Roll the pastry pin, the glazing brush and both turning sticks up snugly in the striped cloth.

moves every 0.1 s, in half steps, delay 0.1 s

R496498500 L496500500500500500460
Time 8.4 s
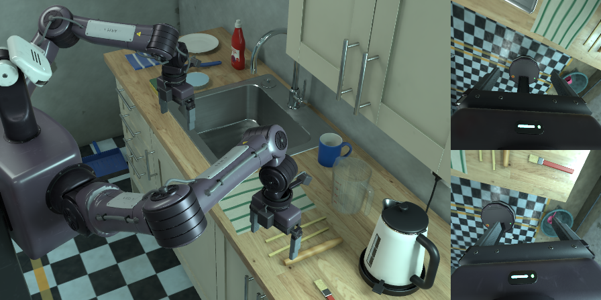C538 R524744478500600500569500428110e472668425 L462732589500600500569500428110e386659595

L489508504500502500460
L478520510500504500460e485496508
L466532515500508500460e472490513
L456542519500510500460e467494520
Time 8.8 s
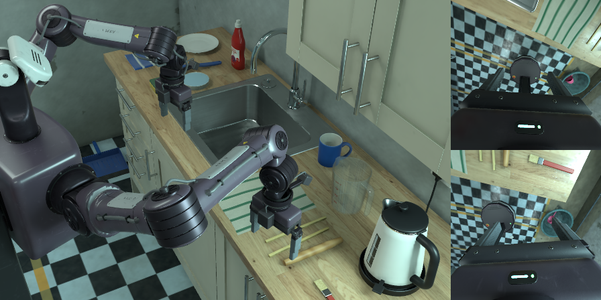C538 R524744478499600500569501428110e473668425 L458736591500600500566500425079e382658597

L452548522500510500460e467506529
L452550522500510500466e470516532
L455552521500512500500e471520533
L455552521500512500500e472520531
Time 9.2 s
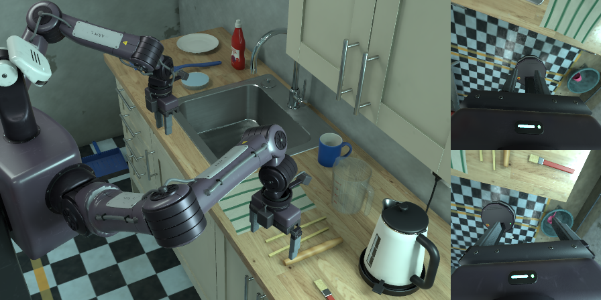C538 R524744479500600500569500428110e473668425 L449746595500600500561500421030e376659602

L455550521500510500500e473526534
L453550520500510500500
L453550520500512500500
L453550520501512498500
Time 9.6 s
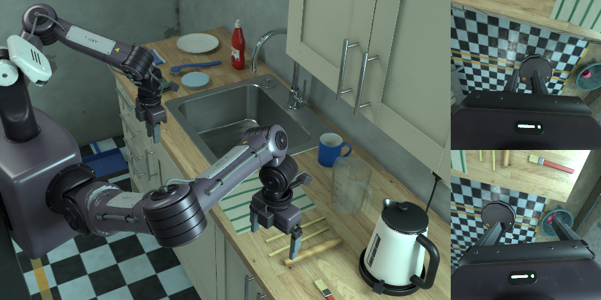C538 R524744478499600500569501428110e473668425 L440758600500600500554500416030e369665610

R496498498 L452550522501510498500
L452550522500510500500
L456548519500510500500
L458546518500510500500e474538523
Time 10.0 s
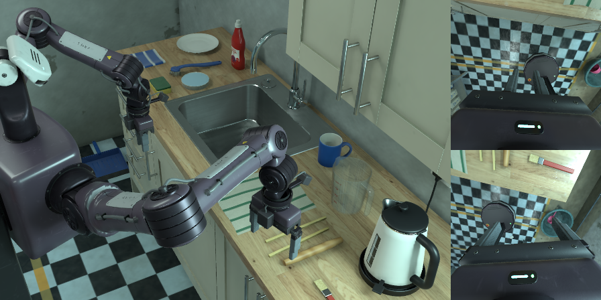C538 R524744478500600500569500428110e473668425 L429770605501600500546500411030e361671616

L464538516500508500500
L472526513500506500500
L484512506500504500500
L493504501
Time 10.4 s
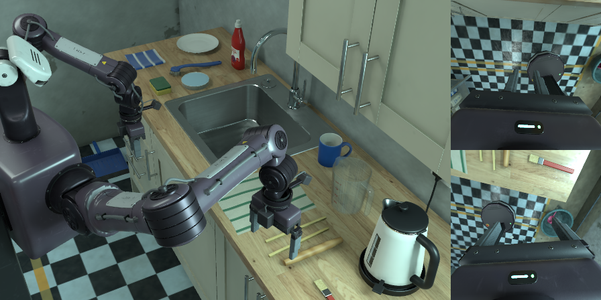C538 R524744479500600500569500428110e473668425 L424776608500600500541500409030e357676619

hold
hold
hold
L496500500
hold
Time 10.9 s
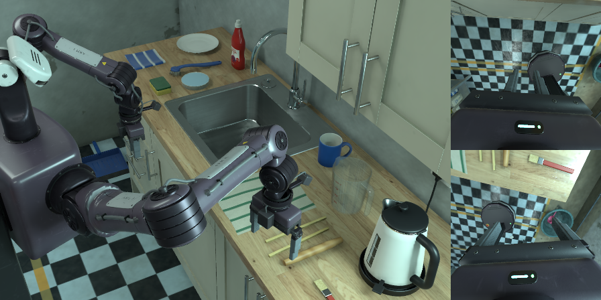C538 R524744478500600500569500428110e473668425 L424777608500600500541500409030e356676619

L493498501
L493498501
hold
L496500498
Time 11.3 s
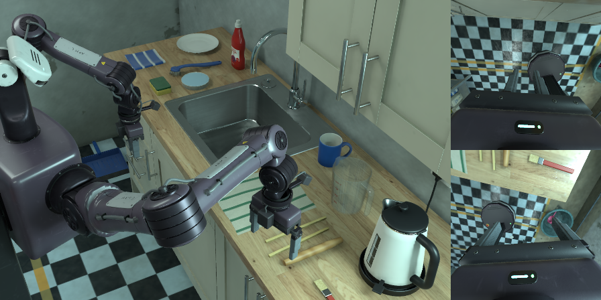C538 R524744478500600500569500428110e473668425 L423777608500600500541500409030e356676619

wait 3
R495502496500502500500
R493506490502506501500
R492510488504510502500
R492516483504512502500e499512488
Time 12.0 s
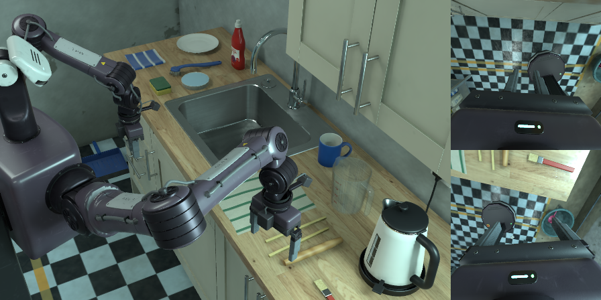C538 R523745477499600501567502426110e472670423 L423777608500600500541500409030e356676619

R491522482504514502500e498514486
R487526485505516504500e499522484
R483532485506518505500
R481538489506520505500
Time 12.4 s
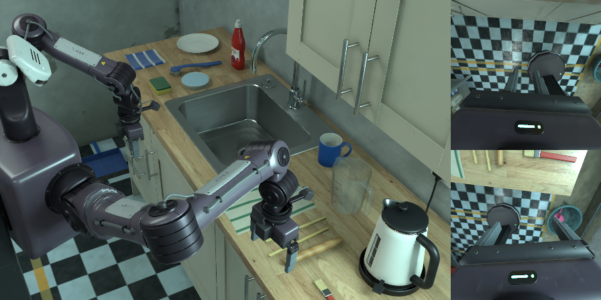C538 R522750474497600504559505420110e471674420 L423777608500600500541500409030e356676619

R476544495506520507500
R471548504507518510500e509548486
R469550514508518510500e510558487
R464554525508516512500e514560493
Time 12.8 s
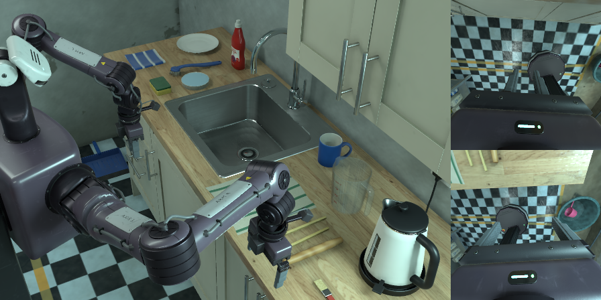C538 R518760473492599510546513412110e471682415 L423777608500600500541500409030e356676619

R460554534506514511500e518564499
R457550546506512511500e520560505 L497498501
R454546556504508511500e525560512
R452544561504506511500e530558521
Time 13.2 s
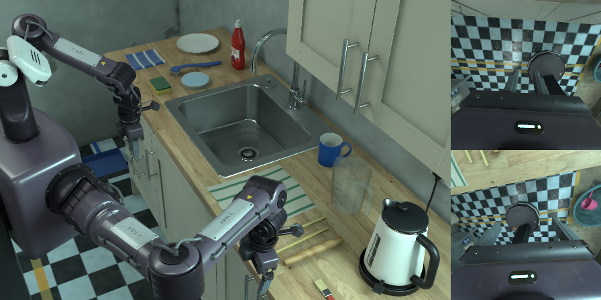C538 R509773483484597517533522408110e475698415 L423777608500600500541500409030e356676619

R451538568503504508500
R450530569502500505500e531548532
R450524569500498504500e534546540
R454518567497498501500e536534545
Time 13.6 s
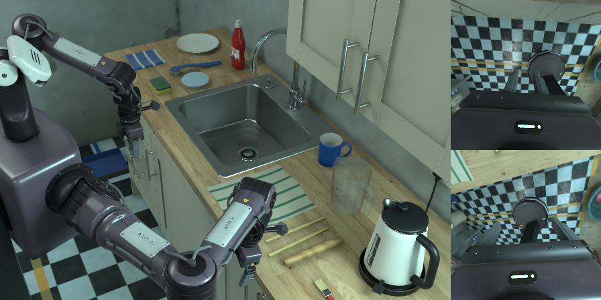C538 R500781496479596519530525408110e479706419 L423777608500600500541500409030e356676619

R455514563496496498500e538514551
R458508558495494497500e536504554
R462504549494494495500e533498553
R466504539493494492500e530494554
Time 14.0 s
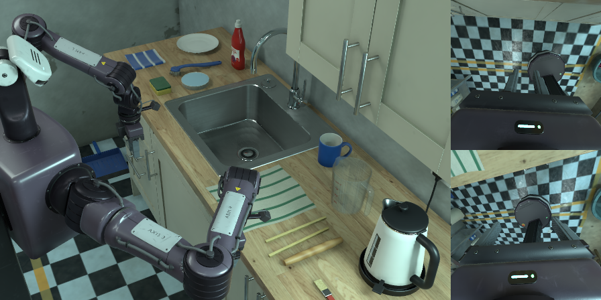C538 R490785512478597514534521408110e488709432 L423777608500600500541500409030e356676619

R473500534493494490500e526490549
R478498527492496488500e524482549
R486498520492496488500e519478544
R491496514492496488500e518480542
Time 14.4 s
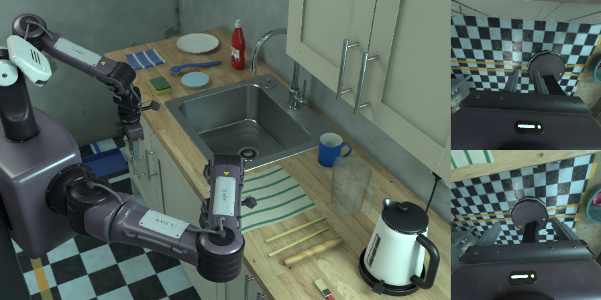C538 R485785518485598508538514408110e492707440 L423777608500600500541500409030e356676619

R496496509492498488500e514478537
R497498505494498489500e510476531
R500496504496498489500
R499494502495500491500e506482525
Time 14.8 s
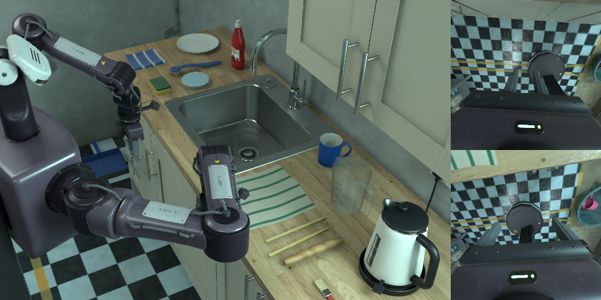C538 R485785521494600503541505409110e495702447 L423777608500600500541500409030e356676619

R500496500497500492500
R500496500498500495500
R499498497499500497500
hold
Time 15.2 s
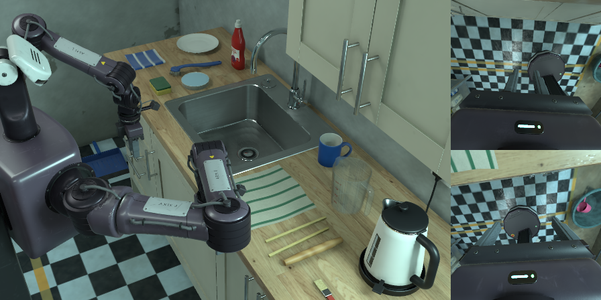C538 R485784521499600500541500409110e496699450 L423777608500600500541500409030e356676619

hold
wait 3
R496498498
hold
hold
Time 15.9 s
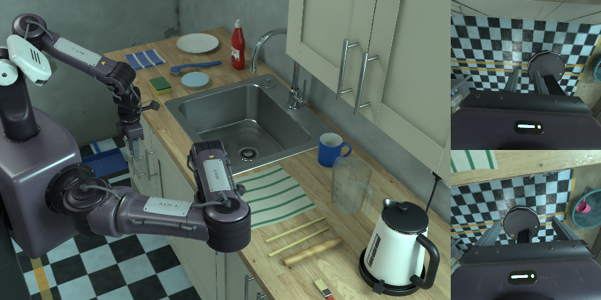C538 R485784521500600500541500409110e496699450 L423777608500600500541500409030e356676619

hold
B502499500
B508495501
B517491502
B525487502
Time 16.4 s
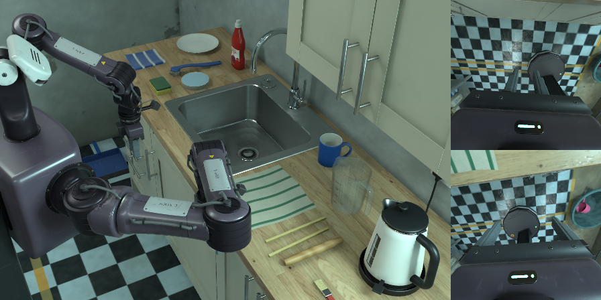C538 R487784521500600500541500409110e500699452 L424776608501600500541500409030e360676620

B532483502
B537479503
R499498497 B542477504
B544476504
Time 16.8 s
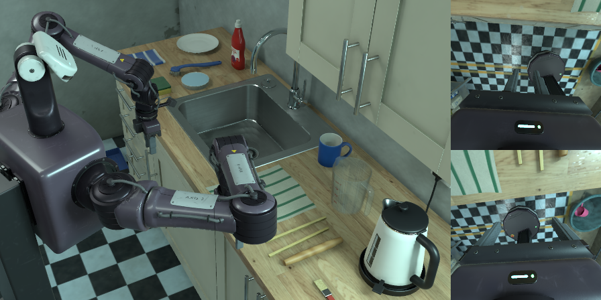C538 R501784527500600500542500409110e513699456 L438777613500600500542500409030e372676624

B545475504
B545475504
B544476504
B541478503
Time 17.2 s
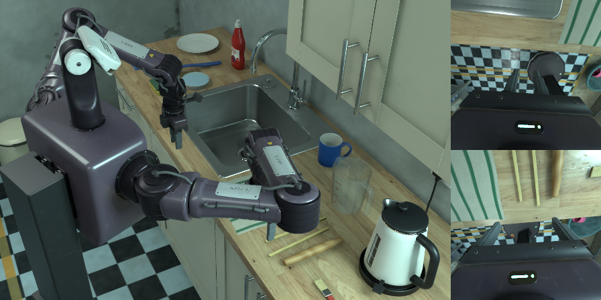C538 R523784534500600500543500410110e535699463 L459777619500600500543500410030e392676629

B536480503
B530484503
B523488502
B516492501
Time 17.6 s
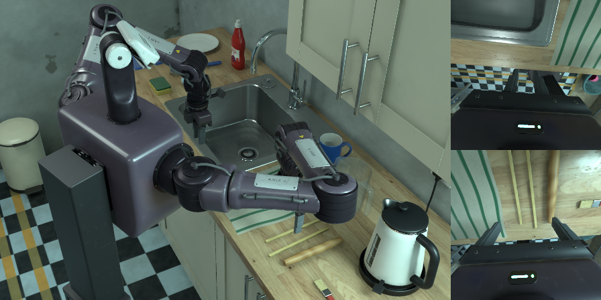C538 R542784541499600500544501410110e556699471 L477777626500600500544500410030e410676635

B508496501
hold
hold
hold
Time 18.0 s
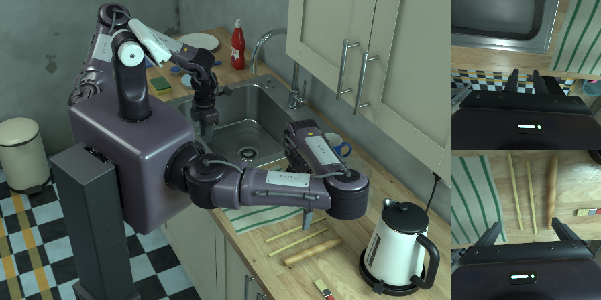C538 R545784542500600500544500410110e558699472 L480777627500600500544500410030e412676636

hold
hold
R506512505500498500468e502496510 L500500500
R510526507e502492519
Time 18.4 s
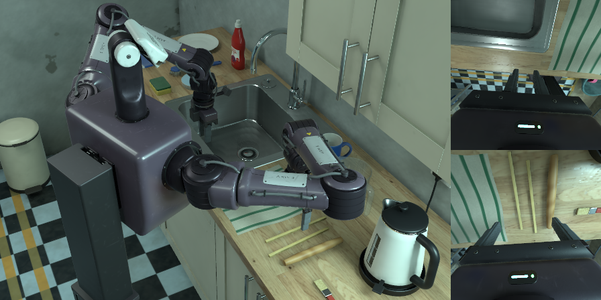C538 R545784542500600500544500410110e558699472 L480777627500600500544500410030e412676636

R515536509500496500500
R518544513
R516552512500496500500
R513554510
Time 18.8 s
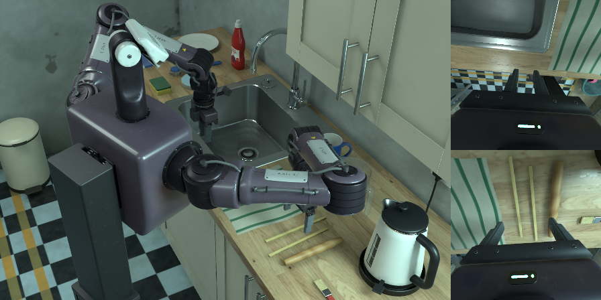C538 R548792544499600500546500411089e559700475 L480777627500600500544500410030e412676636

R507552503
R501546498
R497534497
R496524498
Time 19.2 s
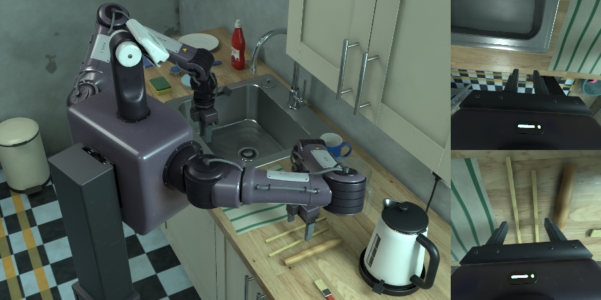C538 R551805546499600500547500412078e559705479 L480777627500600500544500410030e412676636

R498512499
hold
hold
hold
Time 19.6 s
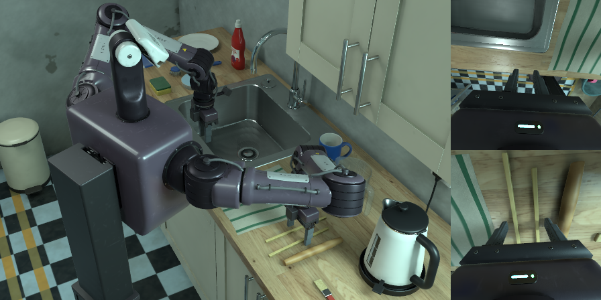C538 R550807545499600500547500412078e559706479 L480777627500600500544500410030e412676636

R496498498
R496502498501498498500
R496504498
R496506498
R498504499
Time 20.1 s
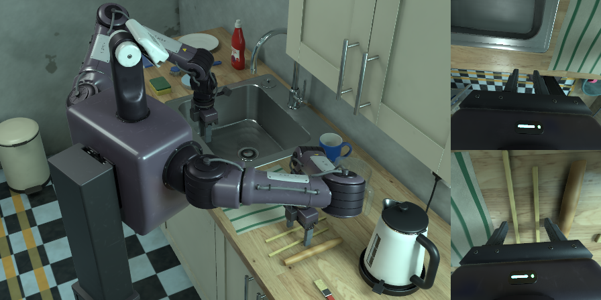C538 R550808545500600500548500412078e559706479 L480777627500600500544500410030e412676636

R498504499
R498504499
hold
R498498499
hold
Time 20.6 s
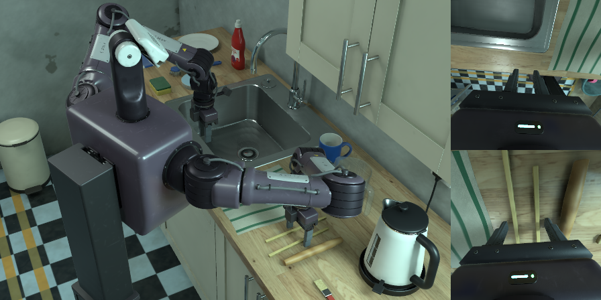C538 R550809545500600500548500412078e559707480 L480777627500600500544500410030e412676636

hold
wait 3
R496498498500500500495
hold
R498498499500502500495
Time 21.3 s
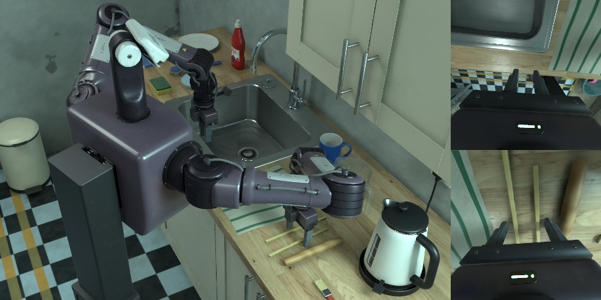C538 R550809545500600500548500412078e559707480 L480777627500600500544500410030e412676636

R498498499
hold
R498498499500500500495
hold
R498498499501500498495
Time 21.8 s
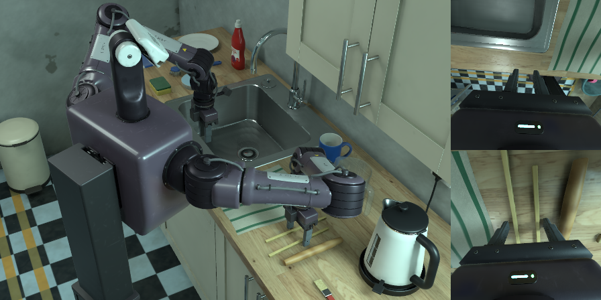C538 R550809545500600500547500412073e559707479 L480777627500600500544500410030e412676636

hold
R496498498500500500495
hold
R498498499500500500495
hold
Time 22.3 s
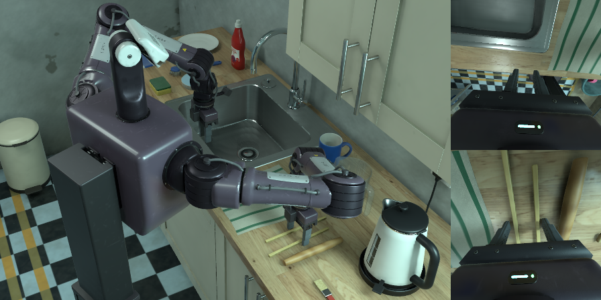C538 R550809545500600500547500412068e559707479 L480777627500600500544500410030e412676636

R498500499500500500495
hold
R498498499
R498498499500500500495
R498498499500500500495
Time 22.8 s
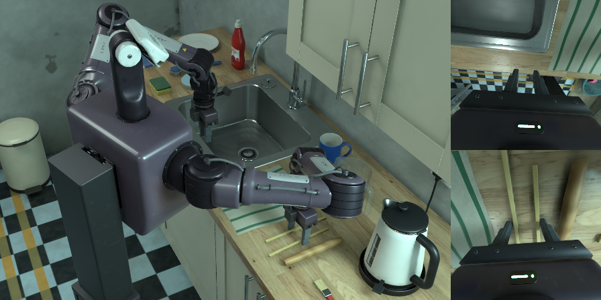C538 R550809545500600500547500412059e559707479 L480777627500600500544500410030e412676636

R498498499500500500494
R498498499500500500495
R498498499501500498495
R498500499501500498495
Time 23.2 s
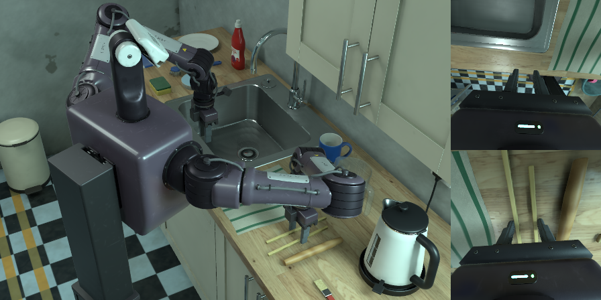C538 R550809545500600500547500412047e559707479 L480777627500600500544500410030e412676636

R498500499500500500495
hold
hold
R496498498500500500495
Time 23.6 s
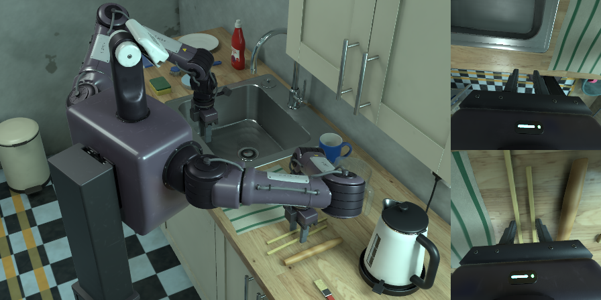C538 R550809545500600500547500412042e559707479 L480777627500600500544500410030e412676636

hold
R498498499500500500495
hold
hold
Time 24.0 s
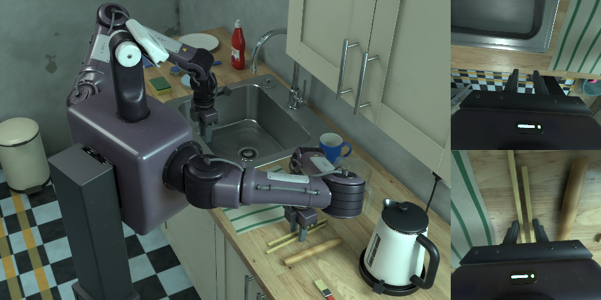C538 R550809545500600500547500412032e559707479 L480777627500600500544500410030e412676636

R498498499500500500495
hold
R499498497500500500495
hold
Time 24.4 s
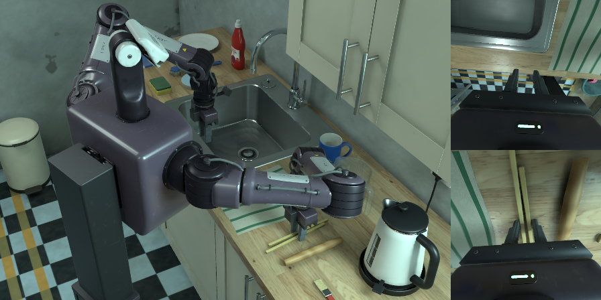C538 R550809545500600500547500412027e559707479 L480777627500600500544500410030e412676636

R498498499501500498494
hold
R498500499500500500500
R498500499500500500495
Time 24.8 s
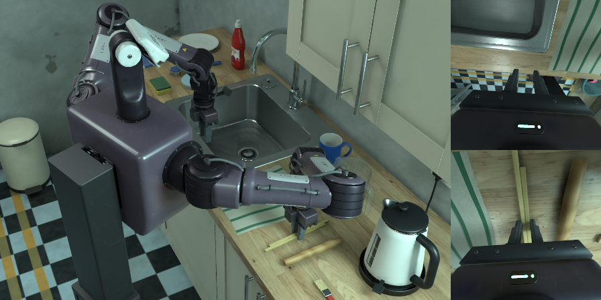C538 R550809545501600501548500412018e559707479 L480777627500600500544500410030e412676636

hold
R496498498500500500495
R496498498500500500504
R498498499
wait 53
R498484499
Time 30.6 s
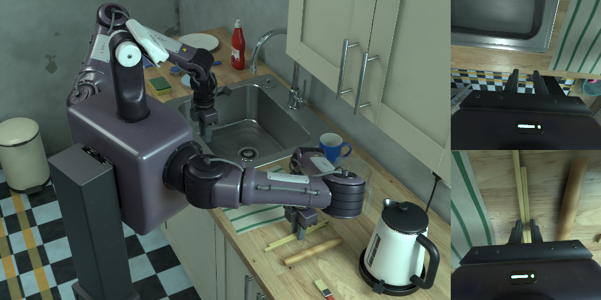C538 R550809545500600500548500412017e559707479 L480777627500600500544500410030e412676636

R497468501
R495456506
R489452515
R479464530
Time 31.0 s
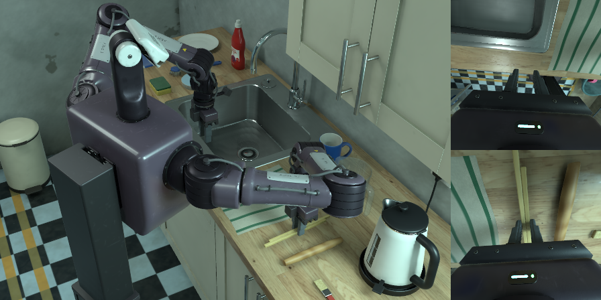C538 R550803546500600501548500412017e559705478 L480777627500600500544500410030e412676636

R474482543
R470494550499502502500e503494561
R469498552
R468498549500502500500
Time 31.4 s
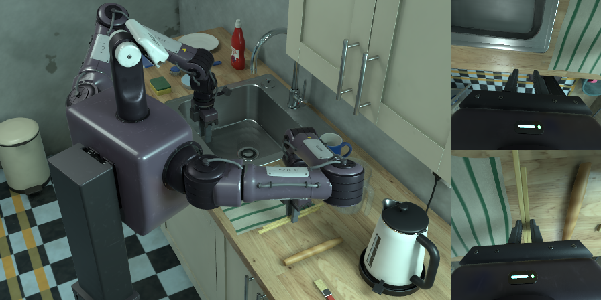C538 R544798556500600500547500412017e560703491 L480777627500600500544500410030e412676636

R469498547
R469498547501502498500e493522554 Le504502500
R468498549e490548550
R468500549500502500500e486570544
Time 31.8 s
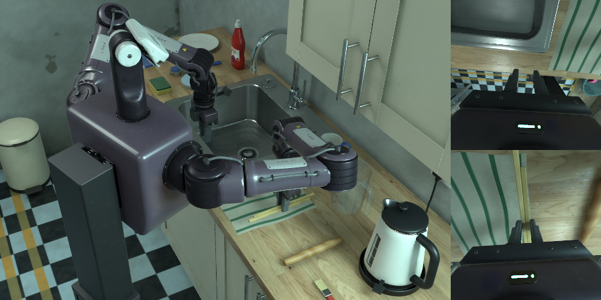C538 R538798567500600500546500411017e558709502 L480777627500600500544500410030e412676636

R470502550e483558547
R479502541e484528543
R488498521502500501500e492508523
hold
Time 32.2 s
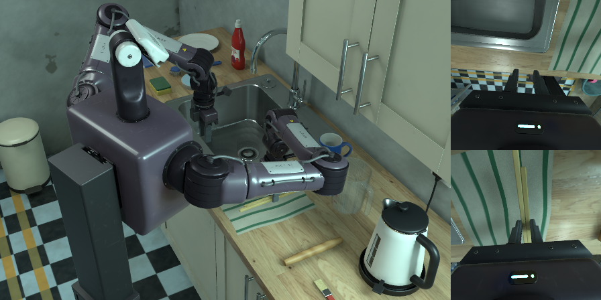C538 R533798577500600500545500411017e556716509 L480777627500600500544500410030e412676636

hold
hold
hold
hold
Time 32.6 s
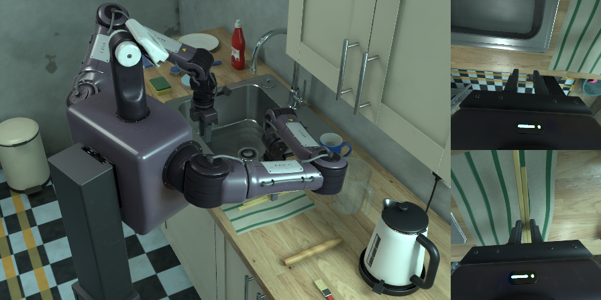C538 R532798577499600501545501411017e556716509 L480777627500600500544500410030e412676636

hold
hold
hold
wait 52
R495502506500498500500
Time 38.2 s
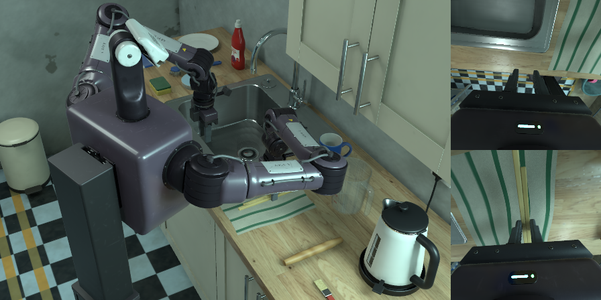C538 R532798578499600500545501411017e556716509 L480777627500600500544500410030e412676636

R488504516
R481508522498498499500e488498534
R478512527499496497500e486494540
R479512530501496498500e484498539
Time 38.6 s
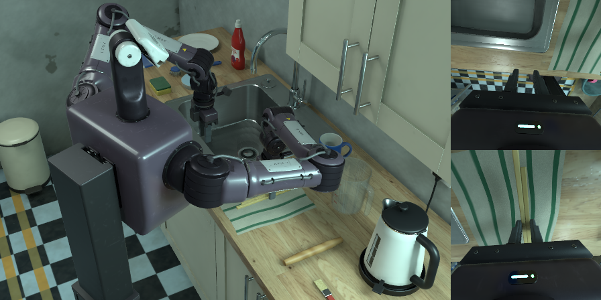C538 R530800581499600500546500411017e554716514 L480777627500600500544500410030e412676636

R481510531
R481510531
R481510531500502500500
R483510527500504500500
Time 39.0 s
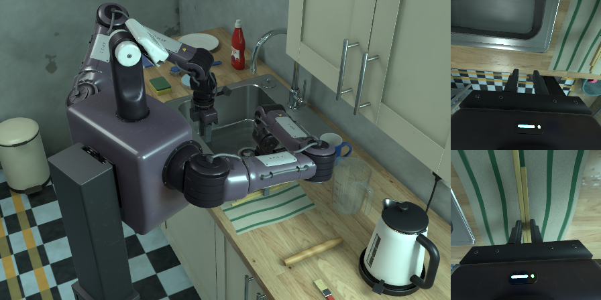C538 R526803588500600500548500412017e551717522 L480777627500600500544500410030e412676636

R485512524500504500500e481516526
R490514513e486518516
R497512503502502501500
R501506498
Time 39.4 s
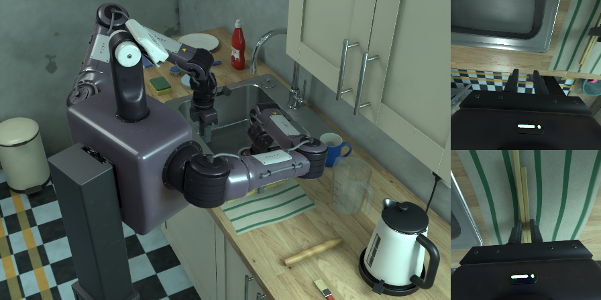C538 R523806594500600499545500411017e547720527 L479777627500600500544500410030e412676636

hold
hold
hold
hold
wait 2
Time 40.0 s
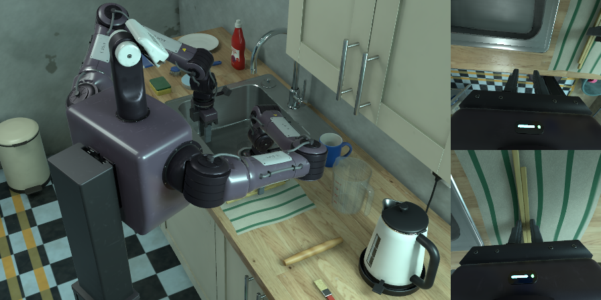C538 R523807594500600500545500411017e547720527 L479777627500600500544500410030e412676636

R500498496
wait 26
R499500497
R500502500501502498500
R500504500e494512504
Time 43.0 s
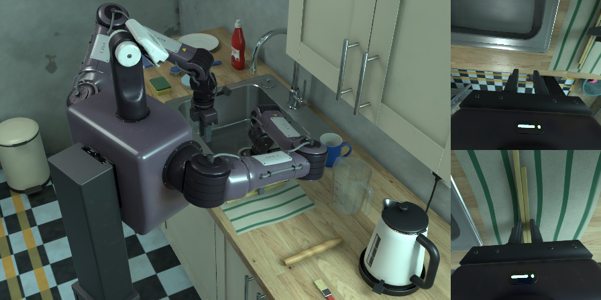C538 R523807594500600500545500411017e547720527 L480777627500600500544500410030e412676636

R499504497500502500500
R499504497
hold
R499502497
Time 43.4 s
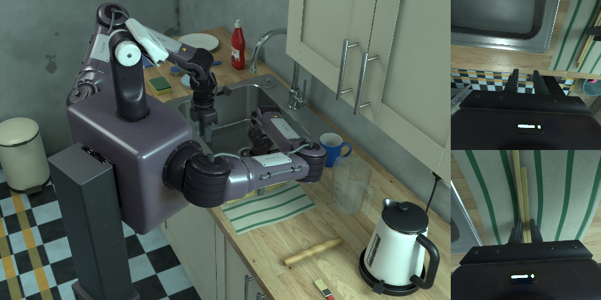C538 R523808594500600500544500410017e547722527 L480777627500600500544500410030e412676636

hold
R499500497
R499500497
R499502497
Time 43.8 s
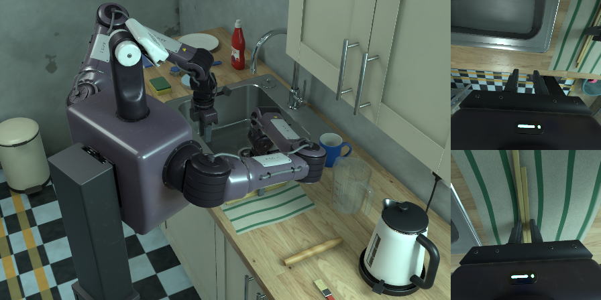C538 R523808594500600500544500410017e547722527 L480777627500600500544500410030e412676636

hold
R499498497
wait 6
R499500497500500500515
R502500496500500500511
hold
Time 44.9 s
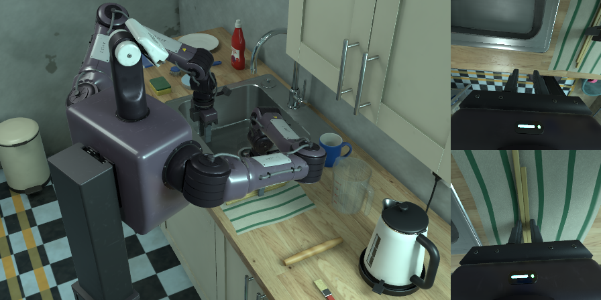C538 R523809594500600500544500410017e546723527 L480777627500600500544500410030e412676636

R499498497
hold
R499498497
hold
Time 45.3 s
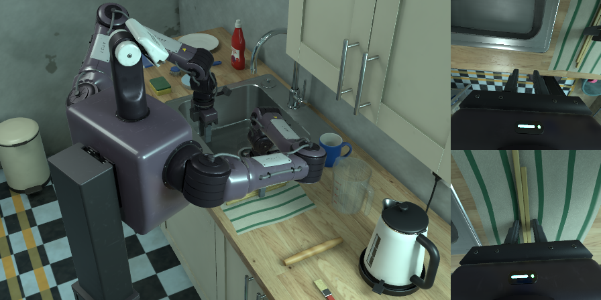C538 R523809594500600500544500410028e546723527 L480777627500600500544500410030e412676636

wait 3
R499496497 L499496497
R499486497e498488504 L499486497e506488501
R499470497e498470504 L499470497e506472501
R499458497e498460504 L499458497e506462501
R499456497e498460504 L499454497e504460500
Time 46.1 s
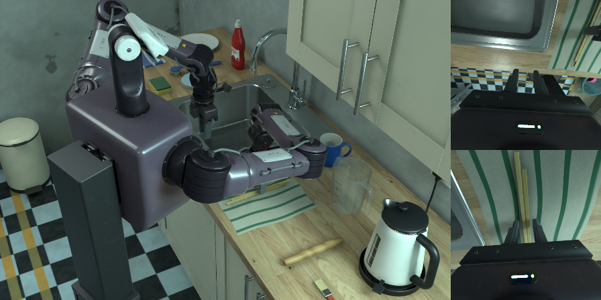C538 R523804594500600500544500410028e547719527 L480772627500600500544500410030e412673636

R499462497e497462503 L499460497e506462501
R499476497e497474503 L499476497e506476501
hold
hold
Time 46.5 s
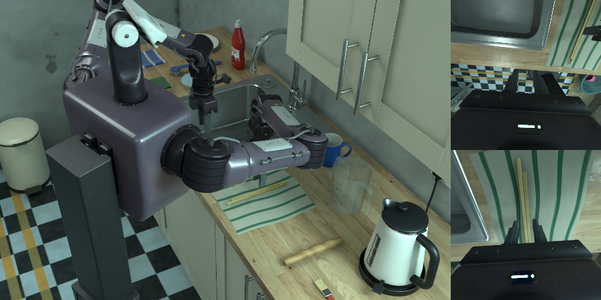C538 R523797594500600500544500410028e546711527 L479765627500600500544500410030e412665636

hold
hold
hold
R507492475500492500500e513484486
R514486451500484500500e528470464
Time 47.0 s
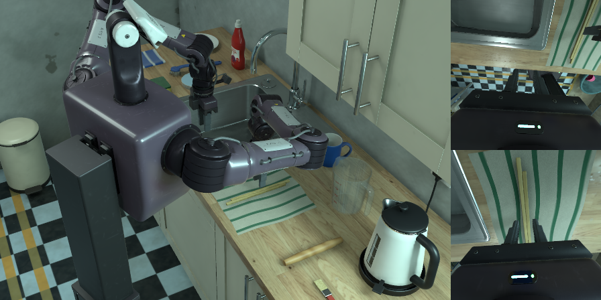C538 R523797594500600500544500410028e548710525 L479766627500600500544500410030e412665636

R520482432500478500500e535454452
R526480420500472500512e538456438
R530482412500470500500 L500498496
R530488412500468500500
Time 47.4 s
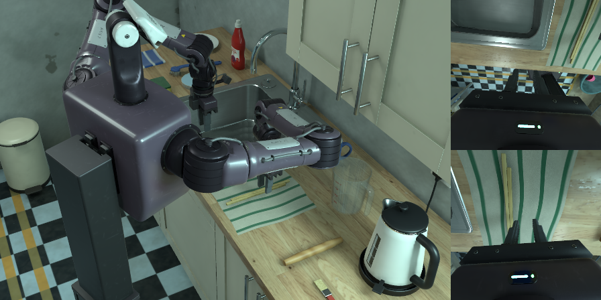C538 R528794581500600500558500418028e554703516 L479766627500600500544500410030e412665636

R529492414500468500500
R529494419499466502500
R531496419499466502500
R532498418498468499500
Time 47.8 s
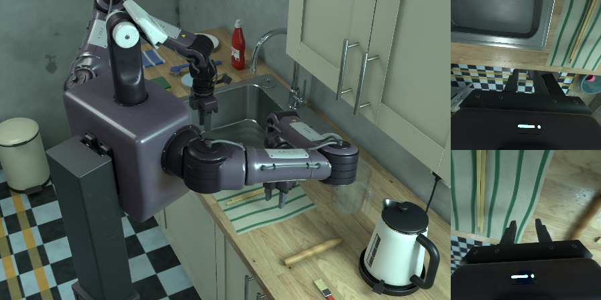C538 R535792560500600501579501438040e560700491 L480765627500600500544500410030e412665636

R532498416498466499500e499486420
R530496417500466500500e494480418
R529496419500466500500e489486415
R528498420500466500500
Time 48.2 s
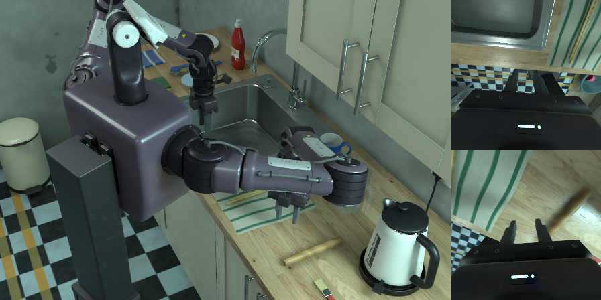C538 R541792544500600500590501457040e559697477 L480765627500600500544500410030e412665636

R529498419498466499500
R529496419498468499500
R531496419500468500500
R531496419500466500500
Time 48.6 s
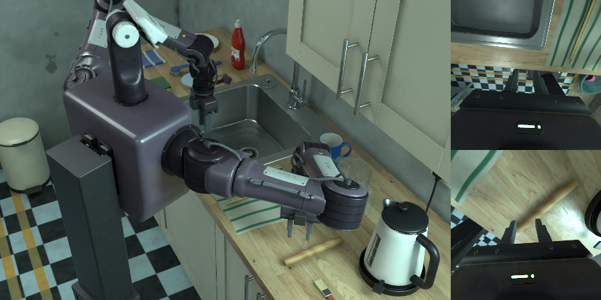C538 R548791526500600500598500482040e553695457 L480765627500600500544500410030e412665636

R529496419500466500500
R528496420500466500500
R530496421499466497500
R531500419499466497500
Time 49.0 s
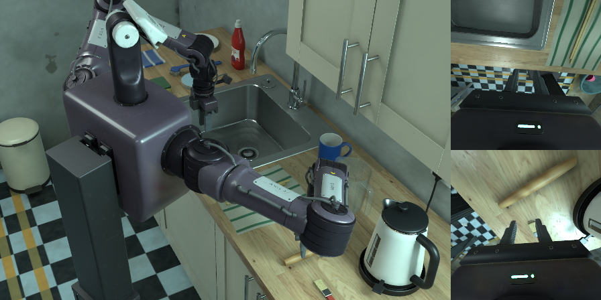C538 R555791508499600501600501508040e543694440 L480765627500600500544500410030e412665636

R533508420500468500500
R534516423500470500500e463500470
R531528433498476499500e475502482
R528534445498482499500e488502492
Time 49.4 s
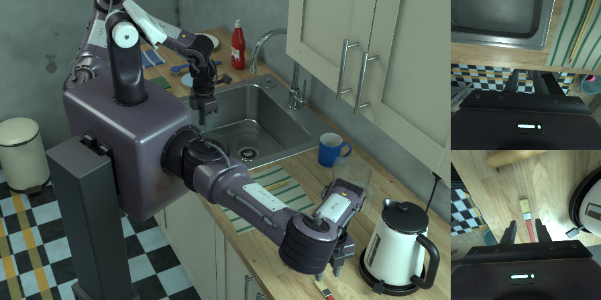C538 R563793490500600501595500532040e532693430 L480766627500600500544500410030e412665636

R523530460501488498500
R514522474501492498500
R504512486
hold
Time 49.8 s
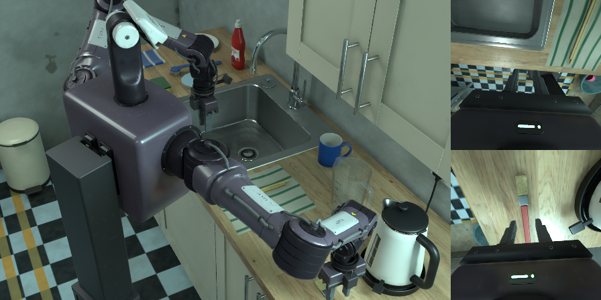C538 R569800480500600500591500541040e530694428 L480765627500600500544500410030e412665636

hold
hold
hold
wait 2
R495496502
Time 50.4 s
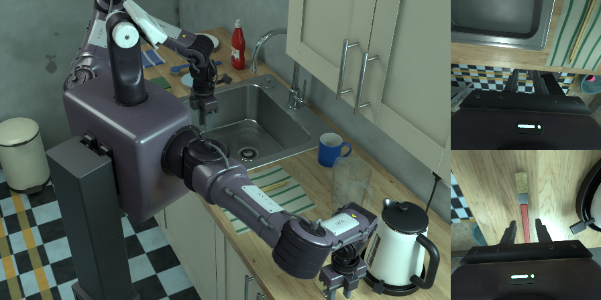C538 R569800480500600500591500542040e530694428 L480765627500600500544500410030e412665636

hold
R497498501
hold
hold
R496506498
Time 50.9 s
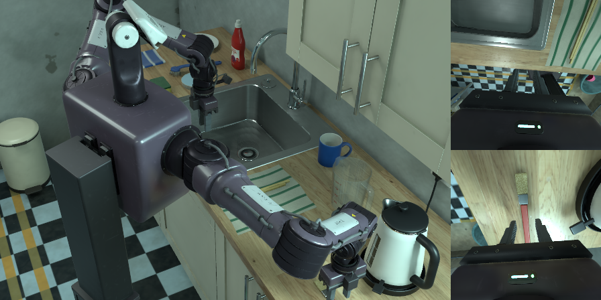C538 R569800480500600500591500541040e530694428 L480765627500600500544500410030e412665636

R496512498
R497518497
R497524497497500501500
R495524496
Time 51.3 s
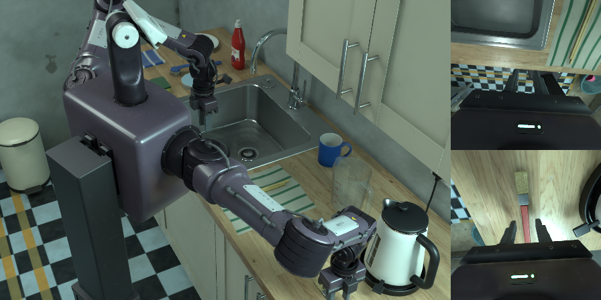C538 R569804480500600500591500541040e531694429 L480765627500600500544500410030e412665636

R496522498
R496516498
R496510500
R496504500
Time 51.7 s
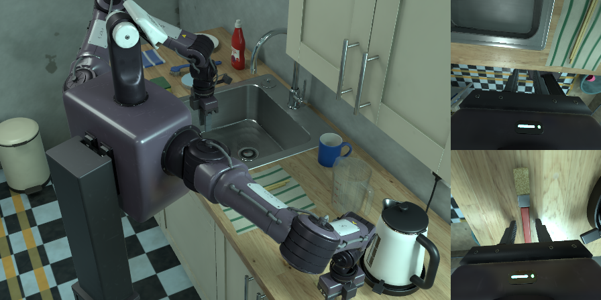C538 R568808479499600499591501542040e534694431 L480766627500600500544500410030e412665636

hold
hold
R498498499500498500495
hold
R497498501500500500495
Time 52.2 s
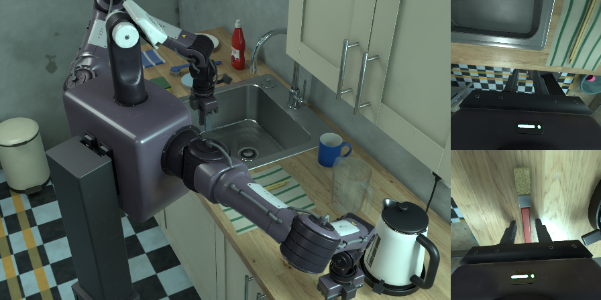C538 R568809479499600499591501542040e534694432 L480765627500600500544500410030e412665636

hold
R498498499500500500495
hold
R496498500501500498495
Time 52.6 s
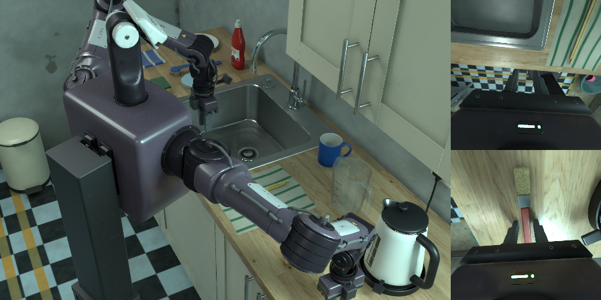C538 R568809479499600499591501542030e535694432 L480765627500600500544500410030e412665636

R496498500
R496498498500500500495
R498498499
R497498501500500500495
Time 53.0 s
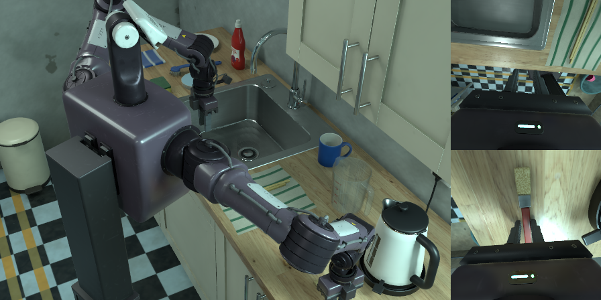C538 R568809479500600499591501542020e534694431 L480765627500600500544500410030e412665636

R497498501
R497498501500500500495
hold
R498498499500500500495
R498498499500500500504
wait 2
R497478501
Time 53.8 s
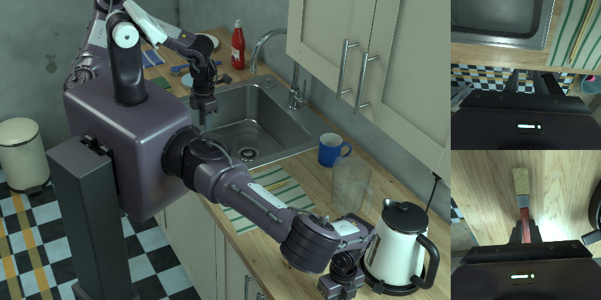C538 R568809479499600499591501542015e534694432 L480765627500600500544500410030e412665636

R497456503501502498500
R493436506501504498500
R490430513500506500500
R481446535500516500500
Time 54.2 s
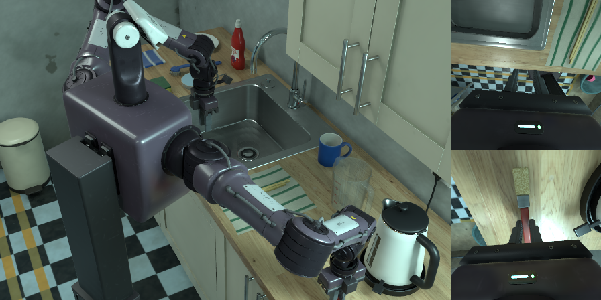C538 R568799480500600500592500540015e529693428 L480765627500600500544500410030e412665636

R471468557500524500500
R467486571500528500500
R467496575500530500500
R464500574500530500500
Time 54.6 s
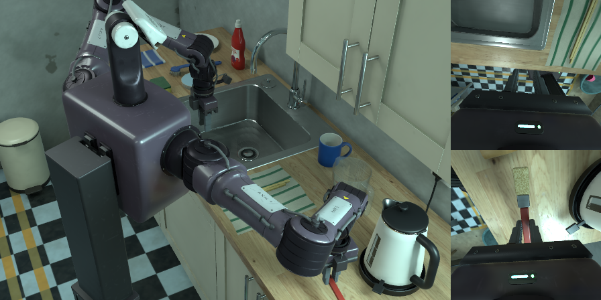C538 R562793493500600500597500522015e536694433 L480765627500600500544500410030e413665636

R463498571500530500500
R463498571502530501500
R465498572502530501500
R465498572500530500500e549502569
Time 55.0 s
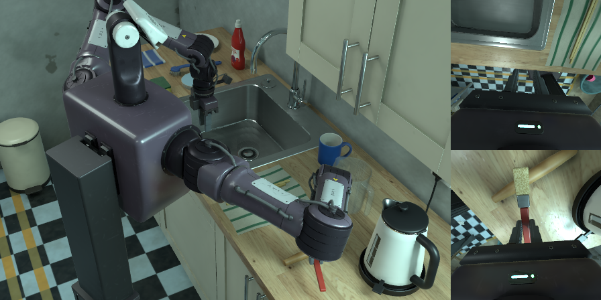C538 R555793510500600500600500500015e546695444 L480765627500600500544500410030e412665636

R465498572500530500500e546498577
R466498573500530500500
R466500573500528500500
R469500572500528500500
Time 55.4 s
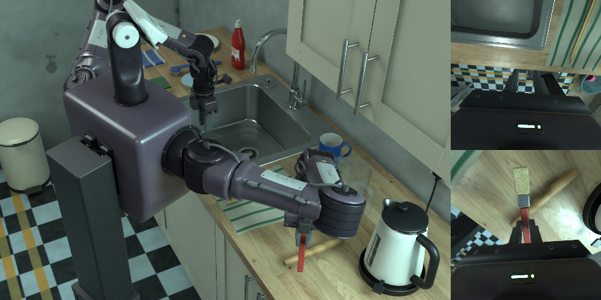C538 R549793524500600500598500480015e553695456 L480766627500600500544500410030e412665636

R469502572502528501500
R470502574503528499500
R472502575500526500500
R474502576500526500500e510506588
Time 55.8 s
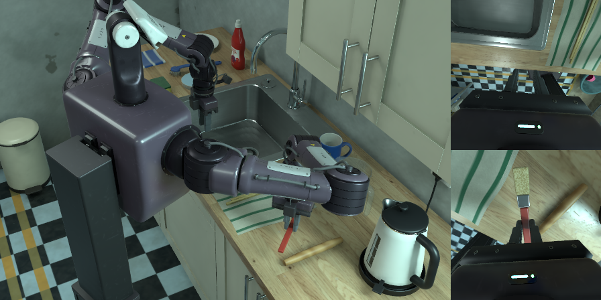C538 R542794540500600500591500459015e558697474 L480765627500600500544500410030e412665636

R472504575500528500500e504506586
R471502572501528498500e498512581
R470502570503526499500e493512576
R470502570502526501500
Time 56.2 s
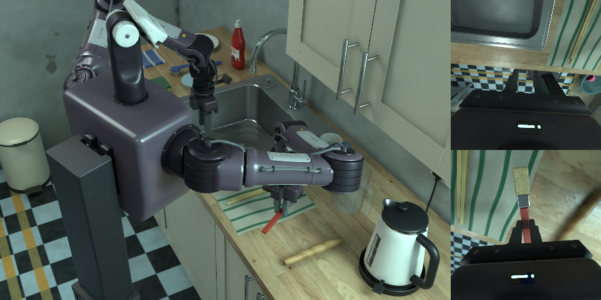C538 R536795559500600500579500439015e559700497 L480765627500600500544500410030e412665636

R471502572500526500500
R470502574500526500500
R471504572500526500500
R472504571503526499500
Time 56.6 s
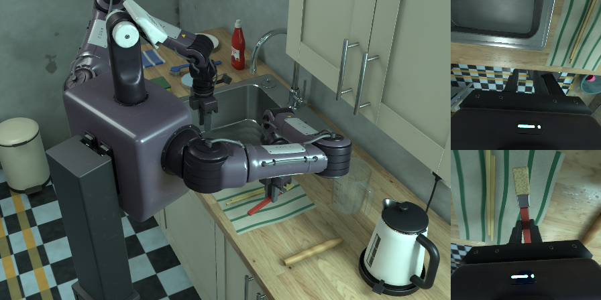C538 R531795574500600500567500426015e556702510 L480765627500600500544500410030e412665636

R472506571503526499500
R476520562500526500500
R480530548500522500500
R489530528503514499500
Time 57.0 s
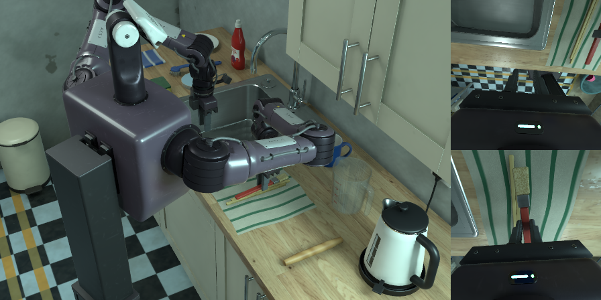C538 R525798590500600499551500414015e549706524 L480766627500600500544500410030e412665636

R494526513503508499500
R499516502
R499504497500502500500
hold
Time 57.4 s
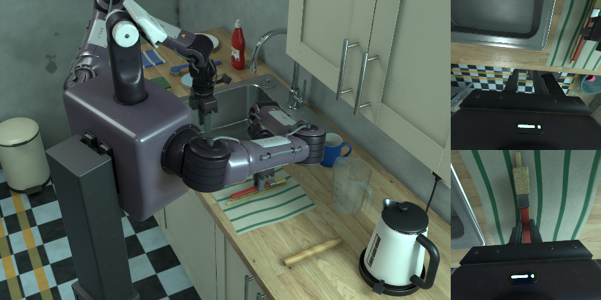C538 R523804594500600500544500410015e546710529 L480766627500600500544500410030e412665636

hold
hold
hold
R502498496
R503498495
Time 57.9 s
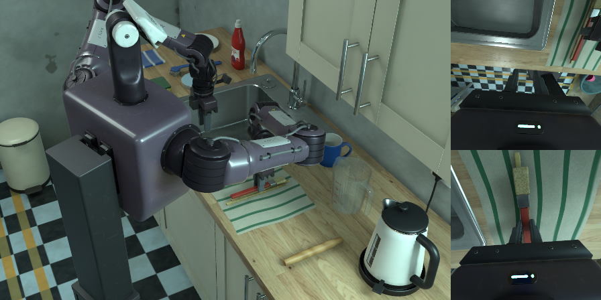C538 R523804594500600500543500410015e546710529 L480766627500600500544500410030e412665636

hold
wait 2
R499500497
R496502498
R496504498
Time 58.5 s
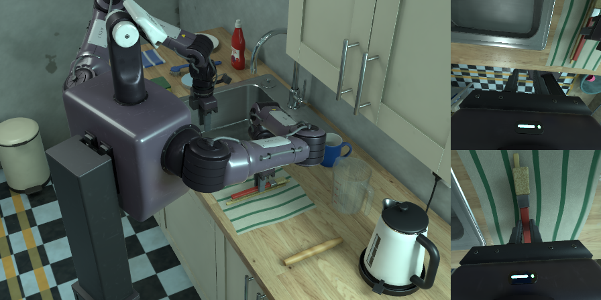C538 R523804594500600500543500410015e546710528 L480766627500600500544500410030e412665636

R499506497
R499506497
R499504497
R499502497
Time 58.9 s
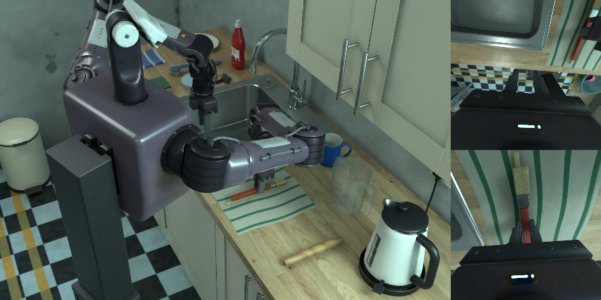C538 R523806594500600500543500410015e545711529 L480766627500600500544500410030e412665636

R499502497
R499502497
R499502497
hold
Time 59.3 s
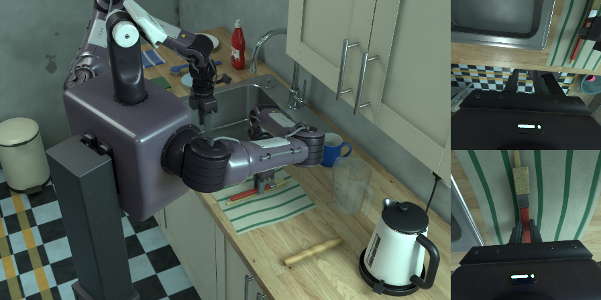C538 R523807594500600500543500410015e545711529 L480766627500600500544500410030e412665636

R500502496
R499498497
hold
hold
hold
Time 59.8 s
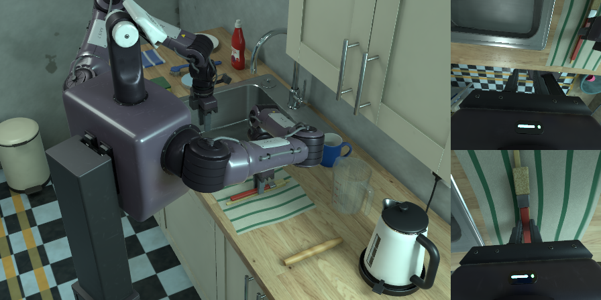C538 R523807594500600500543500410015e545711529 L480766627500600500544500410030e412665636

hold
hold
R500498496502500501515
hold
R500500496500500500500
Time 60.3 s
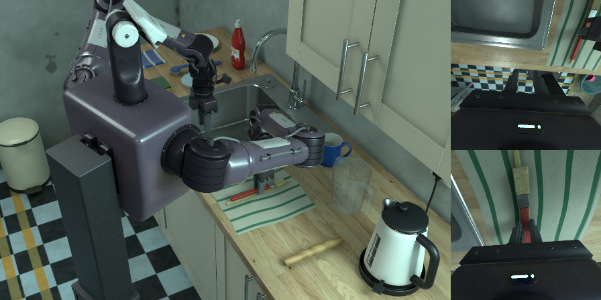C538 R523807594500600501543501410015e545711528 L480766627500600500544500410030e412665636

hold
hold
R499498497
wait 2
R499480497500498500500
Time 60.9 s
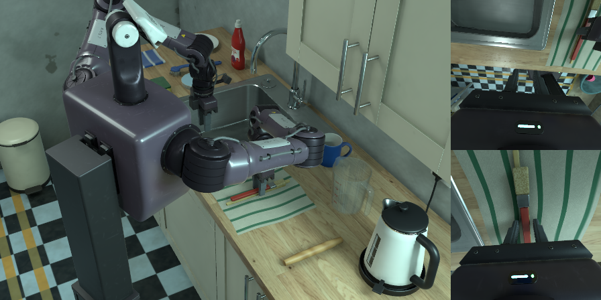C538 R523807594500600500543500410030e545711528 L480766627500600500544500410030e412665636

R499460497500496500500
R506448487500494500500
R514448474500494500500
R523464455
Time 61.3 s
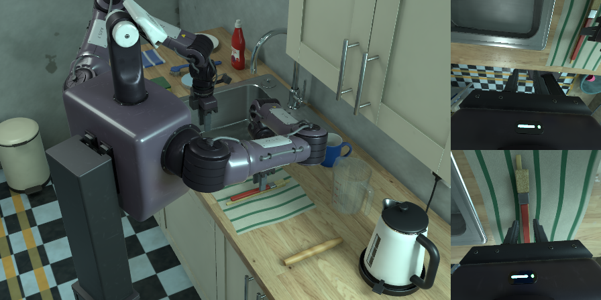C538 R524800593500600500546500411030e547708527 L480766627500600500544500410030e412665636

R530482441500498500520
R533492434500500500500
R535494435e525490441
R535496435e522486444
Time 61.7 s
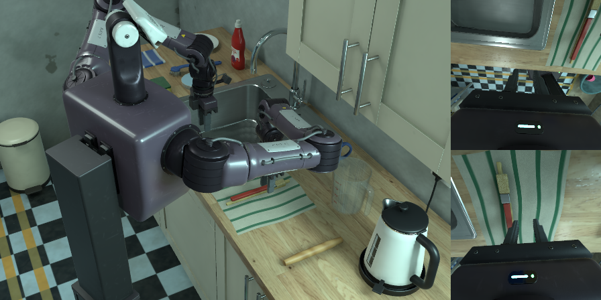C538 R531794580500600501547500412043e555705511 L480766627500600500544500410030e412665636

R533496438
R531496437499502502500
R531494437
R534494436
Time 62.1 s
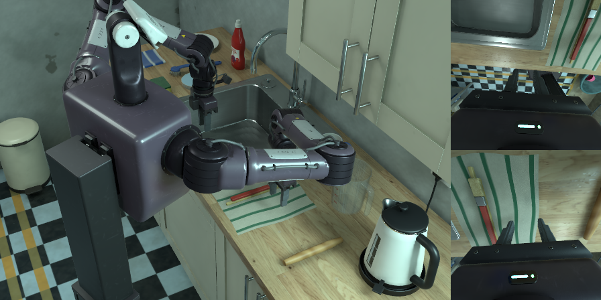C538 R537794568500600500546501411050e558703501 L480766627500600500544500410030e412665636

R534494436
R533494438
R533494438500502500500
R531494437
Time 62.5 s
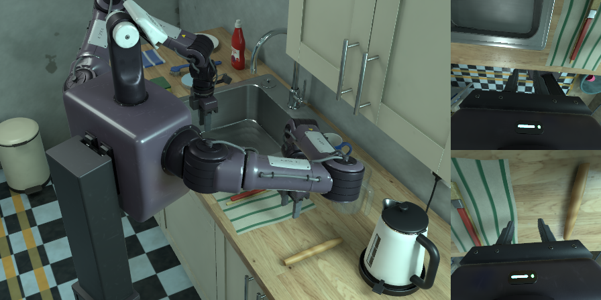C538 R545792554499600500546501411050e559702485 L480765627500600500544500410030e412665636

R531494437
R533494438e491484443
R533494438
R530496439498502499500
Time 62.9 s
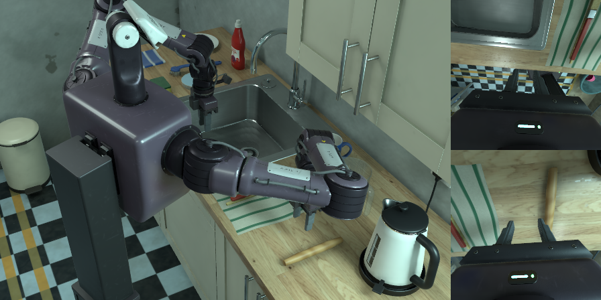C538 R553791540499600501546501411050e558699470 L480765627500600500544500410030e412665636

R530504441
R522524457
R511540476
R502540492
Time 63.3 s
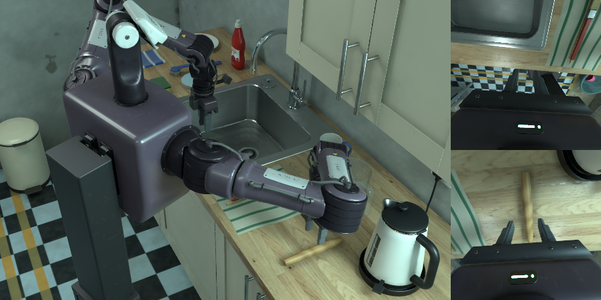C538 R559793529499600500545500411050e554698460 L480765627500600500544500410030e412665636

R498530499
R497514501
hold
R496498498
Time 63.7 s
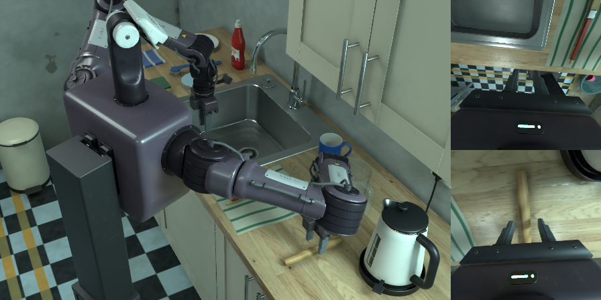C538 R560800528499600500545500411050e554700461 L480766627500600500544500410030e412665636

hold
hold
hold
R497498503
hold
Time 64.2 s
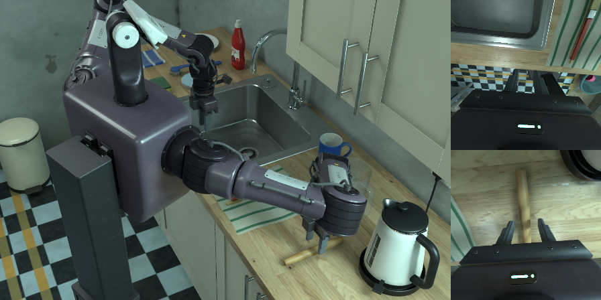C538 R560800527500600500545500411050e554700461 L480765627500600500544500410030e412665636

hold
hold
R496506500
R496512500
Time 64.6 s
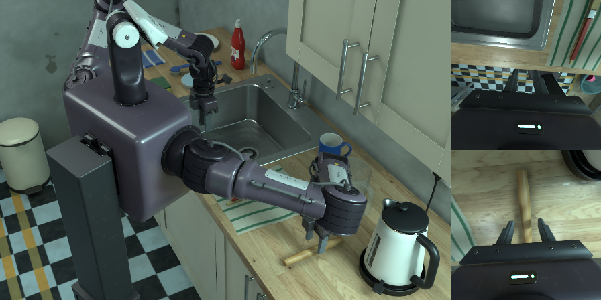C538 R560801528500600500545500411050e555701461 L480765627500600500544500410030e412665636

R497518501501500498500
R498520499
R496520498
R496518500
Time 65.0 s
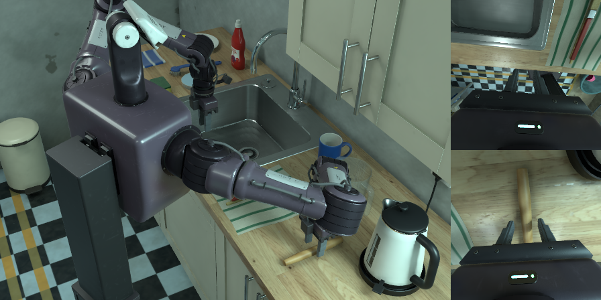C538 R560804528500600500545500411050e555702462 L480765627500600500544500410030e412665636

R496514500
R496510500
hold
hold
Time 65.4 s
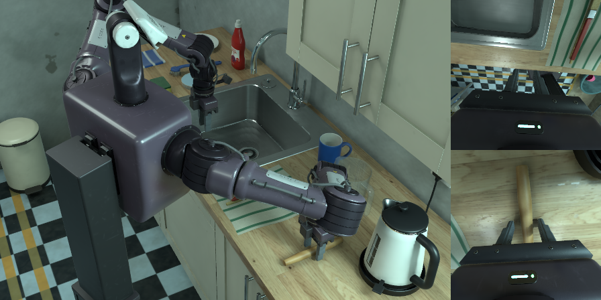C538 R559808528500600500545500411050e555703463 L480765627500600500544500410030e412665636

R498498499500502500495
hold
R498498499500500500495
R498498499500500500495
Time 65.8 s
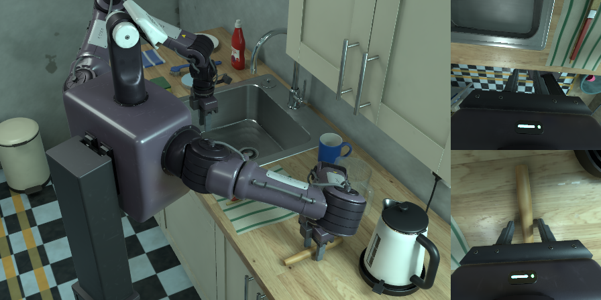C538 R559808528500600500544500410048e555703463 L480765627500600500544500410030e412665636

R498498499500500500495
hold
R498498499501500498495
R496498498501500498495
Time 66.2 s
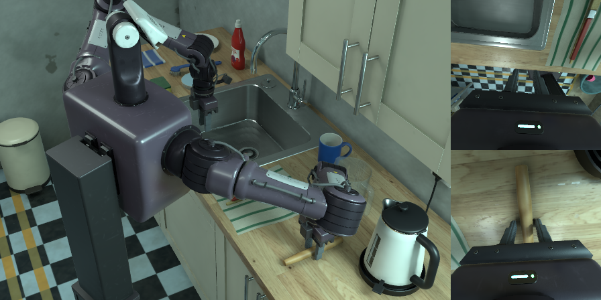C538 R559808528500600500544500410040e555703463 L480765627500600500544500410030e412665636

R496498498500500500495
R498498499500500500495
R497498501500500500495
R497498501500500500495
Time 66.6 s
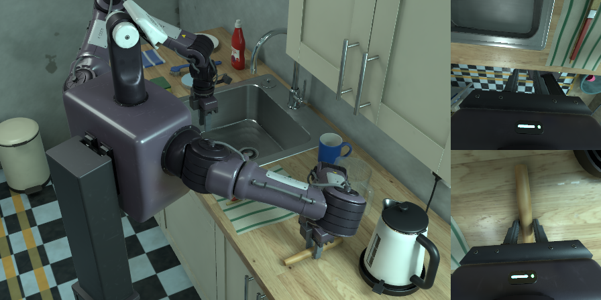C538 R559808528500600500544500410030e555703463 L480765627500600500544500410030e412665636

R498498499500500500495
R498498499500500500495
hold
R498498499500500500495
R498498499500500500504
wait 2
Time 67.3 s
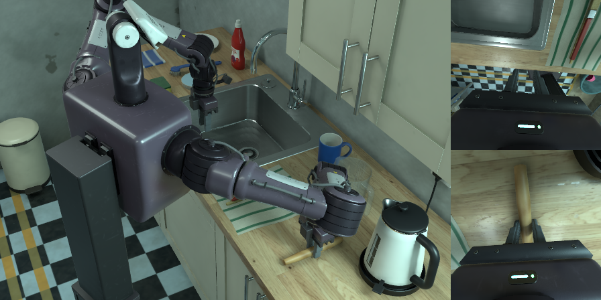C538 R559808528500600500544500410024e555703463 L480765627500600500544500410030e412665636

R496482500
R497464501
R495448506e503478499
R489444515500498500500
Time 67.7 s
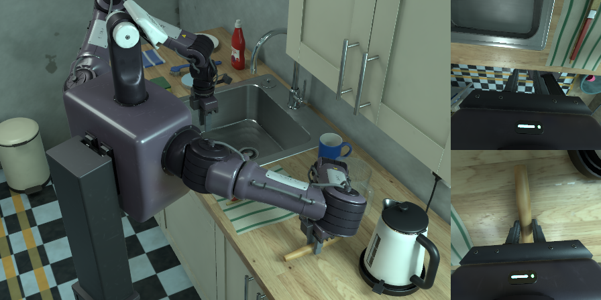C538 R559803528500600500544500410025e555702462 L480765627500600500544500410030e412665636

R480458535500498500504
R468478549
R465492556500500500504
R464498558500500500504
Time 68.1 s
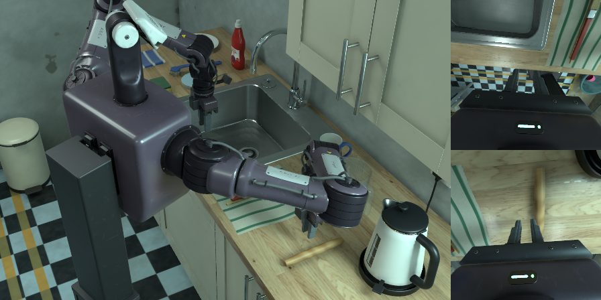C538 R554796538500600501545501411019e557700469 L480765627500600500544500410030e412665636

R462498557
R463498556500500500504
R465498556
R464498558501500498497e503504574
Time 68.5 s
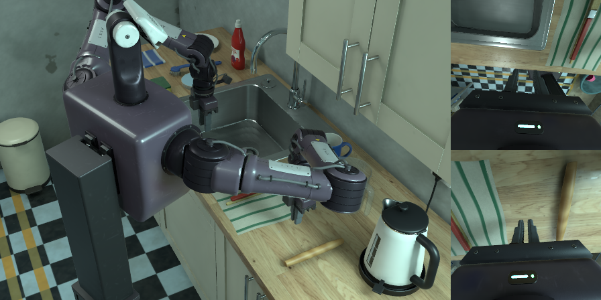C538 R547796550500600500545500411008e559702479 L480766627500600500544500410030e412665636

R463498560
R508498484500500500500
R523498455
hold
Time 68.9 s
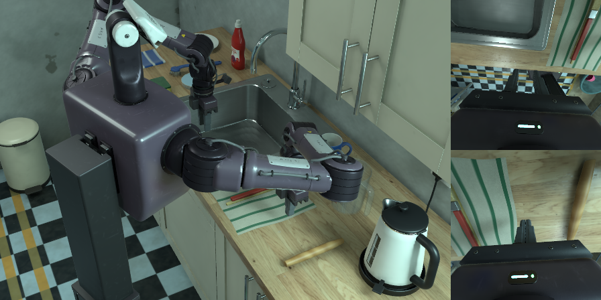C538 R545796553501600500544499410000e559703487 L479766628500600500544500410030e412665636

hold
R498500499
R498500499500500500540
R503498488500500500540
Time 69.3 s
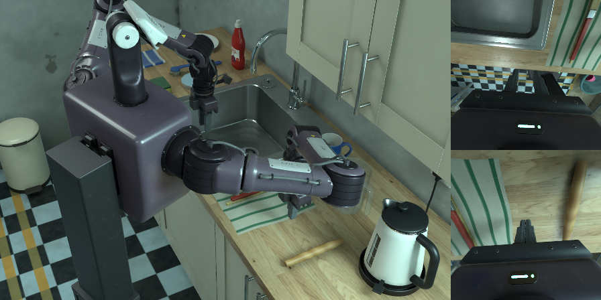C538 R545796552500600500545500411000e559703484 L480766627500600500544500410030e412665636

R509496476500500500540
R516494466500500500540
R521494459500500500533
R523494460
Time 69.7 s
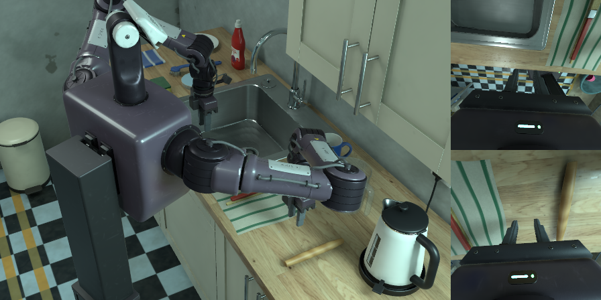C538 R548795547500600500545500411041e559702479 L480765627500600500544500410030e412665636

R520494461
R519494463
R519496463
R519496463
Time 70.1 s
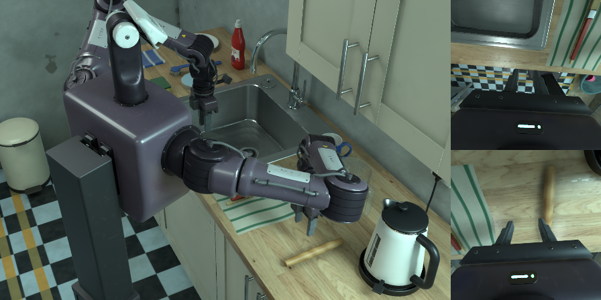C538 R554794538500600500545500411053e557700468 L480766627500600500544500410030e412665636

R518496462
R519498460
R517504464
R513518471
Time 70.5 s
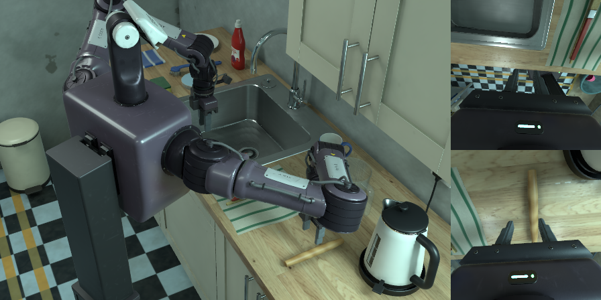C538 R559794529500600501545501411053e554699460 L480765627500600500544500410030e412665636

R509530480
R504538491
R498540499
R497538501
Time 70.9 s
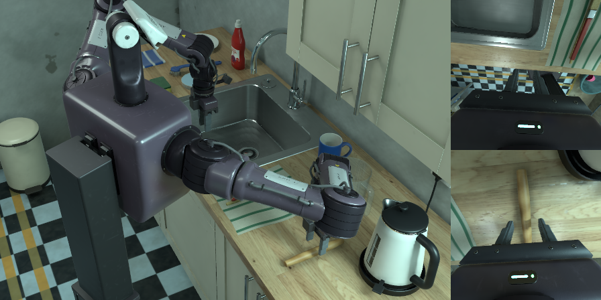C538 R560801527500600500545500411053e554701459 L480765627500600500544500410030e412665636

R497534501500500500500
R496524498
R496514498
R498506499
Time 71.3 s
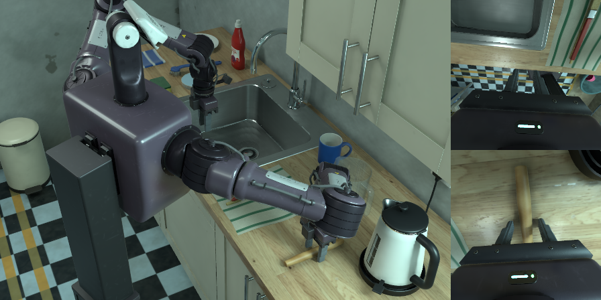C538 R560808527499600500545500411053e554703462 L480766627500600500544500410030e412665636

hold
hold
R497498501500500500460
R497498501500500500460
R498498499500500500460
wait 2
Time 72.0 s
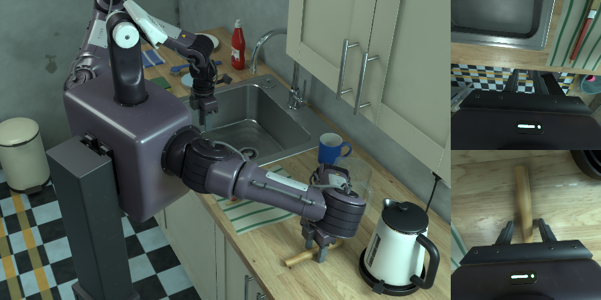C538 R560809527499600500545500410050e554704462 L480765627500600500544500410030e412665636

R496498498500500500460
R496498498500500500472
hold
hold
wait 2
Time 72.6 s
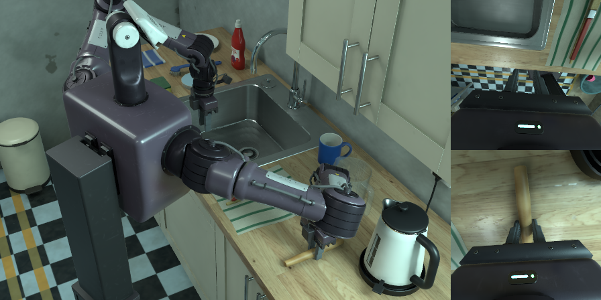C538 R560809527499600500545500410024e554704462 L480765627500600500544500410030e412665636

hold
R497496501
R497494501
R497492501
R497490501
R497486501
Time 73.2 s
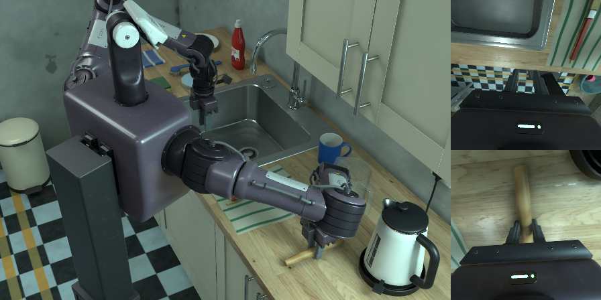C538 R560808527499600500545500411024e554703462 L480765627500600500544500410030e412665636

R498484499
R498484499e503490503
R498486499
R498486499
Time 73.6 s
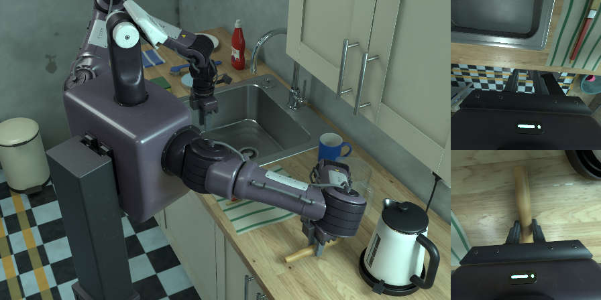C538 R560804527499600500545501410024e554701461 L480765627500600500544500410030e412665636

R496488498
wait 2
R497498501
hold
R497498503499500497500
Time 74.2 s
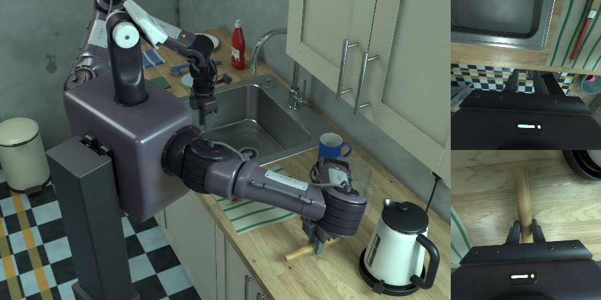C538 R560803527499600500545500410024e554701461 L480765627500600500544500410030e412665636

R490494511
R483490523
R476488537
R469488547
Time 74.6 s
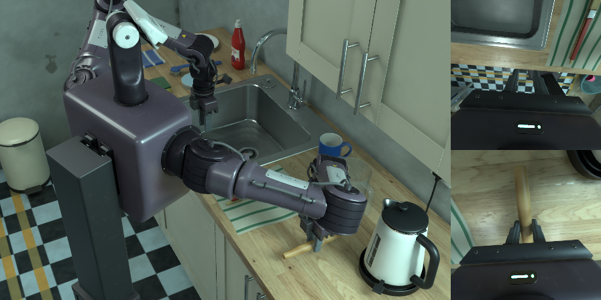C538 R559802530500600500545500410024e555702463 L480765627500600500544500410030e412665636

R468490549
R468492549501500498500
R470496550
R469498547
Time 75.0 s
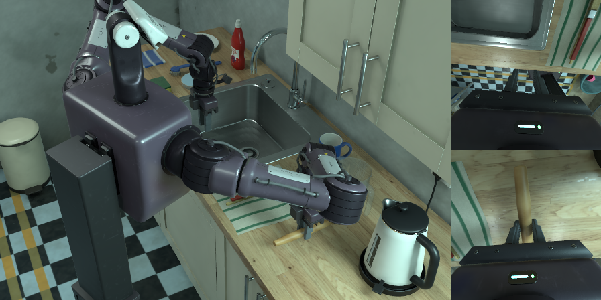C538 R552801542501600500545500411024e558704475 L480766627500600500544500410030e412665636

R469498547e506504558
R471498548
R470498550
R468498549
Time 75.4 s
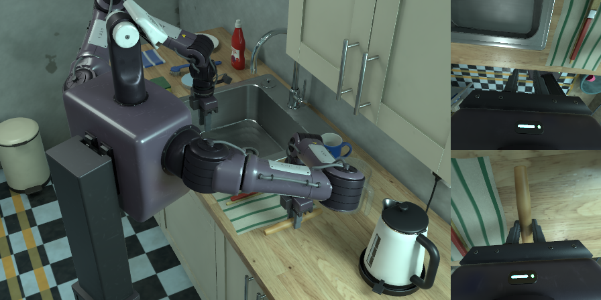C538 R545801553501600500545500410024e559706487 L480765627500600500544500410030e412665636

R468498549
R471500548
R469500547
R469498547
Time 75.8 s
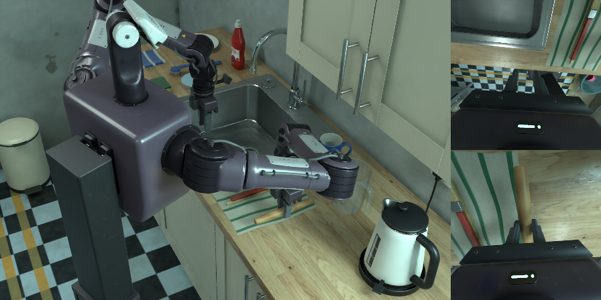C538 R540801563501600500545499410024e558707496 L480766627500600500544500410030e412665636

R469498547
R469500547e485504557
R471502548e482502558
R472504546e480502557
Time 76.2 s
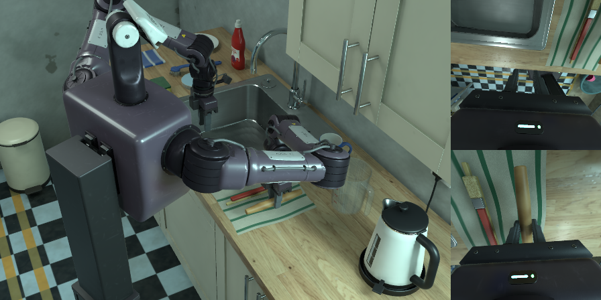C538 R533801574501600500545499410024e555709508 L480765627500600500544500410030e412665636

R474512541502502501500e479510550
R479518536
R484520526
R490516513
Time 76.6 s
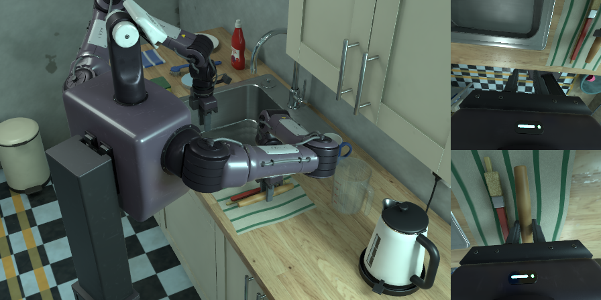C538 R528804584501600500544500410024e551711518 L480766627500600500544500410030e412665636

R496508505
hold
hold
hold
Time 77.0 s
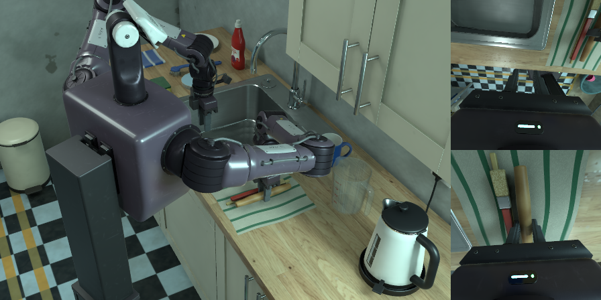C538 R527806586501600500544500410024e550712520 L480766627500600500544500410030e412665636

hold
R500498496
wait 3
R501500498
R500502500497500501500
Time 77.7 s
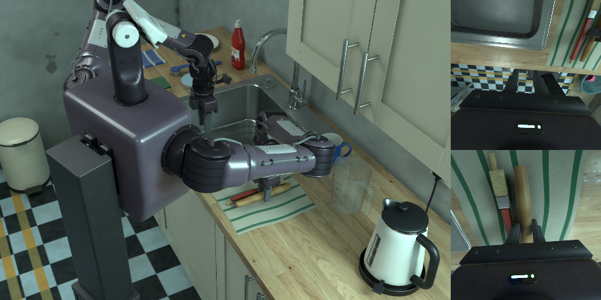C538 R527806586501600500544500410024e550712520 L480766627500600500544500410030e412665636

R499504502
R498504499
R499504497
R499504497
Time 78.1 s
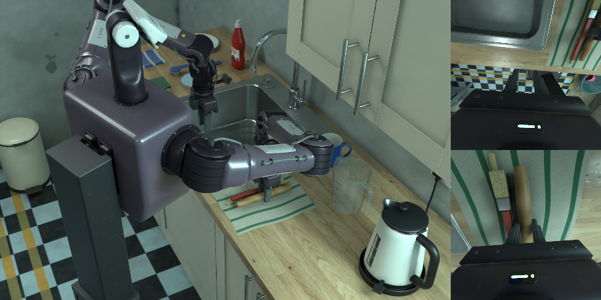C538 R527807586500600499544499410024e549713521 L480766627500600500544500410030e412665636

hold
R499502497
R499502497
R499502497
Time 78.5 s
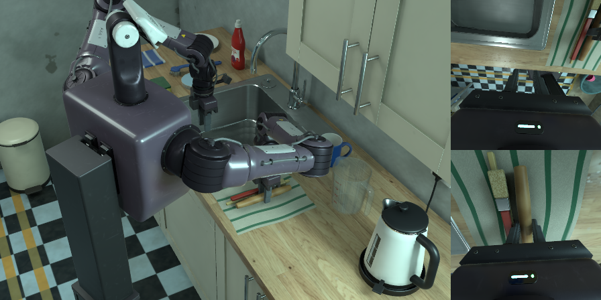C538 R527808586500600499544499410024e549713521 L480766627500600500544500410030e412665636

R499502497
R499498497
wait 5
R499498497500500500515
R499498497500500500505
hold
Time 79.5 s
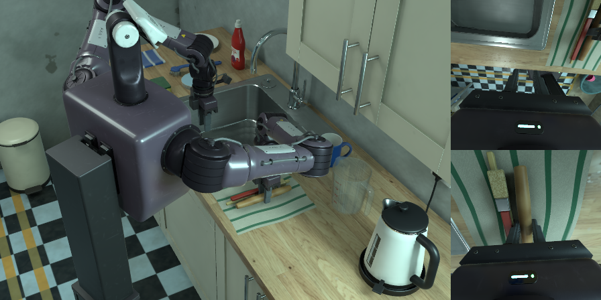C538 R527809586500600499544499410024e549713521 L480766627500600500544500410030e412665636

hold
hold
hold
hold
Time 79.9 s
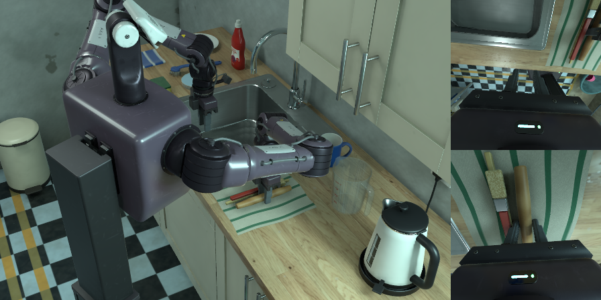C538 R527808586500600499544499410029e549713521 L480766627500600500544500410030e412665636

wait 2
R497492497503500499500
R497484497
R499476497502498501500
R498472499
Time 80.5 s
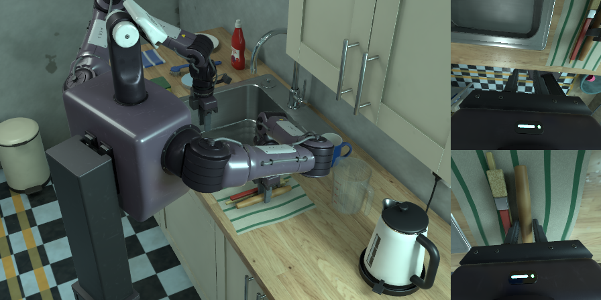C538 R527806586500600500544500410029e550712520 L480766627500600500544500410030e412665636

R498474499
R496480498500500500540
R496488498500500500540
R499496497500500500540
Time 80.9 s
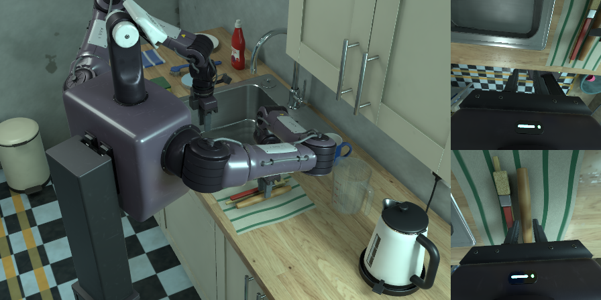C538 R527802586500600501545501410029e551711520 L480766627500600500544500410030e412665636

R499498497500500500540
R499500497500500500540
R499498497500500500530
hold
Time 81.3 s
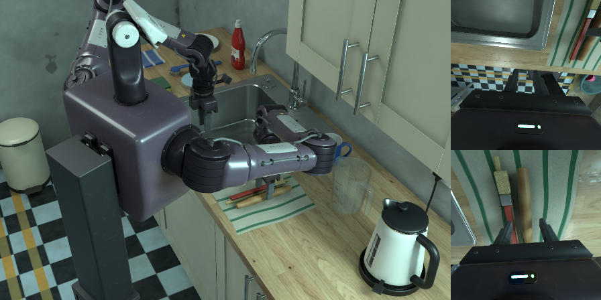C538 R527801586500600500545501410072e551710520 L480766627500600500544500410030e412665636

hold
R498500499
R494500508
R487502518
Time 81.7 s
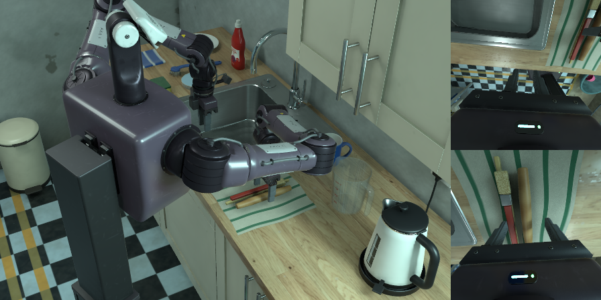C538 R526801587500600500545500410080e550711521 L480766627500600500544500410030e412665636

R489506519
R491512514
R495520506
R497524501
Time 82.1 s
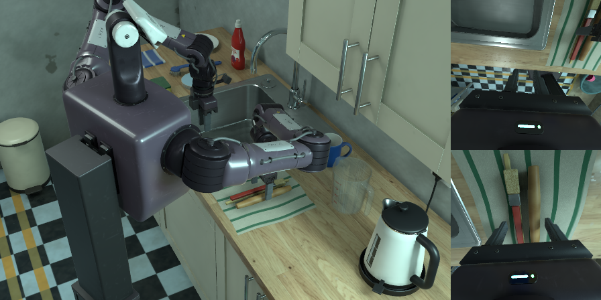C538 R524804591500600500545500410080e548712524 L480766627500600500544500410030e412665636

R498520499
R498516499
R497510501
R496504505
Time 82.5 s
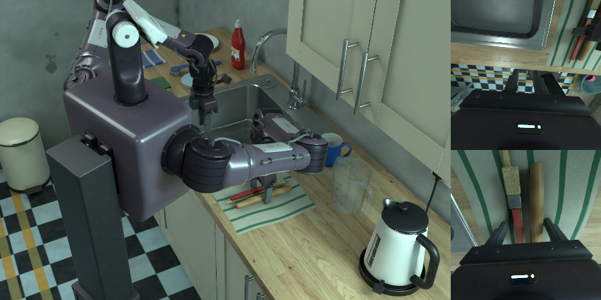C538 R524808591500600500544500410080e547714525 L480766627500600500544500410030e412665636

R495498506
R496496505
R496494505
R496494505
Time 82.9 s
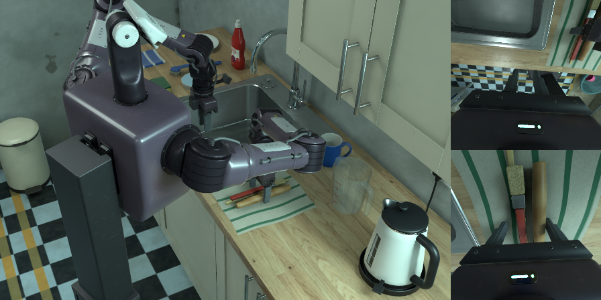C538 R523808593500600500544500410080e546714527 L480766627500600500544500410030e412665636

R496494505
R496494505
R497494503
R497494503
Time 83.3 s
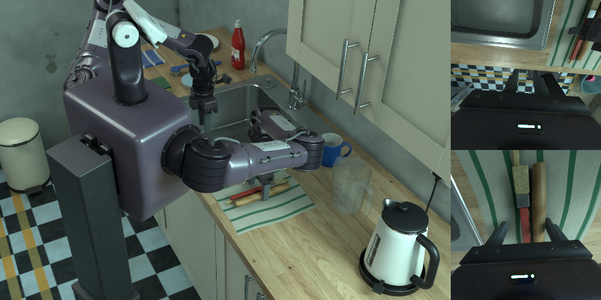C538 R523807595500600500545500410080e545714528 L480766627500600500544500410030e412665636

R496494505
R497494503
R497496501
hold
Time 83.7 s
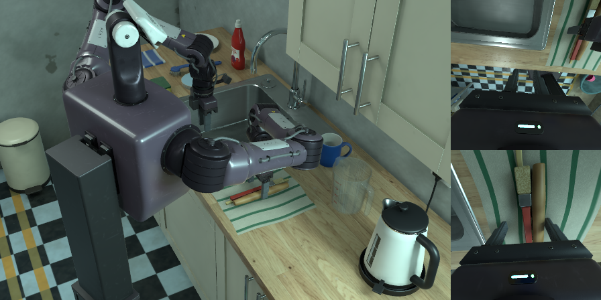C538 R522806596500600500544500410080e544714529 L480766627500600500544500410030e412665636

hold
hold
R500488496 L501508494
R501476494 L504520491
R502468496e506478501 L507530490e519526507
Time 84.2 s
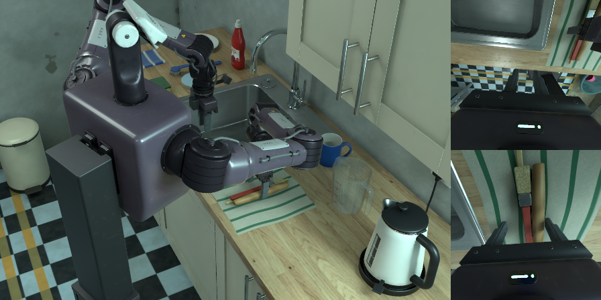C538 R522805596500600500545500410080e544713529 L480766627500600500544500410030e413665636

R503462497500498500500 L508536488e519538511
R505458498 L506540487
R508460502500500500460 L508538488
R511468510500500500460 L509536485
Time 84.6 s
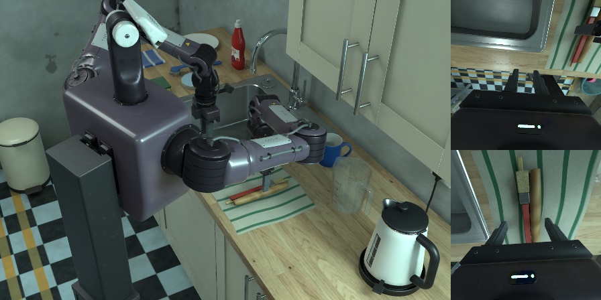C538 R523798596500600500545500411080e546708529 L481774625500600500544500410030e416672638

R518474519500500500460e493476521 L512534479
R521484525500500500460e487472527 L515532478
R524490529500500500471e484482526 L516528474
R524492529e481492526 L519520469
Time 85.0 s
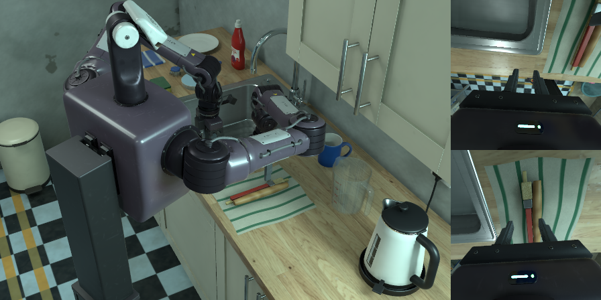C538 R527792601500600500545500411040e544702533 L485783621500600500544500410030e423677638

R522494528e478496527 L520516465
R522494528 L521512464
R521494530500502500500 L522512462
R518494533 L521510464
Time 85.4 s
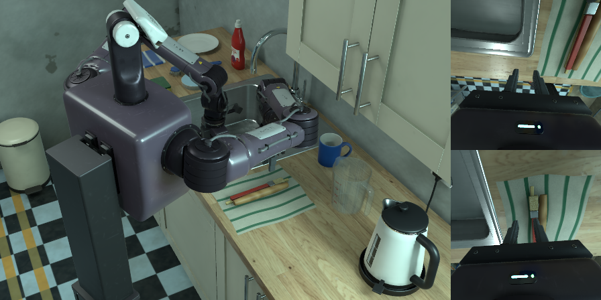C538 R532791607500600500545500411031e541702537 L489787615500600500544500410030e429679636

R510494536 L520510465
R500494533 L520510467
R491496529 L519508469
R488498521 L514506475e526504488
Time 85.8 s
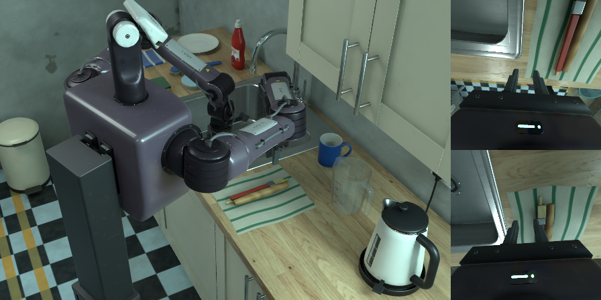C538 R535790615499600500544500410031e534701544 L494789607500600500544500410030e436682634

R490498513 L508502482
R494498504 L503500488
hold
hold
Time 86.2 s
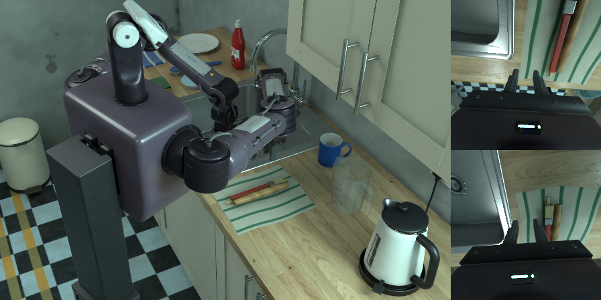C538 R533790619500600500545500410031e529701548 L496791603500600500544500410030e440682632

hold
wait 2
R497498492 L502496496
hold
L502498496
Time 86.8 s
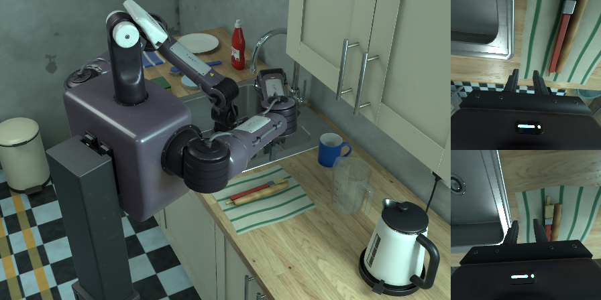C538 R533790619500600500545500410031e530702548 L496790603500600500544500410030e440682632

hold
hold
hold
R499508497e493506506 L498508499e504510500
R500524496e494524504 L499524497e504526500
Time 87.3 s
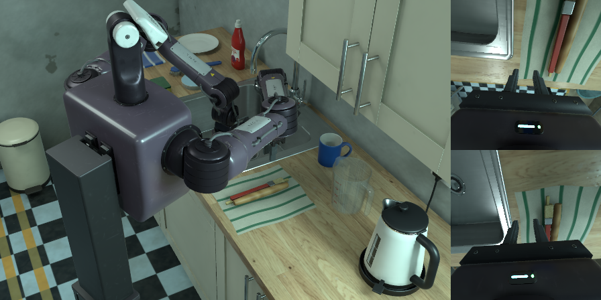C538 R533790619500600500545500410031e530702548 L496790603500600500544500410030e440682632

R497536497e494542504 L499536497e503540499
R497542497e494546504 L501540498e503546499
R499538497e494542504 L500538500e504542500
R500524496e494530504 L499526497e504530500
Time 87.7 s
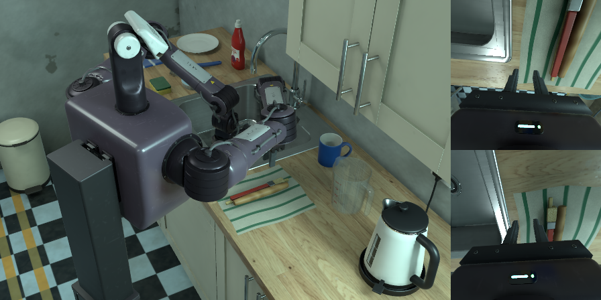C538 R533798619500600500544500410031e530709548 L496798603500600500544500410030e440690632

L497510497
R498500495
hold
hold
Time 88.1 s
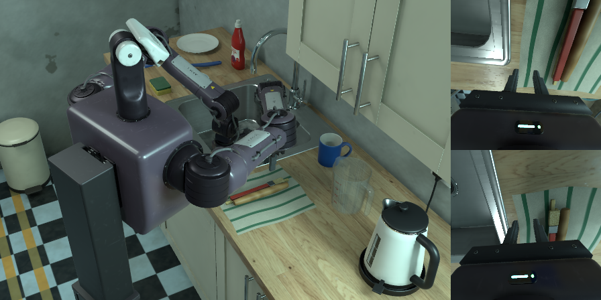C538 R533801619500600500545500410031e530712548 L496801603500600500544500410030e440693632

hold
R497506497 L501504498
R497510497 L502510496
R500514496 L500516496
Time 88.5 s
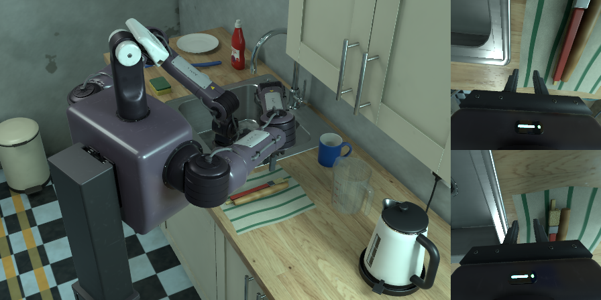C538 R533802619500600500544500410031e530713548 L496802603500600500544500410030e440693632

R500518496 L500518496
R500520496501500498500 L500518496
R499518497 L500516496
R499512497 L500514496
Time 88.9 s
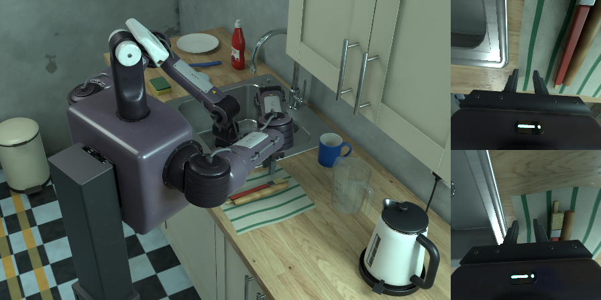C538 R533806619500600500545500410031e528715548 L497806603500600500544500410030e441696632

R497506497 L499510497
R498502495
R498500495
hold
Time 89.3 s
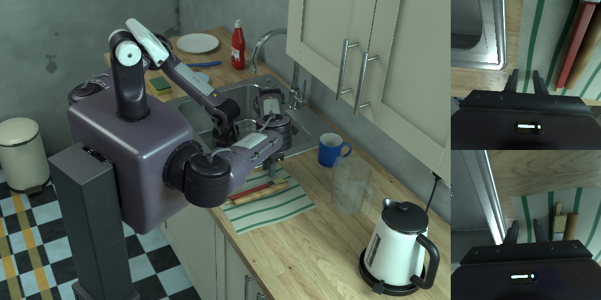C538 R533808619500600500545500410031e528716549 L497808603500600500544500410030e442698631

hold
R498500495 L501500498
R498502495 L501502498
R498504495 L499504497
R498504495 L499504497
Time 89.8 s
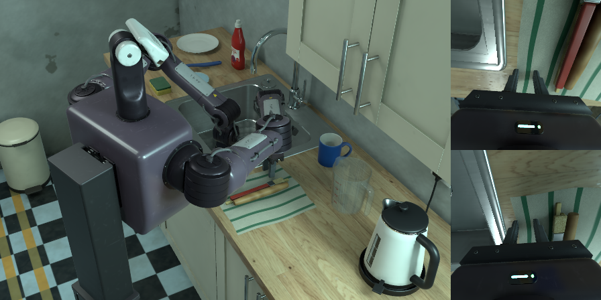C538 R533809619500600500545500410031e527716549 L497809603500600500544500410030e442698631

R498506495 L499506497
hold
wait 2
L499504497
R500504496
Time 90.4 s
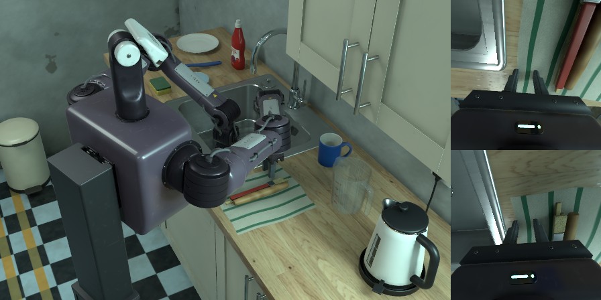C538 R533809619500600501545500410031e527716549 L497809603500600500544500410030e442698631

R500504496500500500495 L499504497500498500495
R499504493 L500504496
R500504491500500500490 L501504494500500500490
R502504490500500500490 L501504494500500500490
R502504490500500500490 L499504493500500500494
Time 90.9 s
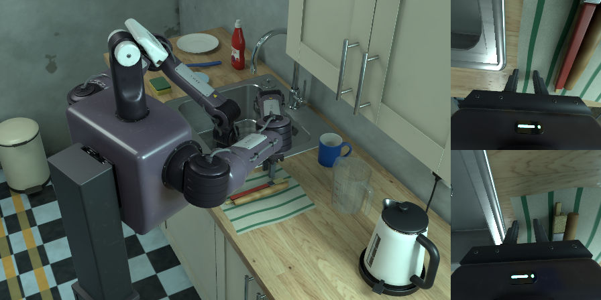C538 R533809619500600501545500411031e528716548 L497809602501600500545500411024e443698631

R502504492500500500495 L499504493
R502504492500500500492 L501504494500500500497
R502504490 L502504492
R501504489500500500496 L502504492500500500495
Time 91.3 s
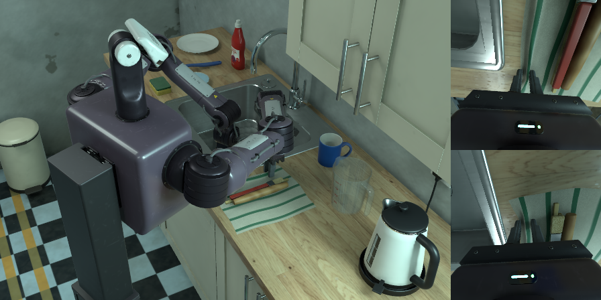C538 R533809618500600501545501411015e529716547 L497809602501600500545500411015e443698631

R502506490 L502504492
R502504490500500500497 L501504494500500500497
R502506490 L501506494
R502506490500500500497 L502504492
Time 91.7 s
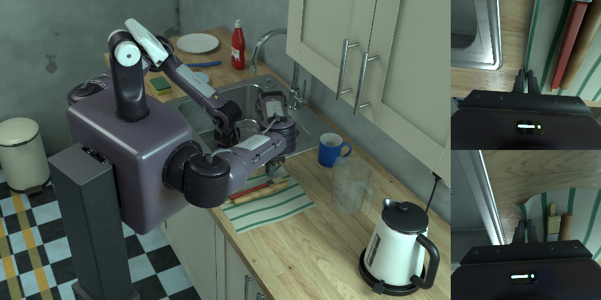C538 R534809617500600501545501411006e531716546 L498809601501600501545500411007e444699631

R502504490
R502504490 L501504494
R502506490 L501506494
L501504494
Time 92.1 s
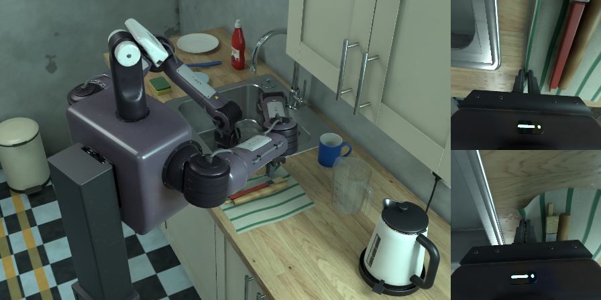C538 R534809616500600501545501411002e532716545 L498809600501600501545500411007e444699630

hold
hold
hold
R502504492
L499506497
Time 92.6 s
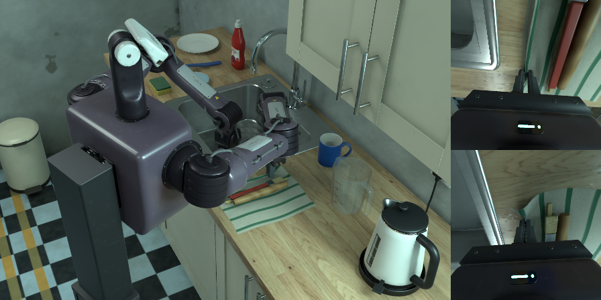C538 R534809616500600501545501411002e532716545 L498809600501600501545500411007e444699630

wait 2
L499504497
hold
R500502496 L499502497
hold
R500500496
L499500497
hold
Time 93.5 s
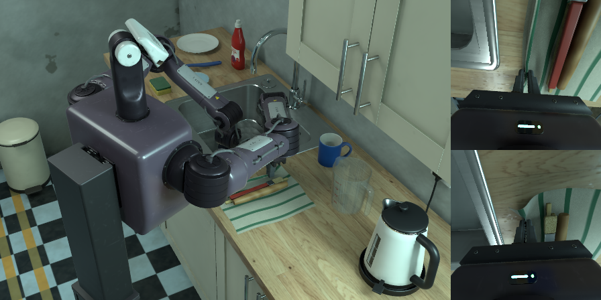C538 R534809616500600501545501411002e532716545 L499809600501600500545500411007e444699630

L497500497
R500498496
hold
R500494496 L499496497
R500492496 L499492497
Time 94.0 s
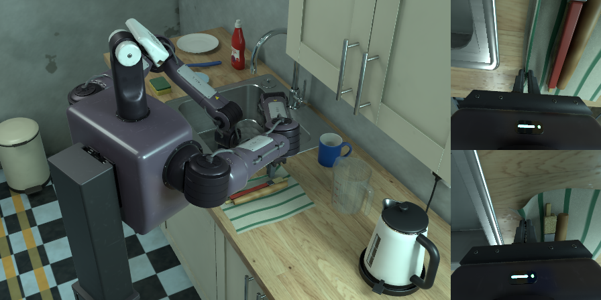C538 R534809616500600501545501411002e533716545 L498809599501600501545500411007e444699630

R501488494 L499488497
R499488493 L500488496
hold
R499496497
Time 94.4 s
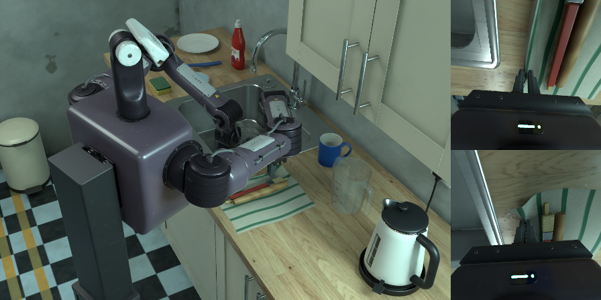C538 R535807615500600501545501411002e534715544 L499807599501600500545500411007e444698630

hold
hold
hold
hold
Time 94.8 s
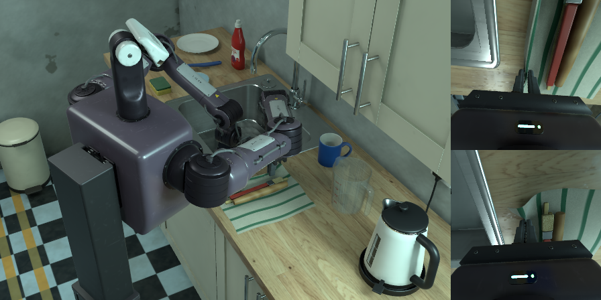C538 R535806615500600501545501411002e534715544 L499807599501600500545500411007e444698630

hold
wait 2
R498494499498500499500 L499492497
R496490498 L500486496497502501500
R498486495498502499500 L500482496
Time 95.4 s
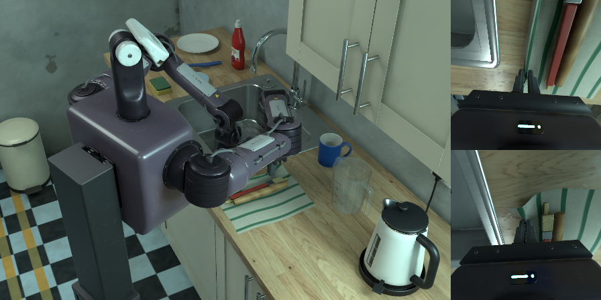C538 R535806615500600500545500411002e533715545 L499806599501600501545500411007e444698630

R500486491 L501482494500500500500
R502486490 L502484490
R502486490 L503484488
R503488488501500503500 L503484488504500502500
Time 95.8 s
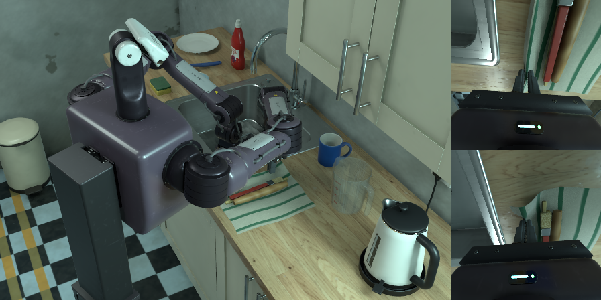C538 R535803615501600500544499410002e534714544 L499803598500600500544499410007e444696630

R503488488505500503500 L504486486505500503500
R503488488507500503500 L505486485507500503500
R503488488509500504500 L507486485509500504500
R503490488509500504500 L507488485509500504500
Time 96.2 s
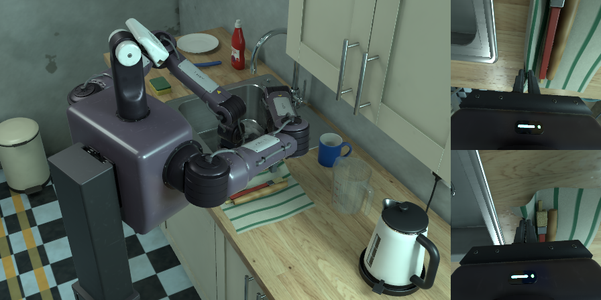C538 R536801613499600503544503410002e539713540 L500800595499600503544503410007e447694628

R504492486509500504500 L506490483509500504500
R504492486509500504500 L505490485508500506500
R504492486508500506500 L505492485508500506500
R504494486508500506500 L506494483509500504500
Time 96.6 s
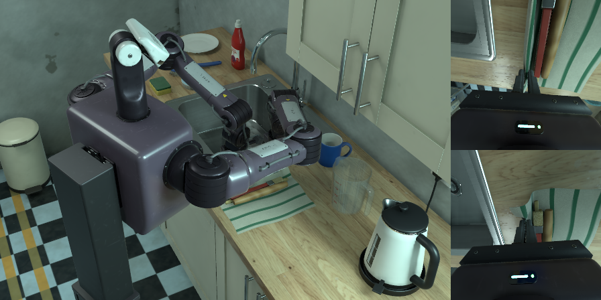C538 R537799611496599510544511411002e545713532 L502797592495599510544511411007e453693623

R502496486511500505500 L506494483509500504500e530494470
R502496486511500505500 L506494483509500504500
R504496486509500504500 L506496483509500504500
R503496488509500504500 L504500482509500504500e529498465
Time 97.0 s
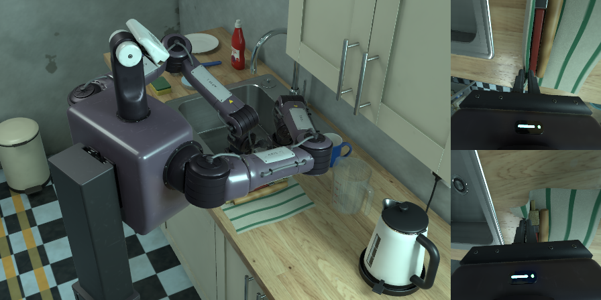C538 R538798608491598518543520412002e551715522 L504796588491598518543520412007e461692615

R503498488509500504500 L505502485509500504500e529492461
R504500486509500504500 L504504486509500504500e531498457
R503502488509500504500 L505506485509500504500e528500458
R503504488509500504500 L504508486509500504500
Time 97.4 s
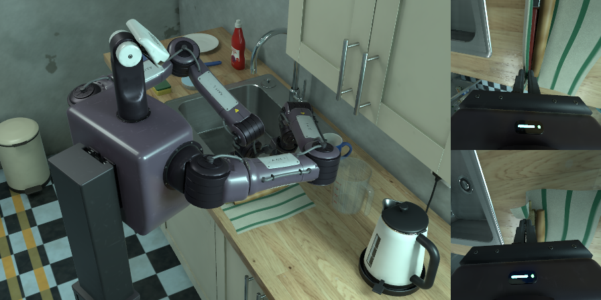C538 R540798605488596524542526413002e553716517 L506797585488596523543526414007e466691608

R501506489509500504500 L503510488509500504500
R500506491509500504500 L501510489509500504500
R501506494507500503500 L500508491507500503500
R500506496505500503500 L499508493505500503500
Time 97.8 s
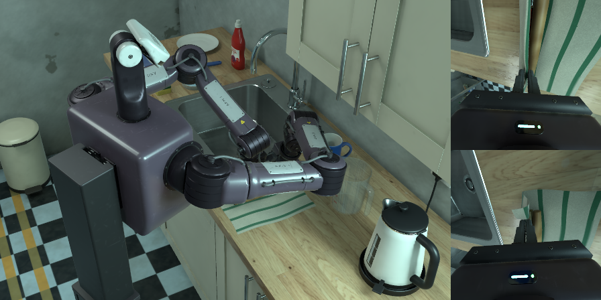C538 R541800603485594530541534415002e555718510 L507799583485594530542534416007e471693600

R496504498504500502500 L500506496504500502500
R498502499 L498502499
R498500499502500501500
hold
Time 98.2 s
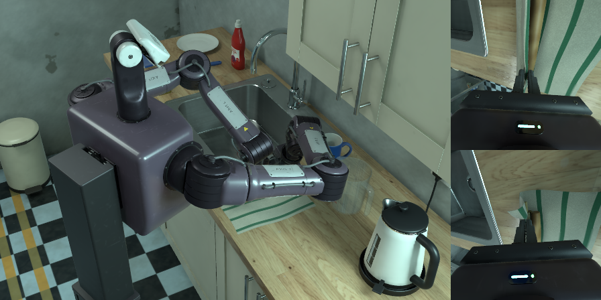C538 R541801602484593533541537417002e556719507 L508801582483593533541537417007e473694597

hold
hold
hold
R497498501 L496500500
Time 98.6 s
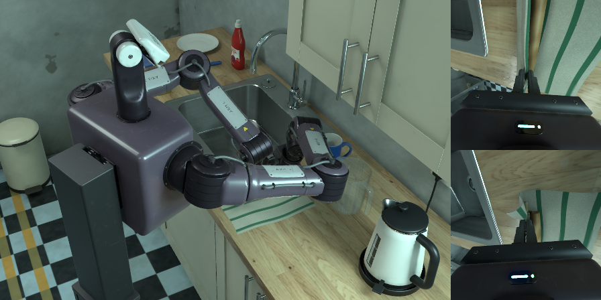C538 R541801602483593534541538417002e556719507 L508801582483593533541537417007e472694597

R497498503
hold
L496498500
hold
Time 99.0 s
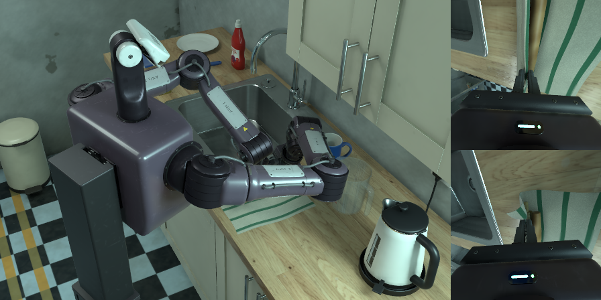C538 R541801603483593533541537417002e556719507 L507801582483593533541537417007e472694597

hold
hold
hold
hold
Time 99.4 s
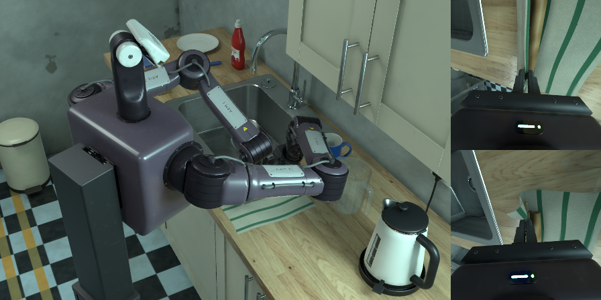C538 R541801603483593533541537417002e556719507 L507801582483593533541537417007e472694597

hold
hold
R495498497501498498514 L496498500503502499511
R493498497
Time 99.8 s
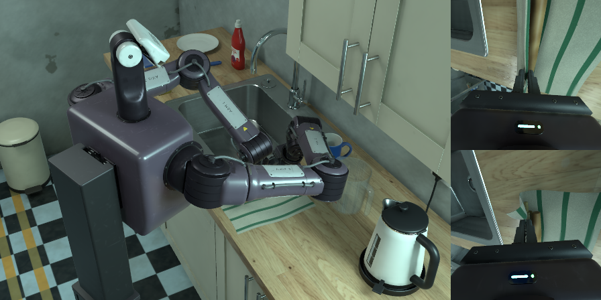C538 R541801603483593533541537417002e556719507 L507801582483593533541537417007e472694597

R495498496 L498498499
R498498495 L499498497
R500498496 L499500497
R499498493 L500500496
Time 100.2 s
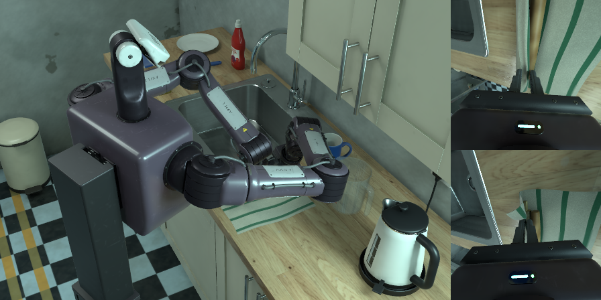C538 R541801602484593534542537417012e556719506 L507801582484593534541538417018e473694596

R499498493
R500498496 L497498497
R499498497
hold
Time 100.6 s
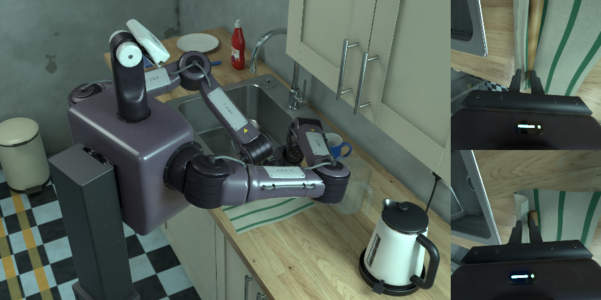C538 R541801601483593534542538417016e556719505 L508801581484593534541538417018e473695596

hold
R498494495496500498500e500488509 L499496497496500498500
R502488490493500497500 L501492494493500497500
R505484489489500495500 L501488494490498493500
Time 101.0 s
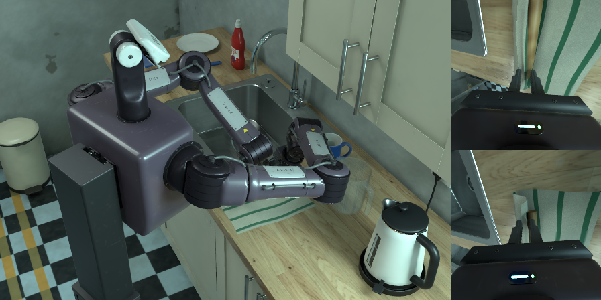C538 R541801600484593533542536417016e557718505 L508801580484593533541537416018e473694596

R506484487487500494500 L501488494488498492512
R505482494488500492500 L499488497487500494500
R504480502488500492514 L496488498485500493500
R504480506485500493500 L495488502485500493500
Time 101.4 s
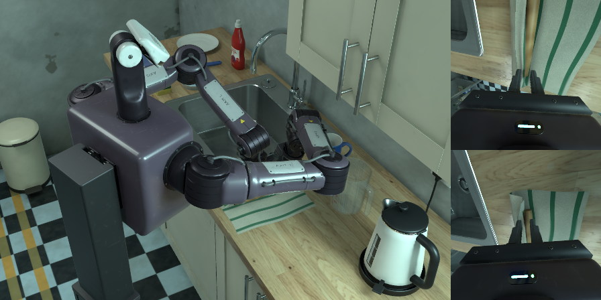C538 R543797598488596525543528414016e556715509 L509798579488596525543528414018e469692602

R503480508485500493500 L494490504487500494500
R507482510487500494500 L496490505487500494500
R508486510487500494500 L496488505485500493500
R510490516488500492500e476476557 L497488503486500491500
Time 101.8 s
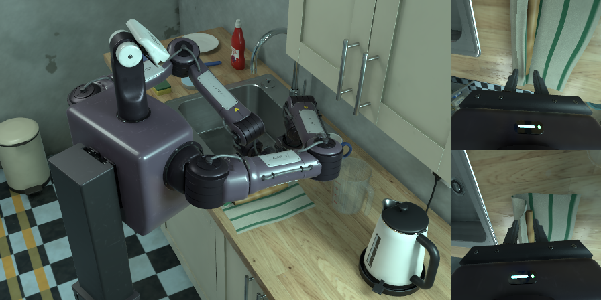C538 R545793600493599514544515412030e553710520 L508796580493599514544515411030e462691613

R513496519486500491500e467470562 L494488504488500492500e473492529
R515498520487500494500e462476562 L494488504487500494500e475492526
R514498517489500495500e464484558 L496490505489500495500
R511498514492500494500e468490549 L497494503491500496500
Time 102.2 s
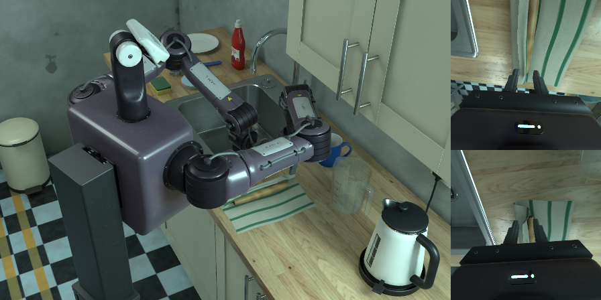C538 R549792605497600504545504411030e546704532 L508793581499600504544504410030e456689619

R507498508495500496500e476494533 L498494499495500497500
R504496502 L496496498496500498500
hold
hold
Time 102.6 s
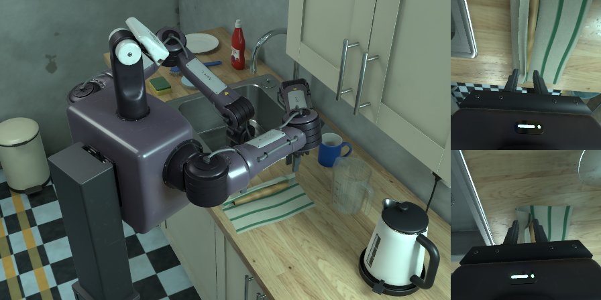C538 R551792607500600500545501411030e543703535 L508792582501600500544500410030e455689621

hold
hold
hold
R488500501498500499470 L495500506500500500469
R481498502 L493502515
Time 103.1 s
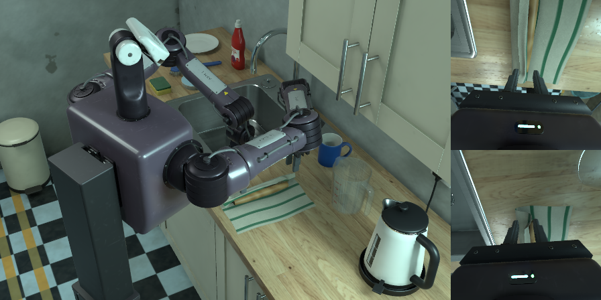C538 R551792607500600501545501411030e543703535 L508793582501600500544500410030e454689621

R473498505 L490502522
R468498507 L490502526
R466498506 L492502527
R467500505 L492502527502500501500
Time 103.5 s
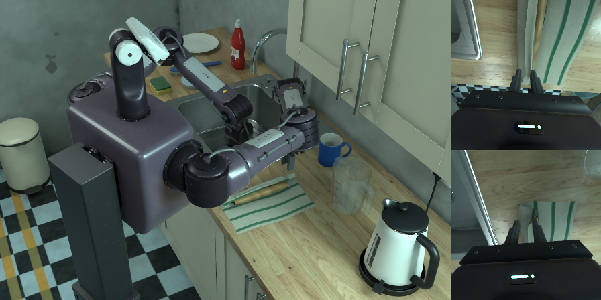C538 R545792608500600500545500411012e541704537 L506793587500600500544499410004e451689624

R471508504 L491508524
R476516504 L493514521
R484522501 L493520515
R492526498 L496522509
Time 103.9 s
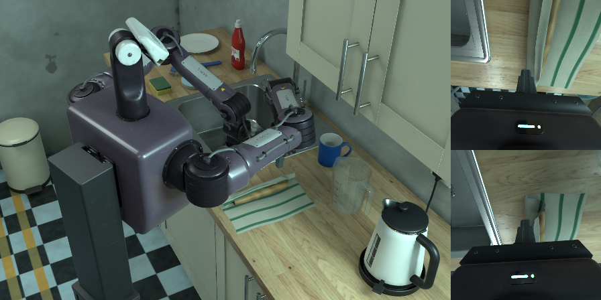C538 R539795610500600500545500411000e540706539 L505796592500600500544500410000e449691626

R497526497 L497524501
R498524495 L499524497
R497518497 L499518497
R499512497 L499512497
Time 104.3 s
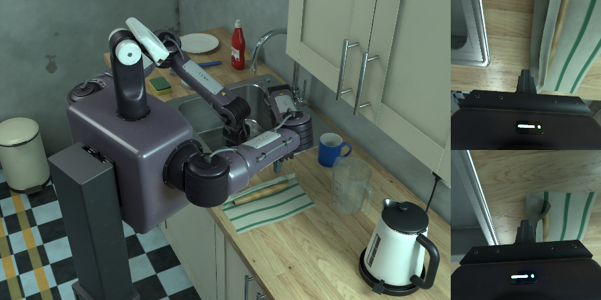C538 R539801610500600500545500411000e539709540 L505801593500600500544500410000e450694625

R499506497
L498500499
hold
hold
hold
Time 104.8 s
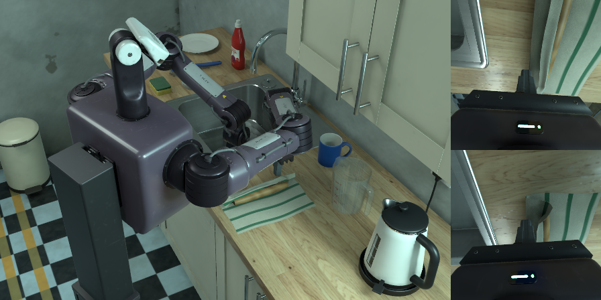C538 R539802610500600500545500411000e539709540 L505803593500600500544500410000e450694625

hold
R497498497 L499498497
R498498495
L499498497
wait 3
L500500496
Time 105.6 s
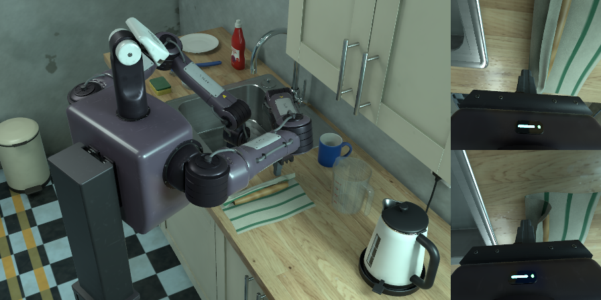C538 R539802610500600500545500411000e539709539 L505802593500600500544500410000e451694625

R499498493 L502500492
R501498489 L502500490501498498500
R502500490 L503502488
R502500490 L503502488
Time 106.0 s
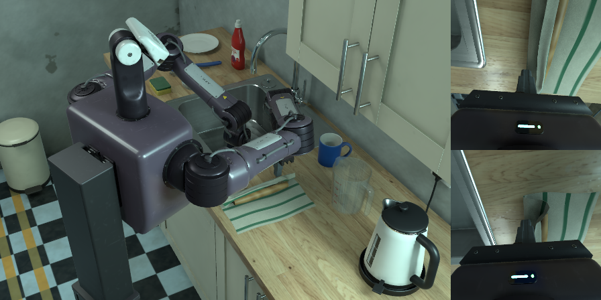C538 R540802609500600500545500411000e540709539 L505803591501600501545500411000e451695625

R501498487 L503500488
R504498486 L503498488
R504498486 L503498488
R503498488 L503498488e508500493
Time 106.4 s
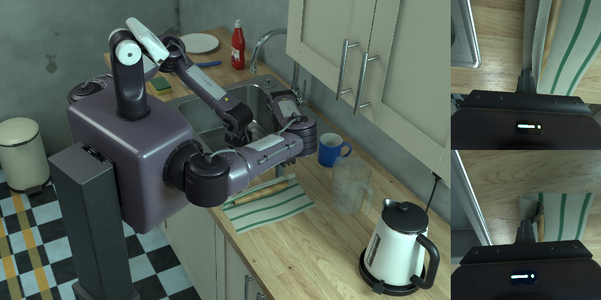C538 R541802606500600500545500411000e542709537 L507803589501600501545500411000e453696624

R503498488e503494497 L501498487e511496490
R501498487 L502498490
R501496489 L502496490
R502498490 L501496489
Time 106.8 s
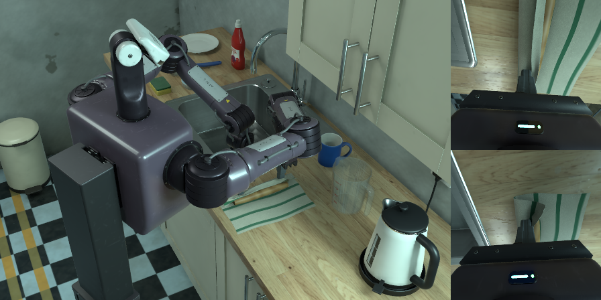C538 R542802604500600500545500411000e544708535 L508803587501600501545500411000e455695622

R504498491 L502494492
R502498490 L502494492
R501498489 L502496490
R501498487 L503496488
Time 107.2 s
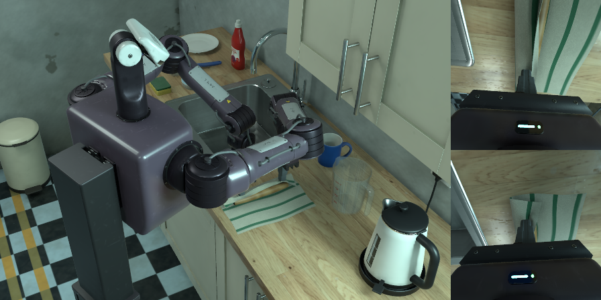C538 R543802602500600500545500411000e545708533 L509802585501600501545500411000e455695621

R503496488 L503498488
R503496488 L503498488
R503498488 L503498488
R503500488 L502498490
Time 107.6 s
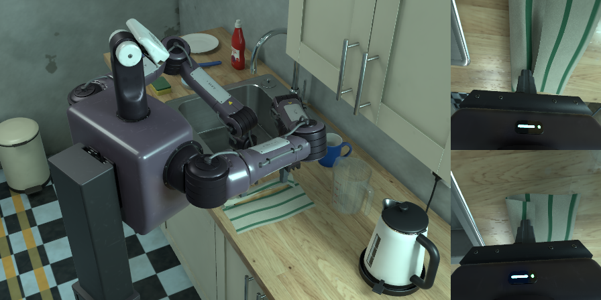C538 R544802600500600500545500411000e547708531 L510802583501600501545500411000e457695620

R502500490 L502500490
R501498489 L502500490
R500498491 L502498492
hold
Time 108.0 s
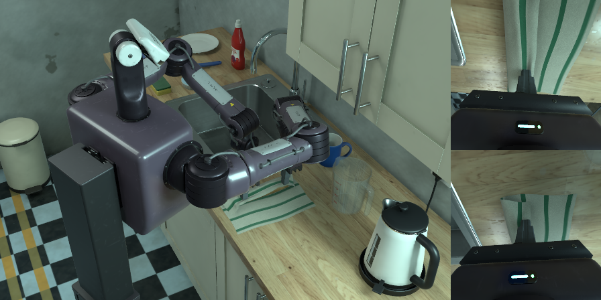C538 R545802598500600500545500411000e548708529 L511802581501600501545500411000e458696618

hold
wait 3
R497498501 L497500501
hold
hold
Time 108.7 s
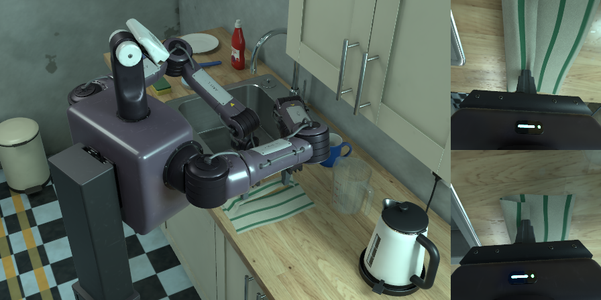C538 R545802598500600500545500411000e548708529 L511802581501600501545500411000e459696618

R496500498
R495502496 L495500497
R495502491500502500500 L494500495497502501500
R496502489 L494500493
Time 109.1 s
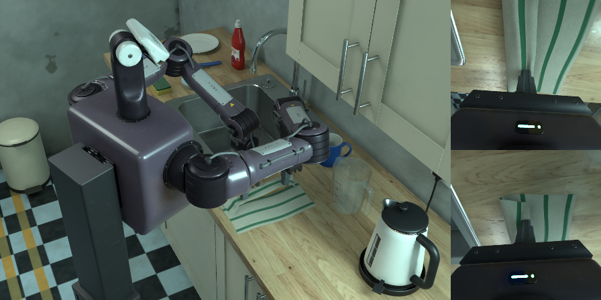C538 R545802597500600500544500410000e548708528 L510802580500600500545500410000e458696618

R498502490 L499502493
R500502491 L502504492
R501506494 L501504494
R501508494 L500504496
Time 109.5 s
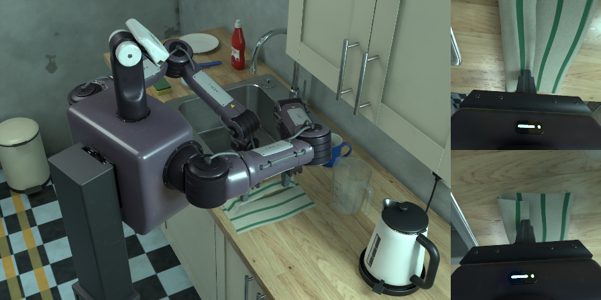C538 R545803596500600500544500410000e549708527 L511803579500600500544499410000e459697618

R498498499 L497498501
R497498503
hold
hold
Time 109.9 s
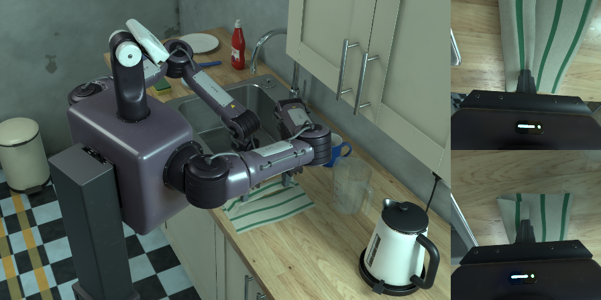C538 R545802596500600500544500410000e549708527 L511803579500600499544499410000e459697618

hold
hold
hold
hold
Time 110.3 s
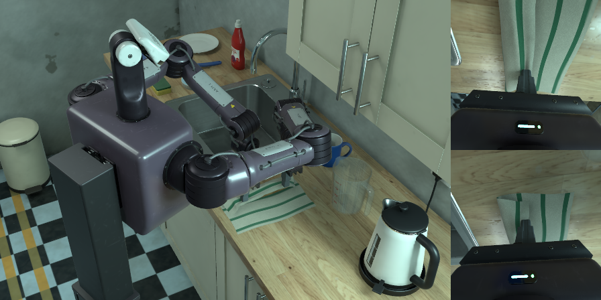C538 R545802596500600500544500410000e549708527 L511802579500600499544499410000e459697618

R496500498
R497500497501500498500 L499500497
R501502494503498499500 L502502496503500499500
R502504492 L503504495
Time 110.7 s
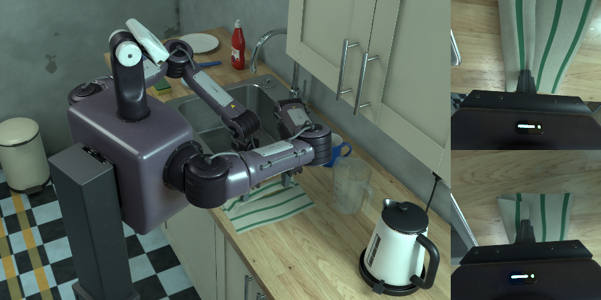C538 R545802596501600500544500410000e549708526 L511803579500600500544500410000e459697618

R502506492500500500500 L501504494
R500508496 L500506496
R497500501500500500500 L497500501
R496498500 L497496503
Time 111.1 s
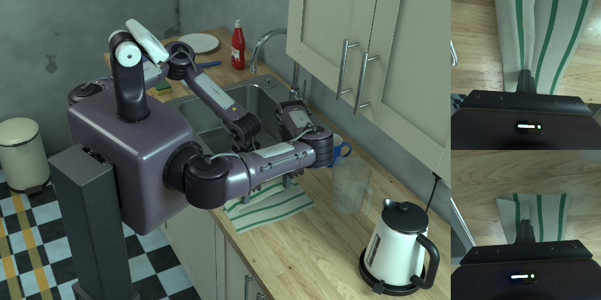C538 R546803595500600501545501411000e550709525 L512804578500600501544500410000e460697616

hold
hold
hold
R498498499
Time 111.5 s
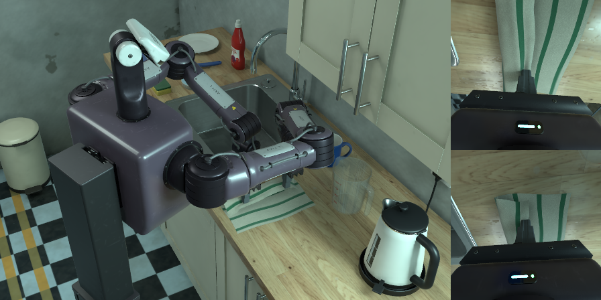C538 R545803595500600501545501411000e550709525 L512803578500600501544500410000e460697617

hold
hold
hold
R497498497498500499500 L499498497
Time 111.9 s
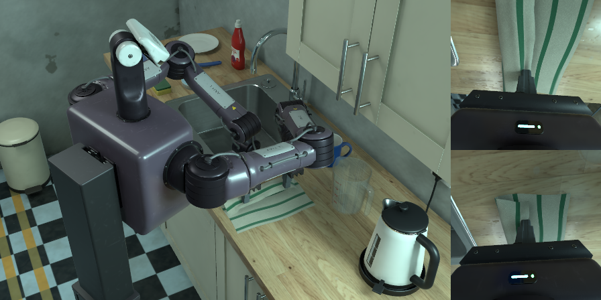C538 R546803595500600501545501411000e550709525 L512803578500600501544500410000e460697617

R500498496 L501498494
R503498495497502501500 L500500491
R502500492 L499500493
R499502493 L501502494
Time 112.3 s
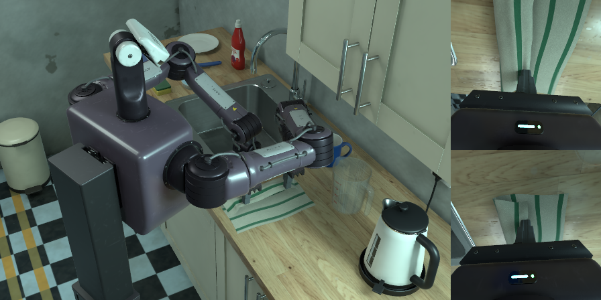C538 R546803594500600499544500410000e550709525 L512803577500600501544500410000e461698616

R500504496 L500504496498500499500
R499504497 L499506497
R498506499 L498508499
R497508501 L498508499
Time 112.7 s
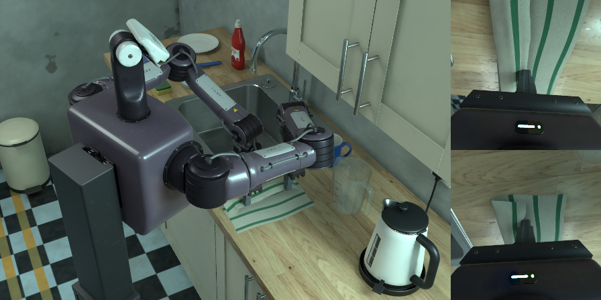C538 R547804593500600500544500410000e550709525 L513805576501600500544500410000e461698616

R496508500 L497508501
R496508498 L496508500
R496508498 L496508500
R496506500 L497506501
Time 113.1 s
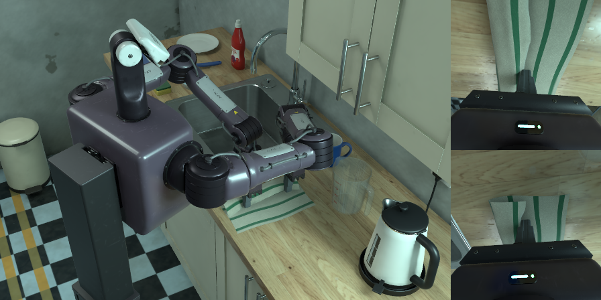C538 R547806593500600499544500410000e550710525 L513807576501600500544499410000e461700615

R496504500 L497504501
R497502501 L496502500
hold
hold
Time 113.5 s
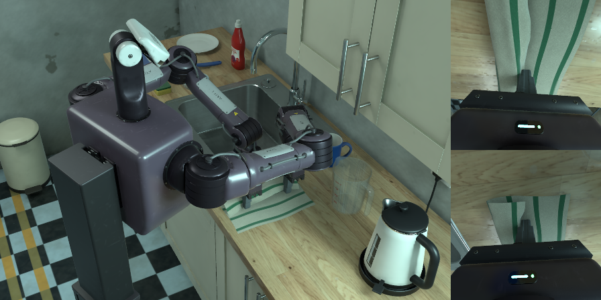C538 R547807594500600499544500410000e550711525 L513808576501600500544500410000e462701615

L498500499
hold
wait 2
R499498493 L498496495
R502496486 L501494487
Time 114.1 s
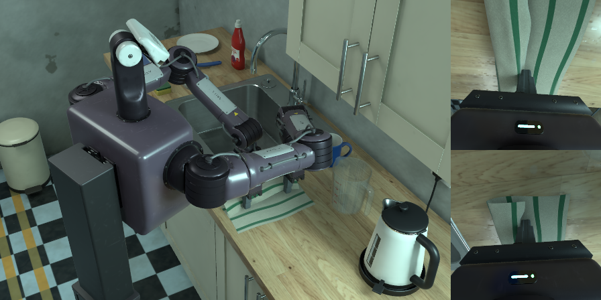C538 R547807594500600499544500410000e550711525 L513808576501600500544500410000e462701615

R507494481501498498500 L504494482502498501500
R508492477 L506494478
R508490477 L506490477
R506488478502500501525 L504488478500500500525
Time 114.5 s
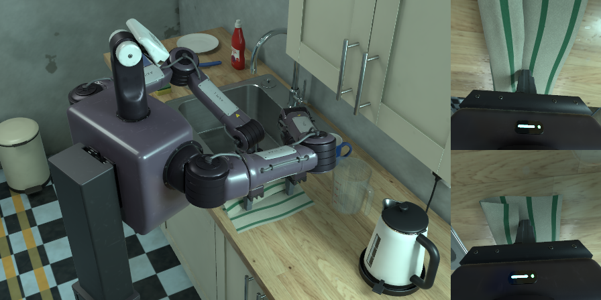C538 R548807590500600500545500411000e552710522 L514807573500600500545500411000e464701613

R503486479 L503486479
R506486478 L501486478
R506486478 L501486478
R504486478 L501488478
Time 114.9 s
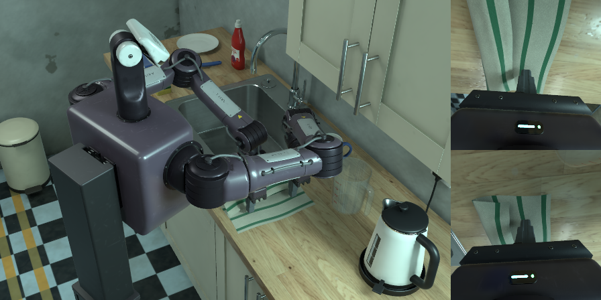C538 R550804585500600501545501411000e554709516 L515804568500600501545500411000e466700610

R506490477 L504490478e511492485
R506494477 L504492478
R506500478 L505498480
R507504481 L504502482e507518490
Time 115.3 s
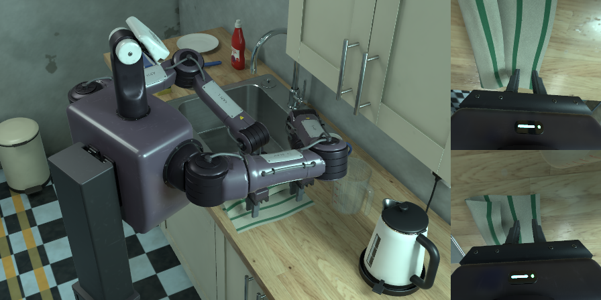C538 R552802580500600501545501411025e557707510 L517802562500600501545500411025e468699606

R505502485e503500495 L504500486e503522495
R502500490e500496500 L502500490e501518498
hold
hold
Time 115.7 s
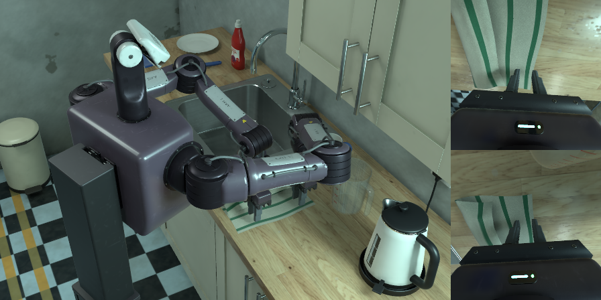C538 R554803577500600501545501411025e557707508 L518803560500600500545500411025e469703605

R496498498
hold
L498500499
R496502500 L498504499
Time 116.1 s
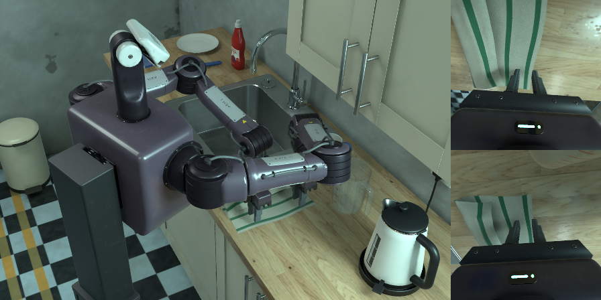C538 R554803577500600501545501411025e557707508 L518803560500600501545500411025e469703605

R496508500 L497508501
R497512501 L497512501
R498514499498500499500 L497516501
R498514499 L499516502
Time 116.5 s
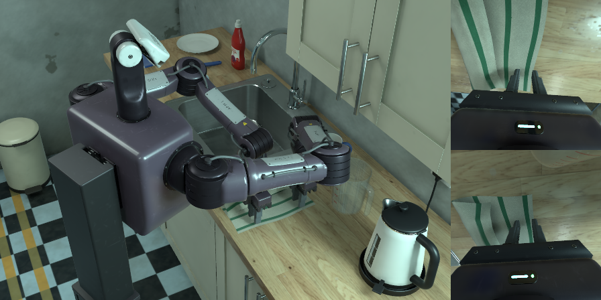C538 R554805577500600500545500411025e557708508 L518805560500600500545500411025e469704605

R498512499 L499512502498502499500
R496508498 L497510501
R496506500500502500500 L496506500
L496502500
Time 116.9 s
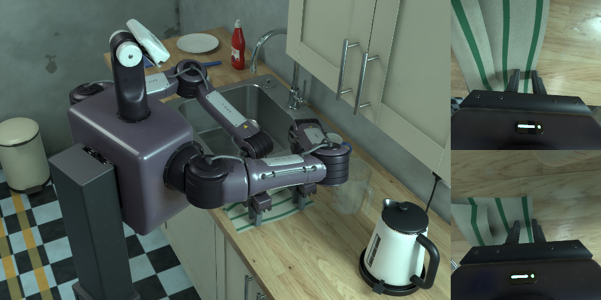C538 R554808577500600500545500411025e557710509 L518808560500600500544500410025e469706605

hold
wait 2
R498500499 L498500499
R498502499 L498502499
R496504498 L497504501
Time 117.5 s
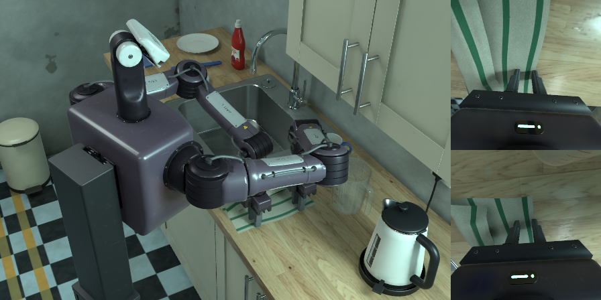C538 R554809577500600500544500410025e557710510 L518809560500600500544500410025e469707605

R496504500 L497504501
R496506500
hold
hold
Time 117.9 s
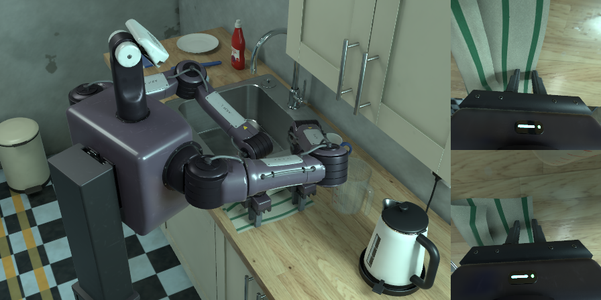C538 R554809577500600500544500410025e556710510 L518809560500600500544500410025e469707605

L497506501
hold
R496504498 L497504501
R496504500500498500495 L497504501500500500495
L497504503
R495504502500500500490 L496504505501500498490
R494504504500500500490 L496504505501500498490
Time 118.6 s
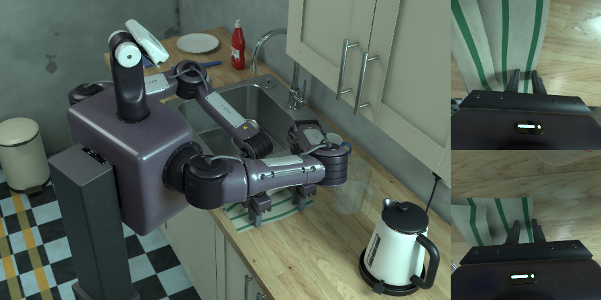C538 R554809577500600500545500411025e556710510 L518809560500600500544499410025e469707605

L495502506
R497504503499500502497 L493504506499500502497
R497504503499500502495 L494504504502500501495
R494504504500500500495 L494504504502500501495
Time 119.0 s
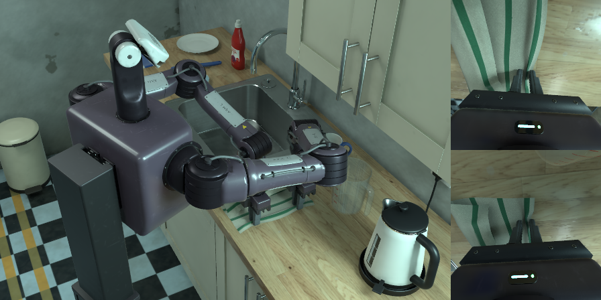C538 R553809578500600500545500411015e556711511 L518809561501600500544499410015e469707606

R495504502500500500495 L493504506500500500490
R495504502
R494504504 L493504506
L493504506500500500505
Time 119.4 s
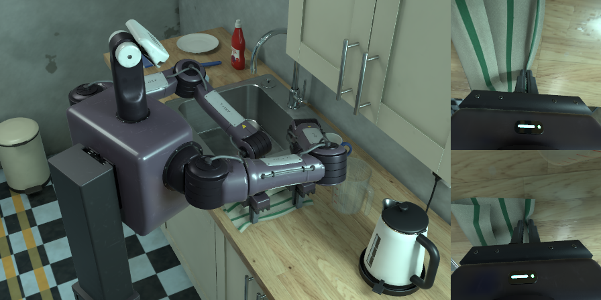C538 R553809579500600500545500411006e556711512 L518809561501600500544499410002e468707606

R495506502500500500495 L493504506502500501495
R495504502
R495504502 L496504505
hold
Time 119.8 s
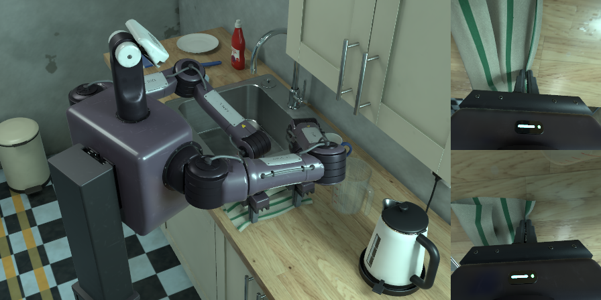C538 R552809579500600500545500411002e556711512 L517809562501600500544500410002e468706606

hold
hold
R497506501
hold
R496506498
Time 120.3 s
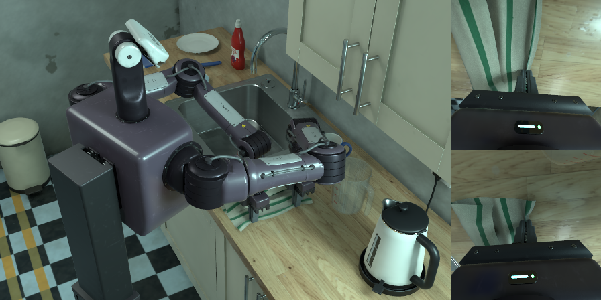C538 R552809580500600500545500411002e556711512 L517809562501600500544500410002e468706607

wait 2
R496500498 L495500502499498502500
R496494500 L495494502
R495488502501500498500 L495490502
R494484504 L495486502
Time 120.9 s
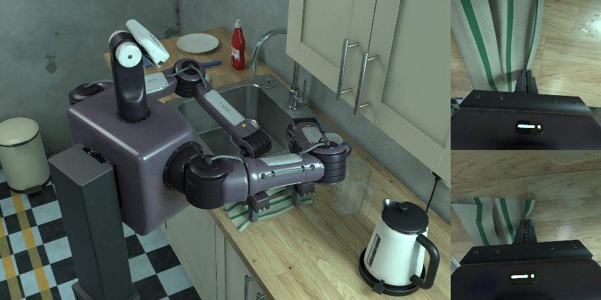C538 R552809580499600500545500411002e556711512 L517809563500600500545500411002e468706607

R493480506 L491482505
R490478508 L489478510
R489478515 L489478515
R489480519 L489480519
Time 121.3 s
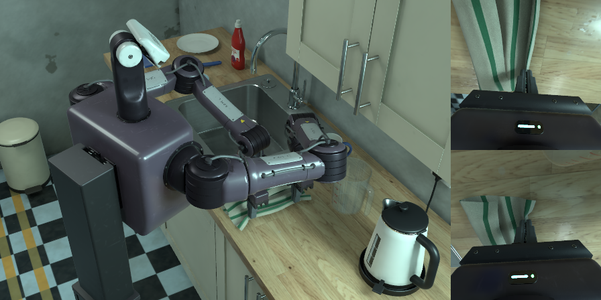C538 R551805581500600500545500411002e556709512 L516805564500600500545500411002e467704609

R487482523 L486482525
R484484526 L484482526
R484486526496500498500 L484484526496500498500
R484488526493500497500 L483488527493500497500
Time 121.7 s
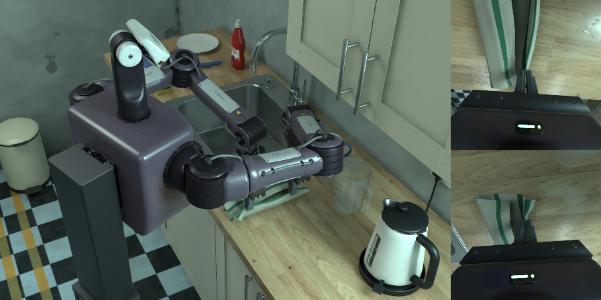C538 R549801586500600500545500411002e554708517 L514801569500600500545500411002e463702613

R483492527491500496500e472484560 L482494529491500496500e468494536
R483496527489500495500e463478565 L482498529489500495500
R484498526490500493500e462480564 L482500525489500495500
R485500522490500493500e460488558 L483500523489500495500
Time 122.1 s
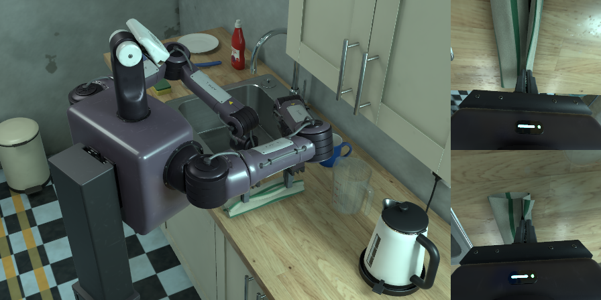C538 R546799592503600493545493411002e548705528 L511799575503600493545493411002e455700622

R488500521492500494500e458494553 L486500520489500495500
R488504516491500496500 L485504517489500495500
R490502517490500493500 L488502516489500495500
R488502516490500493500 L488502516491500496500
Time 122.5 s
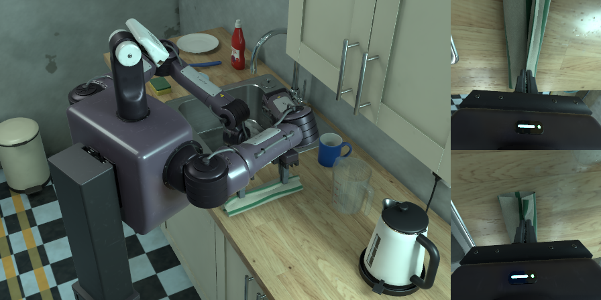C538 R544800598507599486544485412002e540703539 L508800580507599485544484412002e447701629

R490500513490500493500 L490502517491500496500
R490500511491500496500 L491502514490500493500
R493502510491500496500 L492502512492500494500
R492502507491500496500 L493502510491500496500
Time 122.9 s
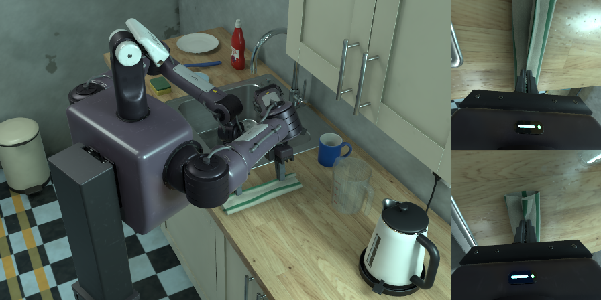C538 R542801601511597478543476413002e530705548 L506800584511597478543475413002e439703633

R493502506492500494500 L494502508491500496500
R493500506492500494500 L495500506493500497500
R494500504 L494500504495500497500
R495496502497500497500 L494500504495500497500
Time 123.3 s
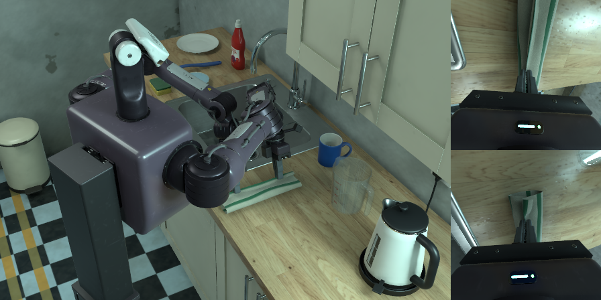C538 R540801604514595471542468415002e517710556 L505801587514595472543469415002e434705636

R497496497 L497500501
L497500501498500499500
hold
hold
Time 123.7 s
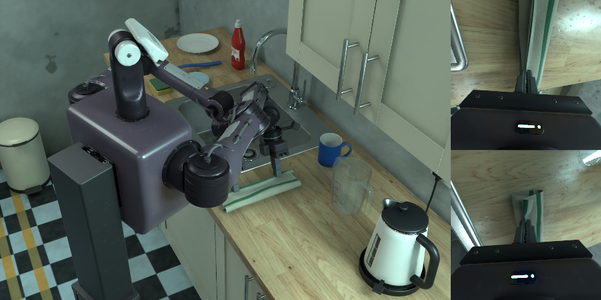C538 R539801606515594470542467415002e511712558 L504801588515594469542465416002e431705637

hold
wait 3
R500498491
L501498494
hold
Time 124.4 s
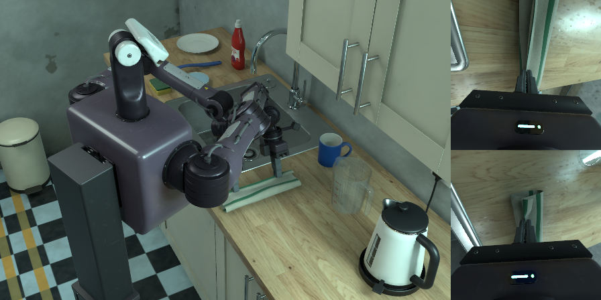C538 R540801606515594470542467415002e511712558 L504801588516594469542465416002e431705637

hold
hold
R497500492504498502500 L498502499504500502500
R497500492505498503500 L497504501505500503500
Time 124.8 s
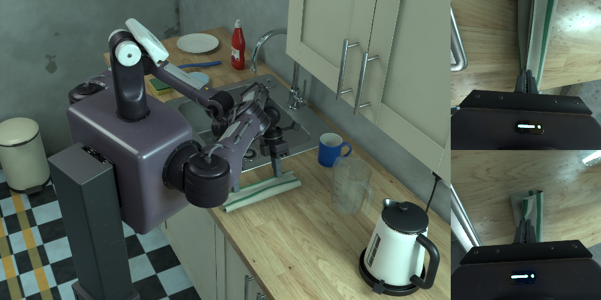C538 R540801606515594470542467415002e511712558 L504801588516594469542465416002e431705637

R498500495506500505500 L499504502507500503500
R497502497508500506500 L498504504509500504500
R496502498507500503500 L497506503507500503500
R497500497507500503515 L497506501507500503515
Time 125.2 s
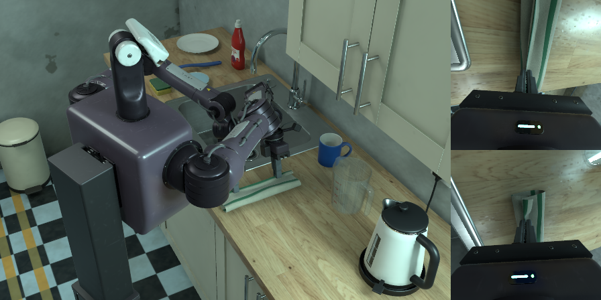C538 R539802606512596475543472414002e519708555 L504802589513596474543471414002e434705636

R495500496505500503510 L498502499505500503510
R497500497504500502500 L499500497
R496500498 L498500499502500501500e508494497
R496500500502500501500 L497500503
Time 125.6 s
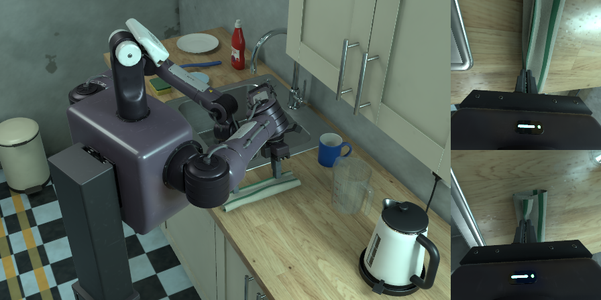C538 R539802606510597479544476413016e523707553 L504803589511597477543475414009e436704635

R496500500 L499500502502500501500
R496498500502500501500 L497500503504500502500
R496498500504500502500 L497500503504500502500
R496498500505500503500 L497498503504500502500
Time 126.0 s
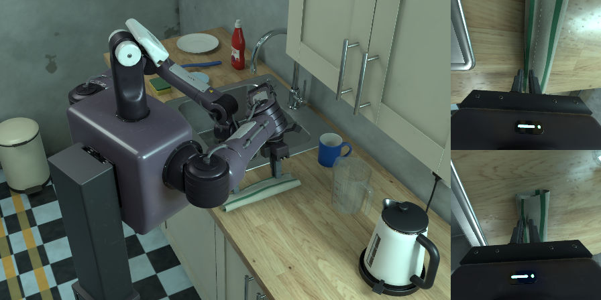C538 R538803608510597480544478413012e523707553 L503804590510597479544477413012e436703635

R496498500
hold
L499500497
hold
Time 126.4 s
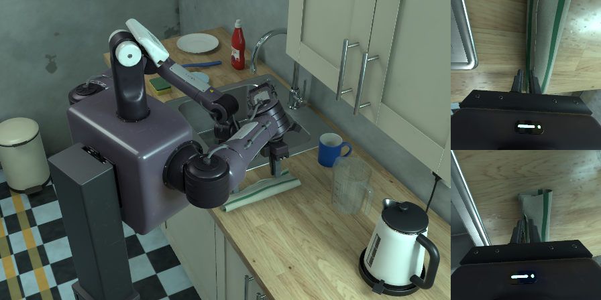C538 R538803608509598482544480413012e524707552 L503804591510598480544478413012e437703635

hold
hold
R502498492
R502498490
hold
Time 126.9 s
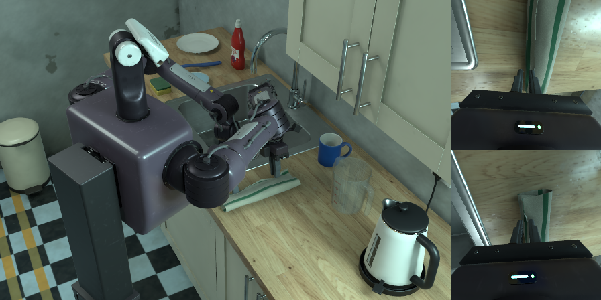C538 R538803608509598482544480413012e524707552 L503804591510598480544478413012e437703635

hold
hold
R492500503502500501500 L497498501504500502500
R490500508504500502500 L496498505506500501500
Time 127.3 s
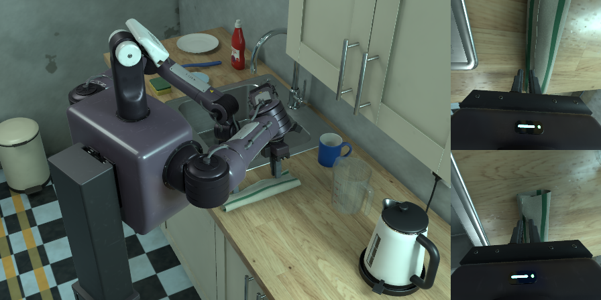C538 R538803608509598482544480413012e524707552 L503804591510598481544478413012e437703634

R491502509507500503500 L495500506508500502500
R494504508509502504500 L495502506509502504500
R495506506509500504500 L497504505509502504500
R496506505507500503500 L497506505509500504500
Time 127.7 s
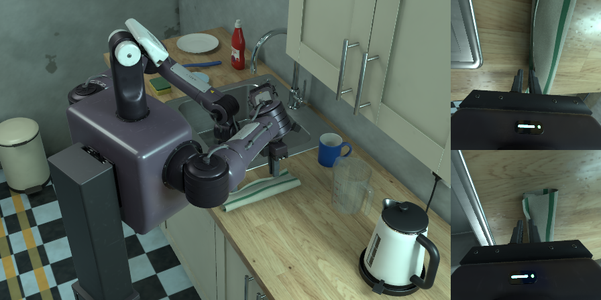C538 R536804611506599487544486411012e526707551 L502804593507599487543485411012e439702633

R493508506507500503500 L495506506507498503500
R492508507509500504500 L495506506507500503500
R493508506509500504500 L492506507509500504500
R494508504507500503500 L494506508509500504500
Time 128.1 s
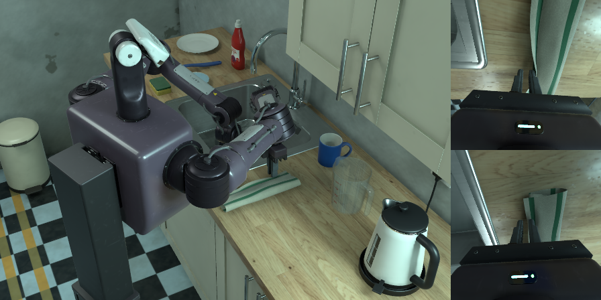C538 R536806613503600493544492411012e529708549 L501806594504600493544491411012e442702632

R493506506505500503500 L495504506507500503500
R495504506505500503500 L494504508507500503500
R492502507507500503500 L494502508507500503500
R494500504507500503500 L495500506505500503500
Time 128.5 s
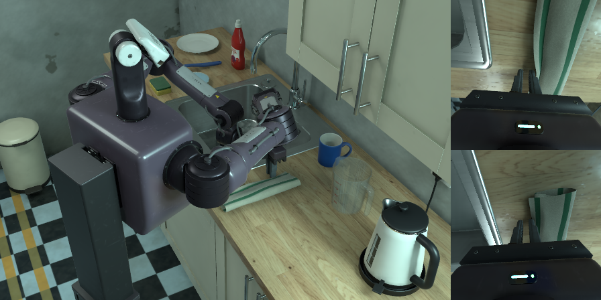C538 R534807615501600498545497411012e530709548 L500807597502600498544498410012e444702631

R497498501 L497498503
L497498501502500501500
hold
hold
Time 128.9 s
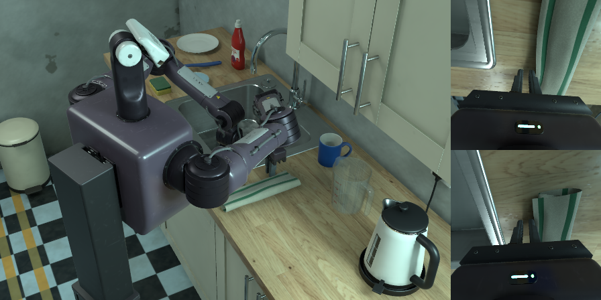C538 R534807616500600500545500411012e531709547 L500807598501600500544500410012e444702630

hold
hold
R497498497
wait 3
R497496503500500500488 L497496503500500500488
R494490508 L494492508
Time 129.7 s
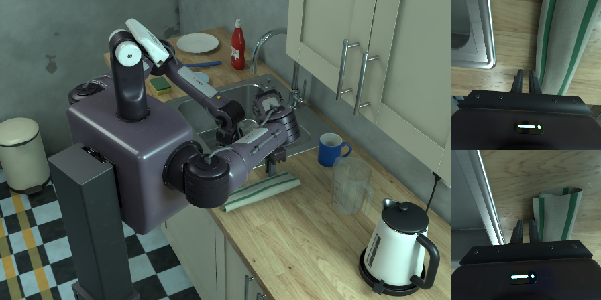C538 R534807617500600500545500411012e530709548 L500807598500600500544500410012e444702631

R493480506 L494484508
R495472502 L497476503497500501500e498486499
R498470495 L501472498e497482501
R501470489 L503470495e501484498
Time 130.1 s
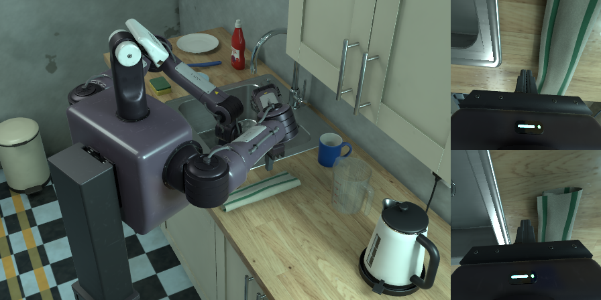C538 R533803618500600500545500411000e530708548 L499803600500600499544499410000e442699631

R504472486 L505474489
R507476481 L507476485
R509484476 L508482482
R511490472 L509490476
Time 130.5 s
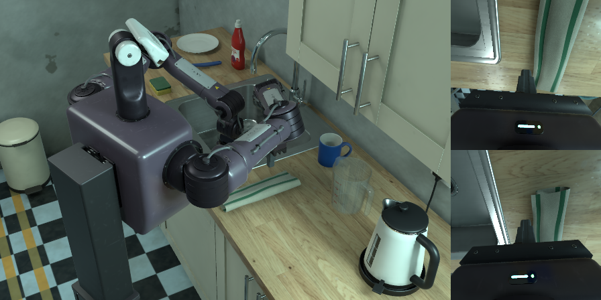C538 R535797615500600500545500411000e535703544 L501798597500600499544499410000e443696631

R512496470 L511496472
R512498470 L513498473
R512500470 L513500473
R511500472 L513500473
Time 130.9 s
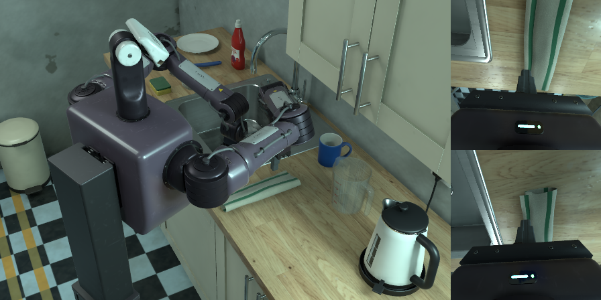C538 R537797610500600500545500411000e539702540 L503797592500600499544499410000e446696629

R511498472 L512498475
R511498472 L512498475
R511500472 L512500475
R510502474 L511504476
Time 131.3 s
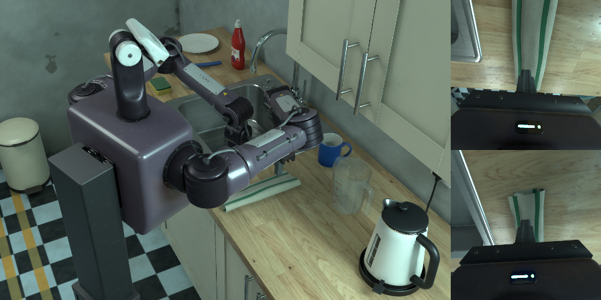C538 R540797604500600500545500411000e544702535 L506797587500600499544499410000e451698626

R507508481 L507510481e518504484
R501516487 L503514488
R499516493 L500514496
R497512497 L498512499
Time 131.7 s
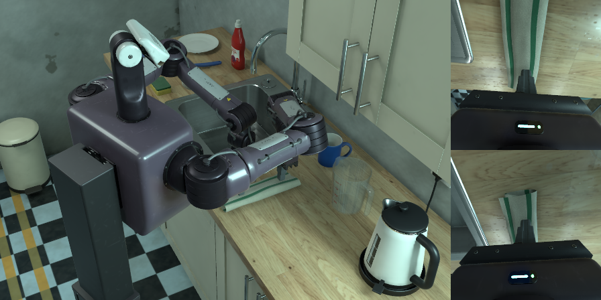C538 R542800600500600500545500411000e546703531 L508800583500600499544500410000e454699623

hold
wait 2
R498498499
hold
L497500501
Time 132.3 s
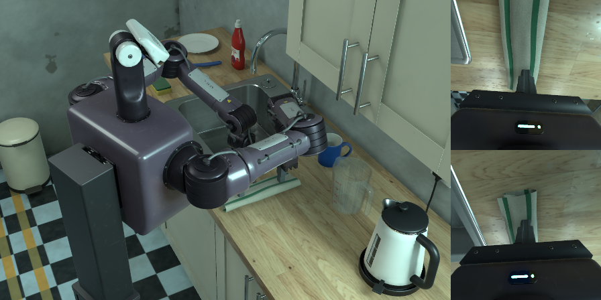C538 R542801600500600500545500411000e546704532 L508801583500600499544499410000e454700623

L497498503
hold
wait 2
L496500498
R499500497
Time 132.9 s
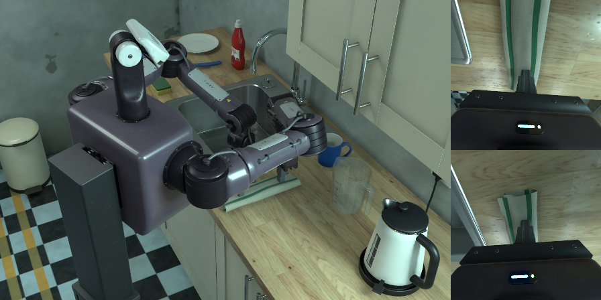C538 R541801600500600500545500411000e546704532 L508801584500600499544499410000e454700623

L498502499
R498502499
L498502499
R496502498
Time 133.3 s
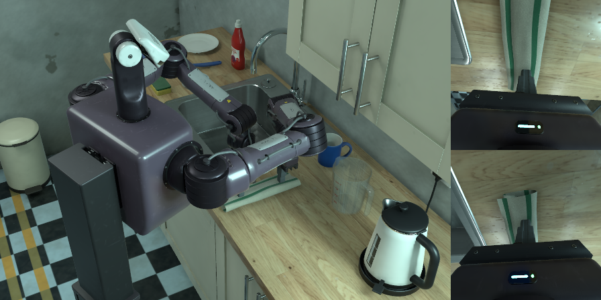C538 R542802600500600500545500411000e546704532 L508802584500600499544499410000e454700623

L498502499
hold
R498500499
R498502499 L496502498
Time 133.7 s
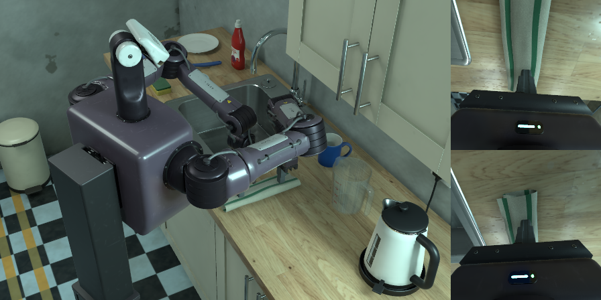C538 R542802600500600500545500411000e546705532 L508802584500600499544499410000e454700623

R497502497 L497502497
R499502493 L501502494
R502502490 L502502492
R503502488 L502502490
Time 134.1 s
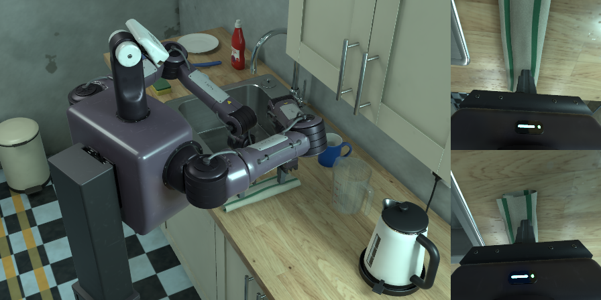C538 R542802600500600500545500411000e546705531 L508802583500600499544499410000e455701622

R502502490 L502502490
R502502490 L502502490
R502502490 L502502490
R502502490 L502502492
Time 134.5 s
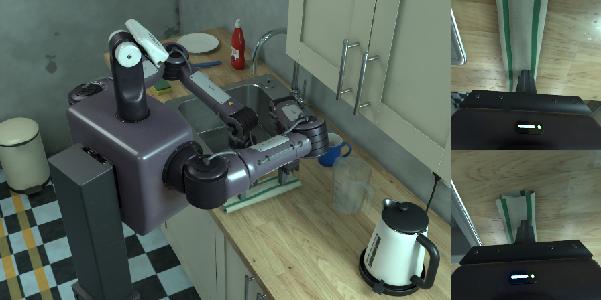C538 R543802598500600500545500411000e548705529 L509802581500600499544499410000e456701621

R502500490 L502500492
R502500492 L502500492
R502500492 L502500492
R500500491 L500500491
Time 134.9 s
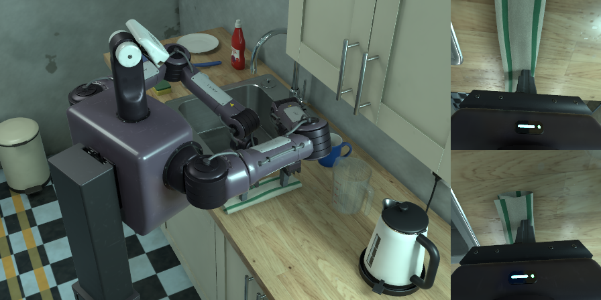C538 R544802596500600500545500411000e548705528 L510802579500600499544499410000e457701620

R500500491 L502500492
R502500492 L502500492
R502500490 L502500490
R502500490 L502500490
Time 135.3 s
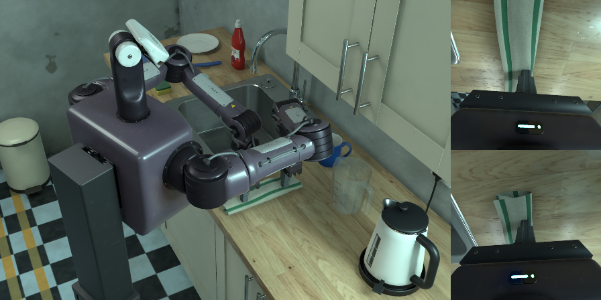C538 R544802594500600500545500411000e550705526 L511802578500600499544499410000e458702619

R502502490 L502502490
R503506488 L496508494
R503498495 L503498493
R499498493 L502498492
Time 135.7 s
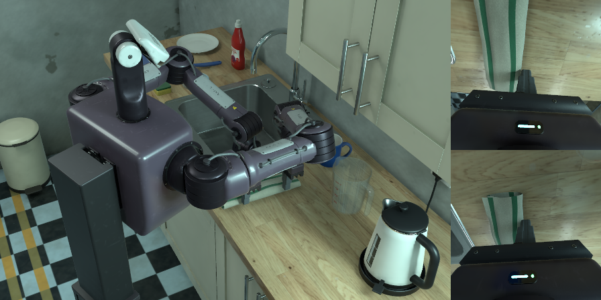C538 R546803593500600500545500411000e550705525 L512803576500600499544499410000e459702618

R499498493 L499498493
hold
hold
hold
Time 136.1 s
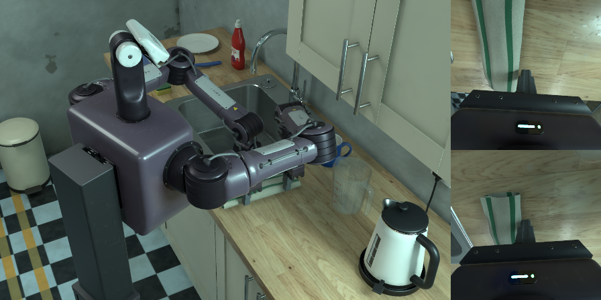C538 R546803592500600500545500411000e551705524 L512803575500600499544499410000e460702617

hold
R496492498 L498492499
R496482498 L497484501503498499500
R497476503 L495480506
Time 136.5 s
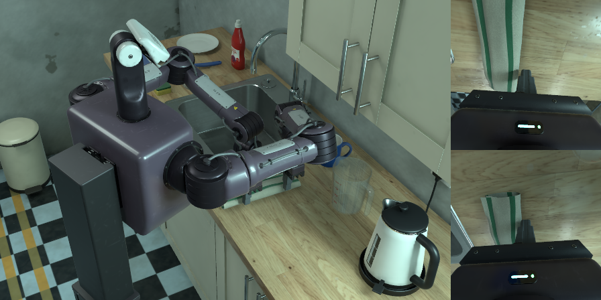C538 R546802592500600500545500411000e551704524 L512802575500600499545500410000e460702617

R494478508 L490480511
R491486515 L487488518
R485494522 L484496526
R484498526 L483500527
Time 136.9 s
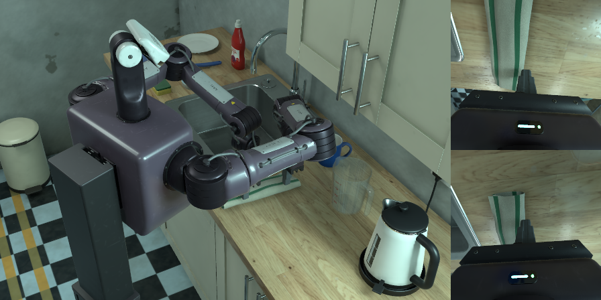C538 R545798594500600500545500411000e550703525 L511799578500600500545500411000e458700619

R484498526 L484498526
R485498524 L484498526
R485500522 L485500524
R487506518 L488506521e490496508
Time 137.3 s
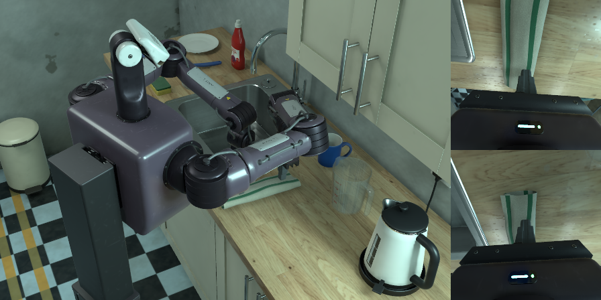C538 R542798600500600500545500411000e547703530 L508799584500600500545500411000e454699623

R490510513 L491512515
R496512505 L495512506
R497510501 L498510499
hold
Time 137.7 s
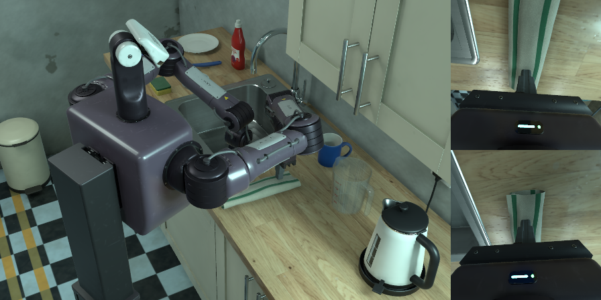C538 R540801603500600500545500411000e544705534 L506801587500600500545500411000e452699625

L498500499
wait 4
R498500499
hold
R496498498
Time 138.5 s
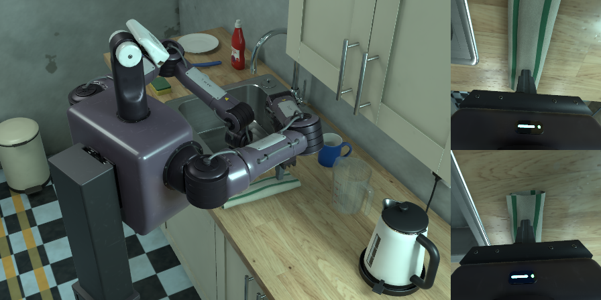C538 R540801603500600500545500411000e544706534 L506802587500600500545500411000e452700625

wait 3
R498500499 L498500499
R498502499 L498502499
R497504497 L496504498
hold
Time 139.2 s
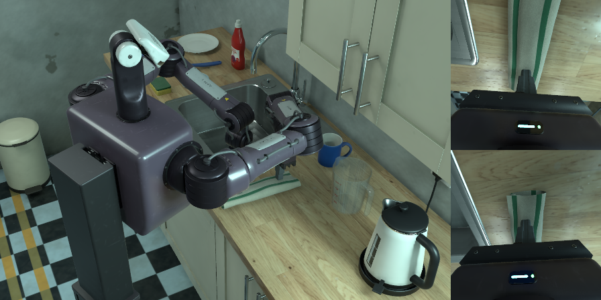C538 R540801603500600500545500411000e544706534 L506802587500600500545500411000e452700625

R499502497 L498502499
R498502499 L498502499
R496502498
R496502498 L498502499
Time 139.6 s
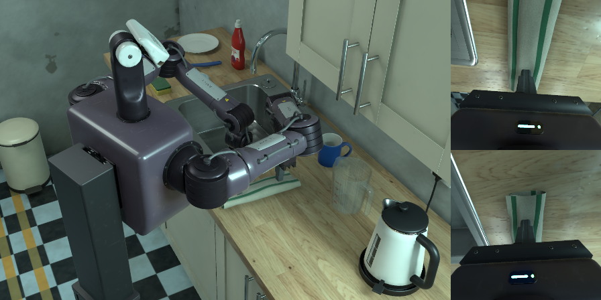C538 R540802603500600500545500411000e544706534 L506803587500600500545500411000e452700625

hold
R499502497 L497502497
R499502497 L497502497
R499502497
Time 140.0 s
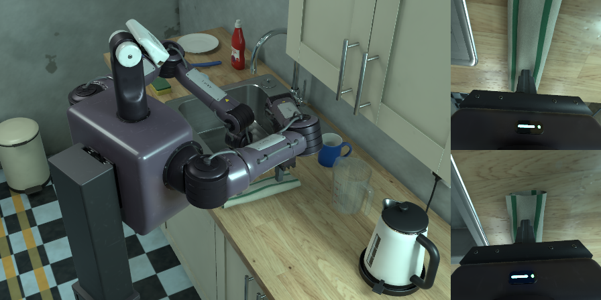C538 R540803603500600500545500411000e544707534 L506803587500600500545500411000e452701625

R500502496 L500502496
R501502494 L502502492
R502502492 L502502492
R502500490 L502500492
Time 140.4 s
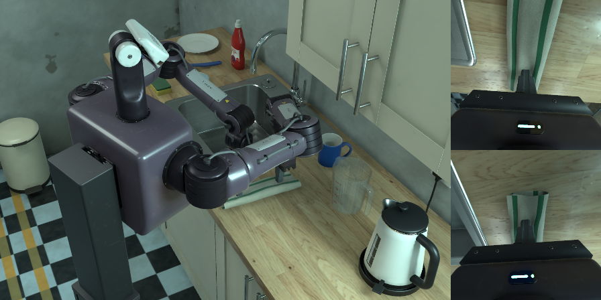C538 R541804603500600500545500411000e544707534 L507803587500600500545500411000e453701624

R502502490 L502500490
R502502492 L502500490
R502500492 L503502493
R502500492 L503500493
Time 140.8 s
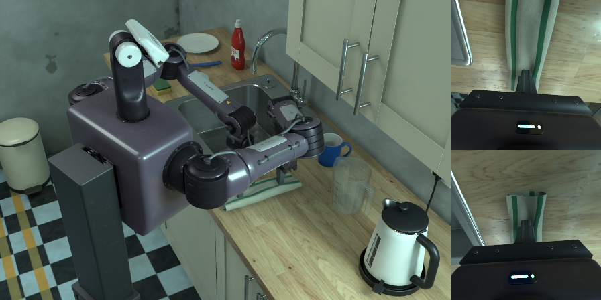C538 R541804601500600500545500411000e545707533 L507804585500600500545500411000e454702623

R502500492 L502500492
R500500491 L502500492
R502502490 L502500492
R502502490 L502502492
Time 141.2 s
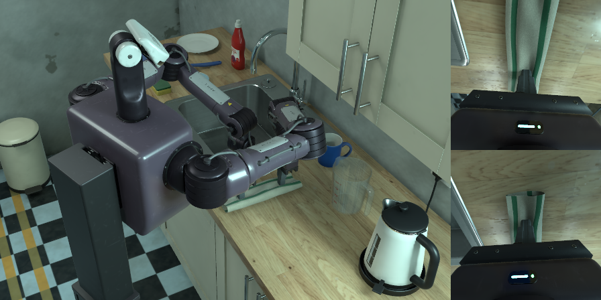C538 R542804600500600500545500411000e546707531 L508804583500600500545500411000e455702622

R502500492 L502502492
R502500492 L502500492
R502502490 L502500492
R502502490 L502502492
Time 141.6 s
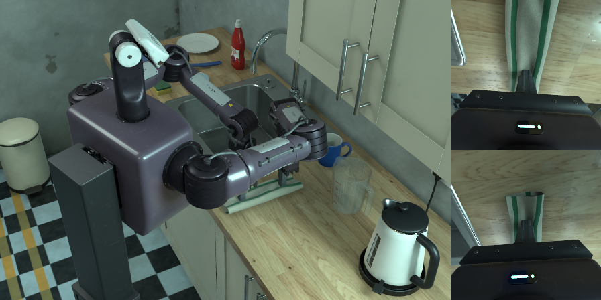C538 R543804599500600500545500411000e547707530 L509804582500600500545500411000e456702621

R502500492 L502502490
R502500492 L502500490
R502502492 L502500492
R502502492 L502502492
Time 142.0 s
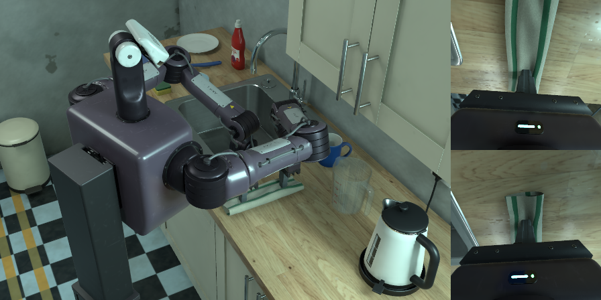C538 R543804597500600500545500411000e548707529 L510804580500600500545500411000e457703620

R502502490 L502502492
R502502490 L502502492
R502502490 L502502490
R502502492 L502500490
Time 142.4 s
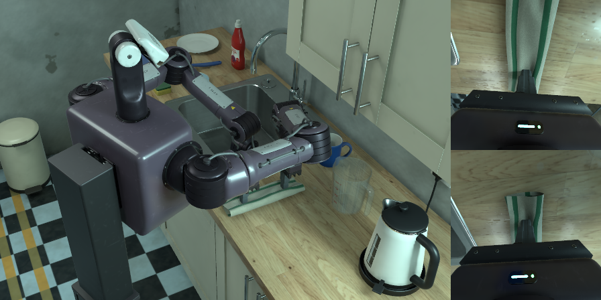C538 R544804596500600500545500411000e549707527 L510804579500600500545500411000e458703619

R501500494 L501502494
hold
R498500499
hold
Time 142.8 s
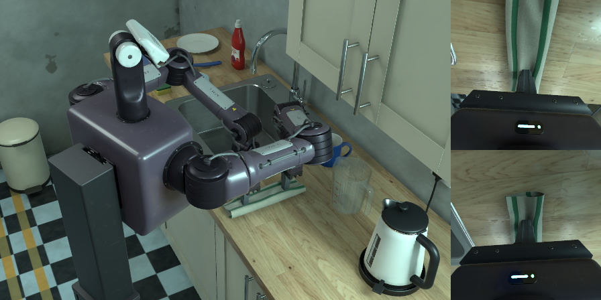C538 R545804595500600500545500411000e549707526 L511805578500600500545500411000e459704618

R496502498
hold
hold
R497502501
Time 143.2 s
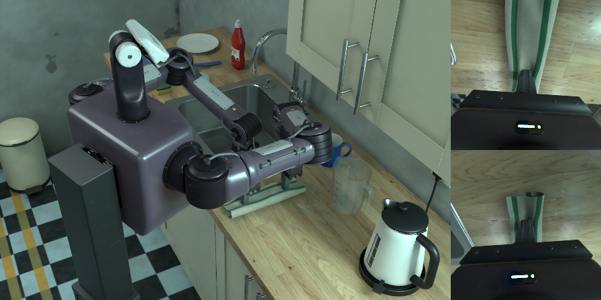C538 R545804594500600500545500411000e549707526 L511805578500600500545500411000e459704618

hold
hold
hold
L497502501
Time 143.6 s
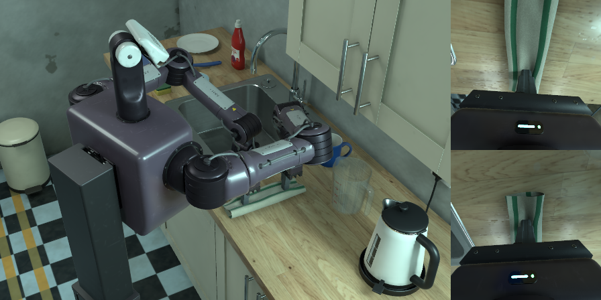C538 R545804595500600500545500411000e549707526 L511805578500600500545500411000e459704618

hold
hold
hold
hold
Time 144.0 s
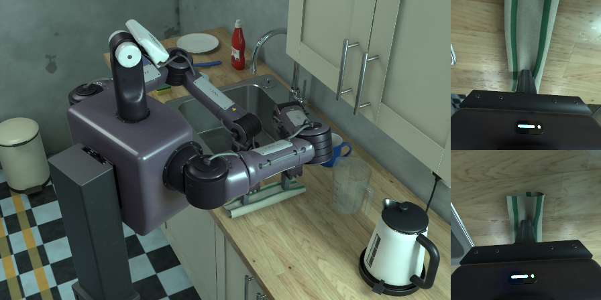C538 R545804595500600500545500411000e549707526 L511805578500600500545500411000e459704619

hold
hold
hold
hold
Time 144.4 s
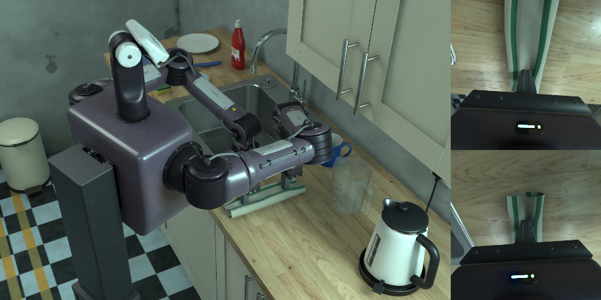C538 R545804595500600500545500411000e549707526 L511805578500600500545500411000e459704619

hold
hold
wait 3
R498500499 L498500499
R498498499 L498498499
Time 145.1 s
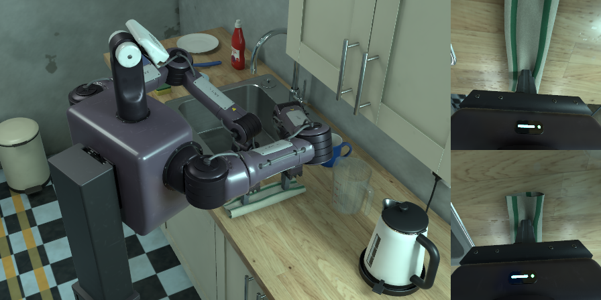C538 R545804595500600500545500411000e549707526 L511805578500600500545500411000e459704619

R496494498 L498494499
R496492498 L498492499
R498488499 L497490501
R498484499 L496486500
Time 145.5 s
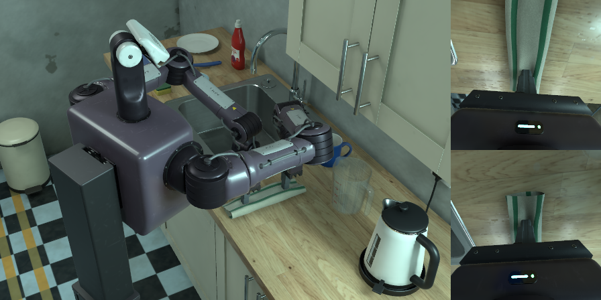C538 R545803595500600500545500411000e550706526 L511803578500600500545500411000e459703619

R496480498 L496482498
R496480498 L496478498
R498480499 L498478499
R498480499 L498480499
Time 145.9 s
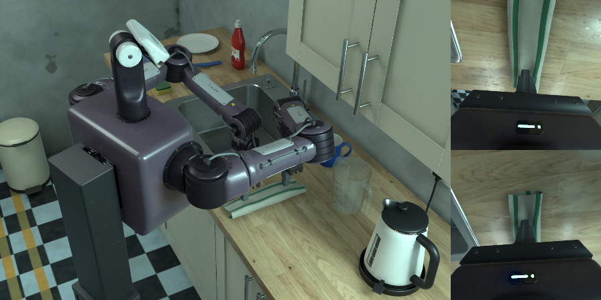C538 R545800594500600500545500411000e550705525 L511800578500600500545500411000e458701619

R496482498 L497484501
R496486500 L497488501
R497492501 L496492498
hold
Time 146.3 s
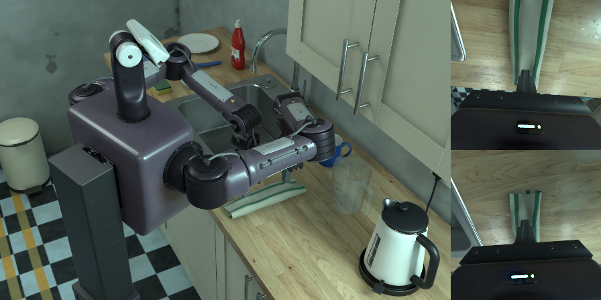C538 R545796595500600500545500411000e550703525 L511797578500600500545500411000e458700620

hold
hold
R497490483501498498500 L490490507
R498482466501494498540 L483480512500500500540
R500476452500492500540 L477472516498500499540
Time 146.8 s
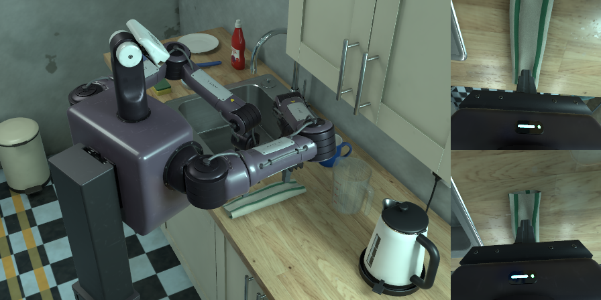C538 R545796593500600500545500411000e551703524 L510796578500600500545500411000e457699620

R501474441500490500540e521480450 L471468520498502499540e473474520
R498476437500490500540e520474448 L471466524500502500540e470474521
R495478436500492500540e515468449 L473466525500500500540e468478522
R493482435500492500540e513474449 L472470527500500500540e467470518
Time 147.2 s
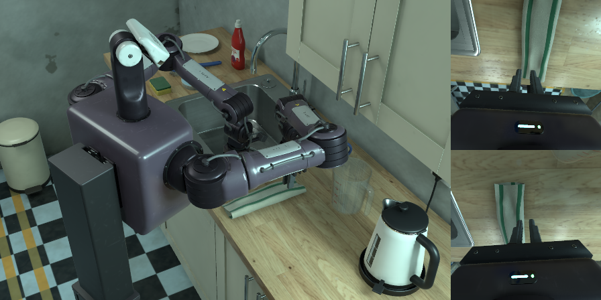C538 R545790581500600501552500414021e556698512 L505789583501600500544500410025e451694625

R490482436500492500540e512486446 L471470529500500500540e471462511
R489482433499492502540e510492445 L471470529500500500540e468468512
R488480435499492502540e506490445 L471472529500500500540e464478516
R485476438498492499532e502474448 L470474530500500500528
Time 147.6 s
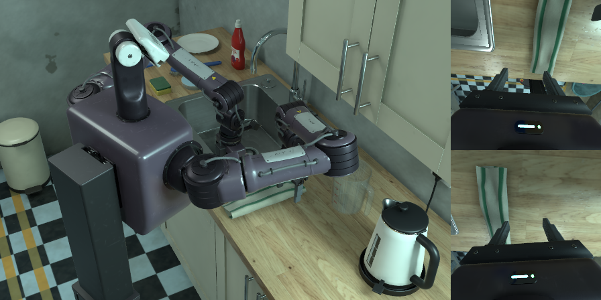C538 R544787567500600501557501418078e559694498 L500783589501600500544499410082e443687629

R484472440498492499500e498472453 L470474532
R483468441500494500500e497484450 L470472530
R484470444500494500500e495482449 L471474529
R486472445500492500500e491476454 L472476527e466478506
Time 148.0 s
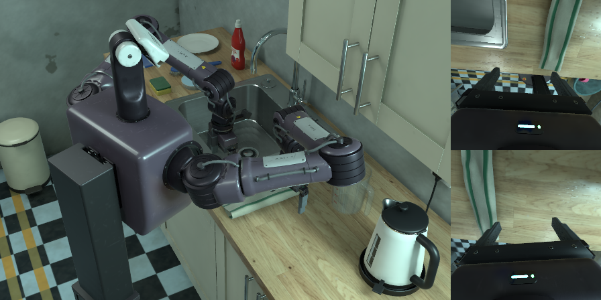C538 R541781554500600501561501421110e558689485 L494777596501600500544499410110e434683633

R484474449497492501500e492484456 L472478527e469470501
R487478461 L479480521e477476498
R490486473500498500500 L485486513
R493494486500498500500 L491494509
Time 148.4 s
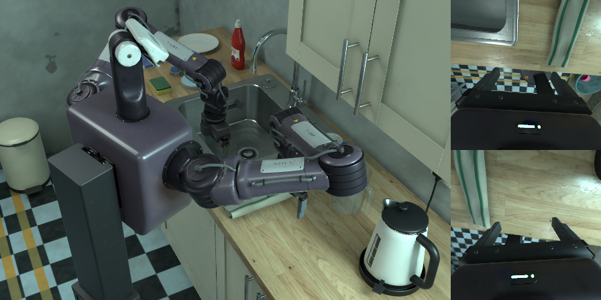C538 R538775542500600501565501424110e556686473 L488772602501600500544499410110e425677634

R498498495
hold
hold
R496498500
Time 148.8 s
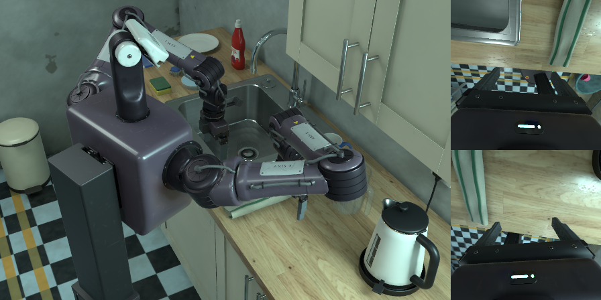C538 R538775541500600501566501425110e556686472 L488771603501600500544499410110e425677634

hold
hold
hold
hold
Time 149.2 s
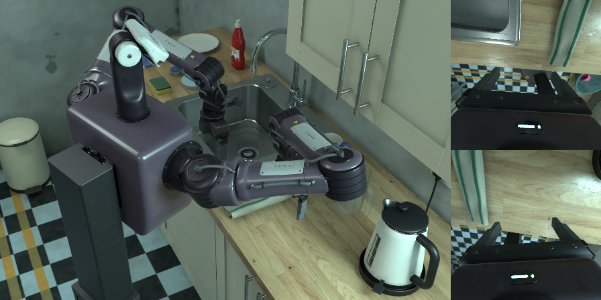C538 R537775541500600501566501425110e556686472 L488771603501600500544499410110e425677634

hold
hold
hold
hold
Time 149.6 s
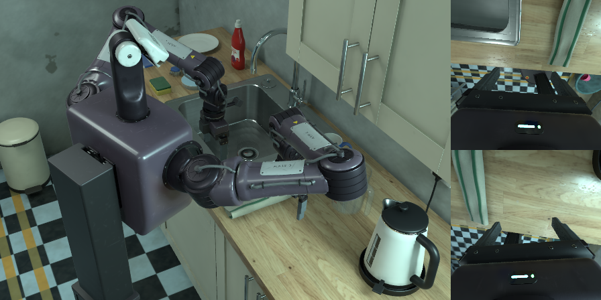C538 R537775541500600501566501425110e556686472 L488771603501600500544499410110e425677634

hold
hold
hold
hold
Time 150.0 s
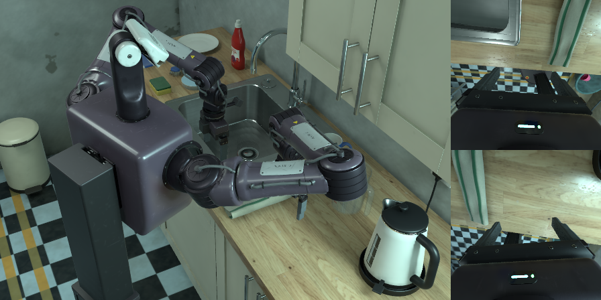C538 R537775541500600501566501425110e556686472 L488771603501600500544499410110e425677634

done
